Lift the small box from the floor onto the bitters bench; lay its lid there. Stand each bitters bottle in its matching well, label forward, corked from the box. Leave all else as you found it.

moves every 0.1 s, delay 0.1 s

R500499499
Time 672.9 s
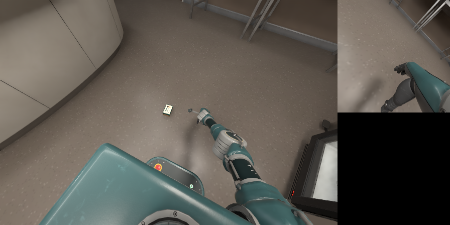C560 R565710363500600500545500589096t515488623i521606624m504606625r487607622l472604602e555608277 E526560

B501502500
B504507500
R499499500 B509513500
B514521500
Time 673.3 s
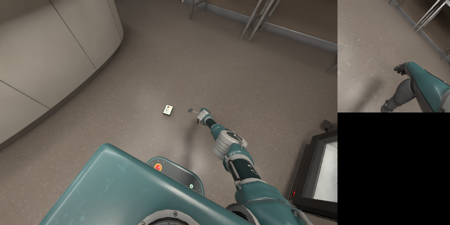C560 R565710363500600500545500589096t515488623i521606624m504606625r487607622l472604602e555608277 E526560

B518527500
B522534500
B526539500
B529544500
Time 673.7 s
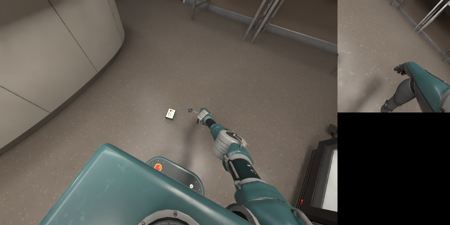C560 R564710363500600500545500589096t515488623i521606624m504606625r487607622l472604602e556608276 E526560

B532549500
B535553500
B537556500
B538558500
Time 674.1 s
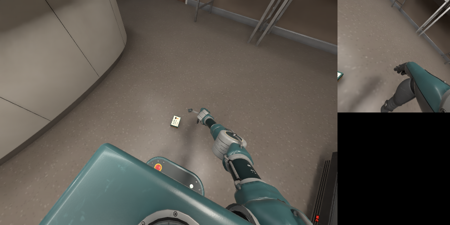C560 R565710363500600500545500589096t515488623i521606624m504606625r487607622l472604602e556608275 E526560

B539560500
B540561500
B540561500
B540560500
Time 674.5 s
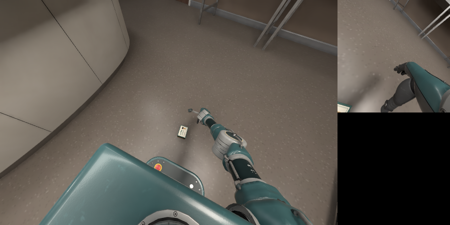C560 R565710363500600500545500589096t515488623i521606624m504606625r487607622l472604602e557608274 E526560

B539559500
B538557500
B535554500
B533550500
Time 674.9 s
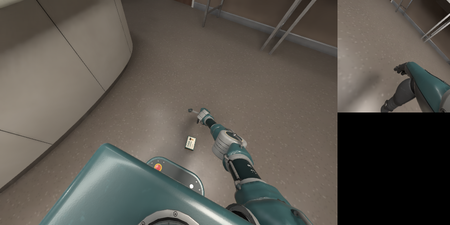C560 R565710363500600500545500589096t515488623i521606624m504606625r487607622l472604602e557608274 E526560

B530546500
B527541500
B524536500
B520530500
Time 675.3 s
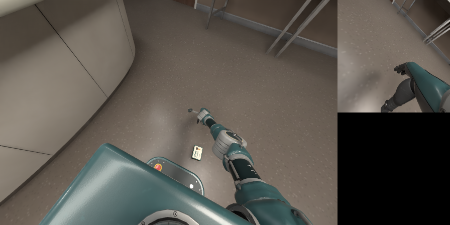C560 R565710363500600500545500589096t515488623i521606624m504606625r487607622l472604602e556608275 E526560

B515523499
B511516499
B506510500
hold
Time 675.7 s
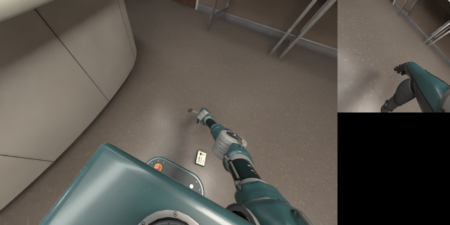C560 R565710363500600500545500589096t515488623i521606624m504606625r487607622l472604602e555608277 E526560

hold
hold
hold
hold
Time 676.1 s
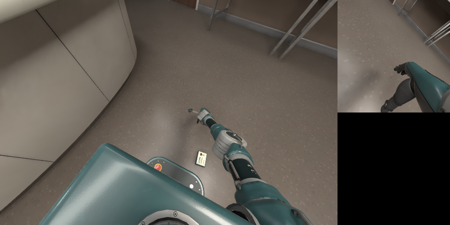C560 R565710363500600500545500589096t515488623i521606624m504606625r487607622l472604602e555608278 E526560

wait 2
R499500499500501501500
R497500498500502503500
R496501497501503505500
R495502496501504506500
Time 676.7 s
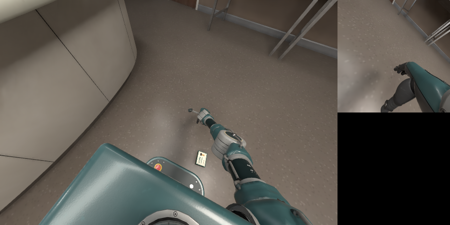C560 R564711363498600500546501589096t515488623i521606624m504606625r487607622l472604602e555608278 E526560

R492503495501504508500
R491503495501505510500
R491504495501507512500
R489503495502509513500
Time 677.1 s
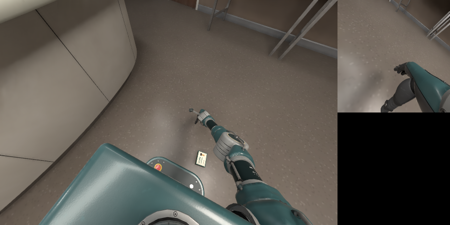C560 R561712361486599502551505586096t515488623i521606624m504606625r487607622l472604602e556609276 E526560

R488502495502510515500e508502495
R489501495502510517500e509501495
R488500496502511518500e507502494
R488499495503513519500e508504491
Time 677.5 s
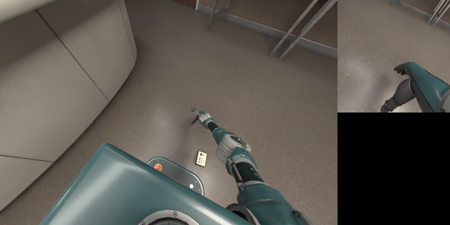C560 R555713360466594508560515578096t515488623i521606624m504606625r487607622l472604602e559610274 E526560

R489497496503515520500e509504490
R491495497503517521500e510504490
R493493499504518522500e510504490
R495492499504519522500e510504489
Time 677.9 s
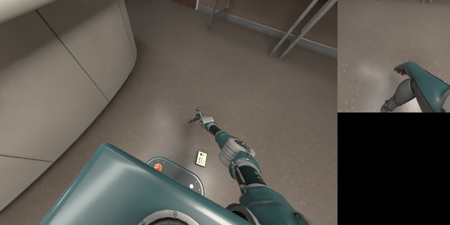C560 R550712359444580522569531565096t515488623i521606624m504606625r487607622l472604602e562612270 E526560

R498491499504520523500e511504488
R501490499504521524500e511504487
R506489500504523524500e511504486
R511488499503525524500e512504485
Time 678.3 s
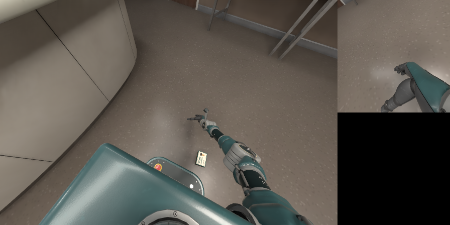C560 R549708360430556545572552547096t515488623i521606624m504606625r487607622l472604602e566614265 E526560

R515488498503526524500e512504485
R520489497503527524500e512503485
R523491495502528524500
R526493492501529524500
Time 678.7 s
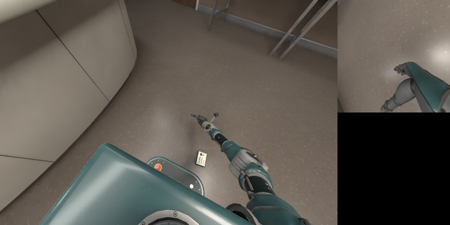C560 R556702361438529573563574524096t515488623i521606624m504606625r487607622l472604602e571615259 E526560

R530495490501530523500
R532498486500531523500e511502483
R533501482499531523500e510502482
R533504479497531523500e510501482
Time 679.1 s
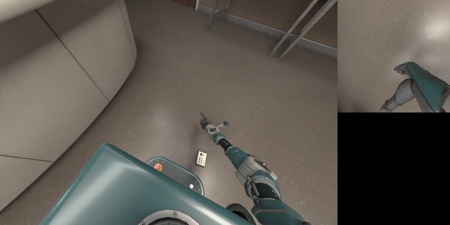C560 R569700358468512594539592502096t515488623i521606624m504606625r487607622l472604602e576616252 E526560

R532507475496531523500
R529510472496531522500
R526512468495530522500e509500483
R522513466493529522500e509500482
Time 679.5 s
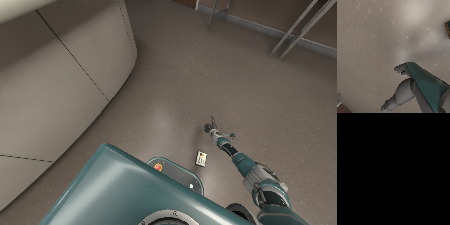C560 R584703348509513599504599487096t515488623i521606624m504606625r487607622l472604602e581616245 E526560

R519514464492529522500e510499483
R513515462492528522500e510498484
R509514461491527521500e509497484
R504513461491526521500
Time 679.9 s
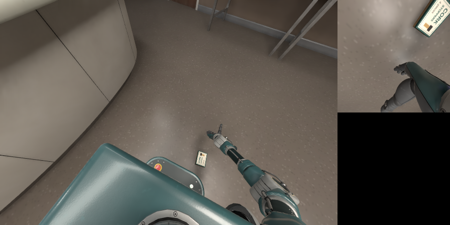C560 R594710332542531585465592483096t515488623i521606624m504606625r487607622l472604602e585616238 E526560

R498512461490525521500
R494510463490523521500e509496486
R490508464490522521500e507497485
R486505466490521520500
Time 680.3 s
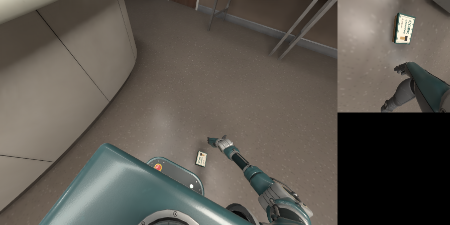C560 R594716315555557561434574490096t515488623i521606624m504606625r487607622l472604602e589614231 E526560

R483502469490519520500
R482499471490517520500
R480497474491516519500
R479495476491515518500
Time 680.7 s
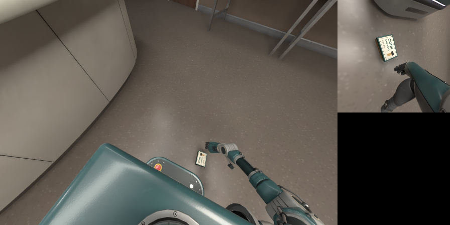C560 R587719300548580536414551503096t515488623i521606624m504606625r487607622l472604602e592612225 E526560

R479493479492513517500
R480491482493512516500
R481490484493511515500e506495493
R482489486493510514500e506494495
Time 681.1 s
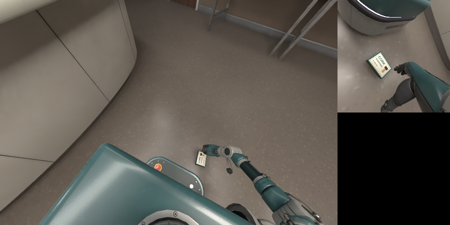C560 R577716290532593518406529516096t515488623i521606624m504606625r487607622l472604602e594611220 E526560

R484488489494508513500e504496495
R485489490495507512500e503497494
R486490493496506511500
R488490494496506509500
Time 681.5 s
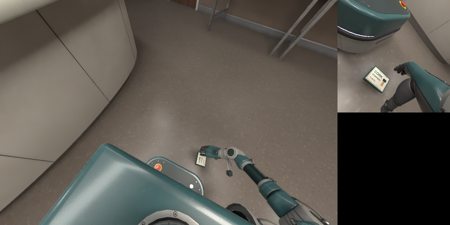C560 R570712285514599506404512527096t515488623i521606624m504606625r487607622l472604602e596609218 E526560

R491491495497505508500
R493493496498503506500
R494495497498502504500
R496496498498502503500
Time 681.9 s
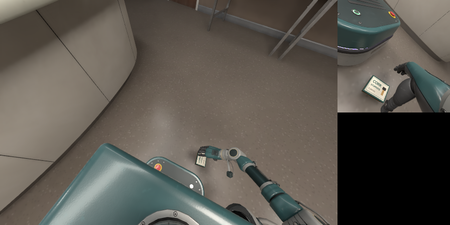C560 R565709282503600501406502533096t515488623i521606624m504606625r487607622l472604602e596608215 E526560

R498498499
hold
hold
R499501500
R499508500e502506502
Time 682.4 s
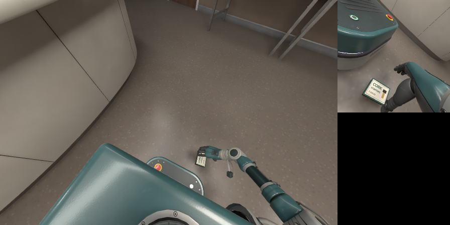C560 R564708282500600500406500534096t515488623i521606624m504606625r487607622l472604602e596608215 E526560

R499516500e502515501
R500522500e500522500
R500523500e499523500
R500521500e500521500
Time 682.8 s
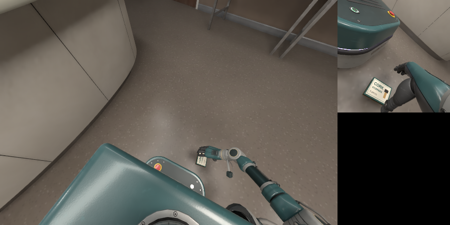C560 R564708282500600500406500534096t515488623i521606624m504606625r487607622l472604602e597608216 E526560

R500514500e502516499
hold
hold
hold
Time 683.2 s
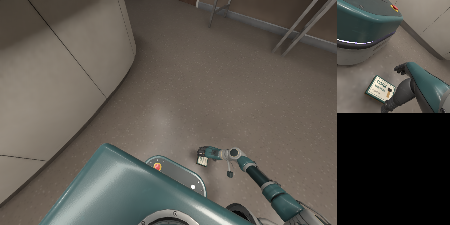C560 R564707282500600500406500534096t515488623i521606624m504606625r487607622l472604602e597607215 E526560

hold
hold
R498511501
R498522502501499500500
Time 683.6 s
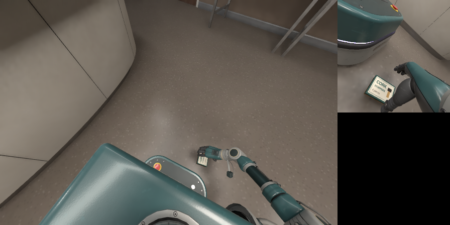C560 R564708282500600500406500534096t515488623i521606624m504606625r487607622l472604602e597607216 E526560

R499528501
R501528499
R499526499
R497523499
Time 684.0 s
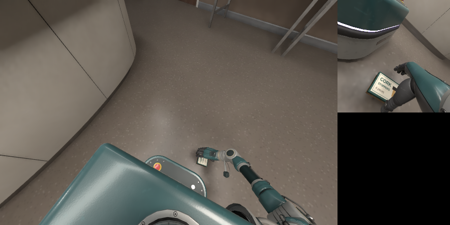C560 R564720282499600500406499534096t515488623i521606624m504606625r487607622l472604602e591614219 E526560

R498521500
R499520500
R500518501
R501516501
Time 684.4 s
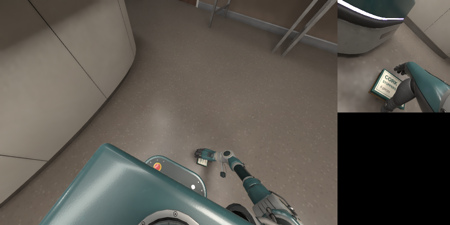C560 R563729282499600500406499534096t515488623i521606624m504606625r487607622l472604602e584619224 E526560

R501514501
R500513500
R500508500
R500502500
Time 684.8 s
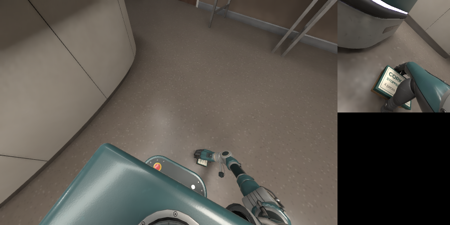C560 R563735282499600500406499534096t515488623i521606624m504606625r487607622l472604602e578622229 E526560

hold
hold
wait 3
Rt500504501i500495501m500495500r500495500l500497502
hold
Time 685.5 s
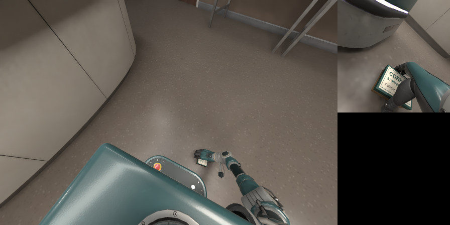C560 R563735282500600500406500534096t515488623i521606624m504606625r487607622l472604602e578622229 E526560

Ri500495501m500495500r500495500l500497502
Rt500507500i500494500m500495500r500495500l500496502
Rt500506500m500495500r500495500
Rt500505500i500496500m500495500r500495500l500497501
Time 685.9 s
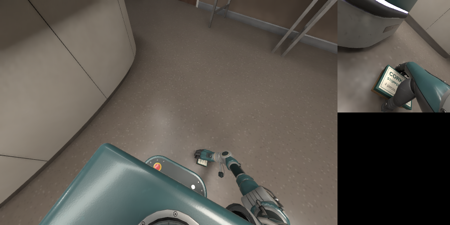C560 R563735282500600500406500534091t515493624i521599626m504600625r488600622l472600604e578622229 E526560

Rt500505500i500495500m500495500r500495500
Rt500506500i500495500m500495500r500495500
Rt500506500m500495500r500495500l500496502
Rt500506500i500495500m500495500r500495500l501491504
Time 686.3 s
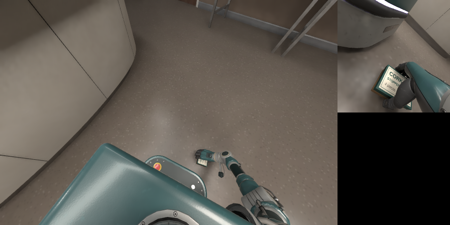C560 R563735282500600500406500534077t515501624i521592625m504594625r488594622l472597606e578622229 E526560

Rt500506500i500495500m500495500r500495500l501486503
Rt500501500i500495500m500495500r500495500l501490502
Ri500501500m500495500r500495500l500499500
Rm500495500r500495500l500503500
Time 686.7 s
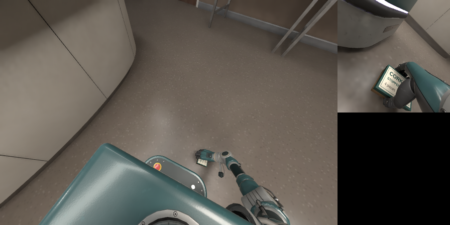C560 R563735282500600500406500534069t516503624i521587625m504588625r488587622l472586609e578622229 E526560

Ri500499500m499500500r500495500l500501500
Rt499513501i500493500m500498500r500499500l500498500
R500495500t500524499i500488500m500496499r500498500
R500487501t501531497i500486499m501493499r500497500l500498500
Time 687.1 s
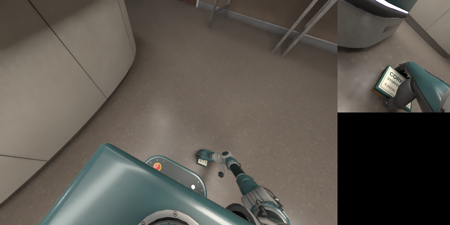C560 R563735282500600500406500534069t516503624i521587625m504586625r487585622l472588609e578622229 E526560

R501477500500501500500t500528497l500497501e521487485
R501469499500503500500i500485499m500492499l500496501
R501463499500505500500
R498457500499506500500t499527497m500492499r500496500l501497500
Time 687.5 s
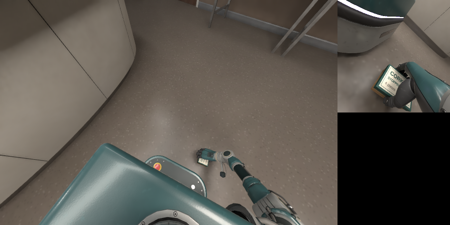C560 R564727282500600500406500535065t517506624i521586625m504585625r487585622l472587609e585618223 E526560

R499451501499508500500
R500445500500511500500
R500442502500514501500e529465477
R499441506500516501500l500496501
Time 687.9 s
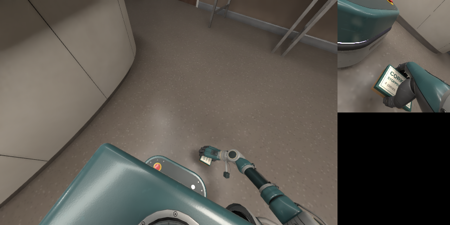C560 R564707283501600500411501546065t517506624i521586625m504585625r487585622l472586609e597607213 E526560

R498441510500517500500
R496440511500518500500
R495438513500519501500
R495437515500520501500
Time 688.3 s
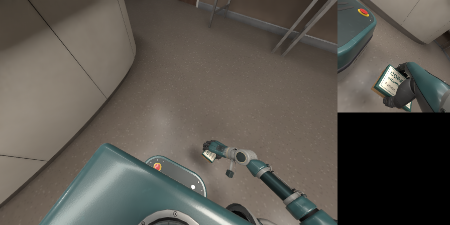C560 R563682286501600500425501566065t517506624i521586625m504585625r487585622l472586609e607593205 E526560

R495437516500520501500
R496438518500520500500
R497438519500520500500
R498437520500521500500t497527497r501496500l501497500
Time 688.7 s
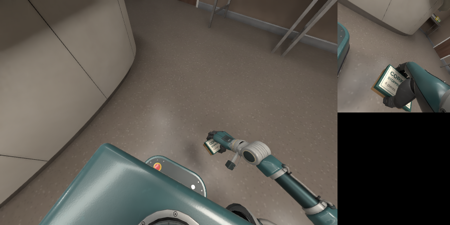C560 R562655293500600500447500585065t517506624i521586625m504585625r487585622l472586609e610586202 E526560

R498438520499521501500
R496441520499520501500
R496450517500516500500
R497463513500512499500m501493499l501495501
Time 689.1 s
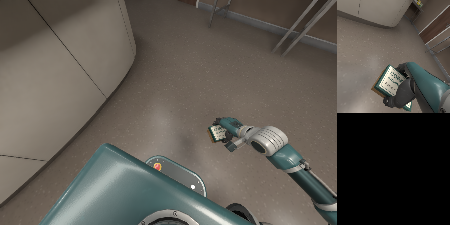C560 R561629301499600500474500597065t516506624i521586625m504585625r488585622l472586609e611585208 E526560

R498477507500507500500
R499490503500503500500
hold
R499500500
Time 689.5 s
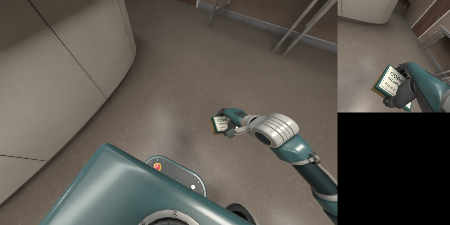C560 R560618305500600500486500599065t516506624i521586625m504585625r488585622l472586609e611587214 E526560

hold
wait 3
R500497500
R500493500e501492499
R499489500e501487499
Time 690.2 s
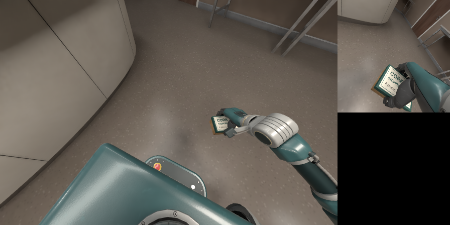C560 R560618305500600500486500599065t516506624i521586625m504585625r488585622l472586609e611587215 E526560

R499485500e500483498
R499482499e500481498
R499478499e500478499
R499474500e501477500
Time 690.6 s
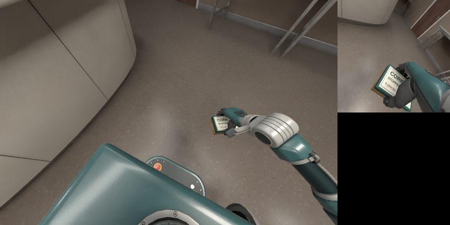C560 R560618305500600500486500599065t516506624i521586625m504585625r488585622l472586609e611586215 E526560

R499471500e501476501
R499475500e501477500
R499478500e500478499
R500478500e500477499
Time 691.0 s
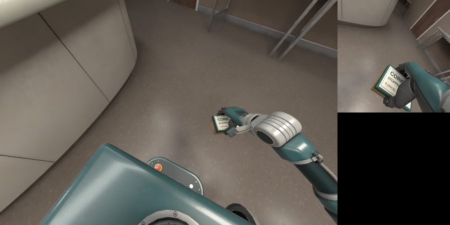C560 R560617305500600500486500599065t516506624i521586625m504585625r488585622l472586609e612586215 E526560

R499477500e501477499
R499478500e500478499
R499478500e500478498
R499477500e500477498
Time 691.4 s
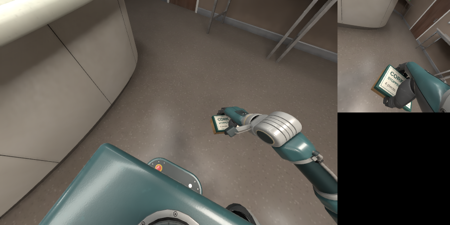C560 R560617305500600500486500599065t516506624i521586625m504585625r488585622l472586609e612586215 E526560

R499476499e501476498
R499478499e501477498
R499480500e500478498
R499478500e500478499
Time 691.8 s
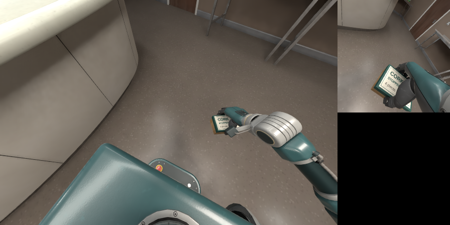C560 R560617305500600500486500599065t516506624i521586625m504585625r488585622l472586609e612586215 E526560

R499478500e500478499
R499477500e500478499
R499477500e500477499
R499477500e501476498
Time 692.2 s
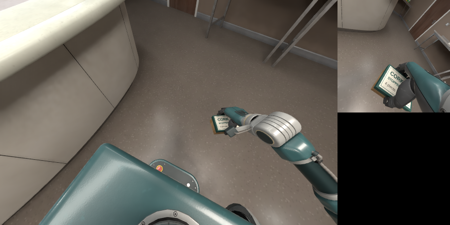C560 R560617305500600500486500599065t516506624i521586625m504585625r488585622l472586609e611586215 E526560

R499478499e501477498
R499478499e501478499
R499480500e500480499
R499479500e500479499
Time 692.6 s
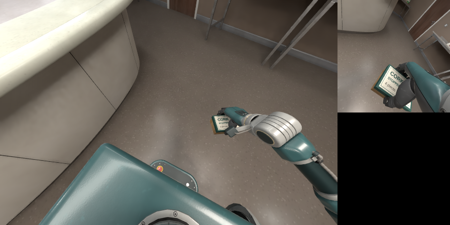C560 R560616305500600500486500599065t516506624i521586625m504585625r488585622l472586609e612586215 E526560

R499480500e500479498
R499478500e500478498
R499478500e500477498
R499477500e500476498
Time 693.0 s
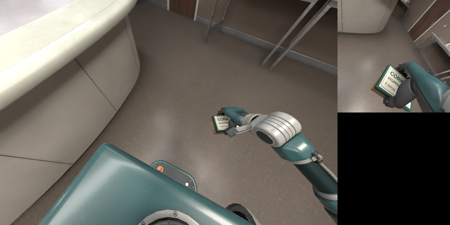C560 R560617305500600500486500599065t516506624i521586625m504585625r488585622l472586609e611586215 E526560

R499479499e500476498
R499482499e500478497
R499487499e500483497
R499491500e500489498
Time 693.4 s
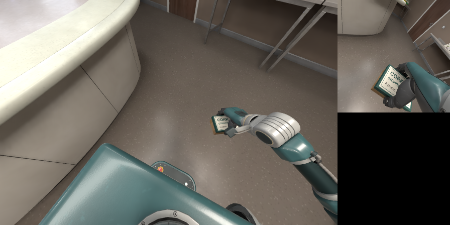C560 R560618305500600500486500599065t516506624i521586625m504585625r488585622l472586609e611586215 E526560

hold
hold
hold
hold
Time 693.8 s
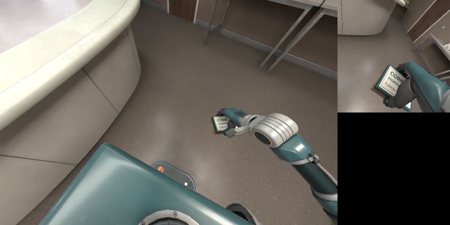C560 R560619305500600500486500599065t516506624i521586625m504585625r488585622l472586609e611586215 E526560

hold
R498497499
R498494499e500494499
R499490500e500489498
R499486500e500484498
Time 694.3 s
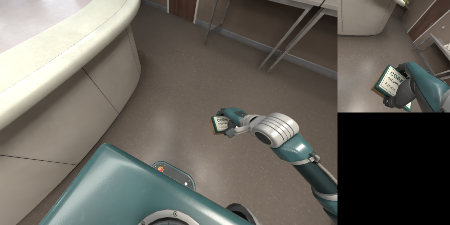C560 R560618305500600500486500599065t516506624i521586625m504585625r488585622l472586609e611586215 E526560

R499482500e501481498
R499477500e501478499
R499474500e501476500
R498472499e501476500
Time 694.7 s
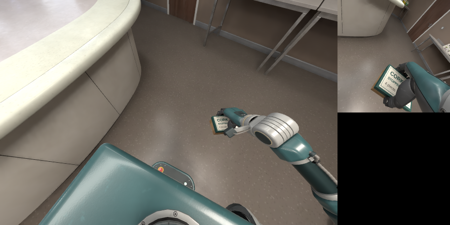C560 R560618305500600500486500599065t516506624i521586625m504585625r488585622l472586609e611586215 E526560

R498474499e501477499
R499477500e501477499
R499478500e501478499
R499480500e500479498
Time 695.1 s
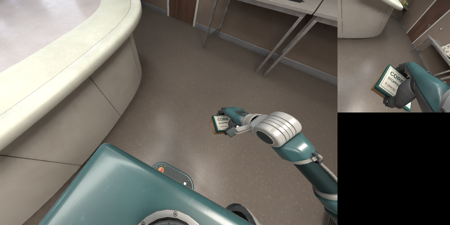C560 R560617305500600500486500599065t516506624i521586625m504585625r488585622l472586609e611586215 E526560

R499479500e500478498
R499478500e500477498
R498476499e501476498
R498478499e501477498
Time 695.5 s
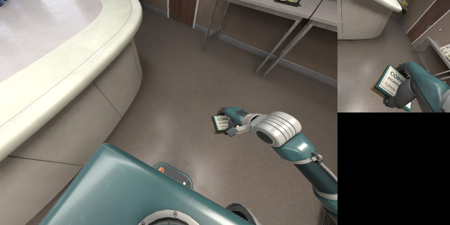C560 R560617305500600500486500599065t516506624i521586625m504585625r488585622l472586609e611586215 E526560

R499479500e500478498
R499478500e500478498
R498476500e501476499
R498478499e501477498
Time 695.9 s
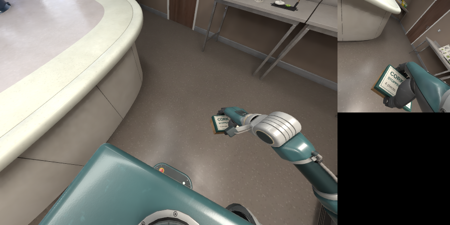C560 R560617305500600500486500599065t516506624i521586625m504585625r488585622l472586609e611586215 E526560

R499479499e500478498
R499478500e500478498
R499477500e500477499
R498477500e501477498
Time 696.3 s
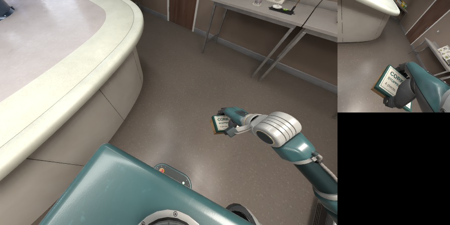C560 R560617305500600500486500599065t516506624i521586625m504585625r488585622l472586609e611586215 E526560

R498478499e501477498
R498480499e500478498
R499479500e500478498
R499478500e500477498
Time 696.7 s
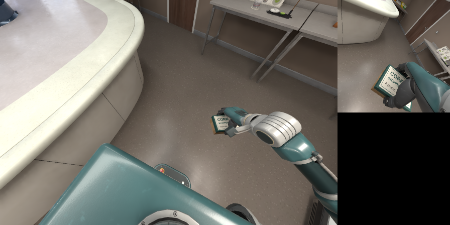C560 R560617305500600500486500599065t516506624i521586625m504585625r488585622l472586609e611586215 E526560

R499477500e501476498
R498477499e501477498
R498479499e501478498
R498480500e500479498
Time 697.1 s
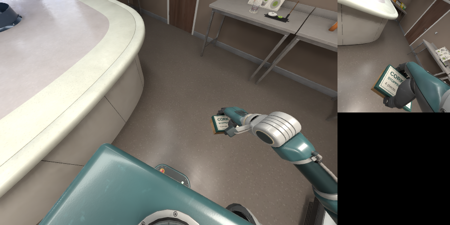C560 R560617305500600500486500599065t516506624i521586625m504585625r488585622l472586609e611586215 E526560

R499481500e500478497
R499484500e500479496
R498489499e500485496
R498493499e500492497
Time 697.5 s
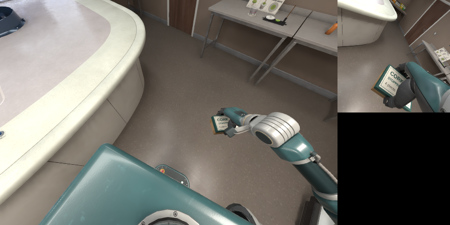C560 R560618305500600500486500599065t516506624i521586625m504585625r488585622l472586609e611586215 E526560

Re501497498
hold
hold
hold
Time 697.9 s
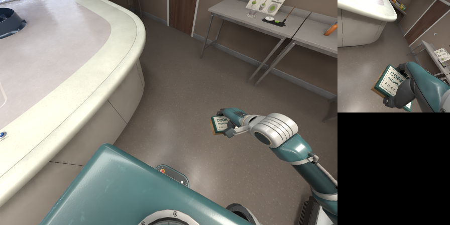C560 R560618305500600500486500599065t516506624i521586625m504585625r488585622l472586609e611587215 E526560

E495497
E476486
E445467
E410447
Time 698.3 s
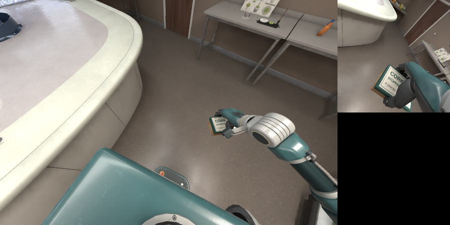C558 R557619307500600500481500598065t516506624i521586625m504585625r488585622l472586609e612587220 E523559

E382430
E368422
E369423
E386433
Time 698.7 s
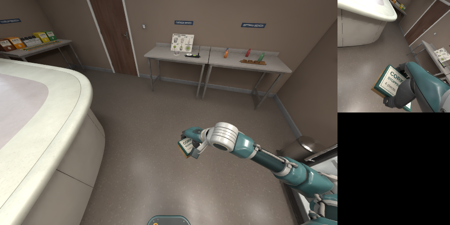C542 R517623322500600500438500578065t516506624i521586625m504585625r488585622l472586609e606592270 E496542

E416450
hold
hold
hold
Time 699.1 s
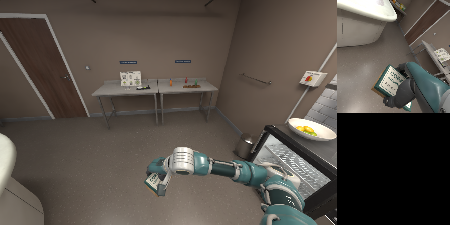C530 R485627320500600500415500552065t516506624i521586625m504585625r488585622l472586609e586596302 E476530

hold
hold
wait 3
B502499500
Rt499527497m500493499r501496499l500495501 B504497500
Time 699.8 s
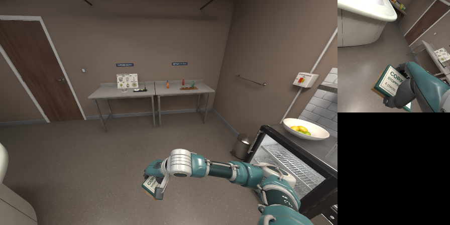C530 R483628320500600500414500551065t516506624i521586625m504585625r488585622l472586609e585596304 E475530

B507495499
B510494499
B512493498
R499500499 B515492498
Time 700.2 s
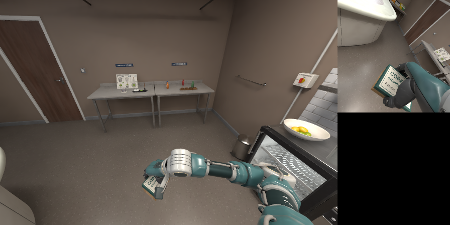C530 R483628321500600500414500551065t517505624i521586625m504585625r488584621l472585609e585596303 E475530

B517490498
B520488498
B522487498
B525486498
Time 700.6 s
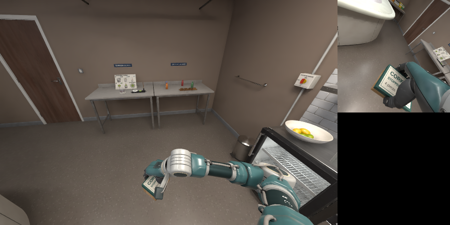C530 R483628321500600500414500551065t517505624i521586625m504585625r488584621l472585609e585596303 E475530

B527485497
B529483497
B531481497
B533480497
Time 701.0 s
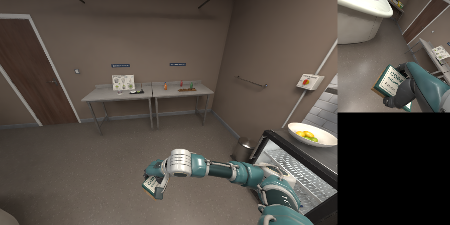C530 R483628321500600500414500551065t517505624i521586625m504585625r488584621l472585609e585596302 E475530

Rt497527497 B536479496
B538478495
B540476495
B542475496
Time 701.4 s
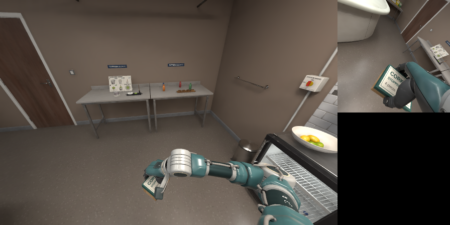C530 R483628320500600500414500551065t517505624i521586625m504585625r488584621l472585609e585596301 E475530

B544474496
B545474495
B547473495
B549471495
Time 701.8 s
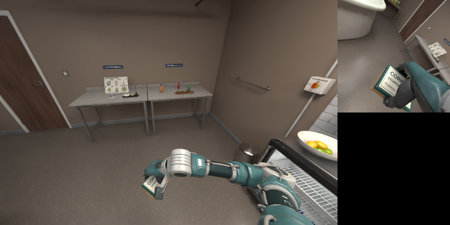C530 R483628320500600500414500551065t516505624i521586625m504585625r488584621l472585609e585596301 E475530

B551470495
B552469494
B553469494
B554468494
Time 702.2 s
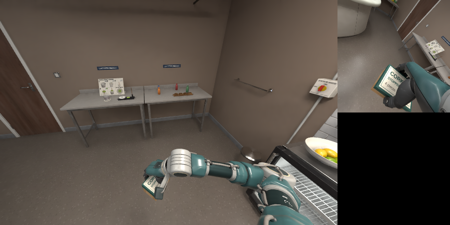C530 R483628320500600500414500551065t516505624i521586625m504585625r488584621l472585609e585596300 E475530

B556467494
B557466494
B558466494
Ri499486500l502496501 B559466494
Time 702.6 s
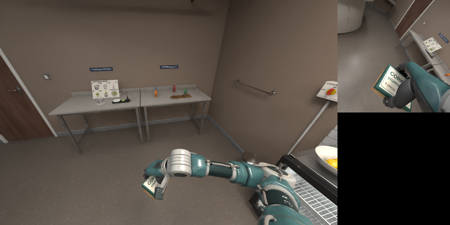C530 R483628320500600500414500551065t516505624i521586625m504585625r488584621l472585609e585596300 E475530

B560465494
B560464493
B561464493
B561464493
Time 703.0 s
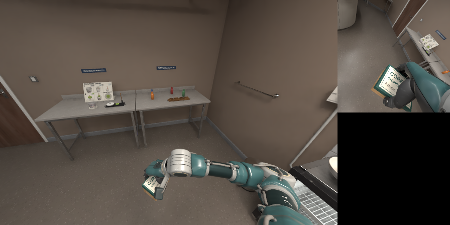C530 R483628320500600500414500551065t516505624i520586626m504585625r488584621l473586609e585596300 E475530

B562464494
B562463494
B562463494
B562463493
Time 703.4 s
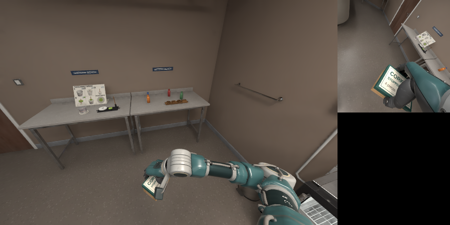C530 R483628320500600500414500551065t516505624i520586626m504585625r488584621l473586609e585596300 E475530

Rl500497501 B562463493
B563463493
B562464494
B562464493
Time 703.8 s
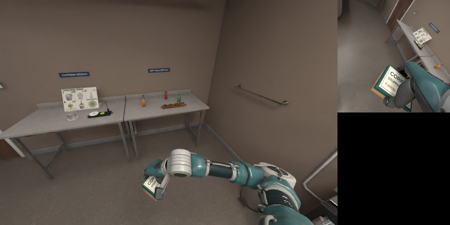C530 R483628320500600500414500551065t516505624i520586626m504585625r488584621l472586609e585596300 E475530

B561464493
B560464493
B559465494
B559465494
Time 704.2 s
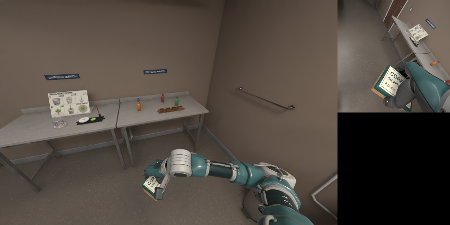C530 R483628320500600500414500551065t516505624i520586626m504585625r488584621l472586609e585596300 E475530

B559466494
B558466494
B556467494
B555467494
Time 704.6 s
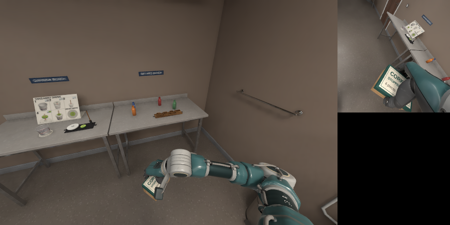C530 R483628320500600500414500551065t516505624i520586626m504585625r488584621l472586609e585596300 E475530

B553469494
B552469494
B551470495
B550471495
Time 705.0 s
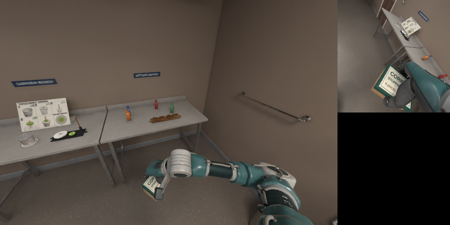C530 R483628320500600500414500551065t516505624i520586626m504585625r488584621l472586609e585596300 E475530

B548472495
B546473495
B544474495
B542475495
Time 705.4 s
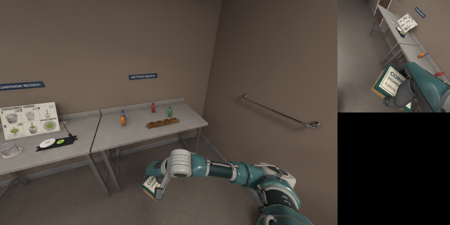C530 R483628320500600500414500551065t516505624i520586626m504585625r488584621l472586609e585596301 E475530

B540476496
B538478496
B536479496
B534480496
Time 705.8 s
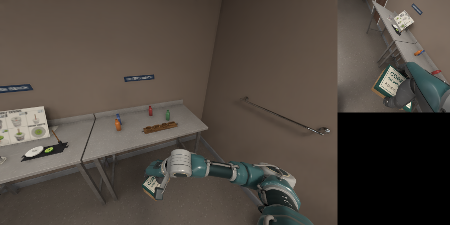C530 R483628320500600500414500551065t516505624i520586626m504585625r488584621l472586609e585596301 E475530

Ri501486499r499496500l501497501 B532481497
B530483497
B528484497
B525485497
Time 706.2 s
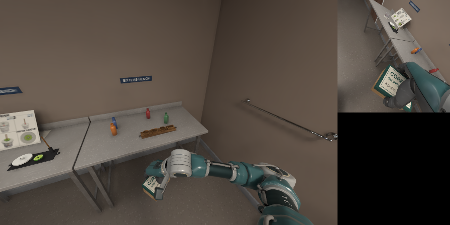C530 R483628320500600500414500551065t516505624i521585625m504585625r487584622l472587610e585596302 E475530

B522487498
B520488498
B518490498
B516491498
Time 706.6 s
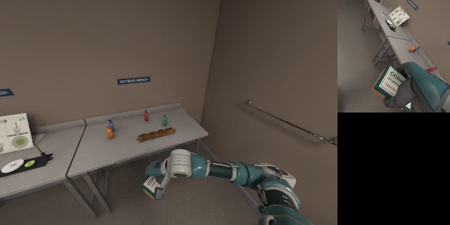C530 R483628320500600500414500551065t516505624i521585625m504585625r487584622l472587610e585596302 E475530

B513493499
B510494499
Rt499528497i500486499l500498500 B507495499
B505497499
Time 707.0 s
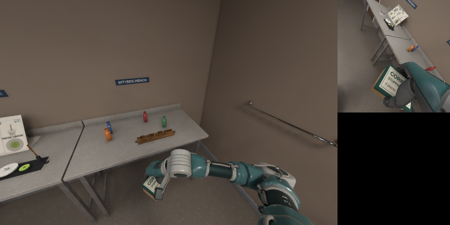C530 R483628320500600500414500551065t516505624i521585625m504585625r487584622l472587610e585596303 E475530

hold
Rl501497501
hold
hold
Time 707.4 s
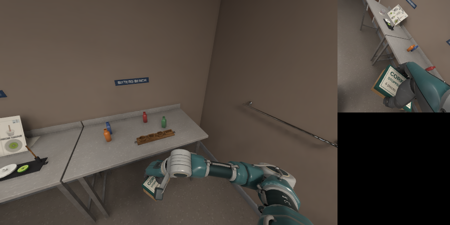C530 R483628320500600500414500551065t516505624i521585625m504585625r487584622l472587609e585596303 E475530

hold
hold
E512512
E536537
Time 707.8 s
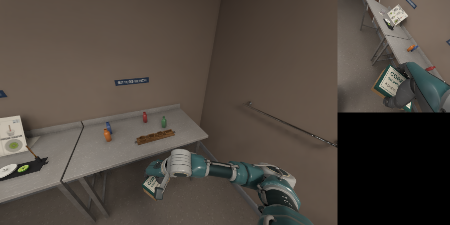C530 R483628320500600500414500551065t516505624i521585625m504585625r487584622l473587610e585596303 E475530

E563564
Rr501496499l500498501 E577577
E567567
hold
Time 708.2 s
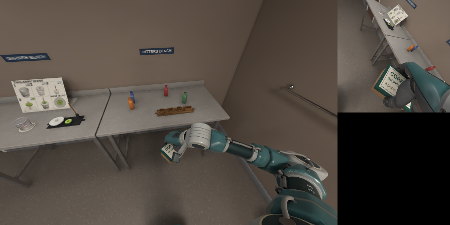C544 R506623324500600500429500570065t516505624i521585625m504585625r487584621l472588610e601591283 E489544

hold
Rt499527497l501498501
hold
hold
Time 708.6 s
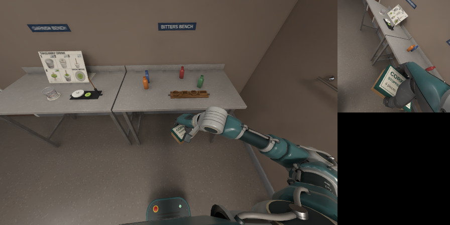C550 R515621324500600500437500577065t516505624i521585625m504584625r488584621l472589609e605589273 E495550

hold
hold
B501500500
B505500500
B510500499
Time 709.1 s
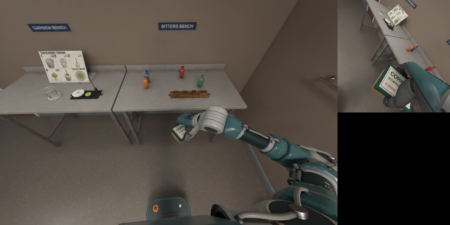C550 R516621324500600500437500577065t517505624i521585625m504584625r488584621l472589609e605589273 E495550

B516501499
B522501498
B528501498
B532501498
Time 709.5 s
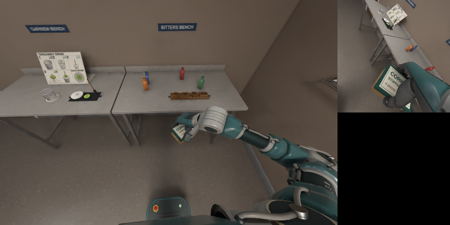C550 R515621324500600500437500577065t517505624i521585625m504584625r488584621l472589609e605589273 E495550

B537501498
B541501497
B545501496
B548501496
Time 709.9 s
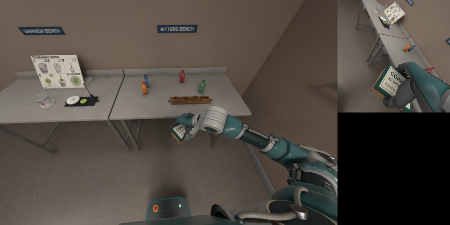C550 R515621324500600500437500577065t517505624i521585625m504584625r488584621l472589609e606589272 E495550

B552501496
B555501496
B556502496
B557502496
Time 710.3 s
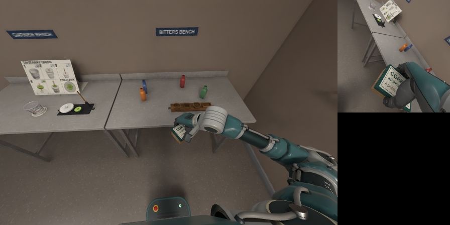C550 R516621324500600500437500577065t517505624i521585625m504584625r488584621l472589609e606589271 E495550

B558502495
Rt497528497i499487499m501494499l502499500 B559501495
B559501495
B558501496
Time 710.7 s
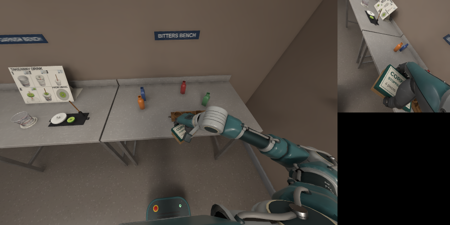C550 R516621324500600500437500577065t517505624i521585625m504584625r488584621l472589609e606589270 E495550

B556501496
B554501496
B552501496
B549502496
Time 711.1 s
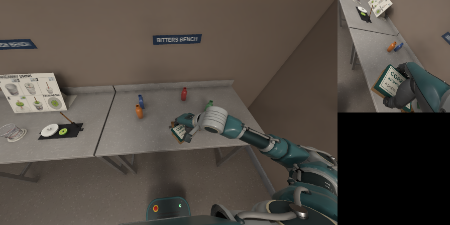C550 R516621324500600500437500577065t517505624i521585625m505584625r488584621l473589609e606589270 E495550

B545502497
B541501497
B537500497
B532501497
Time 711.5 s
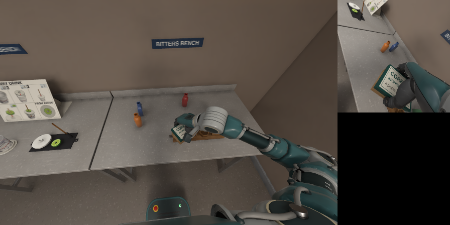C550 R516621324500600500437500577065t517505624i521585625m505584625r488584621l473589609e606589271 E495550

B527501498
R498499498 B522501499
B517500499
B511500499
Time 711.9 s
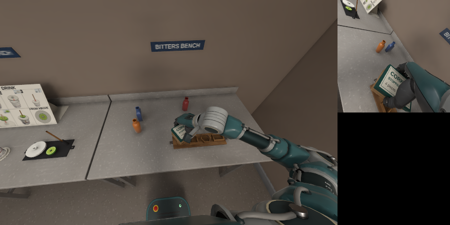C550 R516621324500600500437500577065t517505624i521585625m505584625r488584621l473589609e606589272 E495550

hold
hold
hold
hold
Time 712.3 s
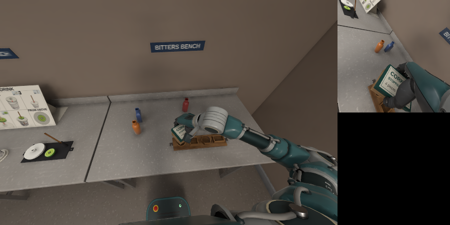C550 R515621324500600500437500577065t516505624i521585625m505584625r488584621l473589609e606589273 E495550

hold
R489507506500506500500
R479515512500513500500r500497500l500498501
R466523519500521500500
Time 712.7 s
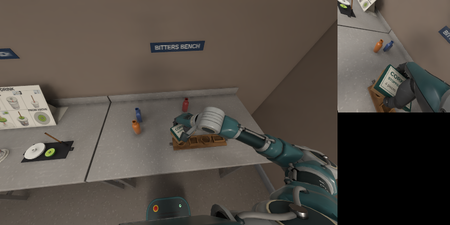C550 R513623326500600500441500581065t516505624i521585625m505584625r488584621l473589609e603591275 E495550

R457528524500527499500
R453531526500529499500
R454531527501530500500
R456531526501530500500
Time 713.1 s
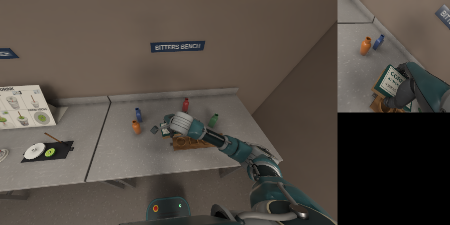C550 R496635336500600499475501597065t515505624i521585625m505585625r488585621l472589609e581609284 E495550

R457531525501529499500
R459531524501528499500
R464533523501526500500e441508506
R472536517501523500500e453504502
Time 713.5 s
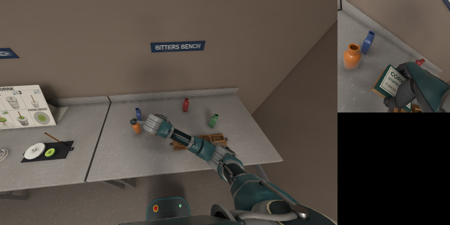C550 R479648347500600499517501599065t515505624i521585625m505585625r488585621l472589609e553618289 E495550

R482536512501519500500t500527497m500494499
R491533505501513500500
R497528501501508500500
R500523498501504500500
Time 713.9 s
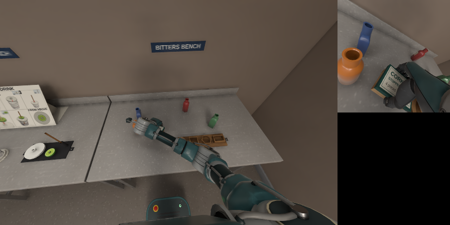C550 R473663352500600499540501592065t516505624i521585625m504585625r488585621l472589609e537620288 E495550

R501520498501502500500
R500516499
R499512499
R499506499
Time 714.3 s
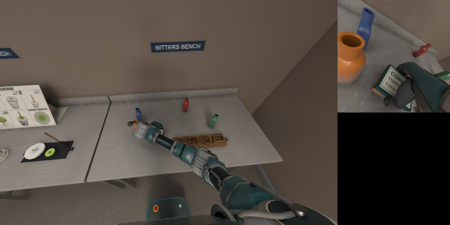C550 R473671352500600500542500591065t516506624i520585625m504585625r488585621l472589609e535622286 E495550

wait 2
Rt500514500i500493500m500497500r500498500l500499500
Rt499500500i500499500m500499500r500499500l499500500
Rt500499500i500501500m500501500r500501500l500501500
Rt500499500i500502500m500502500r500502500l500502499
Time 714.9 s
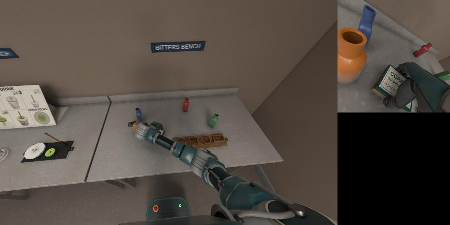C550 R473672352500600500542500591068t516503624i521586625m504585625r488585621l472589609e535622286 E495550

Rt500499500i500502500m500503500r500503500l501502499
Rt500499500i500503500m500503500r500503500l500503499
Rt499494500i500508500m500508500r500509500l500506498
Rt499489500i500509501m500512500r500513500l500512495
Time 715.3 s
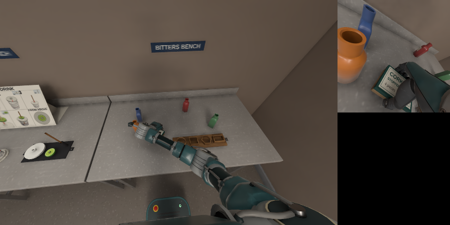C550 R473672352500600500542500591073t516501624i521589625m504589625r487588621l473591609e535622286 E495550

Rt499492500i500508500l500509496
Rt500497500i500505500r500506500
Rt500501500l499501499
hold
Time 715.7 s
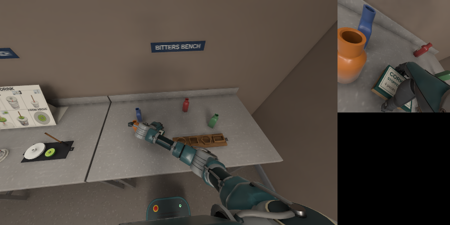C550 R473672352500600500542500591093t515492624i521600625m504600625r487601622l472601604e535622286 E495550

R499498499
R499493499
R499490500
R499490500
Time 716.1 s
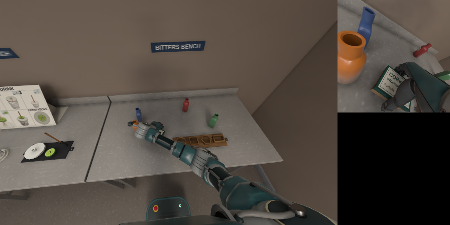C550 R473670352500600500542500591092t515493624i521600625m504600625r487601622l472600604e535622286 E495550

R499492499
hold
hold
hold
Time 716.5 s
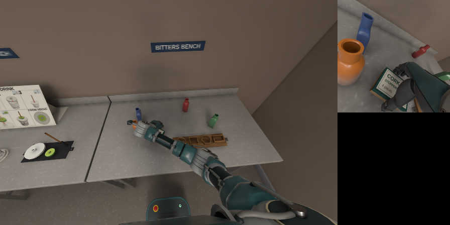C550 R473668352500600500542500591092t515493624i521600625m504600625r487601622l472600604e535622286 E495550

hold
hold
R498499498
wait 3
Rt500506500i500495500m500495500r500495500l501482505
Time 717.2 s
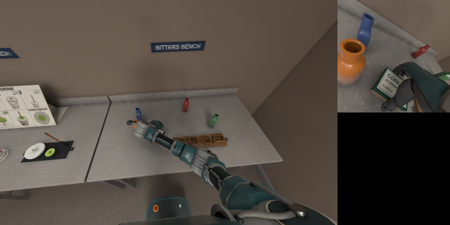C550 R473668352500600500542500591092t515493624i521600625m504600625r487601622l472600604e535622286 E495550

hold
Rt500506500m500495500r500495500l501485504
Rt499506500i500496500m500495500r500495500l500492501
Rt499506500i500496500m500495500r500495500l500494500
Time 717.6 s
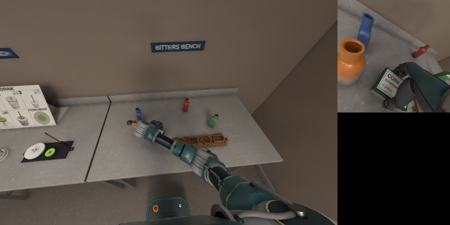C550 R473668352500600500542500591081t516499624i521595626m504595625r487596622l473582609e535622286 E495550

Rt500506500i500496500m500495500r500495500
Rt500506500i500496500m500495500r500495500l500495500
Rt500502500i501500500m500499500r500495500l500502501
Rt500507500i500498500m500499500l500512500
Rt500513501i500496501m500498500r500499500
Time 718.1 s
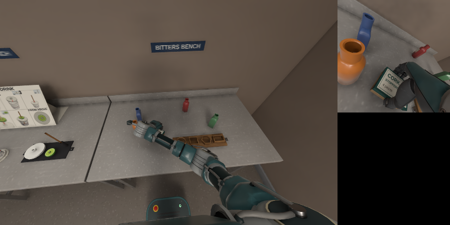C550 R473668352500600500542500591073t515503624i521591625m504590625r487589622l473576609e535622286 E495550

Rt500515500i500494500m500497500
hold
Ri500492500m500495500r500498500l500499500
hold
R499493499
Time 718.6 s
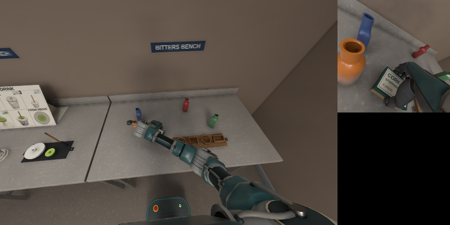C550 R473668352500600500542500591071t515505624i521591625m504591625r487590622l473588609e535622286 E495550

R499482497e501496506
R499474497e502494508
R500472498e500494508
R500479499e499496506
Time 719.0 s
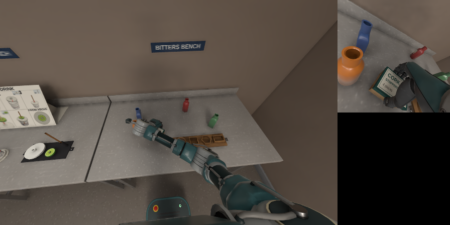C550 R473662351500600500542500591071t515505624i521591625m504590625r487590622l473587609e536621288 E495550

R499490499
R499497500
hold
hold
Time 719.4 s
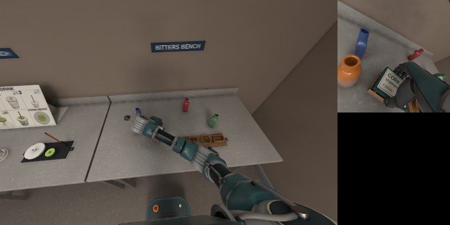C550 R473656351500600500542500591071t515505624i521591625m504590625r487590622l473587609e536620289 E495550

hold
R506500509
R514500520t499514500r501498500
R524502533
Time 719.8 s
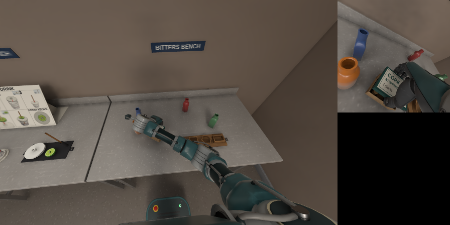C550 R475656354500600500542500591071t515505624i521591625m504590625r487590622l473587609e536619290 E495550

R530504540
R532504542500501500500
R531506539
R528509536e508488513
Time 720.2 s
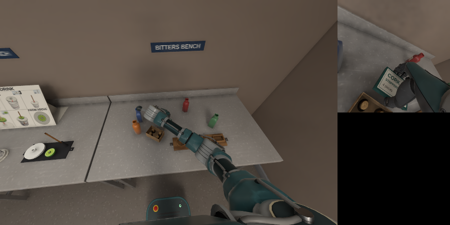C550 R487658370500600499543501590071t515505625i521591625m504590625r488590622l473587609e541616294 E495550

R525514532
R517521522
R508526510
R501525502
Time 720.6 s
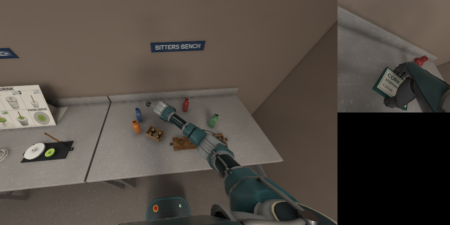C550 R496666382500600499543501590071t515505625i521591625m504590625r488590622l473587609e543612298 E495550

R498521499
R498517498
R499512499
R499506499
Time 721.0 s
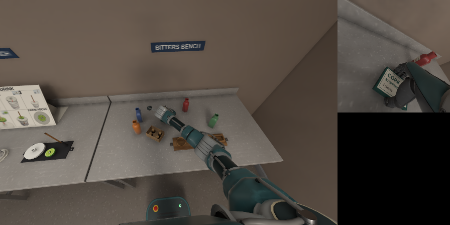C550 R496674383500600500543500590071t515505625i521591625m504590625r488590622l473587609e540613297 E495550

R499502499
R499500498
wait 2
Rt500510500i500495501m500496500r500498500
Rt500503500i500498500m500499500r500499500
Rt500499500i500501500m500501500r500501500
Rt500499500i500501500m500501500r500502500l500502500
Rt500498500i500502500m500502500r500502500
Rt500498500i500502500m500503500r500503500l500503499
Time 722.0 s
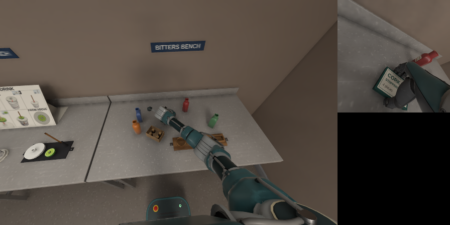C550 R496675383500600500543500590074t515503624i521593625m504592625r488591622l473589609e540613297 E495550

Rt500494500i500505500m500506500r500506500l500506498
Rt500489500i500509500m500513500r500509500l500512495
Rt500487498i500508499m500517499r500510500l500512495
Ri500506499m500515499l499509495
Ri500503499m500505499r500506500
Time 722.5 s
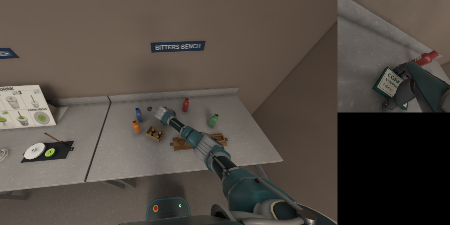C550 R496675383500600500543500590096t515492624i521603625m504605625r488601622l473600605e540613297 E495550

Rm500497501
hold
hold
Rm500499500
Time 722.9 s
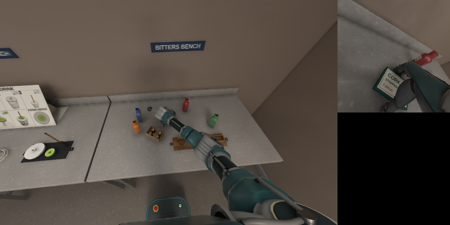C550 R496675383500600500543500590096t515488623i521606624m504608626r488607622l472601604e540613297 E495550

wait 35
R499498499
R499488498500499499500
R497475498500497499500
R489463499500492500500e509492508
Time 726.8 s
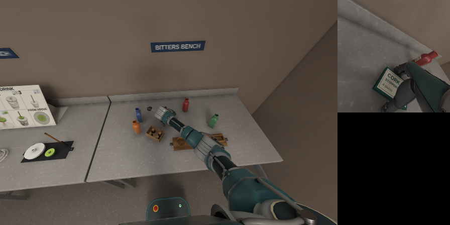C550 R496674383500600500543500590096t515488622i521606624m504607626r488607622l472603603e540613297 E495550

R479458500500486500500e506488512
R465459501500480500500
R452464501499475500500
R444466501500472500500
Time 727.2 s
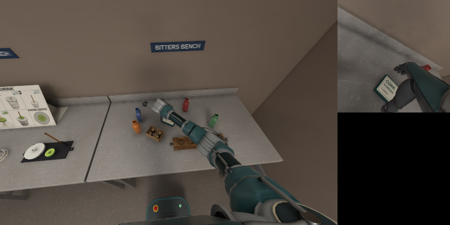C550 R488658383500600500525500597096t515488622i521606624m504607626r488607622l472603603e542609300 E495550

R443468502500471500500
R444470501500472500500
R446472501500472501500
R448474500500472501500e475470516
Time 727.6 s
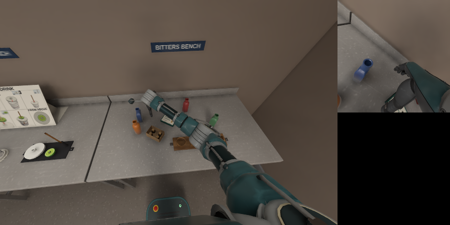C550 R465644384501600500484501599096t515488622i521606624m504607626r488607622l472603603e533602306 E495550

R452476500501474501500e479463519
R464483500501479500500e483468515
R479492499500485500500e489479508
R491498499500492501500e495490504
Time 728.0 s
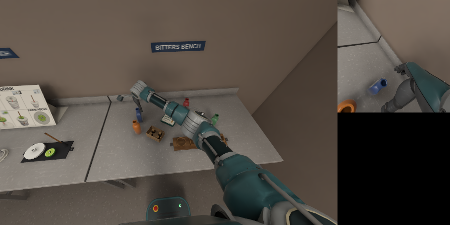C550 R446635385501600500449500586096t515488622i521606624m504607626r488607622l472603603e524589313 E495550

R498499499
hold
hold
hold
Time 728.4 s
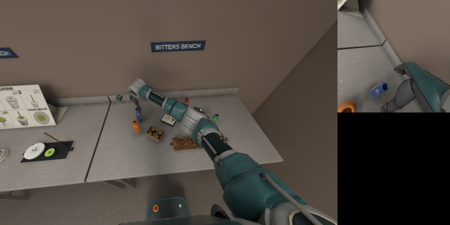C550 R443634385500600500443500582096t515488622i521606624m504607626r488607622l472603603e523586314 E495550

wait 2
Rr500498500
Ri501500500m501500500r500480501l501493503
Ri502500500r500448487l503466505
Ri502500500m502500500r502438457l507440486
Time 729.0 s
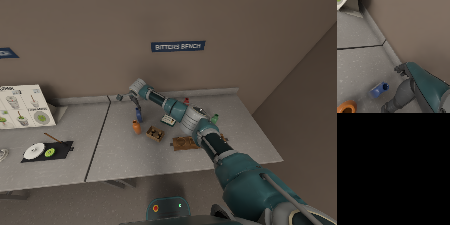C550 R443634385500600500443500582096t515488622i522606624m504607626r488594623l473598606e523586314 E495550

Rr502458447l506446459
Rr502485463l505473452
Rl501496471
Rr500500498l500500492
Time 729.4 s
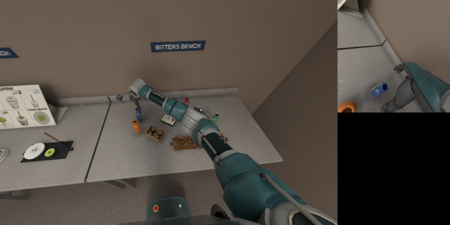C550 R443634385500600500443500582096t515488622i523606624m506607626r490540571l479538565e523586314 E495550

Rr500500498l500500498
Rr500500498l500500498
Rr500500498
Rr500500498
Rr500500498
hold
Rr500501499
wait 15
R500507499t500508502i500495501m500497500e498497500
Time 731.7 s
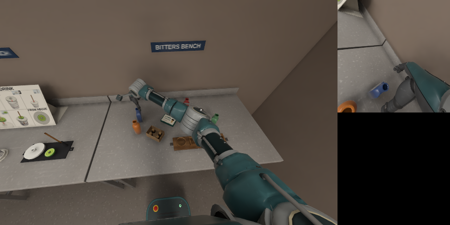C550 R443634385500600500443500582096t515488622i523606624m506607626r490540566l479539560e523586314 E495550

R500515499t500515502i500489501m500492500e498496501
R500518499t500518502i500486501m500488500e497496501
R500517499t500513500i501488500m500489500e495497502
R499516498t500511500i501489500m500489500e495496501
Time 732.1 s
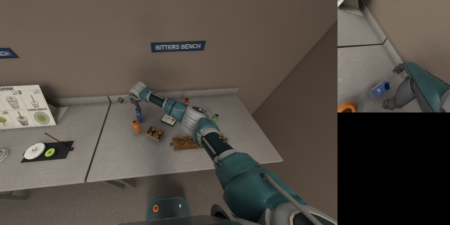C550 R443640385500600500443500582081t515501625i523595626m506599626r490540566l479539560e523585314 E495550

R499516498t500512500i500489500m500488500e494497501
R499514498500500500500t500508500i500488500m500488500e494499499
R500512498t500505500i500494500m500488500e494500499
R500507498t500503500i500495500m500495500
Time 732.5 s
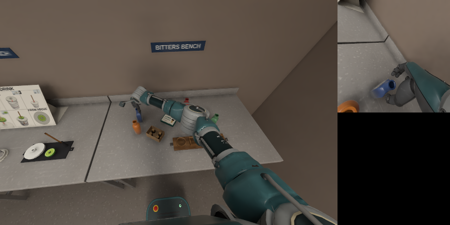C550 R443647385500600500443500582053t515515625i524580626m506584626r490540566l479539560e522584314 E495550

R500502498i500497500m500495500
Rt500501500i500498500m500498500
Rt501510498i499494499m500493498r500500498l500501498
Rt500502500i500498500m500498500r500500499l500501500
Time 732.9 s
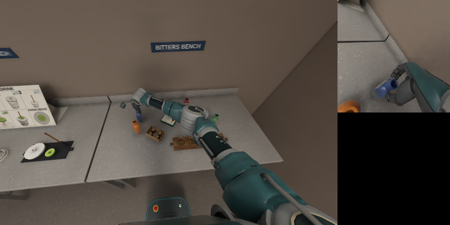C550 R443649385500600500443500582044t515518625i524575626m506577626r490540566l479539560e522585314 E495550

Ri500501500
Rt500496501r500500501l500500501
hold
hold
hold
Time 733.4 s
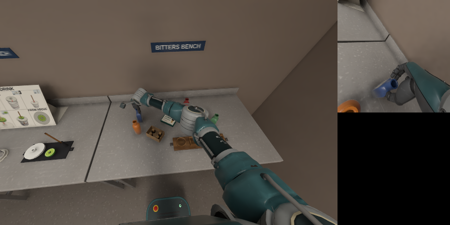C550 R443649385500600500443500582041t515519625i524575625m506575626r490540566l478539560e522585314 E495550

hold
Rt500506500i500495500m500494500
R500499498
Rt500506500i500495500m500494500
Rt500505500i500495500m500494500
Rt500505500i500495500m500494500
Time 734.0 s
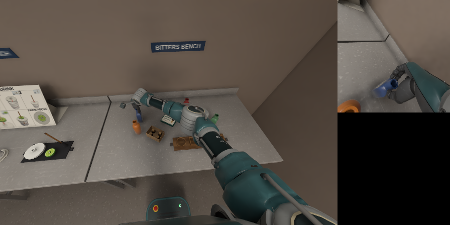C550 R443649385500600500443500582029t515525625i524570625m506568626r490540566l478539560e522585314 E495550

Rt500505500i500495500m500494500
Rt500500499i500495500m500499500
Ri500497500
Rt500507498i500498499m500496498r500500499l501500499
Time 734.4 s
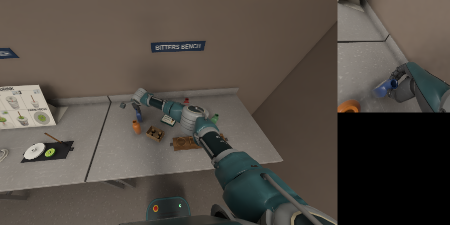C550 R443649385500600500443500582024t515526625i524565626m506565626r490540566l478539560e522585314 E495550

Rt501513498i499497499m500494498r500500497l501500498
Rt501511498i499498499m500495498l501500497
Ri499497499m500495498r500500497
R502495499500499500500t500510498i499496499m500494498r500500497l501500497
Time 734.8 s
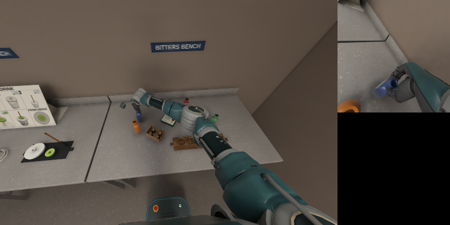C550 R443649385500600500443500582022t515528624i524565625m506564626r490540563l479540557e522585314 E495550

R504487498500498500500r500500497e508492505
R510478495500495500500i500495499r500500497l500500498e521489508
R520473491500491500500r500500497l500500498e534490509
R525474490500489500500t501512497l500500498
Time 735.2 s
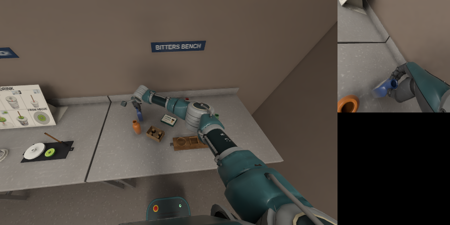C550 R446643383500600500439500579022t515528625i524565625m506564626r490540560l479540555e527582316 E495550

R522480492500490500500t501513496i499494498m500493497r500501498l500501498
R514487494500493500500t501514496m500492497r500501498l500501498
hold
R500498498r500501499l500501499
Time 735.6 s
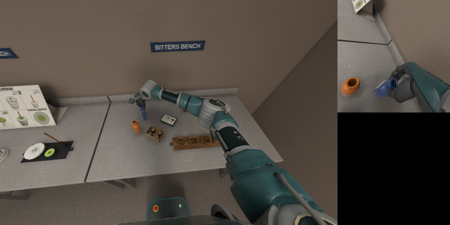C550 R454636381500600501430500571021t515529624i524565625m506564626r490541557l479541552e539580318 E495550

Rl500501499
hold
Rt502513496r499501499
hold
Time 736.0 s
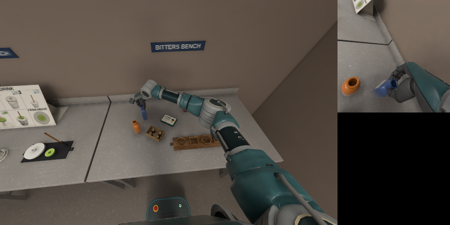C550 R454636381500600500430500571021t515529624i524565625m506564626r490542557l478542551e540580318 E495550

R506499498500498500500
R517499497500495500500
R532499495500492500500
R546499494500489500500
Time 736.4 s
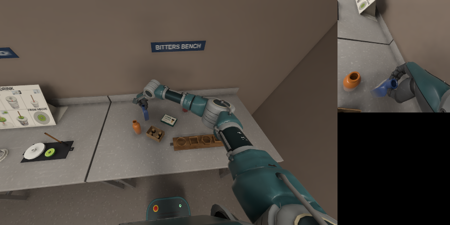C550 R459636380500600500426500568021t516529624i524565625m506564626r490542556l478542551e544580318 E495550

R555499493500487500500e548499491
R560499491499485500500e549498488
R563499489499484500500e549499484
R564499489499483500500e545500482
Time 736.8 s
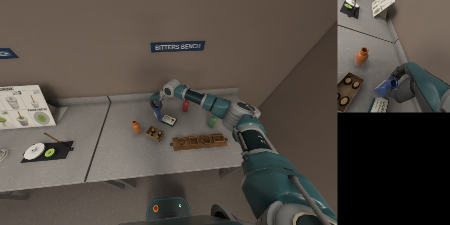C550 R482636377500600500415500552021t516529624i524565625m506564626r490542556l478542551e563580314 E495550

R564499489500483500500e540500481
R560499488500483500500e535500480
R559499484499483500500e532499480
R559498481499483500500e532497478
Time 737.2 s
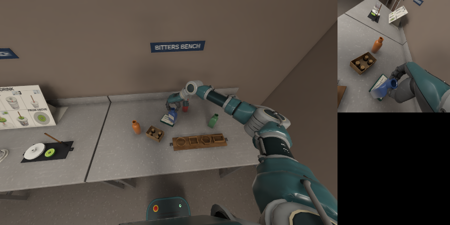C550 R508636373500600501405500530021t516529624i524565625m506564626r490542556l478542551e581580305 E495550

R560498478499484500500e531496477
R559498476499484500500e528495477
R558499475499484499500
R557500474500484499500
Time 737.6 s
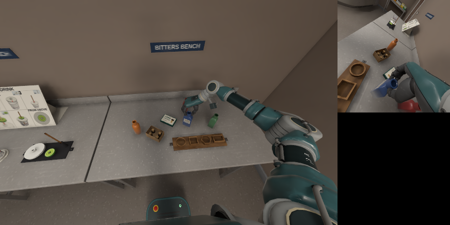C550 R533636364500600500400500507021t516529624i524565625m506564626r490542556l478542551e594578295 E495550

R556501473499484500500
R555500472499484500500
R554500472499484500500
R553500473499484499500
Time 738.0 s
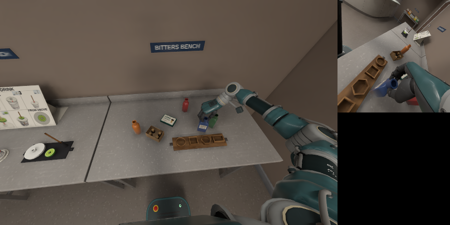C550 R557636353500600501401500484021t516529624i524565625m506564626r490542556l478542551e604576285 E495550

R550500474499485499500e512490487
R546499475500485499500
R536499478500487500500
R522501484499489500500
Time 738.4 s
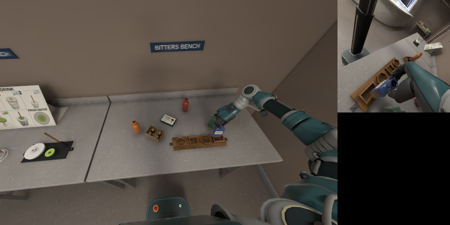C550 R578636342500600501407500462021t516529624i524565625m506564626r490542556l478542551e610572277 E495550

R510502491499492499500
R502501497499496499500
hold
hold
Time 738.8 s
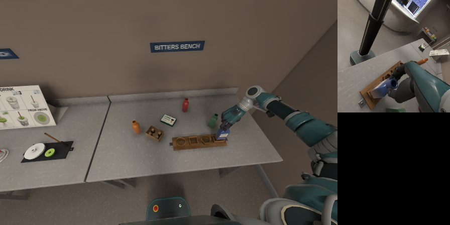C550 R582637340500600500411500454021t516529624i524565625m506564626r490542556l478542551e611571276 E495550

hold
R498502499
R497504500
R497507499500501500500
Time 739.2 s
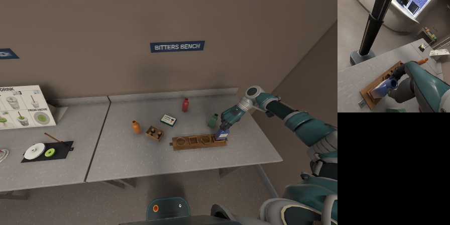C550 R581638340500600500411500454021t516529624i524565625m506564626r490542556l478542551e610571277 E495550

R498508498
R499509498t500513497r500501500
R499510499
R499510499
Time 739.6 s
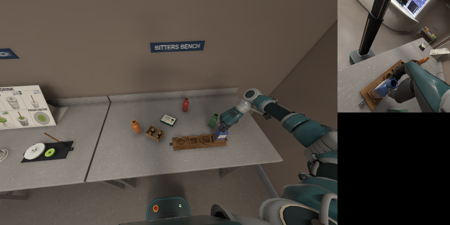C550 R581642340500600500411500455021t516529624i524565625m506564626r490542556l478542551e610573277 E495550

R498508498
R498504498
hold
hold
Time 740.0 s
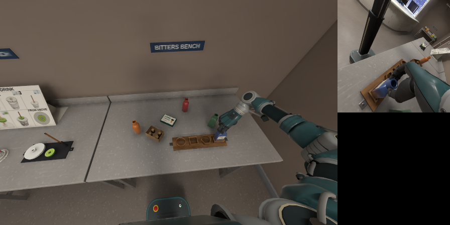C550 R581645340500600500411500455021t515529624i524565625m506564626r490543556l478542551e609574277 E495550

hold
R499499499
Rt501510498i499495499m500494498
Rt500503499i500498499m500498499
Rt500499500i500501500m500501500
Rt500499500i500502500
Rt500499500i500502500m500502500
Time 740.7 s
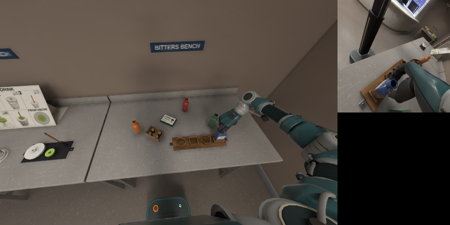C550 R581645340500600500411500455023t515527625i524565625m506565626r490543556l478542551e609575277 E495550

Rt500498500i500503500m500503500
Rt500495500i500506500m500507500r500499501l500499501
Rt500492499i500508500m500509499r500498504
Rt500494499m500506499l501498505
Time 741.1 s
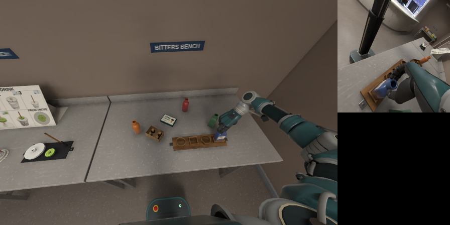C550 R581645340500600500411500455032t515523625i524570625m506570626r490542557l478541551e609574277 E495550

Rt500497500r500499507l501499504
R499498499i499501500l501498504
R499489499r500500504l500500504
R498478500501502500500r500500502
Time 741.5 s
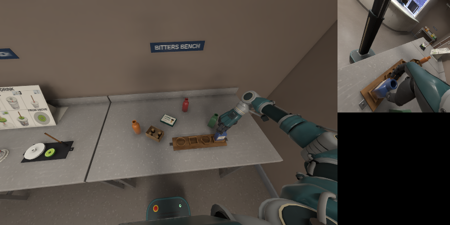C550 R581645340500600500411500455041t515519624i524575625m506575625r490540564l479539556e609574277 E495550

R493470508501509500500r500500502l500500502
R485470518500517500500
R476480531499523500500l501500501e493498514
R469490541500526500500e487503522
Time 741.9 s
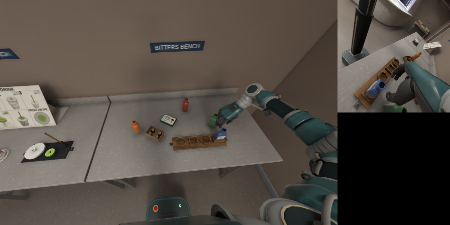C550 R577633346500600500404500471041t515519625i523575625m506575625r490540566l478539559e610572277 E495550

R465497548500527500500e482506526
R462499551501527500500
R462500551501527499500
R463500549501527499500
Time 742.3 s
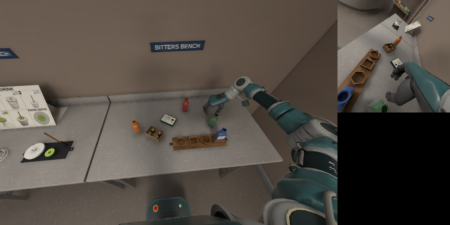C550 R563632366500600499400500509041t515519625i523575625m506575625r490541566l479539560e603573287 E495550

R465501549501527500500
R465502550501527500500
R464501550501527500500e465499530
R463501549501527499500
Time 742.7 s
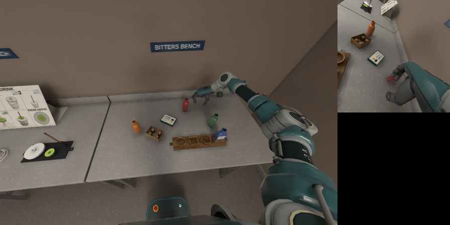C550 R548632388500600499411500546041t515519625i523575625m506575625r490541566l479539560e592576299 E495550

R464501547502527499500
R466502543501525499500
R477502530501521499500
R487504515501516499500
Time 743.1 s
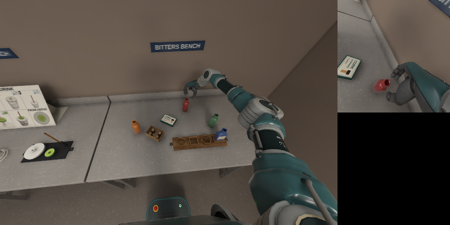C550 R535633407500600499434501575041t515519625i523575625m506575625r490541566l479539560e575574311 E495550

hold
R499501499501503500500
hold
hold
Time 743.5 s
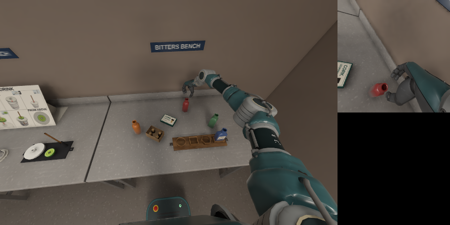C550 R533634410500600500443500582041t515519625i523575625m506575625r490541566l479539560e571574313 E495550

hold
hold
hold
hold
R499510495
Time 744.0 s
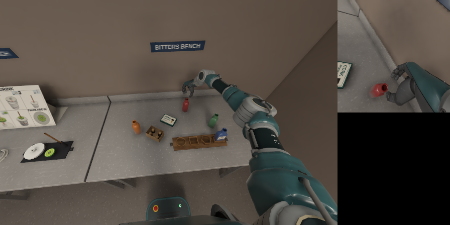C550 R533634410500600500443500582041t515519625i523575625m506575625r490541566l479539560e571574313 E495550

R498521493
R499526494
R500523497
R499519498
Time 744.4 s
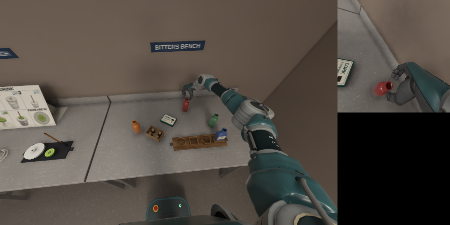C550 R533642408500600499443500582041t515519625i523575625m506575625r490541566l479539560e570578312 E495550

R498514498
R498507499
hold
hold
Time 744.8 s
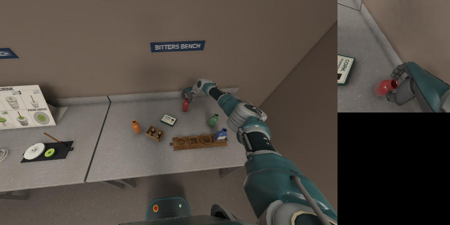C550 R533648408500600499443500582041t515519625i523575625m506575625r490541566l479539560e567581312 E495550

hold
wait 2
R499498497
hold
R499498498
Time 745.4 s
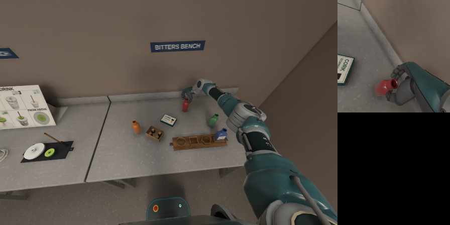C550 R533648408500600500443500582041t515519625i523575625m506575625r490541566l479539560e567581312 E495550

hold
hold
Rt500504499i500498500m500498500
Rt500506499i500496500m500496500
Rt500505500m500496500
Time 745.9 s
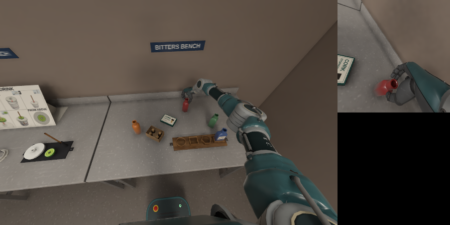C550 R533648408500600500443500582040t515519624i523575625m506574625r490541566l479539560e567581312 E495550

Ri500496500m500496500
Rt500503500i500496500m500496500
Rt500504500i500496500m500496500
Rt500504500i500496500m500496500
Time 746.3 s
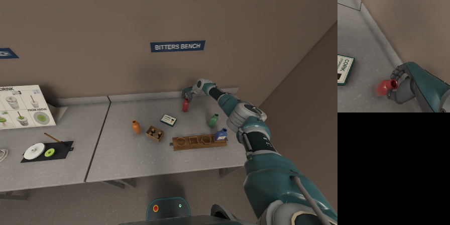C550 R533648408500600500443500582030t515525624i523570625m506569625r490541566l479539560e567581312 E495550

Rt500503500i500496500m500496500
Rt500499500i500496500m500501500
Ri500496500m500501500
Rt500504499i500500499m500498499
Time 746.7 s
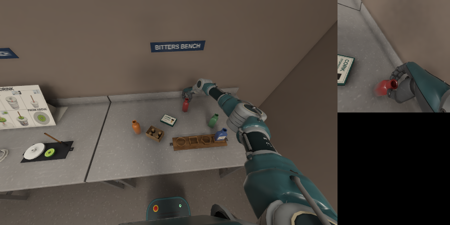C550 R533648408500600500443500582024t515527624i523565625m506566625r490541566l479539560e567581312 E495550

Rt501510498i500499499m500495499r500500498l500500498
Rt501509498r500500497
Rt500506499m500497499l500500497
Rt500506499i499497500m500496499r500500497
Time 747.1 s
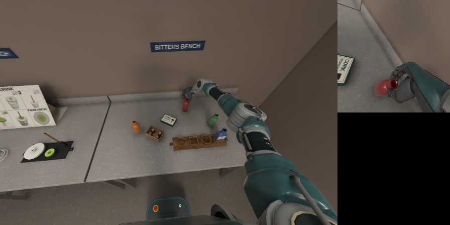C550 R533648408500600500443500582022t515528624i524566625m507566625r490541564l479539558e567581312 E495550

Rt500508498i499496499r500500497l501501498
R499498498l501501498
R500492496500498500500t500509498i500496499m499495498r500500497l501501498
R501483494501496500500l500500498e509491501
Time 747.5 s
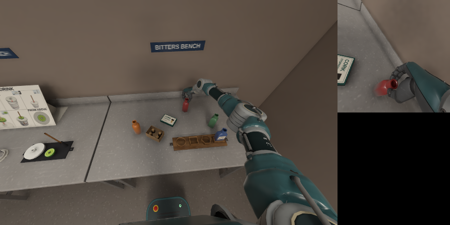C550 R533648408500600499443500582022t515529624i523565625m507566625r490541561l479540555e567581312 E495550

R503474490501490500500t501510498i500495499m500494498r500501497l500500498
R504470486500485500500i499495499l500500498
R504475486500486500500t501512497i499494499m500493498r500501498l500501498
R502483489500489500500r500501498
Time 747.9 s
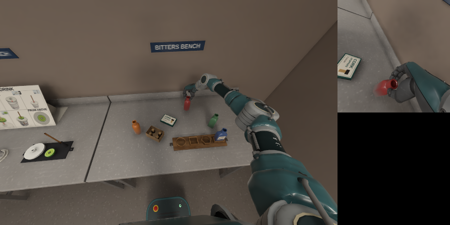C550 R535638404500600500431500572022t515529624i524565625m506566625r490541558l479540553e573577311 E495550

R500491493t501513496l500501499
R499496496499498500500i499494498r499501499l500501499
hold
hold
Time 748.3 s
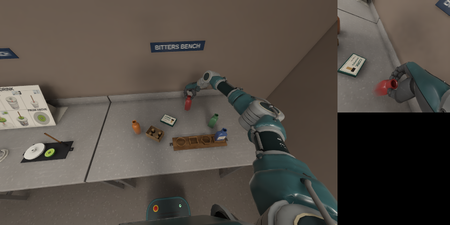C550 R535635402500600500426500567021t515529624i524565625m506565625r490542556l478542551e576576310 E495550

R497499489500494500500
R495499477500488500500
R493499464500481500500
R490498455500476500500
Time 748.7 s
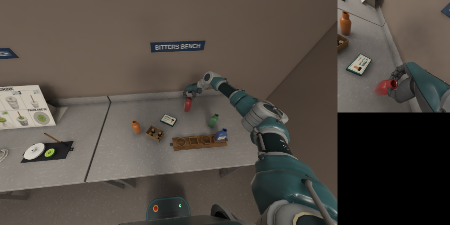C550 R534635397500600500418500558021t515529624i524565625m506565625r490542556l478542551e578576308 E495550

R488499449500471500500e519503486
R489499445500468500500e518502487
R495498445500467500500e517502486
R503498446499467500500e516501486
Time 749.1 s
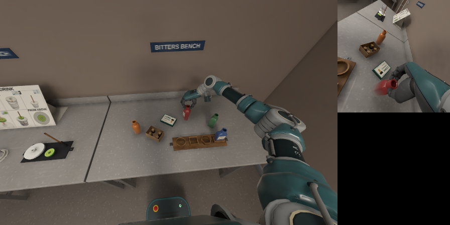C550 R530635376500600501402500519021t515529624i524565625m506565625r490542556l478542551e588577302 E495550

R513500451499467500500e513500489
R520501457499467500500e511499490
R528500461499468500500e511499490
R535499464499468500500e512496490
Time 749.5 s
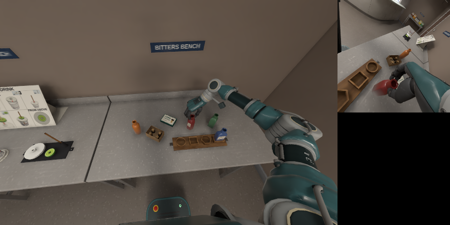C550 R536636357500600501404501471021t515529624i524565625m506565625r490542556l478542551e594578296 E495550

R540500466499468500500e513494489
R542500468499469500500
R538499471499472500500
R532499475499475499500
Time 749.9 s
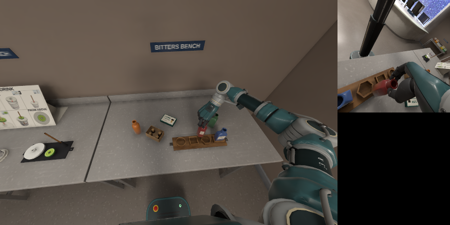C550 R553635343499600501426500433021t515529624i524565625m506565625r490542556l478542551e600575290 E495550

R520501483499481499500
R509503492499487499500
R502503497499493499500t502512497m500492497r500501499
hold
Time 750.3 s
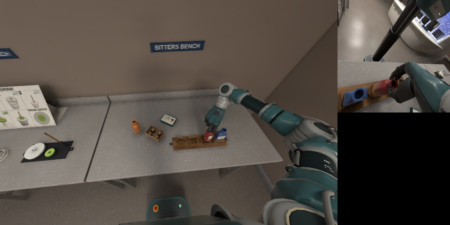C550 R560636338500600500445500416021t515529624i524565625m506565625r490542556l478542551e603574288 E495550

hold
hold
hold
hold
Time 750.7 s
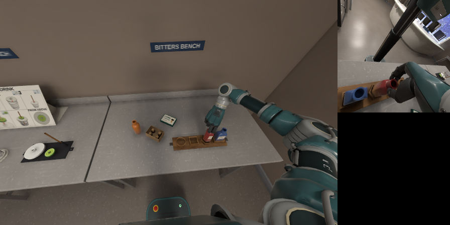C550 R560637337500600500446500416021t516529624i524564625m506565625r490543556l478542551e602574288 E495550

R499499499
hold
R499499499
hold
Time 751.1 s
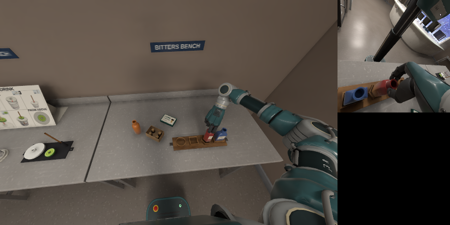C550 R560637337500600500446500416021t516529624i524564625m506565625r490543556l478542551e602574288 E495550

hold
R498504499
R498509500
R498512500
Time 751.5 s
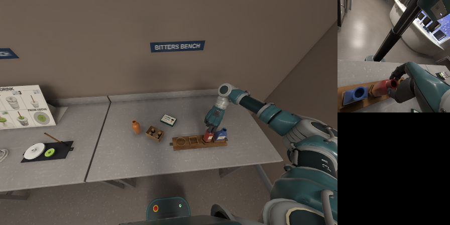C550 R560638338500600500446500416021t516529624i524564625m506565625r490543556l478542551e602575288 E495550

R499512499
R499512498t500512497m500493497
R499511499
R499506499
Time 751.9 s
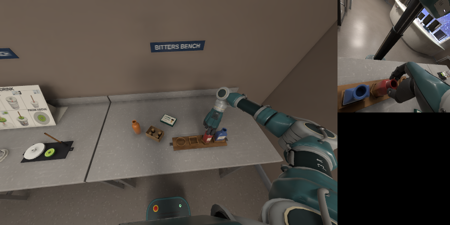C550 R560644338500600500446500416021t516529624i524564625m506565625r490543556l478542551e601577289 E495550

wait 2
R499499499t500510498i499496499m500495498
Rt500503499i500499499m500498499
Rt500499500i500501500m500501500
Rt500499500i500501500m500501500
Rt500498500i500502500m500502500
Rt500498500i500503500m500502500
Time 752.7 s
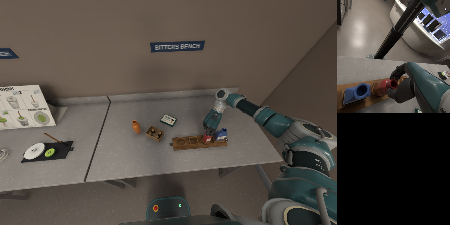C550 R560645338500600500446500416024t515527624i524566625m506566625r490543556l478542551e600578289 E495550

Rt500494500i500506500m500506500r500499501l500499501
Rt500493500i500508500m500507500r500499502
R499500498i500506500m500506500r500498506l501498505
Rr500499504l501499503
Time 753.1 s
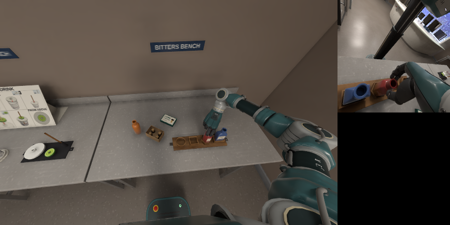C550 R560645338500600500446500416035t515522625i524572625m507572625r490542557l478541551e600578289 E495550

Rr500499507l501499506
R499499499l500499504
R499497499r500499504l500499504
R499488499r500500502
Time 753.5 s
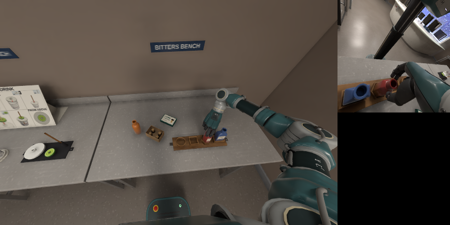C550 R560645338500600500446500416041t515519624i524575625m507575625r490541564l479539558e600578289 E495550

R499477500500502500500r500500501
R502468504500510500500e507486497
R505467510500518500500e508485496
R510478517500525500500e506490496
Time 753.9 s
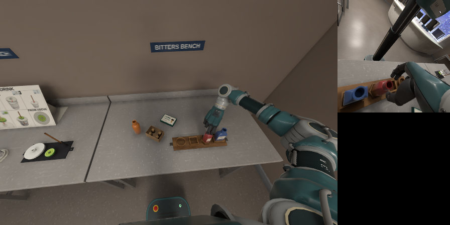C550 R560637339500600500441500419041t515519624i524575625m507575625r490540566l478539559e602575288 E495550

R512492523500530500500
R514500526500533500500
R514502526501533500500
R514501525501532500500
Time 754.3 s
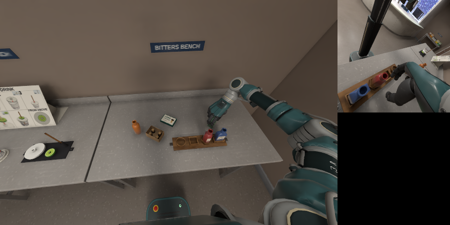C550 R566632348500600500413500450041t515519624i524575625m507575625r490540566l478539559e604572287 E495550

R514501525501532500500
R515502525500533500500
R516503525501533499500e504497497
R514502525501531499500
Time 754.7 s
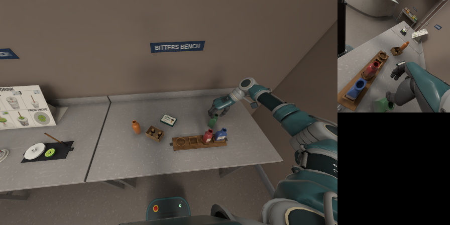C550 R572633359499600499400499495041t515519624i524575625m507575625r490540566l478539559e605573285 E495550

R511501523501529500500
R507503515501523500500
R504504506501515499500
R501502501501508499500
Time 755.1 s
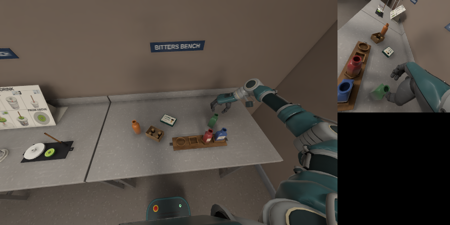C550 R578634369500600500407500536041t515519624i524575625m507575625r490540566l478539559e606572283 E495550

hold
R498499499500500500500
hold
hold
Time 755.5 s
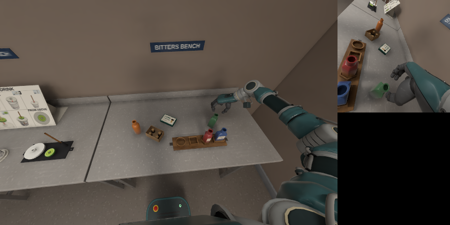C550 R578634370500600500410500543041t515519624i524575625m507575625r490540566l478539559e607572282 E495550

R499499498
R499501498
R499510499
R499520500
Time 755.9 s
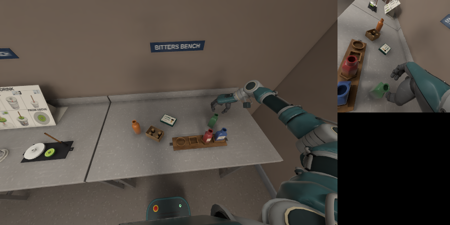C550 R578635370500600500409500542041t515519624i524575625m507575625r490540566l478539559e607572282 E495550

R500525500
R499523500
R499519499
R499514499
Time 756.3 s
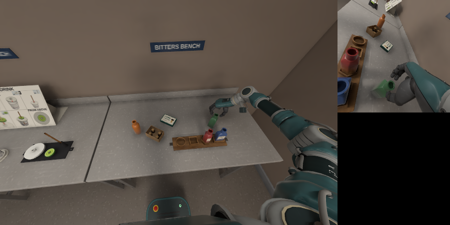C550 R578645370500600500409500542041t515519624i524575625m507575625r490540566l478539559e605576284 E495550

R499507498
hold
R499499499
R499499499
hold
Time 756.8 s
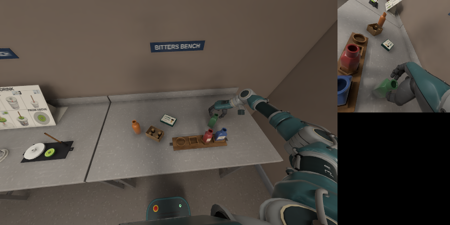C550 R578648370500600500409500542041t515519624i524575625m507575625r490540566l478539559e604578284 E495550

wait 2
Rt500503500i500498500m500497500
Rt500505500i500496500m500495500
Rt500505500m500495500
Rt500505500i500496500m500495500
Rt500504500i500496500m500495500
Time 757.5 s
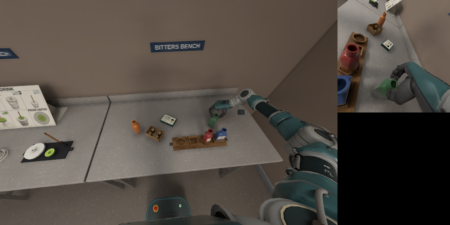C550 R578648370500600500409500542033t515523624i524571625m507570625r490540566l478539559e604578284 E495550

Rt500504500i500496500m500495500
Rt500504500i500496500m500495500
Rt500502500i500496500m500495500
Rt499500500i500496501m500499500
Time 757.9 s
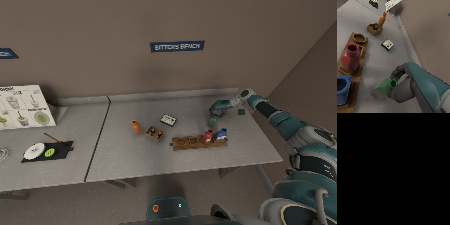C550 R578648370500600500409500542025t515526625i524567625m507565626r490540566l478539559e604578284 E495550

Ri500496500m500500499
Ri500495500
Rt500505499i499498499m500497499
R499498498t501511498i499497499m500495499r500500498l501500499
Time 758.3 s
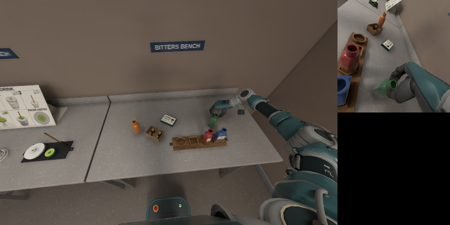C550 R578648370500600500409500542024t515525625i524563626m507565625r490540566l478539559e604578284 E495550

R498491498500503500500r500500497l501501497
R496482497500506500500t501511498i499496499m499495499
R494473495501512500500t501511497i499495498m499494498r500500497l501500497
R492471493501517500500i499494498r500500497l500500498e517480481
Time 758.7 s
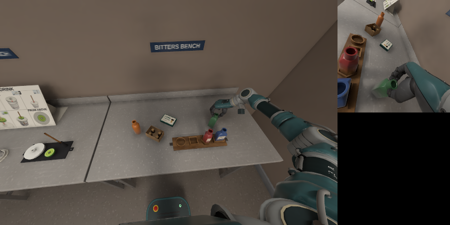C550 R578645370500600500411500546022t515527625i524564626m506564626r490540563l479540557e605576282 E495550

R493476492500517500500t501512496m500493497l500500498
R495484494500513500500t501513496i499493498r500500497l500500498
R496493497500507501500t501514496m500493497l500501498
R498497499r500501497l500501498
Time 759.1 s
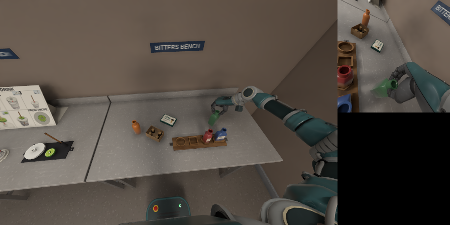C550 R575636368500600500424500564021t515528624i524563625m506563625r490540560l479540554e611570276 E495550

Rl500501498
hold
Rr500501498l500501499
hold
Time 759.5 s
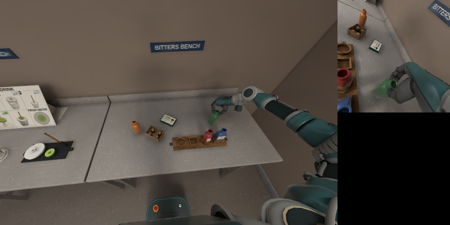C550 R575635368499600500425499566021t515528624i524563625m506563625r490541557l478541552e612569275 E495550

R498498499500501499500
R491495501500505499500r500501499
R482492503500511500500
R471494505500518500500
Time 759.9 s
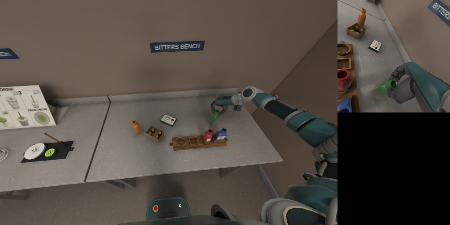C550 R574635368500600500427500568021t515528624i524563625m506563625r490542556l478542551e611569275 E495550

R463497507500524499500
R458498508500527500500
R458497509500528500500e487512517
R458497506500529500500e484517518
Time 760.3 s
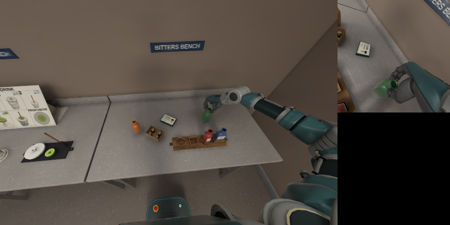C550 R560634371500600499452501587021t515528624i524563625m506563625r490543556l478542551e610569279 E495550

R459497502501532500500
R463497496501535500500
R469498489501536500500
R476499481500535499500t500513497m500492497
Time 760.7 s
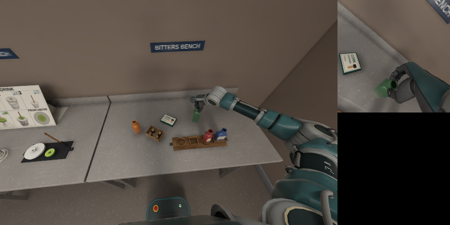C550 R544633373500600500495500600021t515528624i524563625m506563625r490543556l478542551e602576287 E495550

R484500474500534499500
R491500467500534500500e487510509
R498500460499534500500e492505506
R503500456499533499500e494506503
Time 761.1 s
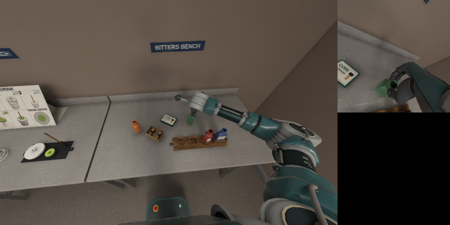C550 R537633363499600501543500590021t515527624i524563625m506563625r490543556l478542551e595582292 E495550

R505501454499533499500e493511500
R504502455498531499500e493514499
R503503458498529500500e497496506
R504506467498525500500e500479512
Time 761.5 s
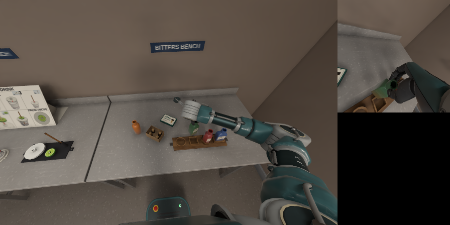C550 R538633345500600501579500561021t515527624i524563625m506563625r490543556l478542551e592586293 E495550

R504508481498519499500e498478513
R502508492498512499500e497487509
R500504497e498496504
hold
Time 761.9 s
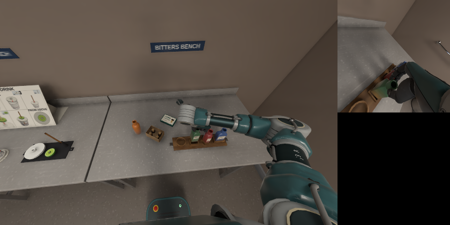C550 R539636337500600501593500536021t515527624i524563625m506563625r490543556l478542551e591580298 E495550

hold
R500499498
hold
hold
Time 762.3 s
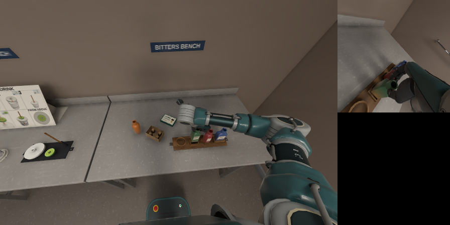C550 R539636337500600500594500535021t515527624i524563625m506563625r490543556l478542551e591580298 E495550

R501502497500502500500
R502505495500504500500
R502507495
R500508497
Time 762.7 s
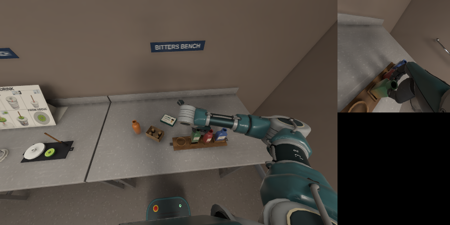C550 R540638336500600500594500533021t515527624i524563625m506563625r490543556l478542551e592580297 E495550

R499509499
R498510499
R499511499t501514497i499495499
R499510499
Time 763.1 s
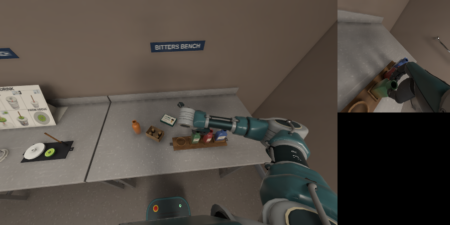C550 R540642335500600500595500532021t515527624i524563625m506563625r490543556l478542551e591582297 E495550

hold
R499501499
hold
hold
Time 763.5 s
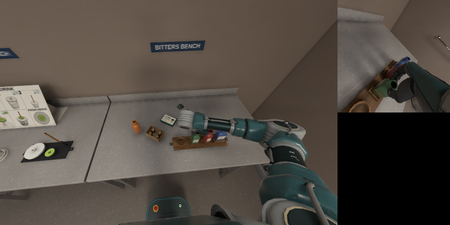C550 R540645336500600500595500532021t515527625i524563626m506563625r490543556l478542551e591583297 E495550

Rt501510498i499496499m500494497
Rt500503499i500498499m500498499
Rt500499500i500501500m500501500
Rt500499500i500502500m500501500
Rt500499500i500502500m500502500
Rt500498500i500503500m500503500
Rt500495500i500506500m500506500r500499502l500499501
Rt500492500i500509500m500509500r500497503l500500503
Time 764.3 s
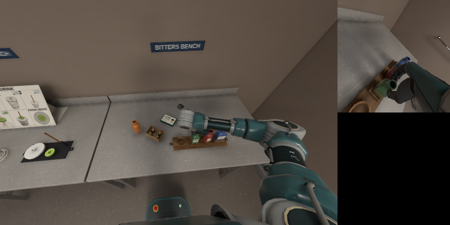C550 R540645336500600500595500532027t515524625i524566626m506566625r490543556l478542551e591583297 E495550

Rt500495500r500498506l501498505
Rr500499504l500499503
R499500499l501498504
Rr500501504
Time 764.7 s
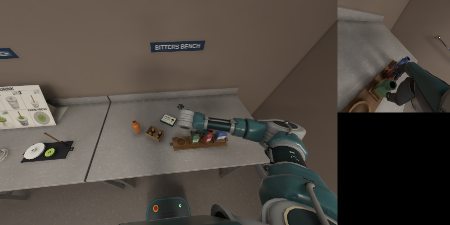C550 R540645336500600500595500532041t515518625i524575626m506574625r490540561l478540556e591583297 E495550

R499498498r500500504l501499503
R500489498500499500500r500501503e503492501
R498478499500497500500r500500502e504485503
R487470502500490500500l500500501e499474512
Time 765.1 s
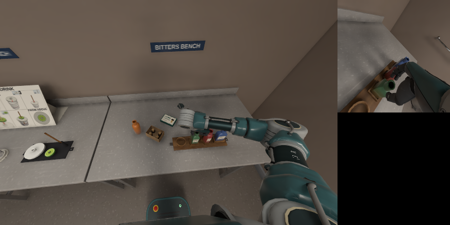C550 R541642335500600500594500533042t515518625i524575626m506575625r490541565l479539559e591582297 E495550

R473470505500483500500e491466521
R457479509500478500500e479467528
R445489512500475500500e468481528
R439497514500474500500e463493525
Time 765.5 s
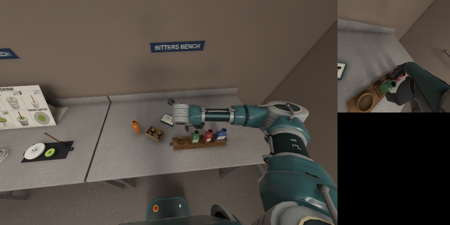C550 R527632339500600500583500556042t515518625i524575626m506575625r490540566l479539560e587571305 E495550

R438500513500474500500e460497522
R437502511500474500500e460499519
R436503510501474500500e461501516
R437502511501474501500e462500513
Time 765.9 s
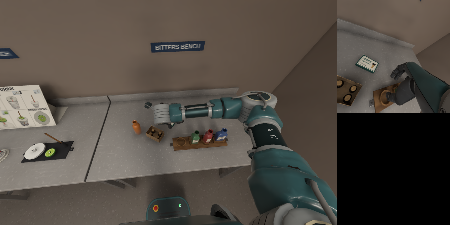C550 R502632344501600499556500583042t515518625i524575626m506575625r490540566l479539560e570568315 E495550

R438500513500475501500e463497511
R440500513500475501500e467503507
R441501512501474501500e468504505
R440502511501474501500e466503504
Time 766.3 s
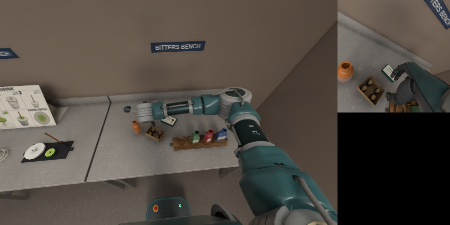C550 R476633350501600499522501598042t515518625i524575626m506575625r490540566l479539560e554568320 E495550

R438501512501474501500e462498504
R438502512500474501500
R443502511500475501500
R461502507501480501500
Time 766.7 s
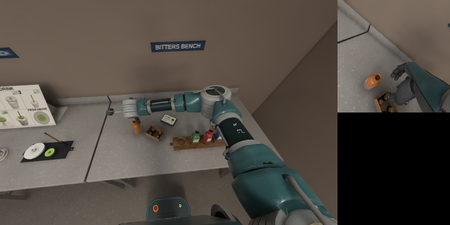C550 R451633356501600499484501599042t515518625i524575626m506575625r490540566l479539560e538568321 E495550

R480503503501485501500
R494502501500492501500
R499501500
hold
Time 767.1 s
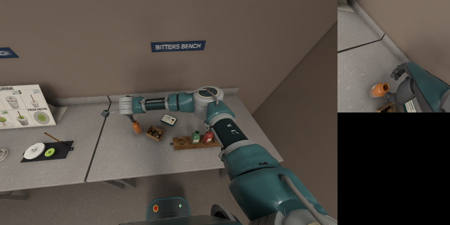C550 R443634357501600500466501594042t515518625i524575626m506575625r490540566l479539560e532569321 E495550

hold
hold
R501510500
R503521501e498508498
R503526499e499511497
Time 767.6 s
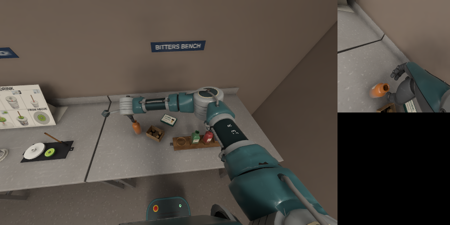C550 R443636358500600500466500594042t515518625i524575626m506575625r490540566l479539560e533570321 E495550

R501523498
R500519496
R499514497
R499508498
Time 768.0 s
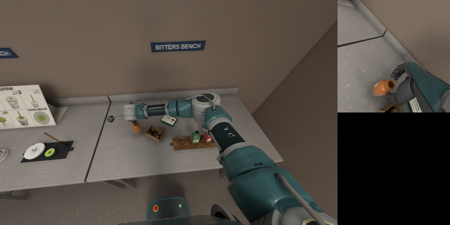C550 R444646357500600500466501594042t515518625i524575626m506575625r490540566l479539560e532575319 E495550

hold
hold
R498500498
R496499497
R496499497
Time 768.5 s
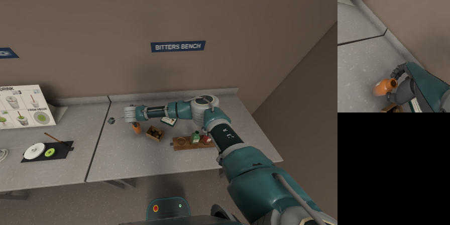C550 R444648357500600500466500594042t515518625i524575626m506575625r490540566l479539560e531576319 E495550

hold
hold
hold
R500500498
Rt500505500i500497500m500497500
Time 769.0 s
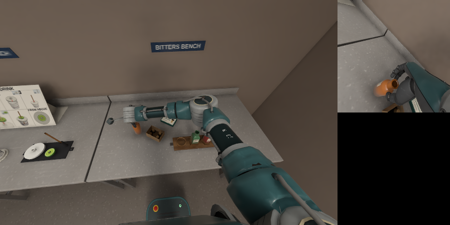C550 R443648357500600500466500594042t515518625i524575626m506575625r490540566l479539560e531576319 E495550

Rt500507500i500495500m500495500
Ri500495500m500495500
Rt500506500i500494500m500495500
Rt500506500i500494500m500495500
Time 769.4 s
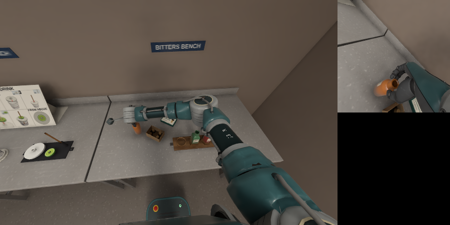C550 R443648356500600500466500594030t515525625i524570626m506570625r490540566l479539560e531576319 E495550

Rt500506500i500494500m500494500
Rt500506500i500494500m500499500
Rt500501499i500494500m500500499
Rt500505499i500498500m500497499
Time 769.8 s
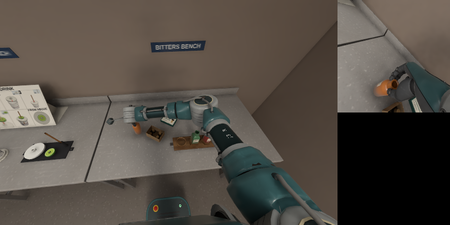C550 R443648357500600500466500594022t515529625i524564626m507568626r490540566l479539560e531576319 E495550

Rt501509497i499497498m500493498r500500499l500501499
Rt501513497i499497498m500493498r500500497l501500497
Rt501512497i499496498
R500498499500499500500t501511497r500500497l501501497
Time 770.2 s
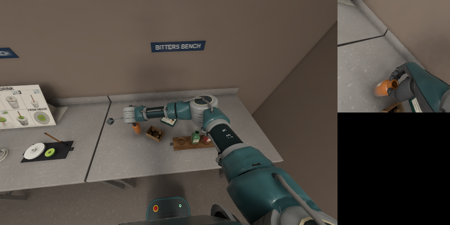C550 R443648356500600500466500594020t515530625i524563625m507567626r490541564l479539558e531576319 E495550

R500494499500495500500r500500497l501500497
R500489499501491500500
R500488499501486500500r499500497l500500498
R499488499500483500500e509487504
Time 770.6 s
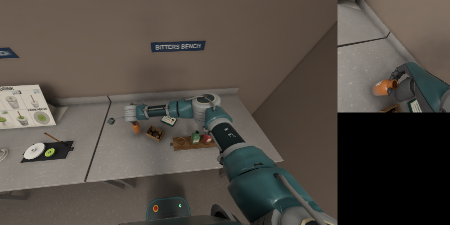C550 R443646356500600500458500591020t515530625i524563625m507567626r491540561l480539555e533575319 E495550

R499490499500481500500t500512497i499495499m499493498r500500497l500500498
R499491499500480500500t500513497m499492498r500501497l500501498
R501493498500479500500t501514496i499494498m499491497
R501492499500478500500i499494498l500501499
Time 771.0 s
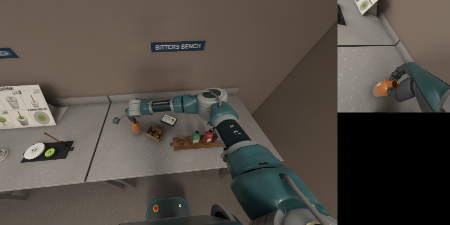C550 R443642356501600500434500575020t515530625i524563625m506567626r490541557l479540552e537570321 E495550

R500492499499477500500r500501499l500501499
R500492499499476500500
R499492499500475501500e502494501
R499492499501474501500t500514496r499501499l500501500
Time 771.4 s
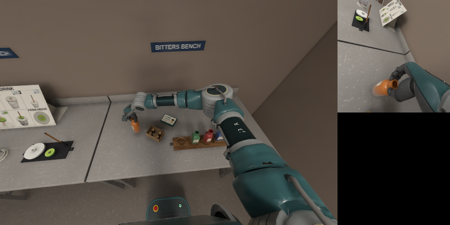C550 R443639356501600500413501549019t515530625i524562625m506567626r490542556l478541551e540567321 E495550

R499492499500473500500
R499493498500473500500
R499493498500472500500
R500494498500471500500
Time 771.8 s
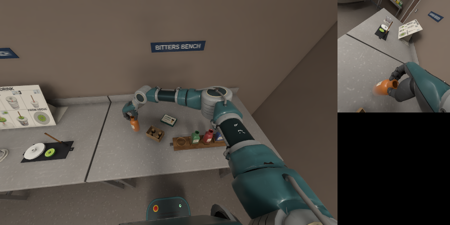C550 R443636356500600500401500512019t515530625i524562625m506567626r489542556l478542551e539569321 E495550

R499493498500471500500
R499494498500472500500
R499494498500478500500
R500495498500484500500
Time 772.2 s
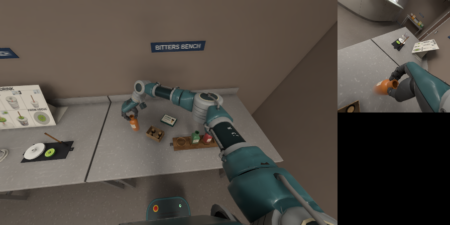C550 R443634356500600500404500472019t515530625i524562625m506567626r489542556l478542551e532573320 E495550

R500497498501492500500
hold
R500499499
hold
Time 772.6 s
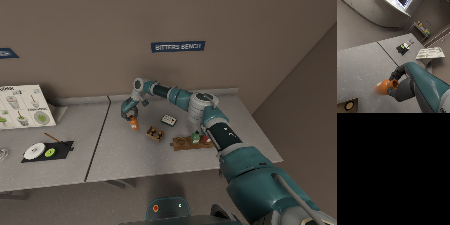C550 R443633356499600500407500462019t515530625i524562625m506567626r489542556l478542551e528573319 E495550

hold
hold
R510499495500499500500e509497503
R522499492t499513496i499495499r500501500
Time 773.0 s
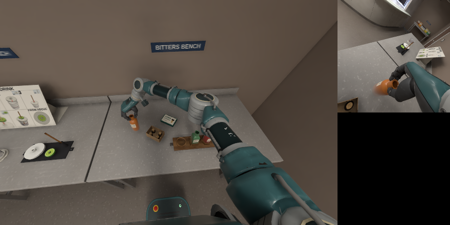C550 R443633356500600500407500462019t515530625i524562625m506567626r489542556l478542551e528573319 E495550

R537499489500499500500
R546500486500499500500
R554501486500498500500e555501495
R557502485e555499492
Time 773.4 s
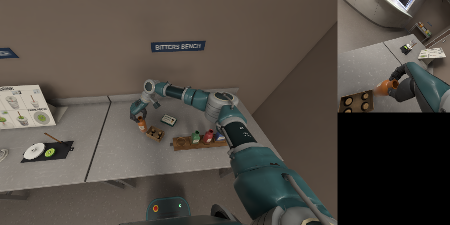C550 R459633352500600501408500461019t514530625i524562625m506567626r490543556l478542551e545573320 E495550

R557501484499498499500e553499488
R556500482499498499500e552498484
R555499482500498500500e550498481
R555499481500498500500e548497478
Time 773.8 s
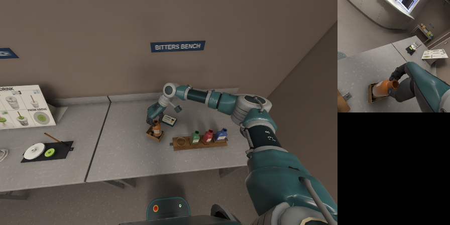C550 R483634345500600501409500458019t514530625i524562625m506567626r490543556l478542551e568572315 E495550

R555498480499498499500e546496475
R554498481499498499500e542495474
R549500484499498500500e536497474
R542502488e528498477
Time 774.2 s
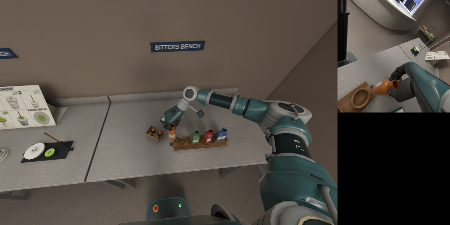C550 R506633337500600501410500456019t514530625i524562625m506567626r490543556l478542551e588570304 E495550

R528506491500499499500e518499484
R516509494500499499500e509501491
R506506496
hold
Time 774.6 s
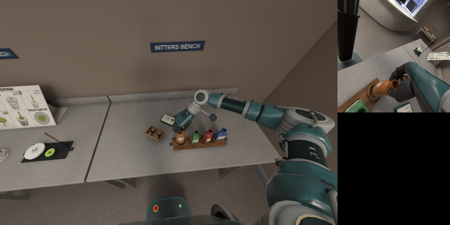C550 R517637334500600500411500455019t514530625i524562625m506567626r490543556l478542551e596570297 E495550

hold
R500500498500497500500
R501500497500495500500
R501501497500494500500
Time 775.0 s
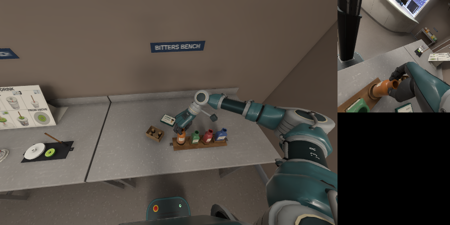C550 R518637334500600500412500452019t514530625i524562625m506567626r490543556l478542551e597570296 E495550

R501502497500495500500
R500505497500497500500
R499508498
R499511498
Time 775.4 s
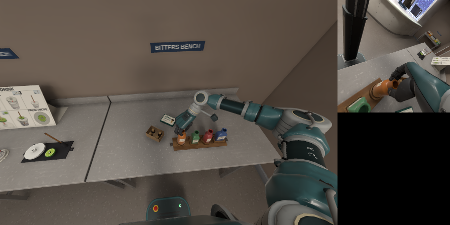C550 R519639333500600500415500447019t514530625i524562625m506567626r490543556l478542551e596571297 E495550

R499512498
R499511498
R499509498
hold
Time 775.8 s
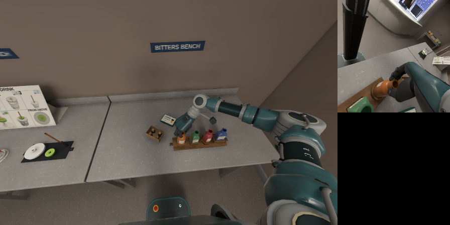C550 R519644333500600500415500447019t514530625i524562625m506567626r490543556l478542551e595574297 E495550

hold
R499499499
hold
Rt501514496m501490496
hold
Rt501510497i499497499m500493497
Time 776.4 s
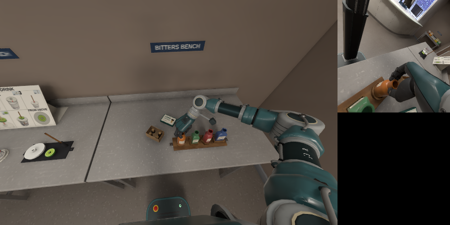C550 R519645333500600500415500447019t514530625i524562625m506567626r490543556l478542551e595574297 E495550

Rt500504499i500499499m499497499
Rt500499500i500501500m499500500
Rt500499500i500501500m499501500
Rt500499500i500502500m500502500
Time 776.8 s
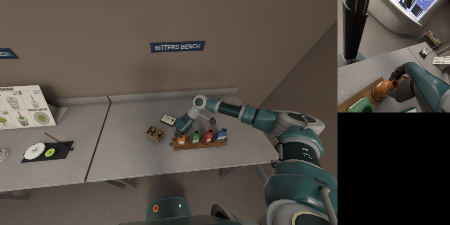C550 R519645333500600500415500447021t514529625i524562625m506567626r490543556l478542551e595574297 E495550

Rt500498500i500503500m500503500
Rt500494500i500507500m500505500r500499501l500499501
R500500499t500491499i500510500m500508499r500500503l500500503
Rm500505499r500499504l500499504
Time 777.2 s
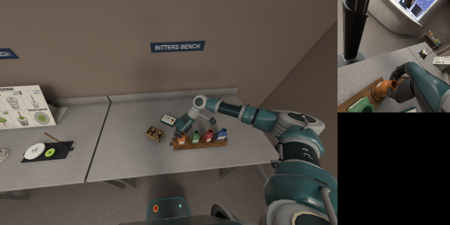C550 R519645333499600500415500447028t514526625i524566625m506571626r490543556l478542551e595574297 E495550

Ri500505500m501502499r500499503l501498506
Rt501499500r500497504l501497504
Rr500498504l501499502
R499497499l500500502
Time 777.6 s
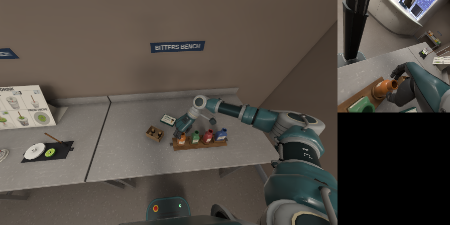C550 R519645333499600500415500447041t514519624i524574625m506575625r490541561l478540557e595574297 E495550

R499486499500502500500r500500502
R497474500500506500500r500500502
R488472498499516502500r500500502l501500501e509489495
R477479495498526504500e510491493
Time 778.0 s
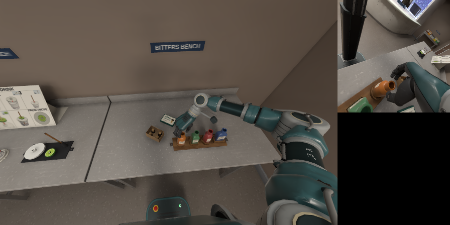C550 R519640333499600500413500450041t515519624i524574625m507575625r490540565l478539559e596572296 E495550

R462495492498532505500e505499495
R451509491499534505500e497506501
R450516492500532505500e490509507
R456517496501528505500e489511508
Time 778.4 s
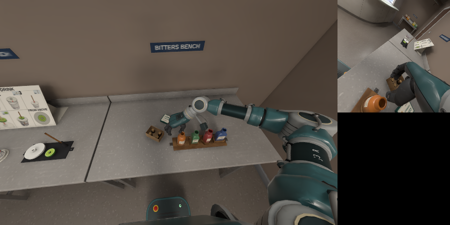C550 R504636331493600499401493491041t515519624i524574625m507575625r490540566l479539560e598571295 E495550

R461517501501527505500e486523505
R462519508502528505500e481540500
R463520517502529505500e475556493
R465521530503532505500e467561490
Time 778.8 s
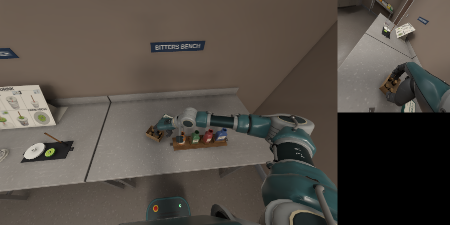C550 R487643333487599504406487531041t515519624i524574625m507575625r490540566l479539560e591580298 E495550

R468522542504535505500
R473522544505536504500
R479522538505534503500
R488520523505527502500
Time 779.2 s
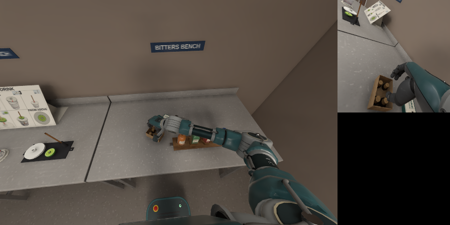C550 R474652349485598514431479570041t515519624i524574625m507575625r490540566l479539560e575604294 E495550

R495517508504519501500
R500511500502511500500
hold
hold
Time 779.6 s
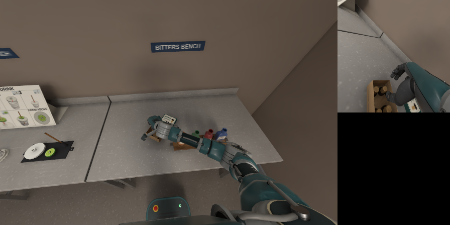C550 R471658355487597522455474585041t515519624i524574625m507575625r490540566l479539560e565615288 E495550

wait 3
R499500499
hold
Rt500497501i500504501m499496499
Rt499488502i497514502m499484490
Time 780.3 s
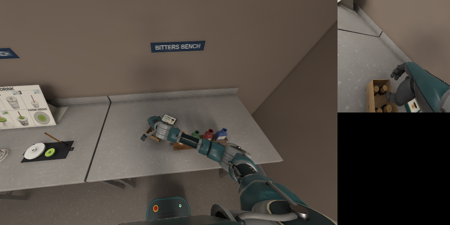C550 R472659355488597523455474586041t515519624i524574625m507575625r490540566l479539560e564616288 E495550

Rt500478501i494524501m499470470
Rt501476499i494522499m500474459
Rt501480497i494516496m501486463
Rm501497483
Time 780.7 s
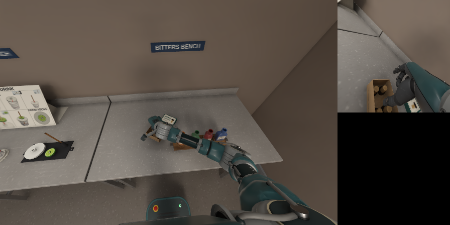C550 R472659355488597523455474586059t515499626i519598626m505546596r490540566l479539560e564616288 E495550

Rm500498493
Rm500500496
Rt500502500i500499500
Rt500507501i500493500
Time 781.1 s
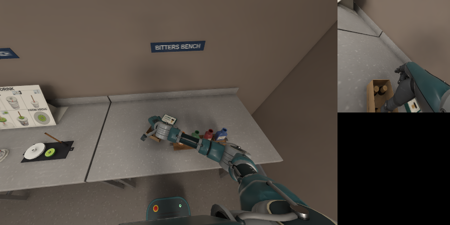C550 R472659355488597523455474586069t515488623i515601625m506543577r490540566l479539560e564616288 E495550

Rt500512501i500490500
Rt500515501
Rt500513500i500492499
Rt499513500i499489500
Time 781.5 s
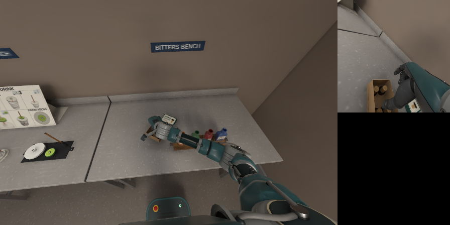C550 R472659355488597523455474586053t516500624i515591626m506543574r490540566l479539560e564616288 E495550

Rt500513500i500488500
Rt500512500i500488500
Rt500510500i500488500
Rt500509500i500495500
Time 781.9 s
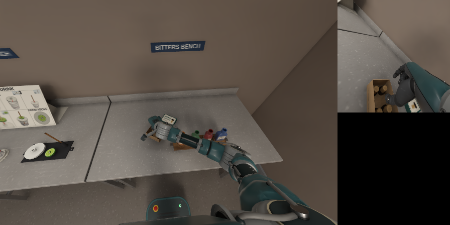C550 R472659355488597523455474586030t515515624i515577626m506543574r490540566l479539560e564616288 E495550

Rt500507500i500495500
Rt501504499i501492498m500500499l500500499
Rt500499500i500498500m500501500l500499500
Rt500502499i500497499m500501500
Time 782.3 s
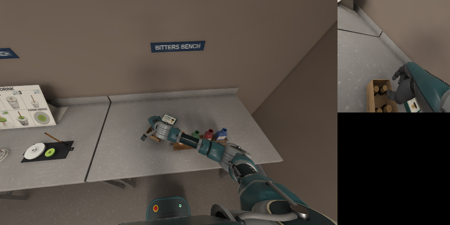C550 R472659355488597523455474586017t515524624i515569625m506543574r490540566l479539560e564616288 E495550

Rt500512497i501490497m500500498r500501498l500500498
Rt500499500i500501500m500500501r500501500l501500500
Rt500505499i500495499m500500499r500500499l501501499
Rt500495502i499506502m500500502r500500501l500500501
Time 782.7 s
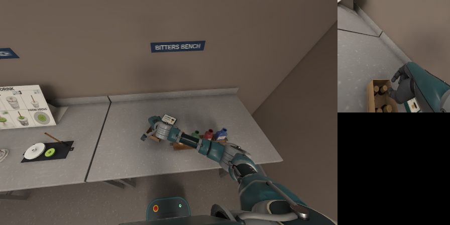C550 R472659355488597523455474586007t515531622i516562623m506544573r490541565l478539558e564616288 E495550

R499500499i499504501m500500501l500500501
R499507498r500500501
R500514498501499500500
R499518498e500502498
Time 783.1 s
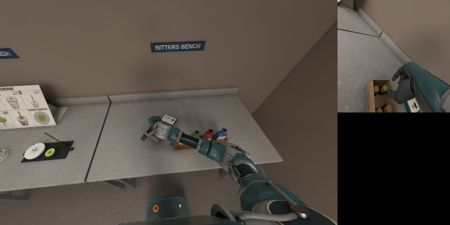C550 R472660355488597523455474586015t515526624i515568625m506544574r490540566l479539560e564616287 E495550

R499519498500499500500e498502498
R498515501
R498511503
R497509503
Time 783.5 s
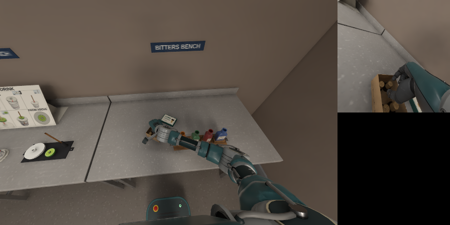C550 R471668355488597523454474585015t515526624i515568625m506544575r490540566l479539560e563617286 E495550

R498509501
R499506500
hold
R499500499
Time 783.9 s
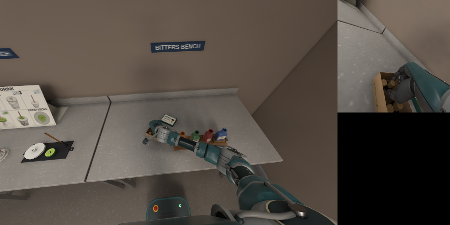C550 R471671356488597523454474585015t515526624i515568625m506544575r490540566l479539560e561618286 E495550

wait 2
Rt500503500i500499500
Rt500506500i500496500
hold
Rt500505500i500496500
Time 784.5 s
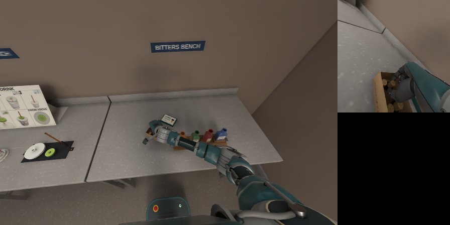C550 R471671356488597523454474585011t515529624i515566625m506544575r490540566l479539560e561618286 E495550

Rt499504500i500496500
Rt499504500i500496500
Rt500502499i500498499
Rt501506498i501494498m500500498r500500498l500500499
Rt502510497i502490497m500500497r500500497l501500497
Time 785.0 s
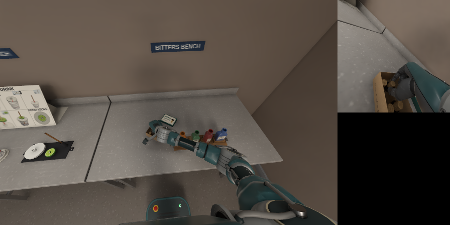C550 R471671356487597523454474585007t515532625i515564626m506544575r490540566l479539560e561618286 E495550

Rt501511496
Ri501490497m500500497r500500497l501501497
Rt501511497m500500497r500500497l501500497
Rm500500497
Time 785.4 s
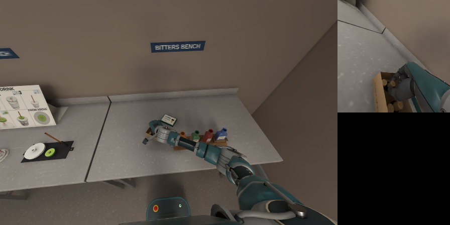C550 R471671356488597523454474585005t515533624i516563625m506544571r490540563l479539557e561618286 E495550

Rm500500497r500500497l500500498
R499499499
R500493498m500500497r500501497l500500498
R501485497
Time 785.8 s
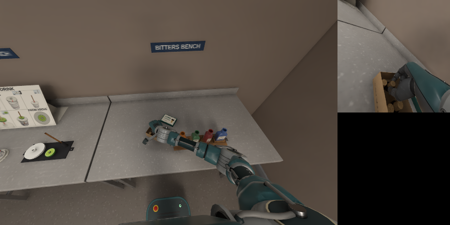C550 R471671356488597523454474585005t515533624i515562625m506544568r490540560l479539554e561618286 E495550

R502474497m500500497r500501498l500501498
R502466497500499499500
R496466490500492494500m500501497r500501499e509482518
R489474480501484488500
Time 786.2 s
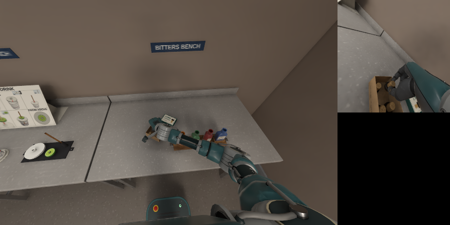C550 R472661356488597523454474585005t515533624i515562625m507544565r490541557l478540552e564616287 E495550

R479490467502479484500r499501499l500501499
R469505455502478484500
R466513448503479485500
R468513446505481486500e476504504
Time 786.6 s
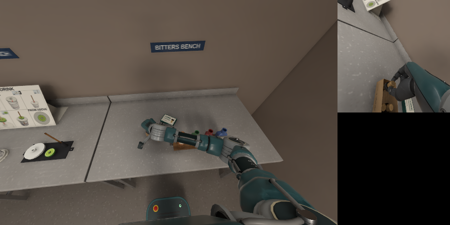C550 R464656343501597524429484568005t515533624i515562625m507545563r490542556l478541551e562611294 E495550

R471513446506481487500e475505503
R473511449507482488500e474506501
R480508462506485490500
R488504478505488492500
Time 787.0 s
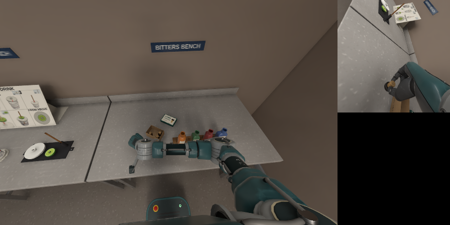C550 R453662322512593534411495545005t515533624i515562625m507545563r490542556l478541551e552613296 E495550

R495502491503492495500
hold
hold
R498501496506500498500
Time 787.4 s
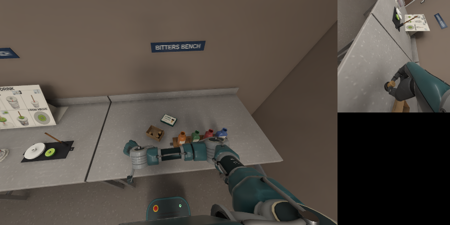C550 R450663316515591540406500534005t515533624i515562625m507545563r490542556l478541551e548613296 E495550

R496503492513500496500
R495506487520500493500
R496508486526501491500e477512488
R496510486528500490500
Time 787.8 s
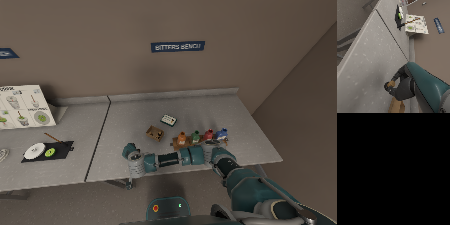C550 R449664314519582554406500534005t515533624i515562625m507545563r490542556l478541551e544616294 E495550

R496511489527500490500
R497512491524500491500
R498512493522500492500
R499513496518500494500
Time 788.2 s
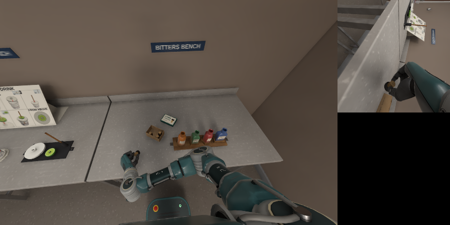C550 R449667311529552580406500534005t515533624i515562625m507545563r490542556l478541551e534621288 E495550

R500513498514500495500
R500512500510500496500
R499511499507500497500
R499507499504500499500
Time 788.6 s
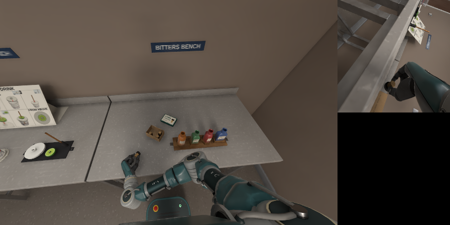C550 R449671311533531589406500534005t515534624i515562625m507545563r490542556l478541551e528623283 E495550

hold
hold
hold
hold
R501500500
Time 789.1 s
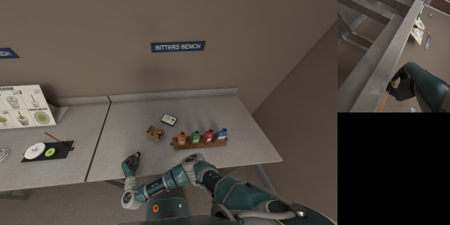C550 R448673311533528590406500534005t515534624i515562625m507545563r490542556l478541551e527624282 E495550

hold
hold
hold
Rt501505499i501495499
Rt500499500i500499500
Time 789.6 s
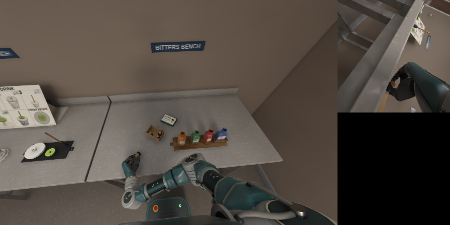C550 R449673311533528590406500534005t515533624i515562625m507545563r490542556l478541551e527624282 E495550

Ri500501500
Rt500499500i500502500
Rt500499500i500503500
Rt500497500i500503500
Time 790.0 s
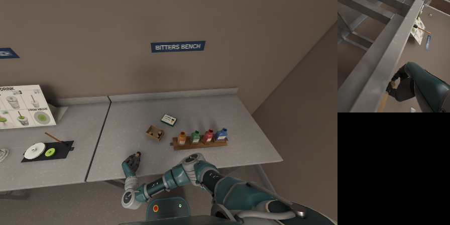C550 R449673311533528590406500534008t515532625i515564625m507545563r490542556l478541551e527624282 E495550

Rt500490500i500508500m500499504r500500503l500500502
Rt500485500i500513500m500498507r500499504l500499503
Rm500499508r501497505l501498506
Ri500506500m500500506r500499506l501499503
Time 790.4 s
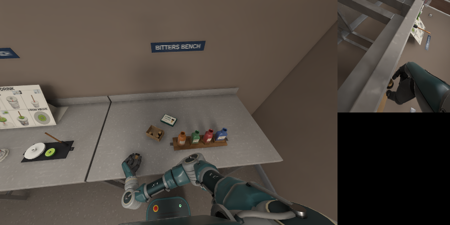C550 R449673311533528590406500534024t515520625i515575625m507543568r490541559l478541553e527624282 E495550

Rm500500505
Rr500501503l500500502
Rt500499500r500500502
hold
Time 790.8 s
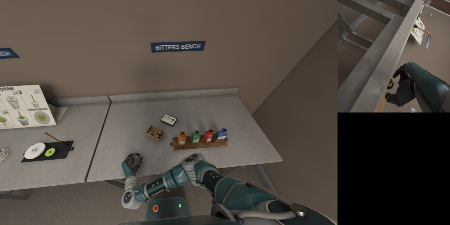C550 R449673311533528590406500534030t515516624i515578625m507543574r490541564l478540557e527624282 E495550

R500494500498501500500r500500501l500500502
R500483500493503501500r500500501
R499474501486507503500l501500501
R498472501480509503500
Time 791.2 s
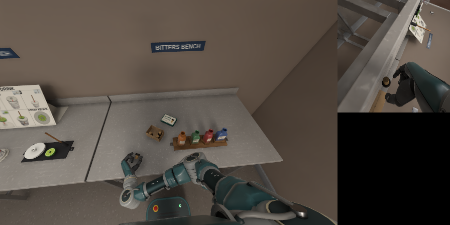C550 R449669311535535587407501537031t515515625i515578625m507543574r490540566l478540559e528623283 E495550

R499474502476510504500
R500477504473510505500
R501482507471508506500
R502486509469506507500e510496508
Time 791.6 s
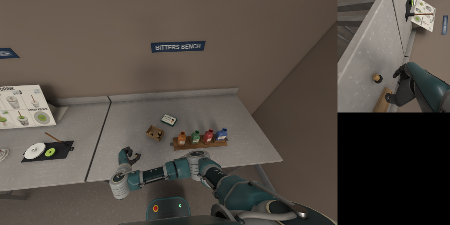C550 R449660312542565563413511548031t515515625i515578625m507543574r490540566l479540559e530622285 E495550

R504490511468504509500e514495509
R505493513467503511500
R506496514467503513500
R506498514468502515500
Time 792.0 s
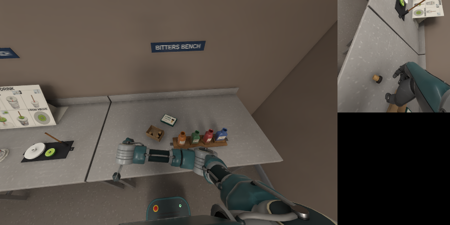C550 R450657316534591523413521545031t515515625i515578625m507543574r490540566l479540559e535621288 E495550

R507502514469502516500
R506505512471502517500
R505507510473503518500
R505510508475504519500
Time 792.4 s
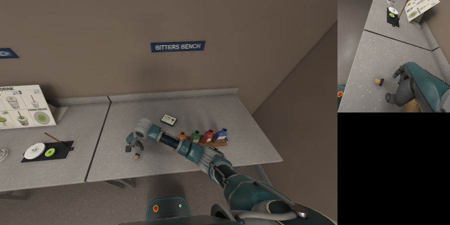C550 R452658320511597480409518539031t515515625i515578625m507543574r490540566l479540559e542621288 E495550

R505512506478504519500
R504513504481505518500
R503512503484506516500
R502511501488505513500
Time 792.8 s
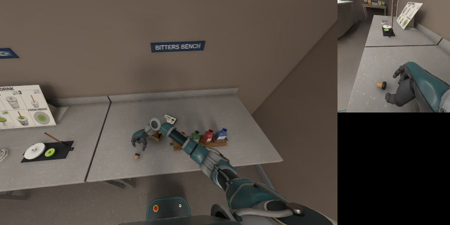C550 R453663322483586452409505541031t515515625i515578625m507543574r490540566l479540559e545623284 E495550

R500508500493504508500
R499504500497502504500
hold
hold
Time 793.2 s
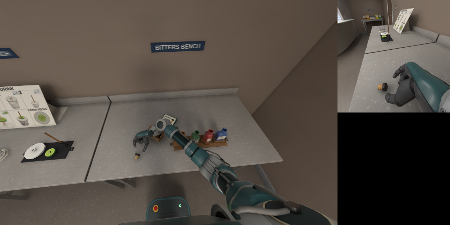C550 R453665322472579445411500545031t515515625i515578625m507543574r490540566l479540559e545625280 E495550

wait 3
R499500498
hold
R499500498
hold
hold
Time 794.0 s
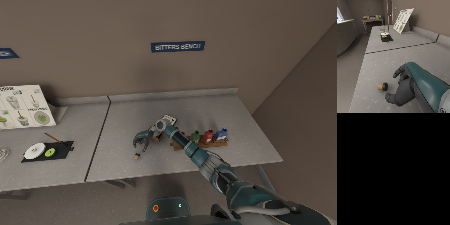C550 R453665322472579445411500545031t515515625i515578625m507543574r490540566l479540559e545625280 E495550

R497500499500495500500
R495501499500491500500
R493502499500488500500
R494504497500487499500
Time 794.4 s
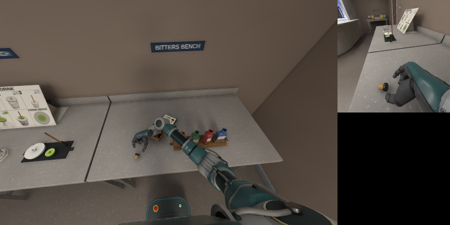C550 R452666322477579443407500537031t515515625i515578625m507543574r490540566l479540559e543624282 E495550

R493506495500489499500
R494510492501491500500
R495513489
R497514487500498500500
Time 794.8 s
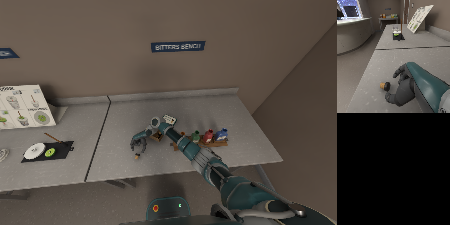C550 R450669319486579440403500522031t515515625i515578625m507543574r490540566l479540559e537622286 E495550

R498512488
R498509492
R498506495
hold
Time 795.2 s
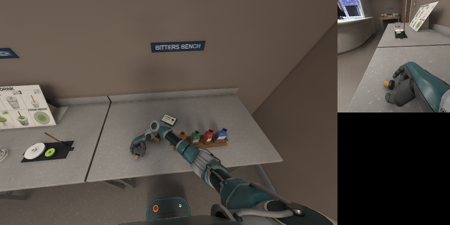C550 R449674316486579440402500522031t515515625i515578625m507543574r490540566l479540559e536623284 E495550

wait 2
Rt500505500i500495500
hold
Rt500505500
Rt500505500i500496500
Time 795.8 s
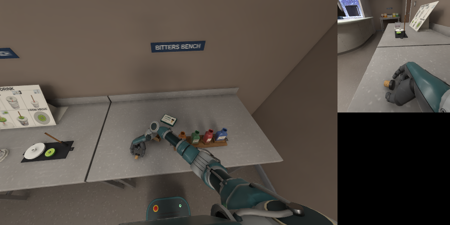C550 R449674315486579440402500522026t515518625i515575625m507543574r490540566l479540559e536624284 E495550

Ri500496500
Rt500504500i500496500
Rt500505500i500496500
Ri500496500
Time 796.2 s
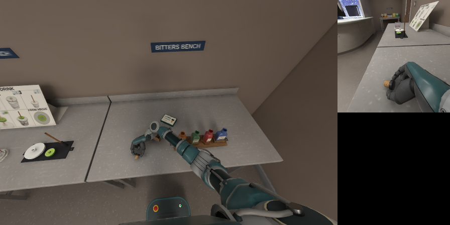C550 R449674315486579440402500522019t515523625i515570625m507543574r490540566l479540559e536624284 E495550

Rt500505500i500496500
Rt500505500i500495500
Rt500503499i500498499
Rt500509498i501491498m500500498r500500498l500500499
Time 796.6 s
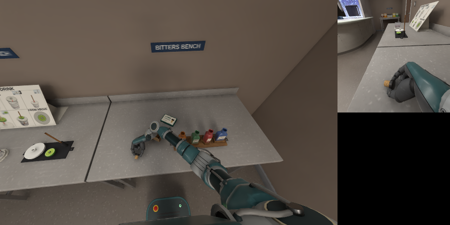C550 R449674315486579440402500522013t516527625i515567626m507543574r490540566l479540559e536624284 E495550

Rt501515495i502485495m500500497r500500497l500500497
Rt501517495i502483495m500500497
Rt501517495i502483495m500500497r500500497
Rm500500497r500500497l501501498
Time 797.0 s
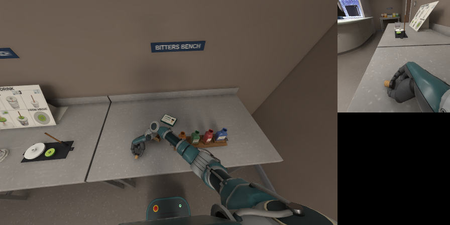C550 R449674315486579440402500522011t515529624i515566625m507543571r490540563l479540556e536624284 E495550

Rm500500497l501501498
Rm500500497r500500497l501501498
R500495499m500500497l500500498
R500487499m500500497r500501497l500500498
R500474499502501499500
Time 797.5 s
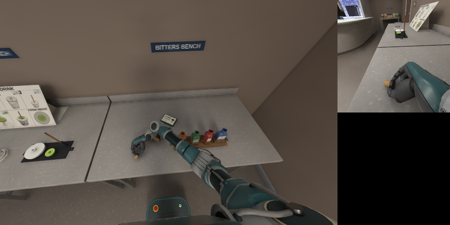C550 R450673315486579440402500522011t515529624i515566625m507544566r490540559l479541553e536624284 E495550

R499461499504503499500m500501498r500501498l500501498
R499449498508506498500
R498441496512509496500m500501498r500501498
R504439496516511495500
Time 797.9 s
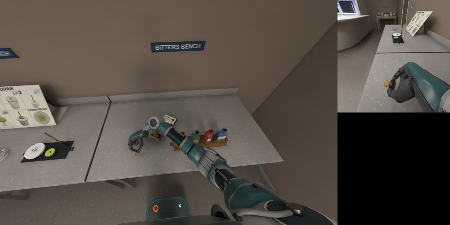C550 R449655315485584448404500528012t515529624i515566625m507544564r490541557l478542551e542623284 E495550

R515440497518512494500
R530449501518513492500
R544462505517513492500
R554476508515511492500
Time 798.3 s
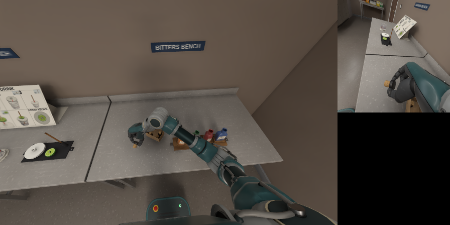C550 R458633317487596474411500545012t515529624i515566625m507545563r490542556l478542551e553620287 E495550

R560487510512510492500
R561494510511509492500
R559500508511508492500
R558502508510508491500
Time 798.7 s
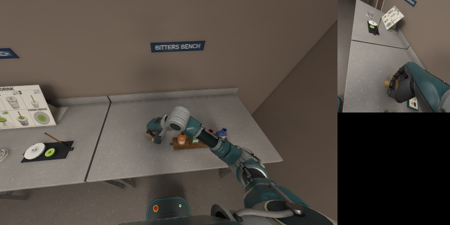C550 R484628322495600494419499558012t515529624i515566625m507545563r490542556l478542551e572616283 E495550

R559500509509508491500
R560500509509509491500
R560502508509508491500
R558502508509508491500
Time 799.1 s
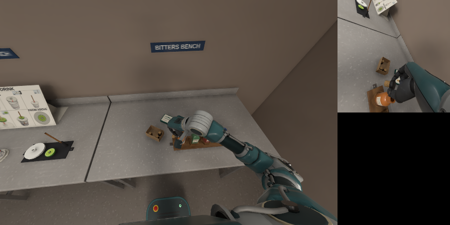C550 R510628326507599508427500568012t515529624i515566625m507545563r490542556l478542551e591608273 E495550

R557501509509508491500
R556500509509509490500
R557500509508508490500
R557501510508508490500
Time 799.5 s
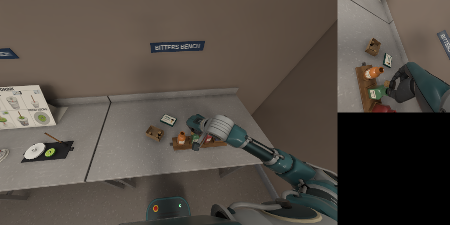C550 R535629331522596519435500576012t515529624i515566625m507545563r490542556l478542551e607595261 E495550

R557502511508508490500
R555502511507508490500
R555501510507508489500
R552501509507508489500
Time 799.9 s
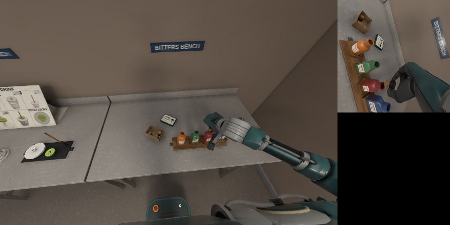C550 R560629336537589525445500583012t515529624i515566625m507545563r490542556l478542551e617579252 E495550

R549501508507508489500
R539504506506508490500
R524510503505508491500
R510511501503506493500
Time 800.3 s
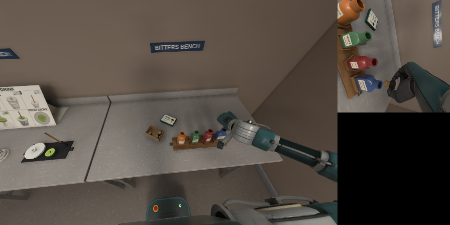C550 R579630339553580527454500589012t515529624i515566625m507545563r490542556l478542551e621566249 E495550

hold
R499500499
R499499499501500499500
hold
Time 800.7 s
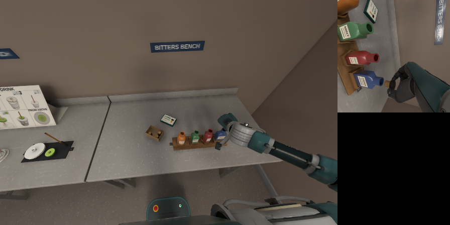C550 R581633339558577527458500591012t515529624i515566625m507545563r490542556l478542551e620571248 E495550

hold
hold
R498502500500500498500
R497504501501501496500
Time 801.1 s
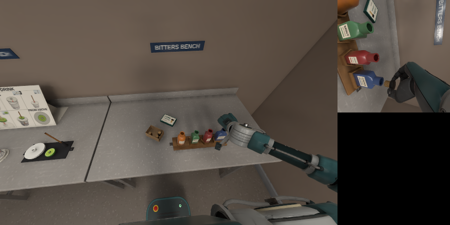C550 R581633339558577527458500591012t515529624i515566625m507545563r490542556l478542551e619572248 E495550

R497506501501501496500
R498508501501501497500
R499508500
R499509499500500499500
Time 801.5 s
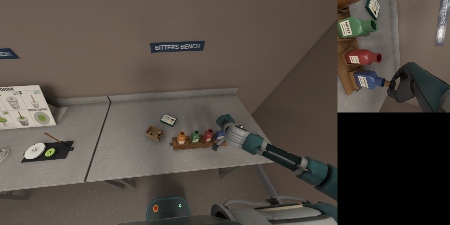C550 R581636340562573527459501591012t515529624i515566625m507545563r490542556l478542551e618579248 E495550

R498510499
R498513499
R499514499
R499509499
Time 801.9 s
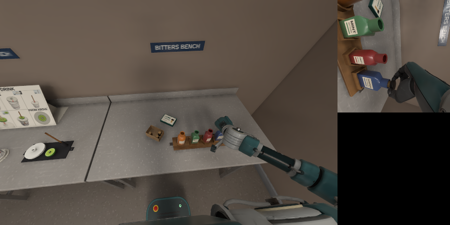C550 R581640340563573527459502591012t514529624i515566625m507545563r490542556l478542551e616583248 E495550

hold
hold
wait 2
Rt501509498i501492498
Rt501500500i500499500
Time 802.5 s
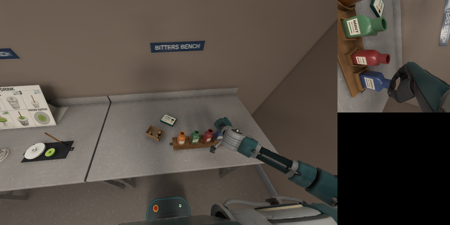C550 R581642340563573527459501591011t514529624i515566625m507545563r490542556l478542551e616584247 E495550

Rt500499500i500501500
Rt500498500i500501500
Rt500498500i500502500
R499500499t500498500i500503500
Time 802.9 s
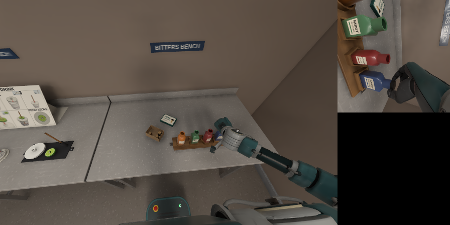C550 R581642340563573527459502591015t514526624i515568625m507545563r490542556l478542551e616584247 E495550

Rt500492500i500507500m500499504r500499504l500500502
Rt501493500m500498507l500499503
Rm500498508r500499507l501498506
Rm499500506
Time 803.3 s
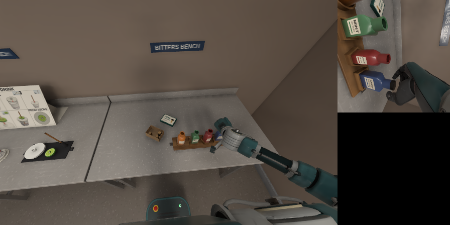C550 R581642340563573527459502591024t514520624i515574625m507543568r490541560l478541553e616584247 E495550

Rm499501505r500499504l500500503
Rr500500502l500500502
R498493499r500500502l500500502
R498481499499500501500
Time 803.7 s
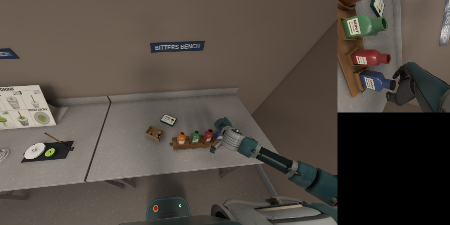C550 R581642340563573527459502591026t515519624i515575625m506543574r490540565l479540558e616584247 E495550

R492473502497501503500
R481472509494502506500l500499501
R467483515492502508500
R455498520492501509500
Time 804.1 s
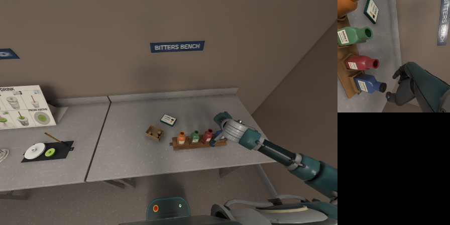C550 R575632343559578521461504592026t515519624i515575625m506543574r490540566l479539559e616583251 E495550

R446509523492500508500
R441510523492500507500
R440509521492501507500
R442510517493501507500
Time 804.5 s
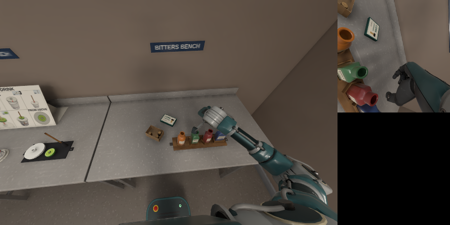C550 R553636352549587511460511591026t515519624i515575625m506543574r490540566l479539560e600602266 E495550

R444513512493500507500
R443516507492500507500
R442516503492500507500
R442513498492500507500
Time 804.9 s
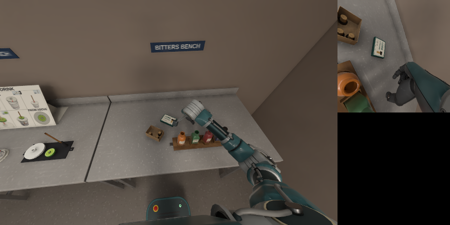C550 R529642356540592500459518590026t515519624i515575625m506543574r490540566l479539560e581612280 E495550

R443512494492500506500
R444515490493500506500
R444517486493500506500
R443517484492499507500
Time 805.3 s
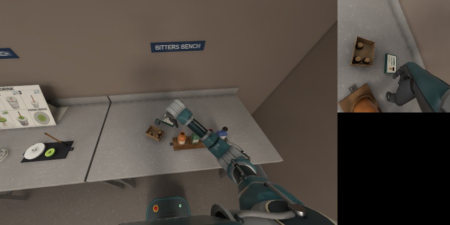C550 R505648354532594489458524587026t515519624i515575625m506543574r490540566l479539560e563617286 E495550

R444515483491499507500e464505505
R447515483491499507500
R460516486492499507500
R479517491492499506500
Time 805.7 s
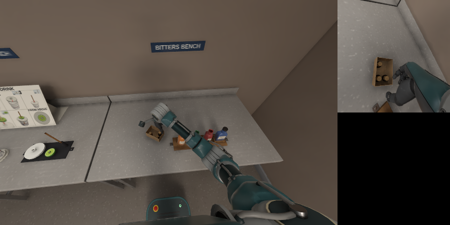C550 R482655347522595477454531583026t515519624i515575625m506543574r490540566l479539560e548620288 E495550

R494513497494499504500
R499506499
R499501499500500501500
hold
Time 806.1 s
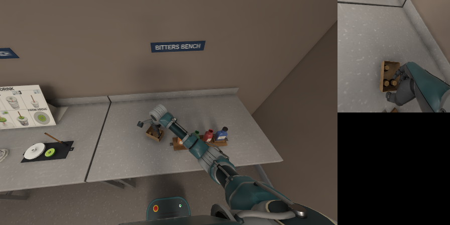C550 R479660345518594470451535580026t515519624i515575625m506543574r490540566l479539560e544621287 E495550

hold
R498507502500499500500t500503500i500497500
R496516505500498500500t500505500i500495500
R496520503t500505500i500495500
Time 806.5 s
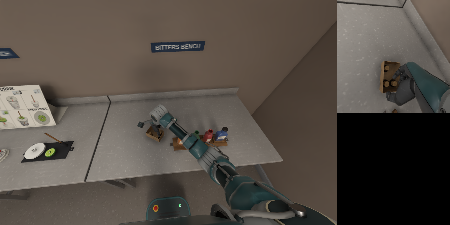C550 R478662346518594471450534580024t515520624i515574625m506543574r490540566l479539560e544621287 E495550

R497518500t500504500i500495500
R499514495t501507499i501492499l500500499
R501509493t500501500i500498500l501500500
R501508495t500506499i500494499l500500499
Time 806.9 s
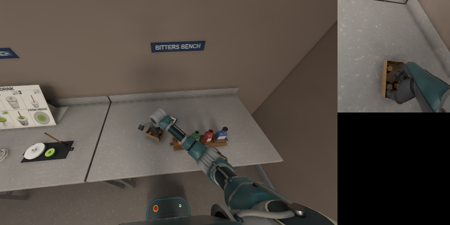C550 R478669346518594471450535579014t516527624i516567625m506543574r490540566l479539559e543622286 E495550

R501509498t499498500i499502500l500501500
R500507499
Rl500500501
hold
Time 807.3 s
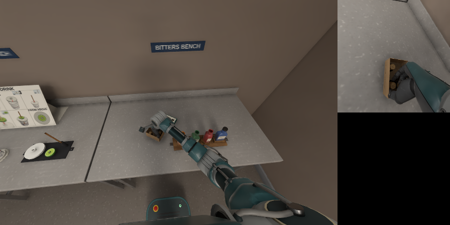C550 R478672345518594471450534579015t515526624i515568625m506544574r491540565l478540559e543623285 E495550

Rt500499501r499500501
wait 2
Rt500502500i500498500
Rt500506500i500496500
hold
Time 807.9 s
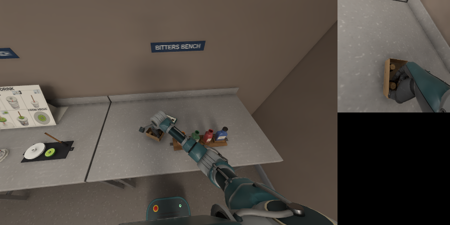C550 R478672345518594471450534579015t515526625i515568625m506544574r490540566l478539560e543623285 E495550

Rt500505500i500496500
Rt500502499i500499500
Rt501506498i501494499m500500499r500500499l501500499
Rt501510497i501491497m500500497r500500497l501500497
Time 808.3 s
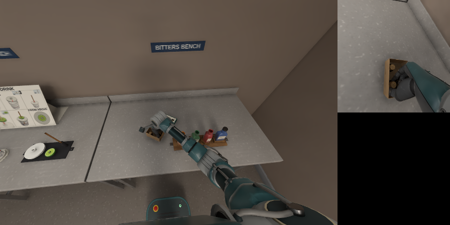C550 R478672345518594471450534579008t515532625i515564625m506544574r490540566l478539560e543623285 E495550

hold
R499499499t500504499i500495499m500500497r500500497l501500497
R499492499t500503499i500497499m500500497r500500497l501500497
R498483500m500500497
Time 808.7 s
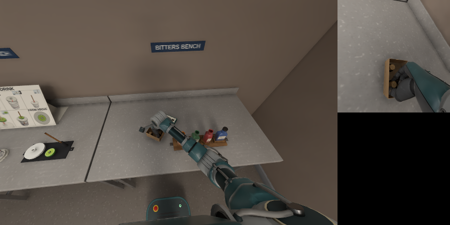C550 R478672345518594471450534579005t515533624i515563625m506544571r490540563l479539557e543623285 E495550

R497473502m500500497r500501498l500501498
R496468502501498500500
R491468496506492498500
R485474486512485496500
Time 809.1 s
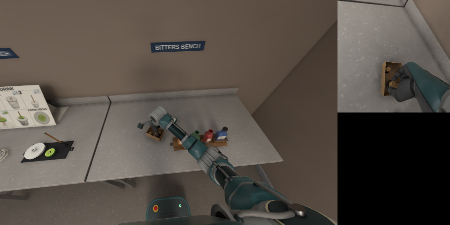C550 R477662346518594472449533579006t515533624i515563625m506544567r490540560l479540554e543621287 E495550

R474489471516480497500
R465504458518477498500r500501499
R459512451518477499500i501496499
R459512452517477500500
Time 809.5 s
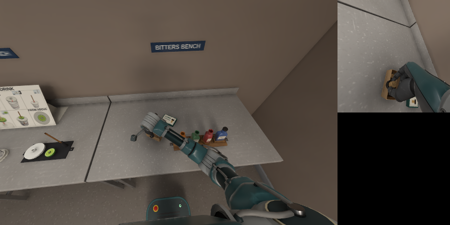C550 R468657337526596499430520569006t515533624i515564625m506544567r490541560l479540554e544623284 E495550

R462512455516477501500
R468511461515478502500
R480508473512482503500e508502494
R491504486509487503500t500505499i500495499m500500499l500501499e512499500
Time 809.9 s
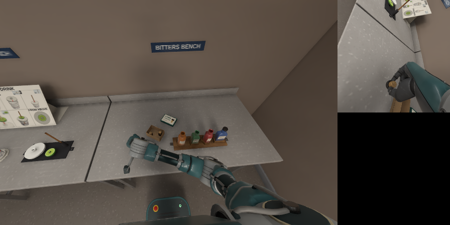C550 R452661320521593530411506545006t515533624i516563625m506544567r490541559l479540554e543627278 E495550

R498501495505493502500t500504499i500496499
hold
hold
hold
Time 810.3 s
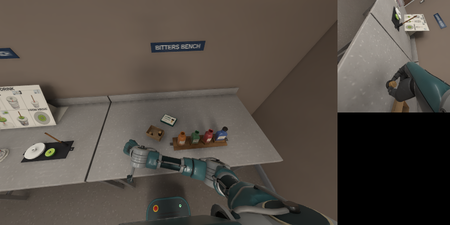C550 R450662317514590540406500534006t515533624i515563625m506544566r490542559l478541553e546627278 E495550

hold
hold
R500500500
R499500501
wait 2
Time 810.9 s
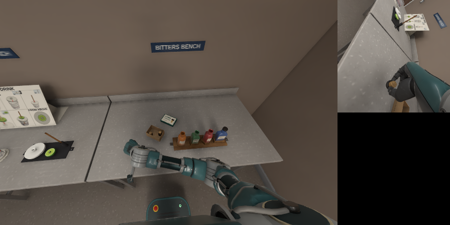C550 R450662317514591540406500535006t515533624i515563625m506544566r490542559l478541553e547627278 E495550

hold
R498502495506500497500
R497505492513500495500
R496509488520500493500t501504499
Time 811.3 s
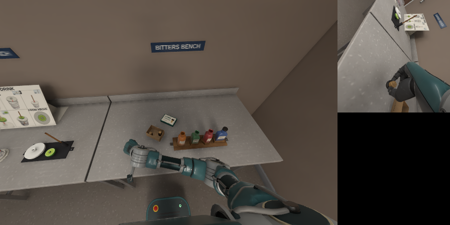C550 R450663317516589542406500535006t515533624i515563625m506544566r490542559l478541553e546627277 E495550

R496511487526500491500t501503499m500500501
R496512487528500490500t501504499
R496512488527500490500t501505499i501495499m500501500
R497512492524500491500t500504499i500497499m500500499e486504491
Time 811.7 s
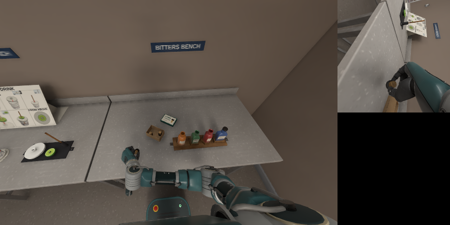C550 R449666314525568569406500535006t515533624i515563625m506544567r490542559l478541553e542631270 E495550

R497513495522500492500e487502495
R498513497518499493500t500503499i500496499
R499513497515499495500m500500501
R499513498511500496500
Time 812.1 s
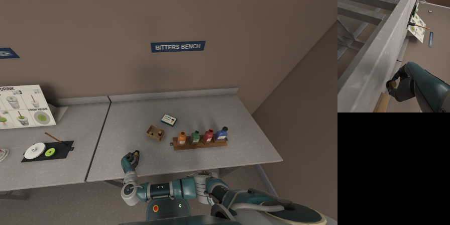C550 R448670313532539586406500534006t515533624i515564625m506544566r490542559l478541553e536632267 E495550

R499513499507500497500
R499507500504500499500
hold
hold
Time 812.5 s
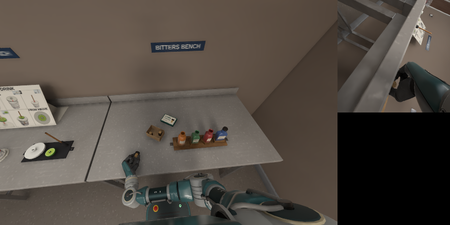C550 R448674313533527590406500534006t515533624i515564625m506544567r490542559l478541553e533632266 E495550

hold
hold
Rt500502500i500498500
Rt500499500i500499500
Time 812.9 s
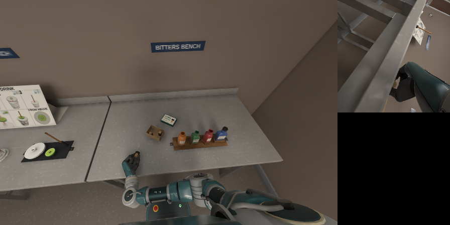C550 R448674313533527590406500534006t515533624i515564625m506544567r490542559l478541553e533632266 E495550

Ri500501500
Rt500498500i500502500
Rt500498500i500503500
Rt500497500i500503500
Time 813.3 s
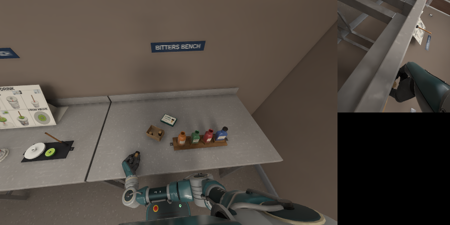C550 R448674313533527590406500534009t515531624i515566625m506544567r490542559l478541553e533632266 E495550

Rt500489500i500509500m500500502r500500502l500500502
Rt500486500i500511500m500501503l500500503
Rm500501504l501498505
Rt500493500m500499505r500500502l501498503
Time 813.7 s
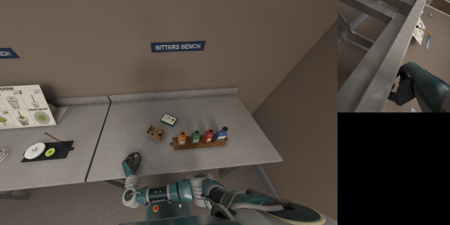C550 R448674313533527590406500534025t515520624i515576625m506544569r490542561l478541556e533632266 E495550

Rm500499504r500500502l501499503
Rr500500502
R500494499497500501500m500500501r500500502l500500501
R501483499493500502500r500500502
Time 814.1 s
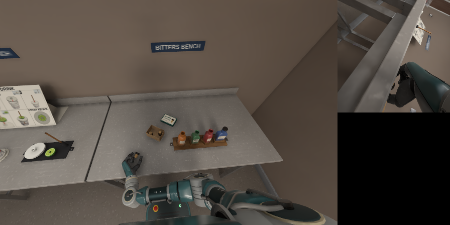C550 R448674313533528590406500534030t515516624i515578625m506544574r490541563l479539559e533632266 E495550

R502474499487499504500
R502471500480498507500r500499501e519496510
R502472503476498508500r500499501e519495513
R502476505473498509500e516494515
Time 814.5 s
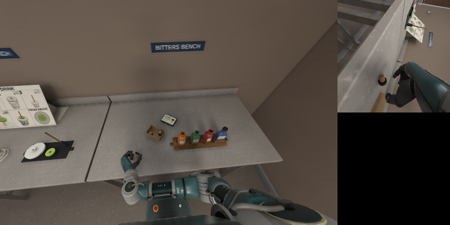C550 R449665313528550582405500533031t515515624i515578625m506544574r490541565l479539559e539632268 E495550

R502481507471498509500e514493516
R502485508470498510500e513490519
R502489510469497509500e512488521
R503492512468497509500e511487522
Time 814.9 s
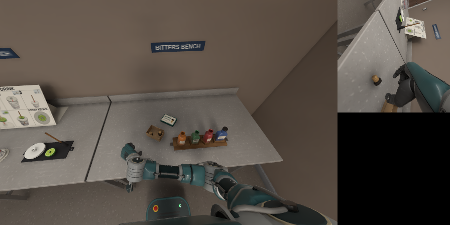C550 R449659315517582554404500529031t515515624i515578625m506544574r490540566l479539559e545629275 E495550

R503496513467497509500e510486523
R503499514467498509500
R503501513467498508500
R503503512467498508500
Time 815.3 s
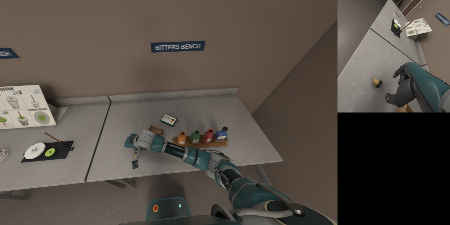C550 R450658319503599512403500525031t515515624i515578625m506544574r490540566l479539559e549623284 E495550

R502506511469498508500
R501509510470498507500
R501512507472498506500
R500512506474498505500
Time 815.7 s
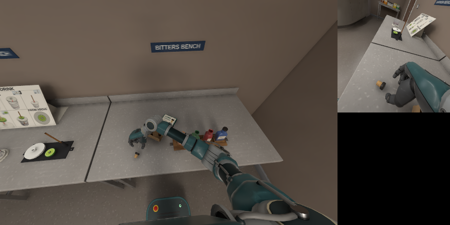C550 R451661322493594467402500522031t515515624i515578625m506544574r490540566l479539559e547619289 E495550

R500512503478498505500
R499511501483498504500
R499508499489499502500
R499503499
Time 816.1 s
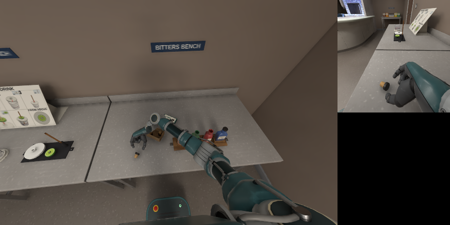C550 R451665323489580441402500519031t515515624i515578625m506544574r490540566l479539559e539618292 E495550

hold
hold
R500502498500505500500
R500503498500511500500
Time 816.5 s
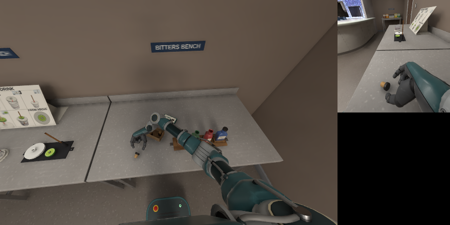C550 R451665323488579440402500519031t515515624i515578625m506544574r490540566l479539559e538617292 E495550

R500506495500513500500
R499509493501513500500
R497513490501508500500
R496515488500503500500
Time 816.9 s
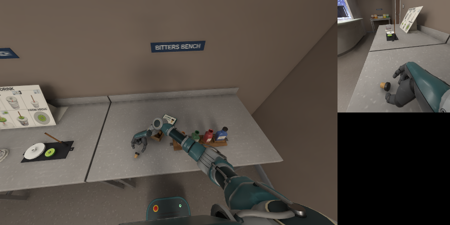C550 R451668321477579443407500536031t515515624i515578625m506544574r490540566l479539559e543622286 E495550

R495514489
R497511491
R498506495
hold
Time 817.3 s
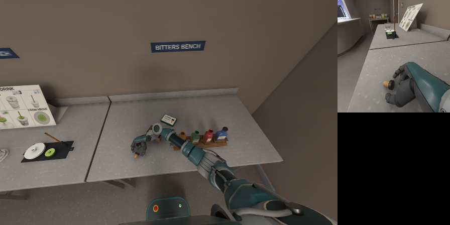C550 R449674317477579443407500537031t515515624i515578625m506544574r490540566l479539559e543624283 E495550

hold
hold
Rt500505500i500495500
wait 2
Rt500504500i500495500
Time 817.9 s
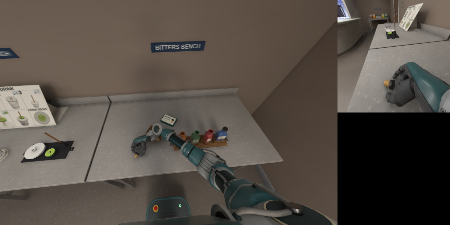C550 R449674317477579443407500537026t515519624i515575625m506544574r490540566l479539559e543624283 E495550

hold
Rt500503500i500496500
Rt500503500i500495500
Rt500503500
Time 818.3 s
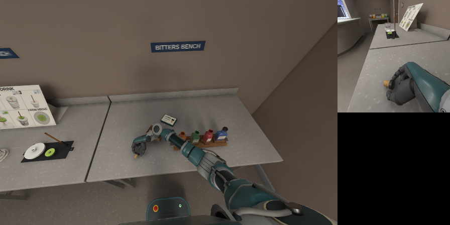C550 R449674317477579443407500537020t515522624i515570625m506543574r490540566l479539559e543624283 E495550

Rt500503500i500495500
Rt500503500i500495500
Rt500504500i499500500
Rt500504499i500495498
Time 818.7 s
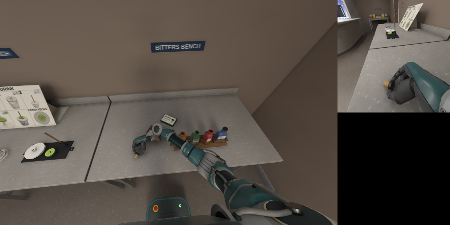C550 R449674317477579443407500537015t515525624i515566626m506544574r490540566l479539559e543624283 E495550

Rt501510498i502489497m500500497r500500497l500500498
Rt501513496i503484495l501500497
Rt501514497m500500497r500500497
Rt501516496i502485496m500500497r500500497l501501497
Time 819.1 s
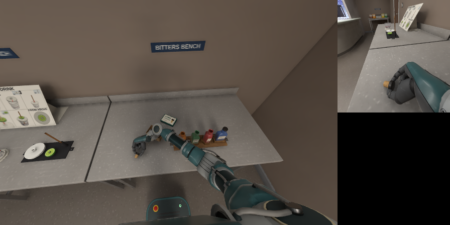C550 R449674317477579443407500537013t515526624i516564625m507544572r490540563l479539558e543624283 E495550

Rm500500497r500500497
Ri502485495m500500497l500500498
R499495499t501516496i502484495m500500497r500500497l500500498
R499487498m500500497l500500498
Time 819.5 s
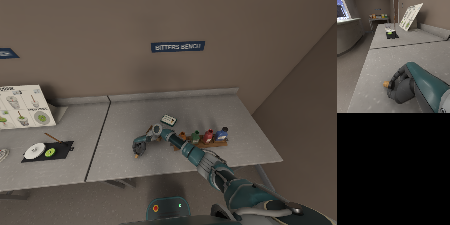C550 R449674317477579443407500537013t515526624i516564625m507544568r490540560l479540555e543624283 E495550

R499473499502501499500m500500497r500501497l500501498
R499457499505503498500m500500497l500501498
R500444499508505496500
R501438497512507494500t502517496m500501498r499501499l500501499
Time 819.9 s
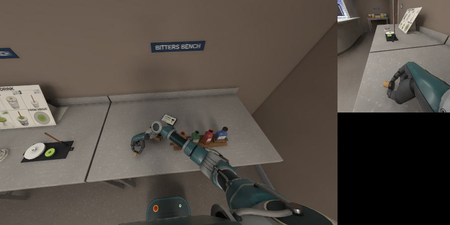C550 R449663317477581446408500539013t515526624i516564625m507544565r490541557l479541552e547623284 E495550

R507438496515509492500
R516442498518511490500
R530452501518512489500r500502499
R543465503517512489500
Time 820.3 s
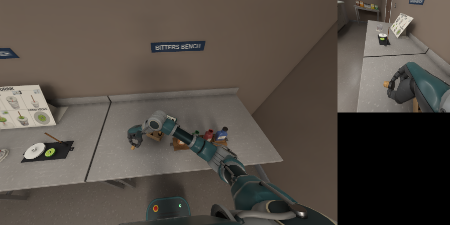C550 R453638318481593467414500551013t515527624i516564625m507545563r490542556l478542551e555619288 E495550

R554479506516511488500
R559491509514509488500
R561498510512508489500
R562501509511508489500
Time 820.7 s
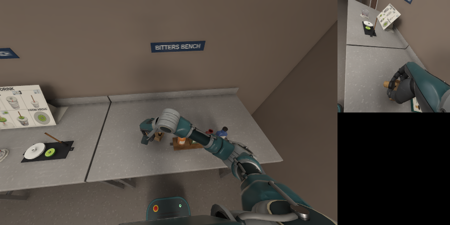C550 R475628321493600493424499564013t515527624i516564625m507545563r490543556l478542551e570613288 E495550

R561500509511509489500
R559499511511509488500
R558499512510508488500
R558499511509508488500
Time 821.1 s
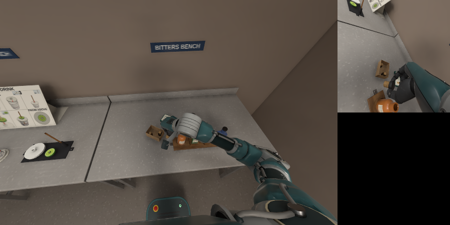C550 R501628326509599509432499574013t515527624i516564625m507545563r490543556l478542551e588606280 E495550

R558499509509508488500
R558500510509508487500
R557501511509508487500
R556502512509508487500
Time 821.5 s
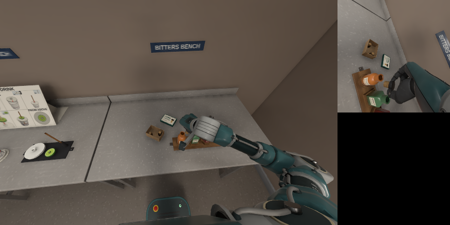C550 R527628332527594520441500581013t515527624i516564625m507545563r490543556l478542551e603596270 E495550

R554503511508508487500
R552504509508508487500
R541506506507508488500
R525510503506507489500
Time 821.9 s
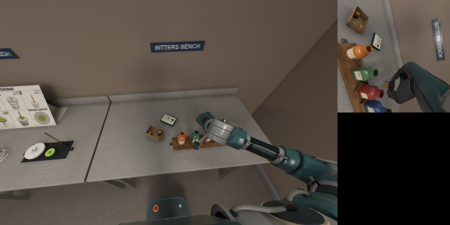C550 R551629337547585526451500587013t515527624i516564625m507545563r490543556l478542551e612585262 E495550

R511511501504505492500
hold
hold
R499499499500500499500
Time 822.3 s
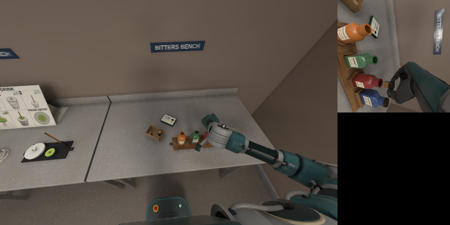C550 R559632338557577527458500591013t515527624i516564625m507545563r490543556l478542551e612587260 E495550

Rt503516495
hold
hold
R498501499501501498500
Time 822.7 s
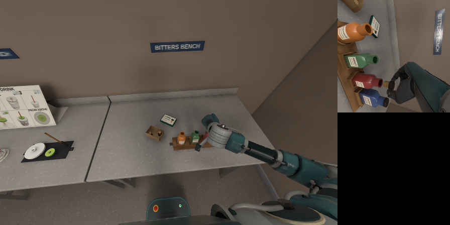C550 R559632338558577527458500591013t516527624i516564625m507545563r490543556l478542551e612587260 E495550

R498503498501502496500
R497506498501501495500
R497508499501501495500
R498510499
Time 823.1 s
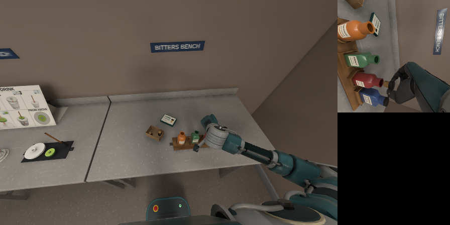C550 R559633338562574527459501591013t516527624i516564625m507545563r490543556l478542551e610590261 E495550

R499511500
R499511500
R499511499
R499510498
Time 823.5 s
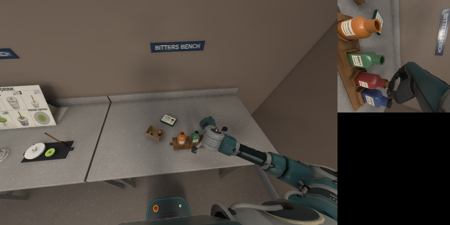C550 R559638338564572527460502592013t516527624i516564625m507545563r490543556l478542551e608593261 E495550

R499509498
R499505499500500500500
R499502499
hold
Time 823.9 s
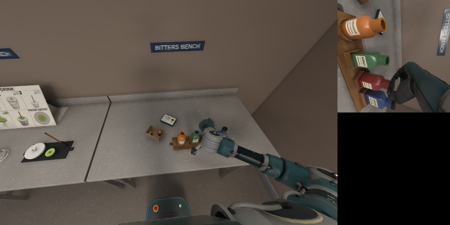C550 R559641338564572527460502592013t515527624i516564625m507545563r490543556l478542551e608595260 E495550

hold
Rt501508499i501492498
Rt501500500i501500500
Rt500499500i500501500
Rt500499500i500502500
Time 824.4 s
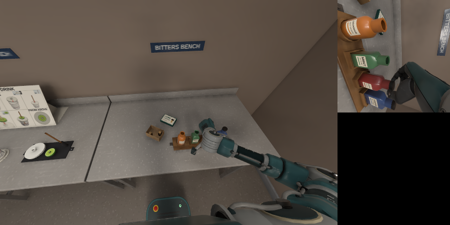C550 R559642338564572527460502591015t515525624i516565626m507545563r490543556l478542551e608595261 E495550

Rt500498500i500502500
Rt500497500i500503500
Rt500493500i500508500m500499504r500498504l501498502
Rt500494500m500499506l501497503
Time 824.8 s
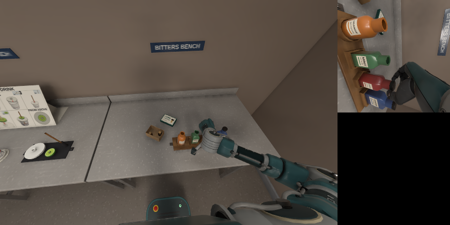C550 R559642338564572527460502591019t515523624i516568626m507545563r490543556l478542551e608595260 E495550

Rt500497500m500500506r500498507l500499504
Rm500500506r500500504l500499503
R499493500500499500500m500500506r500500504e504492502
R499482500499498501500l500500502
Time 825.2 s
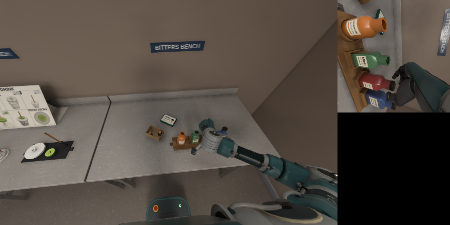C550 R559642338564572527460502591026t515519624i515574626m507544571r490541562l478539556e608595260 E495550

R493474502496494503500r500500502
R482474503492487507500r500500502l501500502
R467484505489482509500l501500502
R453499507488481509500r500499501
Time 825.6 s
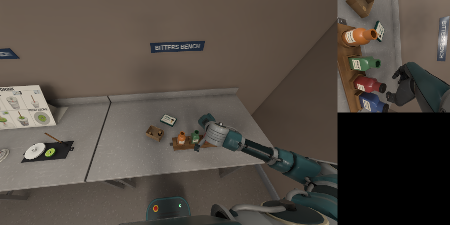C550 R554633340555578529448506585025t515519624i516574626m507544574r490541565l479539558e610588263 E495550

R443511509487481507500r500499501l500500502
R439517509487481506500l500500501
R439519509487481505500
R441520509487481503500
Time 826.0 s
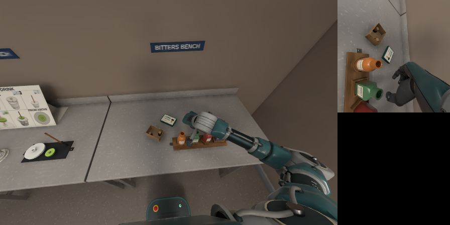C550 R530638343539588525426514565025t515519624i516574626m507544574r490540566l479539559e602596273 E495550

R442520509486481502500
R440520508486481501500
R439519508486481500500
R440519508486480499500
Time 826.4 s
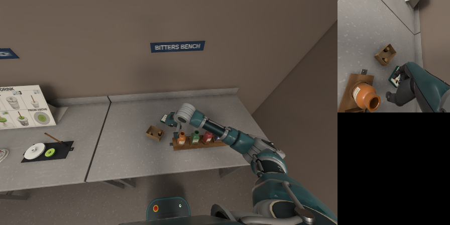C550 R505647347532593516411524538025t515519624i516574626m507544574r490540566l479539559e584603288 E495550

R443520508486479498500
R448521507486478497500
R461520505488481496500
R481517503492486497500
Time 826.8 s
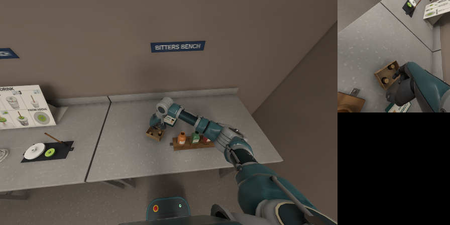C550 R483656350532595506405532503025t515519624i516574626m507544574r490540566l479539559e559604302 E495550

R496512500495491498500
R502506499
hold
hold
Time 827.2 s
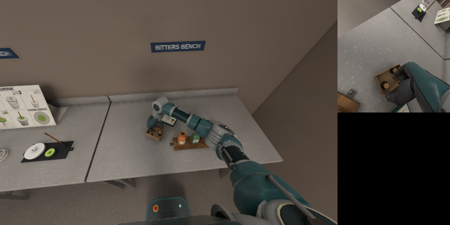C550 R480660351534594503406534491025t515519624i516574626m507544574r490540566l479539559e550603305 E495550

hold
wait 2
R499506499500496500500t500505500i499495500
R499514499500493500500
R498518498500494500500i500495500
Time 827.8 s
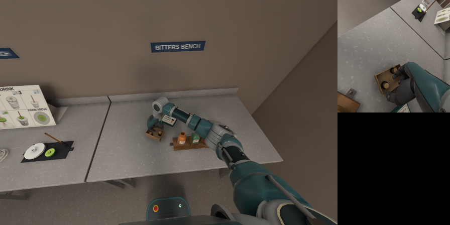C550 R480661351534594504407534489024t515520624i515573626m507544574r490540566l479539559e550603305 E495550

R498517498t500499500
R502513499t500505499i501493498m499500499r500500499l500500499
R505509501t500501500i500499500m499500500r499500500l501500500
R504509500t500502500i500497500r499500500l501500500
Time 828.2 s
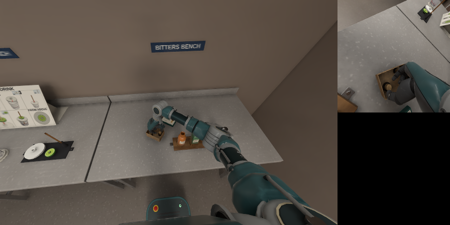C550 R480668351533594505407534484018t515523624i515568625m507544574r490540566l479539559e548605304 E495550

R501510499t501506499i501493499m500500498r500500498l500500499
R499507498t500500501i500501500m500500501r501500500l500500501
Ri499504500l500500501
Rr500500501
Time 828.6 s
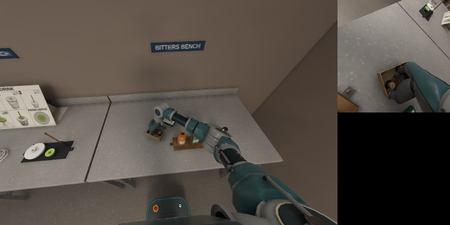C550 R482672351533594506407534484010t516528624i516562625m506544573r490540565l479539559e548606303 E495550

Rt500499500
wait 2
Rt500504500i500498500
Rt500506500i500496500
hold
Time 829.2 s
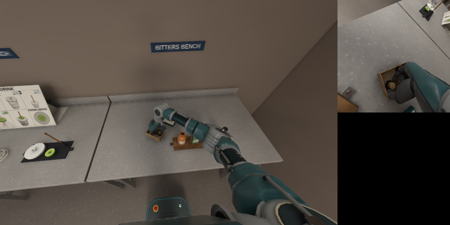C550 R482672351533594506407534484015t515526624i515568625m506544575r490540566l479539560e548606303 E495550

Rt500505500i500496500
Rt500505500i500496500
Rt500499500i500496500
Rt500501500i500499500
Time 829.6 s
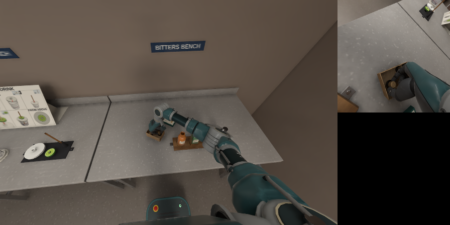C550 R482672351533594506407534484008t515532625i515564625m506544574r490540566l479539560e548606303 E495550

R500500499t500506498i500495498m500500499r500500499l500500499
R500499499t501512497i501492498m500500497r500500497l500500497
R498493498t501513496i502490497l501500497
R497484498m500500497r500500497
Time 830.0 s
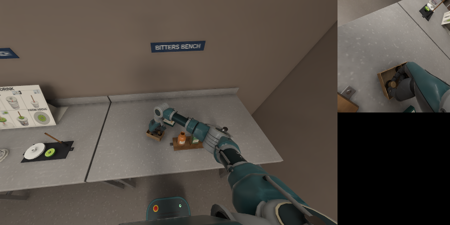C550 R482672351533594506407534484006t515533624i515563625m506544573r490540565l479539559e548606303 E495550

R496474498i502488497m500500497r500500497l501501497e504490508
R495467497501501500500i501488496m500500497
R490468490506507505500m500500497r500500497
R485475480510512510500m500500497r500500497l500500498
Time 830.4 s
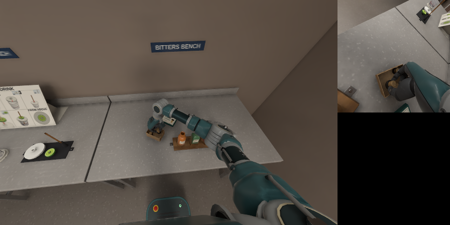C550 R480662351533594506407534485005t515534624i516563626m506544570r490540561l479540555e550602305 E495550

R476490466512514511500
R465503456513514510500m500500497r500501498l500500498
R459511451513514509500
R460512452513513509500m500500497r500501499l500501498
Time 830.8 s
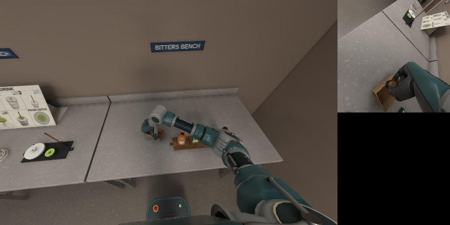C550 R470657339522596517403521508005t515534624i515562625m506544566r490540558l479540553e556609298 E495550

R464511455513511508500
R469509459513510506500m500501498r499501499
R477506470513509505500
R484505481511508504500
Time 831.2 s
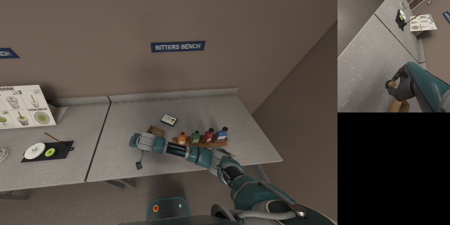C550 R455661321515594531404507527005t515534624i515562625m506544563r490541557l478541551e551622285 E495550

R492503492507505502500r500501499l500501500
hold
R500500500
hold
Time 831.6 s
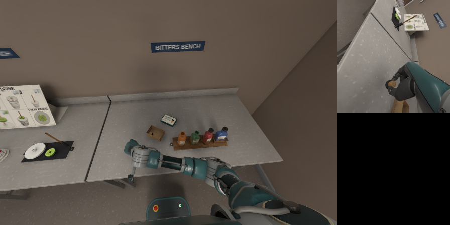C550 R451662317515591540406500535005t515534624i515562625m506545563r490542556l478542551e548626278 E495550

hold
R498502495506500498500
R496504492513500495500
R495507488520500492500
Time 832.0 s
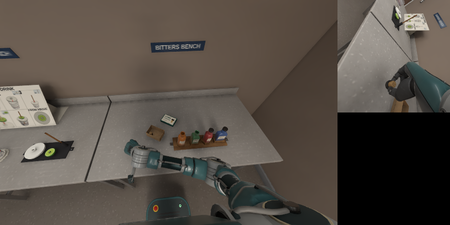C550 R451663317515589542406500535005t515534624i515562625m506545563r490542556l478542551e547627277 E495550

R494509487526500491500
R495511489528500490500
R495511491527500490500
R496512494524500491500
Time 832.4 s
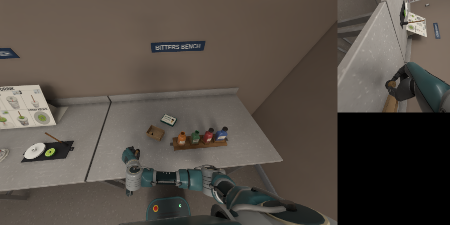C550 R449665314526568569406500535005t515534624i515562625m506545563r490542556l478542551e542630271 E495550

R497513494522499493500
R498513496518499494500e488501496
R499513496515500495500e488501498
R499513498511500496500
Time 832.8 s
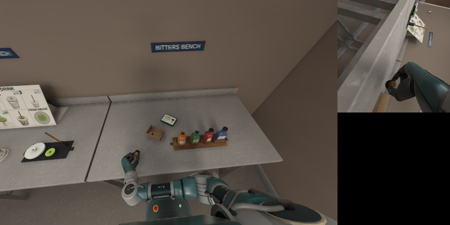C550 R449670313531540586406500534005t515534624i515562625m506545563r490542556l478542551e537632267 E495550

R498512498507500497500
R499507498
R499502498501500500500
hold
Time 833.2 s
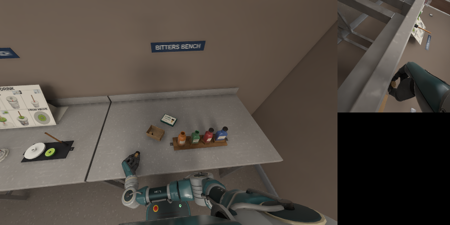C550 R448674312533528590406500534005t515534624i515562625m506545563r490542556l478542551e533632266 E495550

hold
R500500499t501508498i501492498r500501500
Rt500503499i500497499r500501500
Rt500499500i500501500r500499500
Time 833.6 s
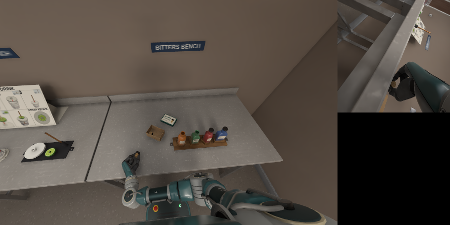C550 R448674312533528590406500534006t515533624i515563625m506545563r490543556l478542551e533632266 E495550

Ri500501500r500499500
Rt500498500i500502500
Rt500498500i500502500
Rt500493500i500505500m500500502r500500501l500499501
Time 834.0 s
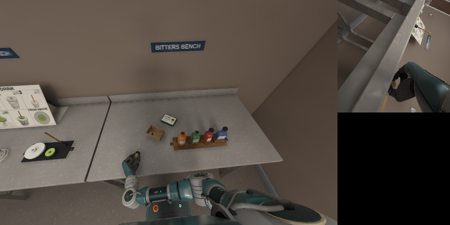C550 R448674312533528590406500534009t515531624i515565625m506545563r490542556l478542551e533632266 E495550

Rt500488500i500510500m500501504r500498503l500500503
Rt500486500i500512500m500500505r500499506l500499504
Rm500500506r500499504l501497504
Rm500499505r500500503l501498504
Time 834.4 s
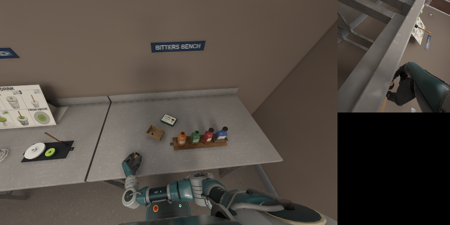C550 R448674312533528590406500534027t515519624i515576625m506545567r490540561l478541554e533632266 E495550

Rm500499505r500500502l501499504
Rm500499504r500500502
Rr500500502
R500498499r500500502l500500501
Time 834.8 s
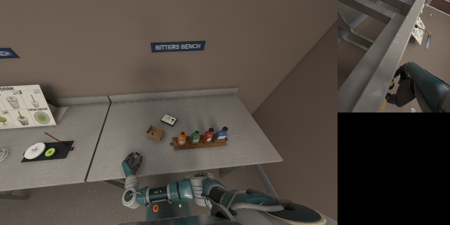C550 R448674312533528590406500534031t515516624i515578625m506544573r490540564l479539559e533632266 E495550

R500491500495502501500r500500502
R500485500489504502500
R499484501482506503500
R498486502477507503500
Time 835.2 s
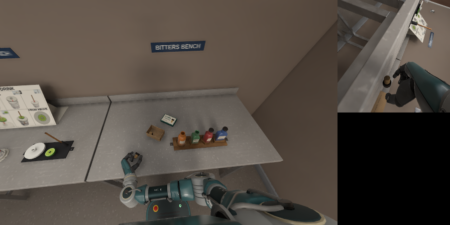C550 R449670312536538585407502538031t515515624i515578625m506544574r490540566l479539559e534632266 E495550

R499488504473506503500
R500490506470505504500e498497508
R501492509469503505500e500495513
R501493512468501507500e501494515
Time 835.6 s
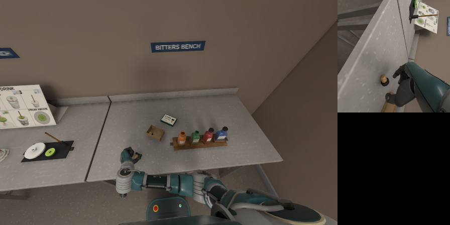C550 R449667314539570560410513542031t515515624i515578625m506544574r490540566l479539559e534632267 E495550

R503495513467499508500e503493517
R504496514466498508500
R504497514466497509500
R504498514467497510500
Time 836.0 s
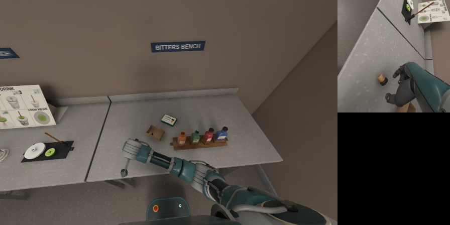C550 R450666318529594521408521532031t515515624i515578625m506544574r490540566l479539559e534629274 E495550

R505499512468498511500
R505500510469499512500
R503500509471499514500
R502500507474500514500
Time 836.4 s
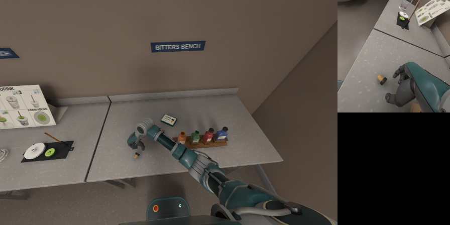C550 R451666322513596477404517520031t515515624i515578625m506544574r490540566l479539559e534625281 E495550

R502500505476502514500
R502500503479503513500
R501500502483503511500
R500500500488502508500
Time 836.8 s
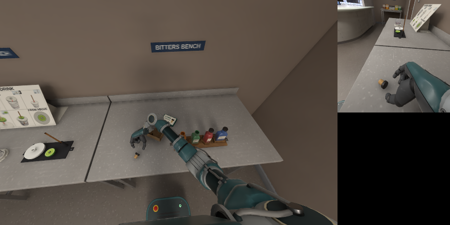C550 R451665323493584446402504519031t515515624i515578625m506544574r490540566l479539559e531623284 E495550

R500500499494501504500
R500500499498501501500
hold
R500500499500500500500
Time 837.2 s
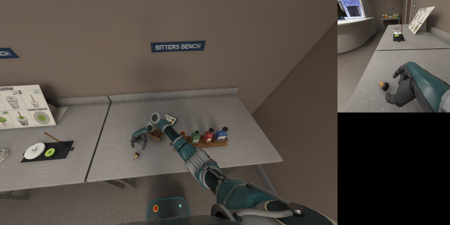C550 R451665323487579440402500521031t515515624i515578625m506544574r490540566l479539559e530623284 E495550

hold
hold
R500501498500505500500
R501502497500510500500
R502502496500513500500
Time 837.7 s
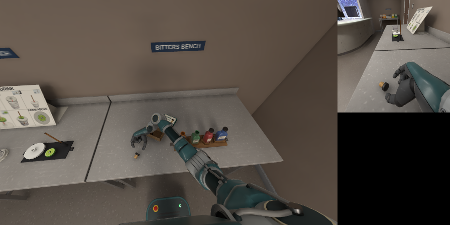C550 R452665323485579440403500525031t515515624i515578625m506544574r490540566l479539559e531623283 E495550

R502503496500514500500e515510483
R501505494500514500500e519508486
R499509492500512500500e520506489
R496512490500508500500e514503493
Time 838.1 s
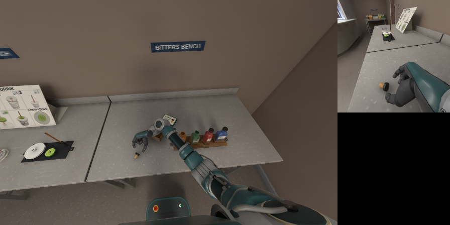C550 R452667321473579444410500543031t515515624i515578625m506544574r490540566l479539559e537628276 E495550

R494515488e504502495
R493514489e499502495
R495512490e497503495
R497506494
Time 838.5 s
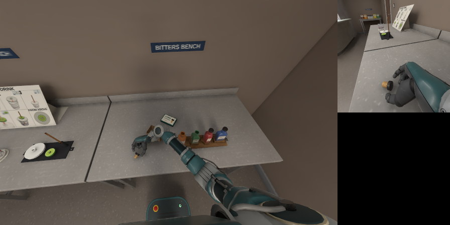C550 R450673317471579446412500548031t515515624i515578625m506544574r490540566l479539559e540629273 E495550

hold
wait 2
Rt500505500i500495500
hold
Ri500495500
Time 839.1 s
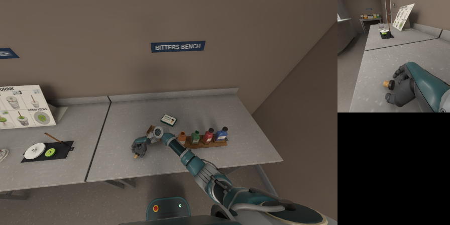C550 R449674317471579446412500548030t515516624i515578625m506544574r490540566l479539559e540630272 E495550

Rt500504500i500495500
Rt500504500i500495500
Ri500495500
Rt500504500i500495500
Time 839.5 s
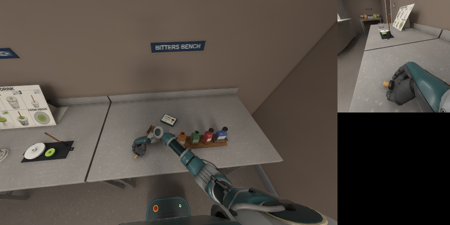C550 R449674317471579446412500548021t515522624i515571626m506544574r490540566l479539559e540630272 E495550

Rt500504500i500495500
Rt500504500i500495500
Rt500504500i500494500
Rt500505499i500494498
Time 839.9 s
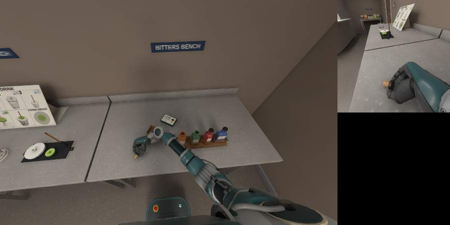C550 R449674317471579446412500548015t515525624i515566626m506544574r490540566l479539559e540630272 E495550

Rt501511497i502488496m500500497r500500497l500500498
Rt502517495i503483494l501500497
Rt501517495m500500497r500500497
R499495498t501518495m500500497r500500497l501501497
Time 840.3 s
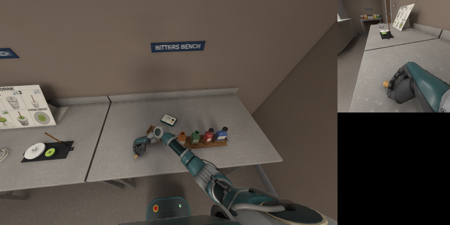C550 R449674317471579446412500548013t515526624i516564625m506544572r490540564l479539558e540630272 E495550

R499485498i502483495m500500497r500500497
R499470499502501499500m500500497l500500498
R499453500505502497500m500500497r500500497l500500498e517493513
R499441500509504494500e526486524
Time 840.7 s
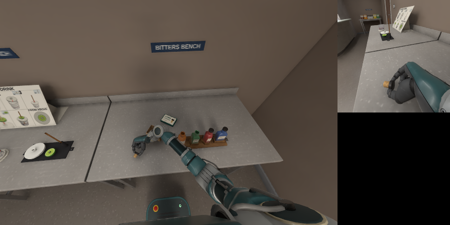C550 R449668316471579447412500548013t515527624i516564625m506544568r490540560l479540555e541630272 E495550

R500434498513507492500m500500497r500501497l500501498e523483528
R507434498516509490500
R520439501518510487500t502517495m500500497l500501498
R536453505519511485500m500501498r499501499
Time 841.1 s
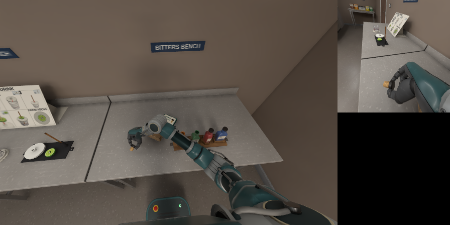C550 R451642317476590465417500556013t515527624i515564626m507544565r490541557l479541552e550624282 E495550

R551472510518512485500e525492504
R560489512517511485500e533494495
R563498511515510485500r500502499l500501500e540492491
R563502511514509484500
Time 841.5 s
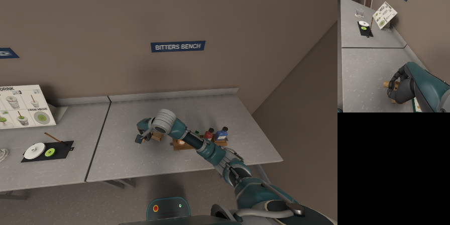C550 R471628322492599493428499569013t515527624i515564626m507545563r490542556l478541551e561620284 E495550

R562503511513509484500
R561501511512509484500
R561500511511509484500
R561500513511509483500
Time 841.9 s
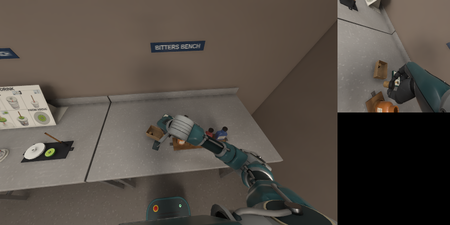C550 R498629328514598512438499578013t515527624i515564626m507545563r490543556l478542551e578614280 E495550

R560501515511509483500
R558502515510509483500
R555504513510509483500
R544507509509508484500
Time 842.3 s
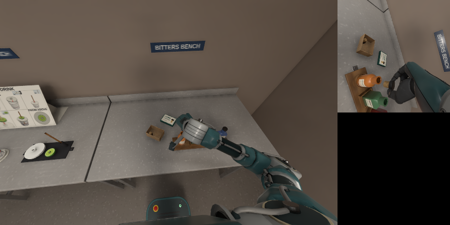C550 R525629334539589523449500586013t515527624i515564626m507545563r490543556l478542551e592607273 E495550

R526511504507507487500
R511510501505505491500
R502506499502502495500
hold
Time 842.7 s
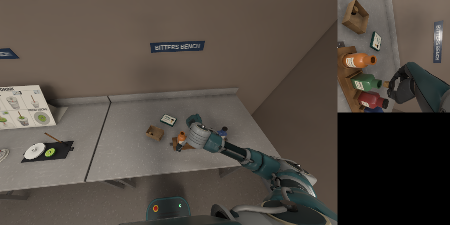C550 R538632337557578527458499591013t515527624i515564626m507545563r490543556l478542551e596605270 E495550

hold
R499499499
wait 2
R498501497502500498500
R498503496503499497500
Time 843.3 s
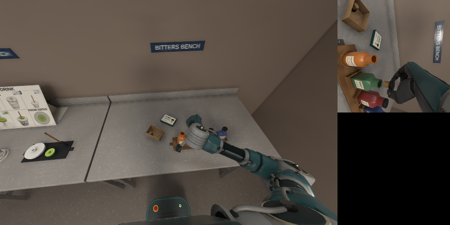C550 R539632337558577527458500591013t515527624i515564626m507545563r490543556l478542551e596605270 E495550

R498506495503499497500
R498508496502499498500
R498510497
R499510498
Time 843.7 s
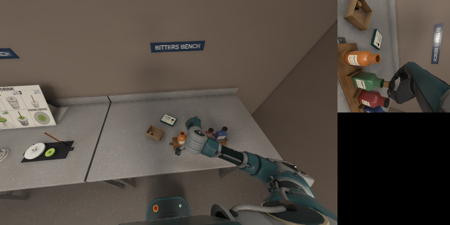C550 R538635336560574530457498590013t515527624i515564626m507545563r490543556l478542551e596606268 E495550

R499510499
R499509499e501499499
R498509499e501499500
R499507499
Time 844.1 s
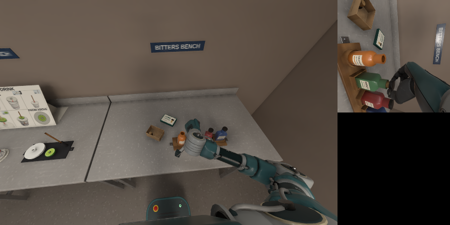C550 R538639336561574530457498590013t515527624i515564626m507545563r490543556l478542551e596607267 E495550

R499504499
hold
R499500499
hold
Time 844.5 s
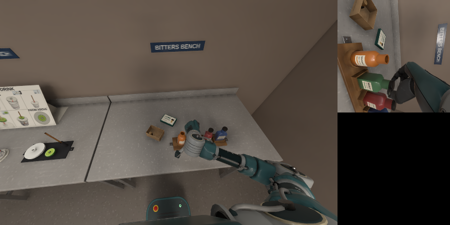C550 R538641336560574531456498590013t515527624i515564626m507545563r490543556l478542551e596607267 E495550

hold
Rt501508498i501491497
Rt501500500i500499500
Rt500499500i500501500
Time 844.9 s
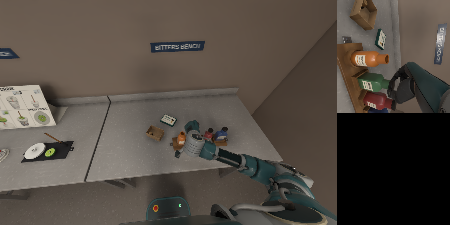C550 R538641336560574531457498590013t515527624i515564626m507545563r490543556l478542551e596607267 E495550

Rt500499500i500502500
Rt500498500i500502500
Rt500498500i500503500
Rt500492500i500508500m500499504r500498504l501498502
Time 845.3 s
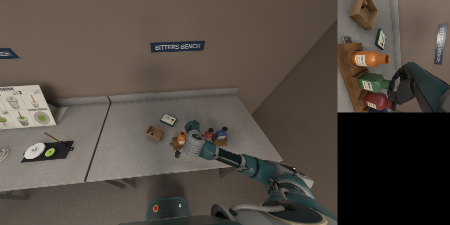C550 R538641336560574531457498590017t515524624i515567626m507545563r490543556l478542551e596607267 E495550

Rt500494500m500500506r500499503l500499503
Rt500497500m500500506r500498507l501498505
Rm500500506r500500504l500499504
Rm500499505r500500504
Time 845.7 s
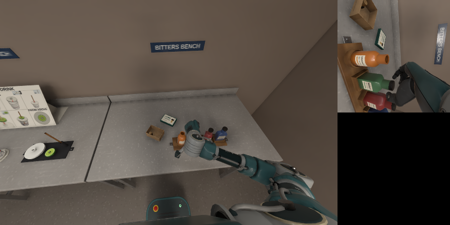C550 R538641336560574531457498590026t515519624i515575626m507545569r490541561l478540555e596607267 E495550

Rr500500502l500500502
R500493499500499500500m500499502r500500502
R500482500500498501500r500500502l500500502
R496475504499492504500r500500502
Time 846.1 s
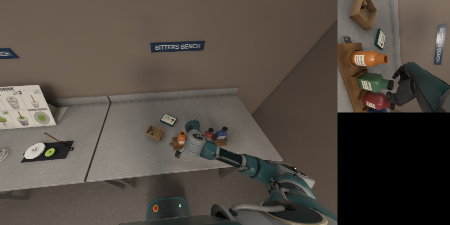C550 R539639336560574531456498590025t515519624i515575626m507543574r490541564l478540558e596607267 E495550

R487473511497484509500r500499501l501500501
R476482519496479512500r500499501
R465498528495477513500l501499501
R457512532494477513500
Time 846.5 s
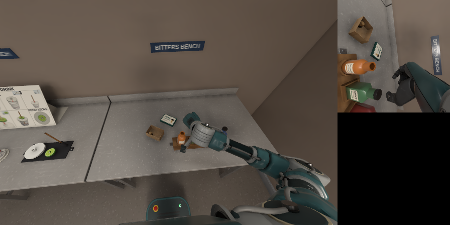C550 R531631343542582540437495577025t515519624i515575626m507543574r490540566l479540559e600600270 E495550

R453518532494478513500
R450520528493478513500
R448521523492477512500
R445522514491477512500
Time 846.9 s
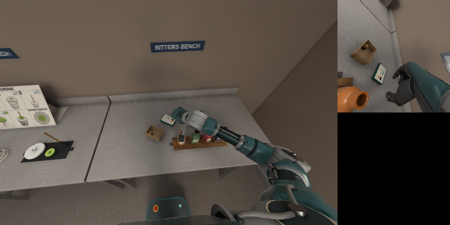C550 R511639356514591539417489554025t515519624i515575626m507543574r490540566l479539560e595601278 E495550

R442523504490477511500
R441523495490478510500
R443521488489479509500
R448520484488479508500
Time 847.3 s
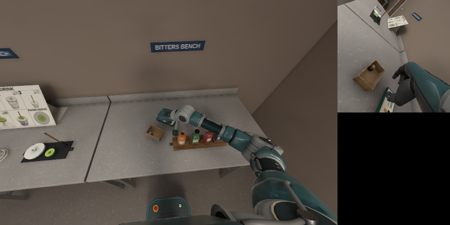C550 R487649356489596526406482527025t515519624i515575626m507543574r490540566l479539560e583602290 E495550

R454519485488479507500
R465518489489481506500
R481517493491485504500
R494512496494491503500
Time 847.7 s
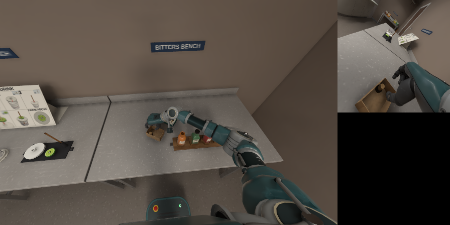C550 R470657351476597505403476504025t515519624i515575626m507543574r490540566l479539560e568604298 E495550

R499506498
hold
hold
hold
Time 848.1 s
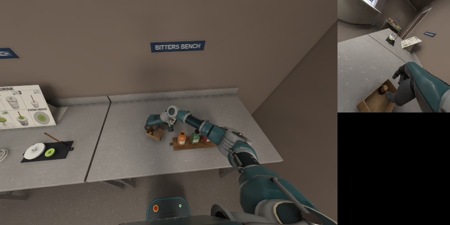C550 R469659350474597500403474499025t515519624i515575626m507543574r490540566l479539560e563606299 E495550

hold
R499507500500495500500t501502500i500496500
R499515502500492500500t501505500i500494500
R498519501500494500500i500494500
R498518500t500504500
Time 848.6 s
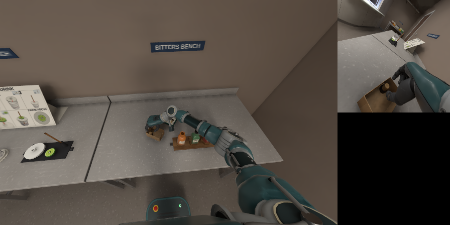C550 R469664351474596498404474493020t515522624i515571626m507543574r490540566l479539560e560607299 E495550

R496514498i500496499
R494510497t500507499i501491498m500500498r500500498l500501498
R495509498t500499500i500499500m499500500r499500500l500501500
R498509499t500499500i500503500r500500501
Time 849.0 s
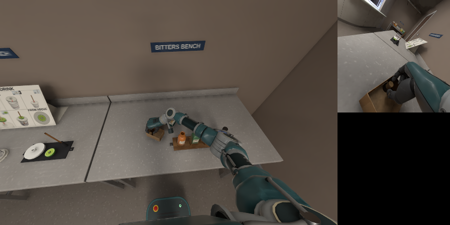C550 R467669351474596498404474492011t515527624i516564625m507543573r490540565l479539559e556609298 E495550

R499506499t500498501i499505501r500500501l500500501
Rm500500501
hold
hold
hold
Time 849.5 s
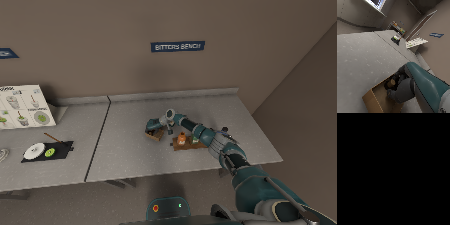C550 R467671351474597498404474492016t515525625i515569626m506543574r490540566l479539560e554610298 E495550

Rt500506500i500494500
hold
Rt499506500i500494500
Rt500506500i501494500
Rt500505500i501494500
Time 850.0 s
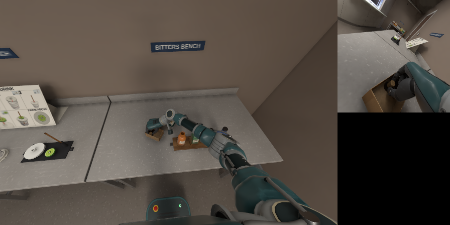C550 R467671351474597498404474492007t515531625i515563626m506543574r490540566l479539560e554610298 E495550

Rt501504498i501495498m500500499
Rt501508497i501491497m500500497r500500497l500500498
Rt501511496i501489496l501500497
Rm500500497r500500497
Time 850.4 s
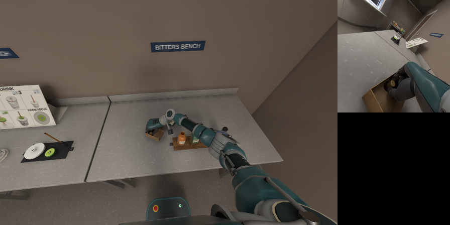C550 R467671351474597498404474492006t515532624i516561626m506543573r490540565l478540559e554610298 E495550

Rt501512497m500500497r500500497l501501497
Ri502489497m500500497r500500497
Rm500500497r500500497l500500498
R500495499m500500497r500500497l500500498
R502486499t501512496i502488496m500500497l500500498
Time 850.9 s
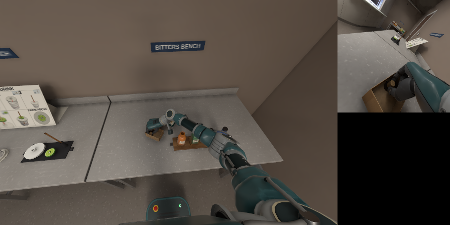C550 R467671351474597498404474492005t515532625i516561626m506544568r490540560l479540555e554610298 E495550

R504474500m500500497r500501497l500501498e513489506
R504463500501500499500e518484508
R500465493504503497500i501489496m500500497l500501498
R492478480509509494500
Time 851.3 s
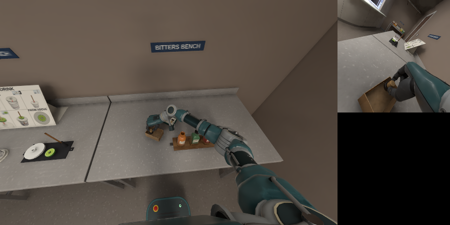C550 R469660351475597499404475492005t515532624i516561625m506544565r490541557l478541552e560606300 E495550

R485490468512513492500m500501498r500501499
R480498462512513493500e511499496
R478505459511512494500
R477510458510511494500r499501499
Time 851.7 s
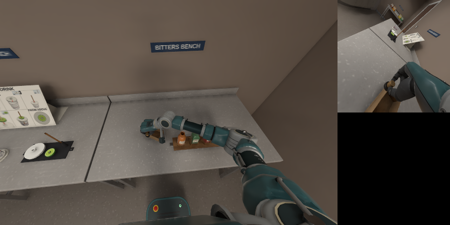C550 R463656339487597518401485505005t515532624i515561625m506545563r490542556l478542551e568603299 E495550

R475512456510513492500
R471514454511515490500
R473511459511516490500
R481507471510514491500e464523479
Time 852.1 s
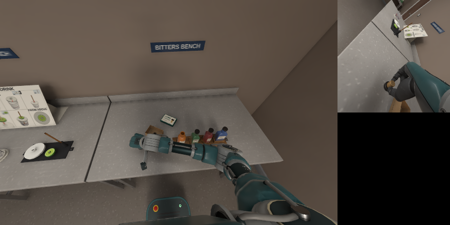C550 R453662321503594533403495523005t515532624i515561625m506545563r490542556l478542551e558617289 E495550

R490503484507510493500e477510491
R497501494504505496500e489502499
hold
hold
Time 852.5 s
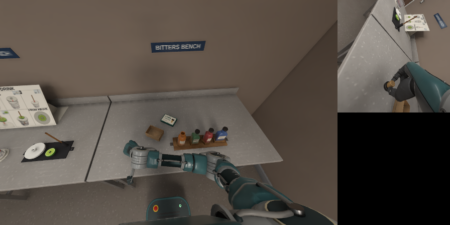C550 R450663316515591540406500535005t515532624i515561625m506545563r490542556l478542551e548623284 E495550

hold
hold
hold
R498501497506500498500
R497503493513500495500
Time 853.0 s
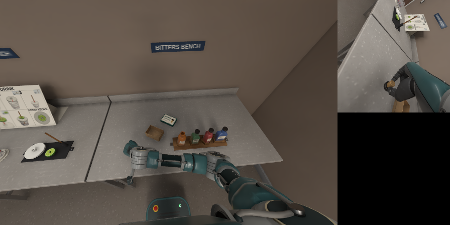C550 R450663316515590540406500534005t515532624i515561625m506545563r490542556l478542551e548623284 E495550

R496506489521500493500
R495507488526500491500
R495509488527500490500
R495510490527500490500e481506489
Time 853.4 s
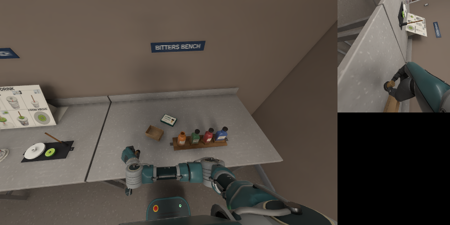C550 R449664313524571566406500534005t515532624i515561625m506545563r490542556l478542551e544626279 E495550

R497512493525500491500e483505492
R498513496522500492500e485504492
R499513497518500494500
R499513498514500495500
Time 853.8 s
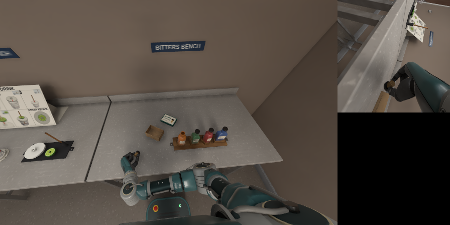C550 R448668312531542585406500535005t515532624i515561625m506545563r490542556l478542551e537629275 E495550

R499513498510500496500
R500512499507500497500
R500507499504499499500
hold
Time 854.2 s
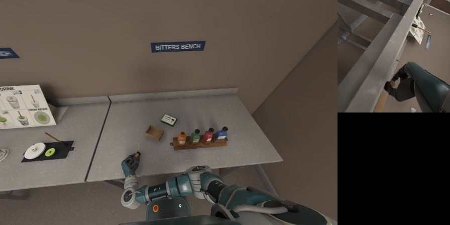C550 R448673312533528590406500534005t515532624i515561625m506545563r490542556l478542551e532630272 E495550

R500500500500500500500
hold
hold
hold
Rt501506499i501495499
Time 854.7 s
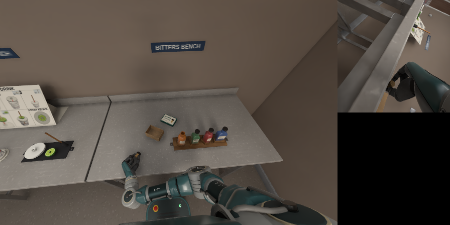C550 R448673312533528590406500534005t515532624i515561625m506545563r490542556l478542551e532630272 E495550

Rt500501500i500499500
Rt500499500i500501500
Rt500498500i500501500
Rt500498500i500502500
Rt500497500i500503500
Rt500492500i499508500m500499504r500500503l500499501
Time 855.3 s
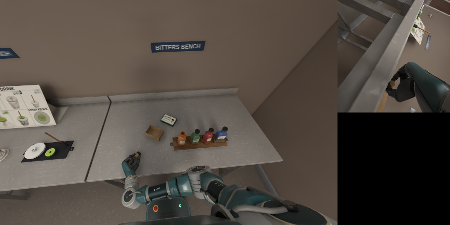C550 R448673312533528590406500534009t515530625i516563626m506545563r490542556l478542551e532630272 E495550

Rt500487500i500513500r500499504l501498505
Rt500488500i500512500m500499508r500498507l500499504
Rm500499507l500499503
Rm500500506r500500504l500500502
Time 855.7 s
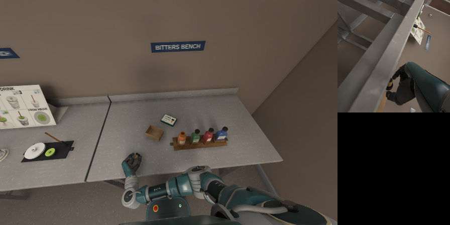C550 R448673312533528590406500534026t515518625i515575626m506543567r490541560l478540555e532630272 E495550

Ri500501500r500500502
Rm500501502r500500502l501500502
Rr500500502
R499494499498500501500m500500501r500500502l500500502
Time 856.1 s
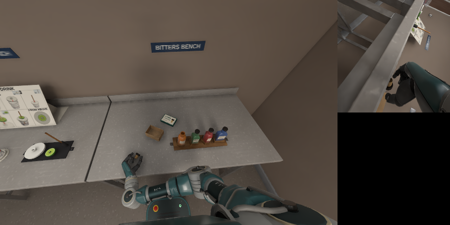C550 R448673312533528590406500534031t515515625i515578626m506544574r490540565l478540557e532630272 E495550

R499483499493501502500l500500502
R500475500487501505500
R500473502481501507500e514495511
R500476503476501509500e514494512
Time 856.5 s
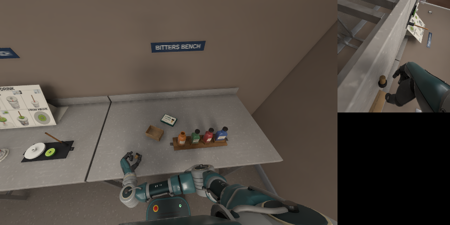C550 R448666312532542585406500535031t515515625i515578626m506544574r490540566l478540559e535629273 E495550

R500479504473501510500e513495511
R502483506472502511500e514495510
R504486509471502511500
R505490511470502512500
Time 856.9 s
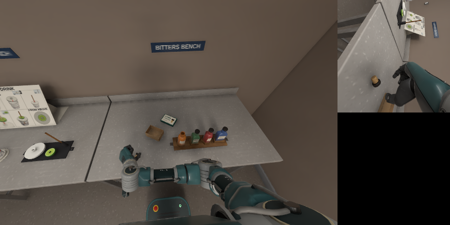C550 R449660313524575561407500537031t515515625i515578626m506544574r490540566l478540559e541627278 E495550

R505492512469501512500
R505495513469501513500
R506497513469502513500
R505501512469502513500
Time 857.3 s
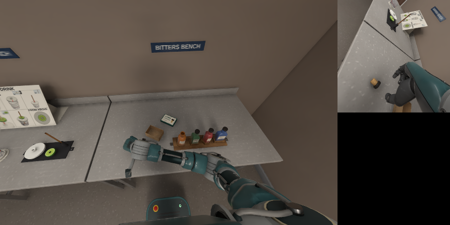C550 R450658317509597522408500539031t515515625i515578626m506544574r490540566l478540559e547624282 E495550

R504504511469502513500
R504507510470502513500
R504509509472502513500
R503511507475501512500
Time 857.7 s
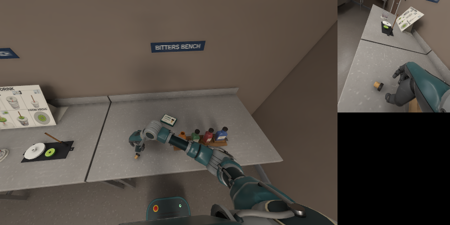C550 R452660321490597478409500542031t515515625i515578626m506544574r490540566l478540559e552621286 E495550

R501512505477501511500
R500512502480501509500
R500511500484501507500
R501507500490501505500
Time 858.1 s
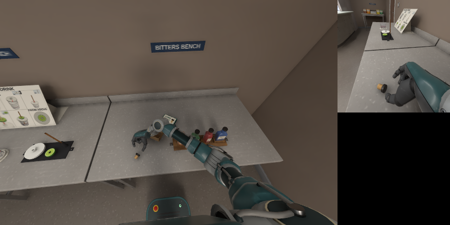C550 R452664322476583450410500543031t515515625i515578626m506544574r490540566l478540559e550621285 E495550

hold
R499501498499500500500
R499500498
hold
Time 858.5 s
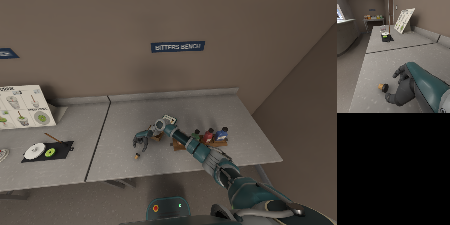C550 R452665322473579445410500543031t515515625i515578626m506544574r490540566l478540559e548622285 E495550

R500500499500500500500
R499500499
R499500499
R499503497500502500500
R501509494500506500500
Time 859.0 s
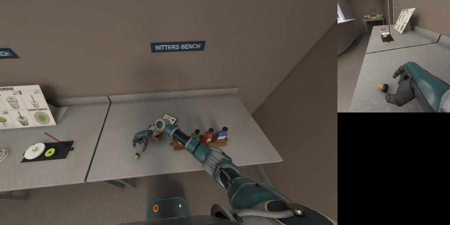C550 R452665322473579445410500543031t515515625i515578626m506544574r490540566l478540559e548622285 E495550

R500514490500508500500
R497516489
R494516489
R493513490
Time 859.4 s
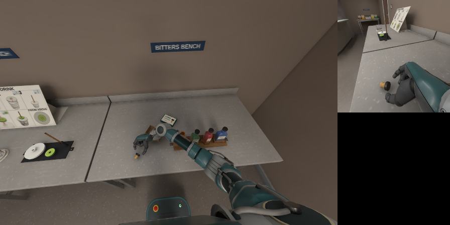C550 R452670319469579447414500550031t515515625i515578626m506544574r490540566l478540559e550625280 E495550

R495509492
hold
hold
hold
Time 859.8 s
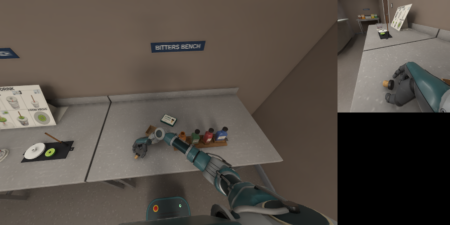C550 R450674316469579447414500550031t515515625i515578626m506544574r490540566l478540559e549626278 E495550

R499500499t500506500i500495500
hold
Ri500495500
Rt500505500i500494500
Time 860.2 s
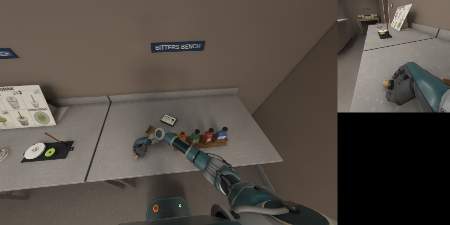C550 R450674316469579447414500550024t515520625i515574626m506544574r490540566l478540559e549626278 E495550

Rt500505500i500494500
Rt500505500i500494500
Rt500505500i500494500
Rt500505500i500494500
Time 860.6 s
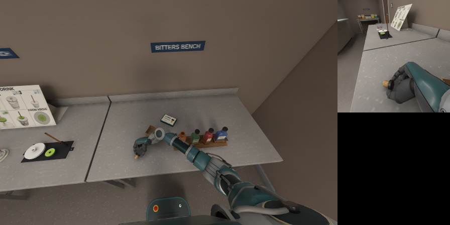C550 R450674316469579447414500550016t515525625i515567626m506543574r490540566l478540559e549626278 E495550

Rt500502499i500497499
Rt500508498i501492498m500500499r500500499l501500499
Rt501515496i502486495m500500497r500500497l501500497
Rt501519495i502483495
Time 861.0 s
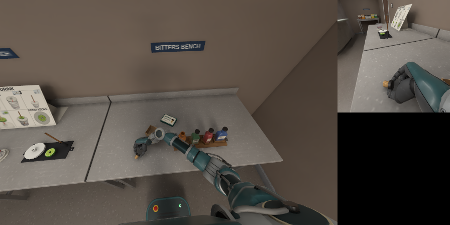C550 R450674316469579447414500550013t515526624i515565626m506544574r490540566l479540559e549626278 E495550

Ri502483494m500500497r500500497
Rm500500497r500500497l501500498
Rt502518495m500500497l501500498
Ri503483495m500500497r500500497l500500498
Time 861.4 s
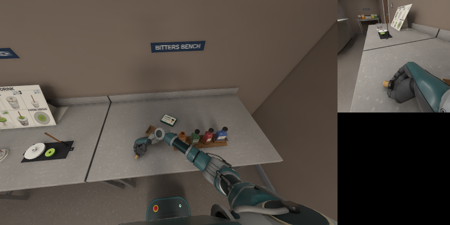C550 R450674316469579447414500550012t515527624i515564625m507544570r490540562l479540556e549626278 E495550

R499495499m500500497r500500497l500500498
R500486499
R499476500504499497500m500500497r500501497l500501498
R497468499511496494500
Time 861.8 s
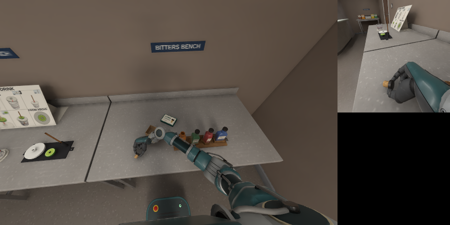C550 R451671316469579447414500550012t515527624i516565625m507544567r490540559l479540553e550626279 E495550

R502467499519493490500m500500497l500501498
R515473500526491488500
R531475504528490487500m500501498r500501499l500501499
R546474507527490488500
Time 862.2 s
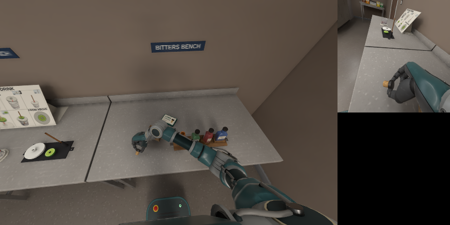C550 R456659318487595471409499541012t515527624i516565625m507544563r490541557l478541551e555622284 E495550

R554472510525491490500
R557473510523492492500r500501499
R557475509522492493500
R555477508522492494500
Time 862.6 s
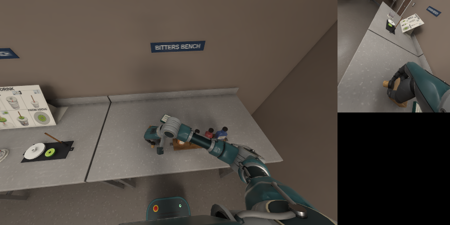C550 R479648323502600507404500529013t515527624i516565625m507545563r490542556l478542551e573614285 E495550

R554478509522492494500
R555479510522493495500
R555480511521493495500
R553479511521493496500
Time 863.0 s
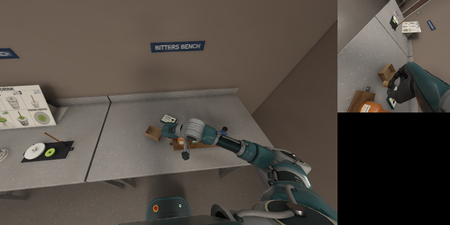C550 R503638329507592539402499519013t515527624i516565625m507545563r490542556l478542551e595601277 E495550

R541484508520493497500
R524493505517495498500
R510500502511497499500
R502501500505498499500
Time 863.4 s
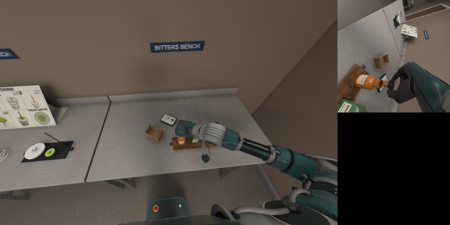C550 R517633333506578562400499510013t515527624i516565625m507545563r490542556l478542551e610588266 E495550

hold
hold
R499500499
hold
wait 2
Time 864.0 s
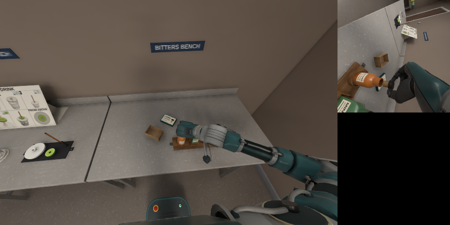C550 R518633333505577564400500509013t515527624i516565625m507545563r490542556l478542551e611587264 E495550

hold
hold
R498499498
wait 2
R499500499
hold
R498501499502500500500
R497502498504500500500
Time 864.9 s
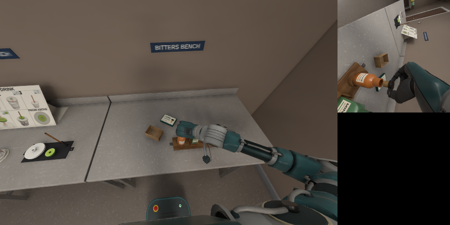C550 R518633333505577564400500509013t515527624i516565625m507545563r490542556l478542551e611587264 E495550

R497505498504500500500
R498508498503499500500
R499509499
R499510499501500500500
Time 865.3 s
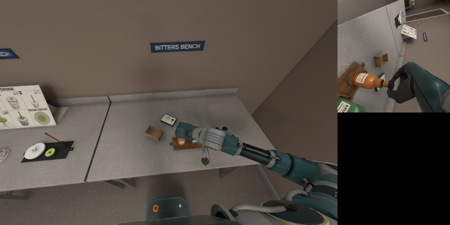C550 R517635333505574568400499508013t515527624i516565625m507545563r490542556l478542551e610589262 E495550

R499510499
R500513498t504518495
R499511499
R498508499
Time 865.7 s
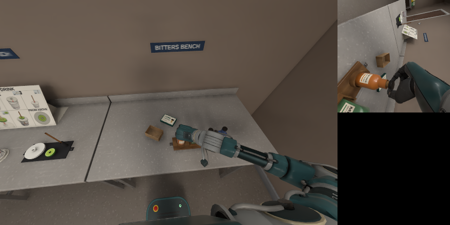C550 R517639333505573568400499508013t515527624i516565626m507545563r490542556l478542551e610591261 E495550

R498504499
hold
hold
Rt503513496i502487496
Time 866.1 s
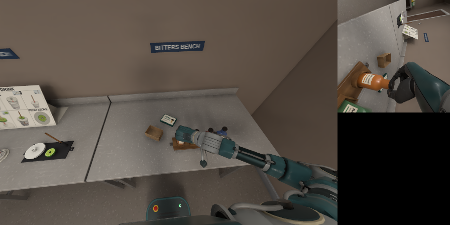C550 R517641333505573568400499508013t515527624i516565625m507545563r490542556l478542551e609592261 E495550

Rt501505499i500496499
Rt500499500i500501500
Rt500499500
Rt500498500i500502500
Ri500502500
Rt501495500i500506500m500500502r500499501l500499501
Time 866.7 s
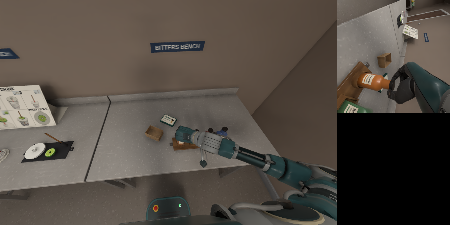C550 R517641333505573568400499508016t514525624i515566626m507545563r490542556l478542551e609592261 E495550

Rt501489500i500511500m500499506r500497503
Rt501489500m500498507r500498506l501498505
Rt501495500m500499507l501499503
Rm500500506l501499506
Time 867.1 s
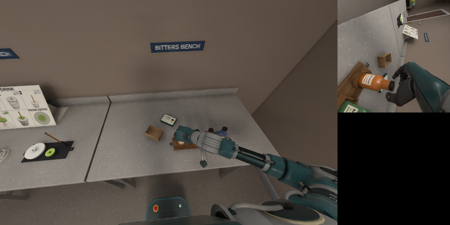C550 R517641333505573568400499508030t515515624i515576626m507544568r490540559l478540553e609592261 E495550

Rt500501500r500500502
R499498499t500501500r500500502l500499504
R499487499r500500502l500500502
R501474499499501500500r500500502
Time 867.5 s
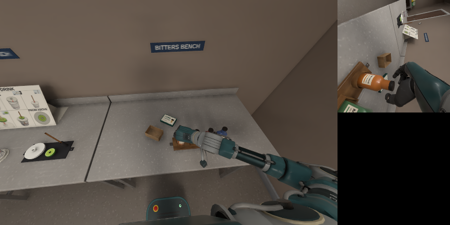C550 R517641333505573568400499508031t515515624i515578626m507543574r490540563l479539559e609592261 E495550

R512465502496503501500r500500502
R526465504493505501500
R542474506492507501500
R554485507491507501500
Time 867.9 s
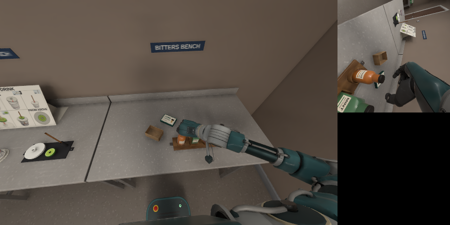C550 R523629334507577564401499512031t515515624i515578626m507544574r490540565l479539560e614582262 E495550

R560493509491507501500
R561495512491508502500
R561494513491508502500
R561492512491508502500
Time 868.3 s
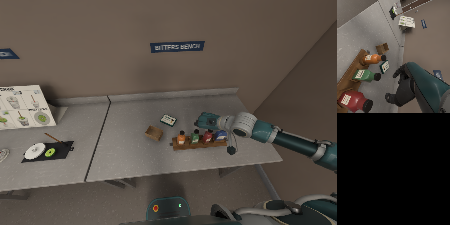C550 R547625338511584552403499523031t515515624i515578626m507544574r490540566l479539560e621561254 E495550

R560492511491507502500
R559494510491507503500
R559494509491507503500
R559492509491507503500
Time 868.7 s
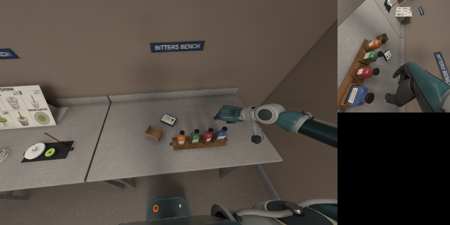C550 R574622342513591540406499533031t515515624i515578626m507544574r490540566l479539560e622550248 E495550

R559491509491508503500
R559492510491508504500
R558493510490509505500
R554494510489510505500
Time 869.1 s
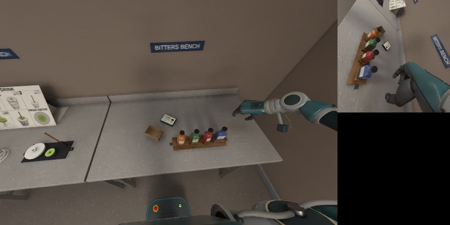C550 R599620346512596526410499543031t515515624i515578626m507544574r490540566l479539560e622550248 E495550

R534496506488511505500
R513499502489510505500
R501500499494506503500
hold
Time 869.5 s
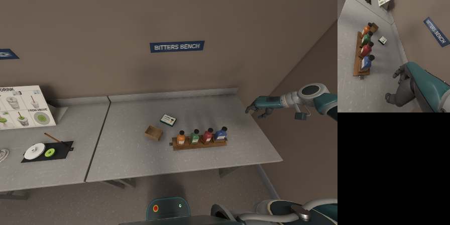C550 R615618348505599509417499556031t515515624i515578626m507544574r490540566l479539560e620558254 E495550

hold
hold
hold
hold
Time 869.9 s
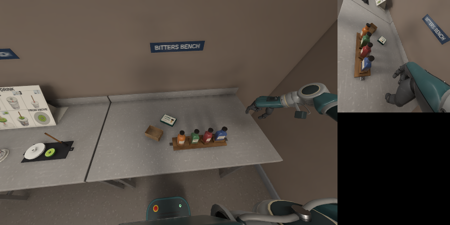C550 R615618348505600507418500558031t515515624i515578626m507544574r490540566l479539560e620558254 E495550

hold
hold
hold
hold
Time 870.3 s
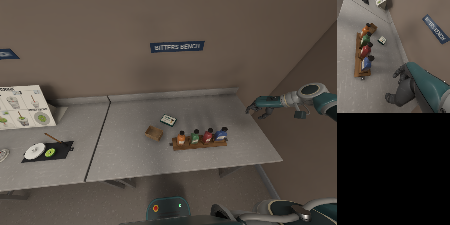C550 R615618348505600507418500558031t515515624i515578626m507544574r490540566l479539560e620558254 E495550

hold
hold
hold
hold
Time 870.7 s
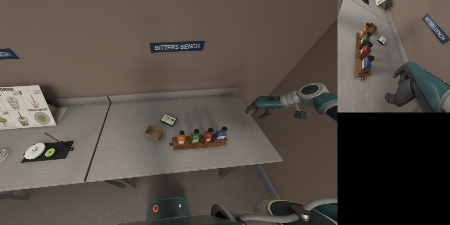C550 R615618348505600507418500558031t515515624i515578626m507544574r490540566l479539560e620558254 E495550

done
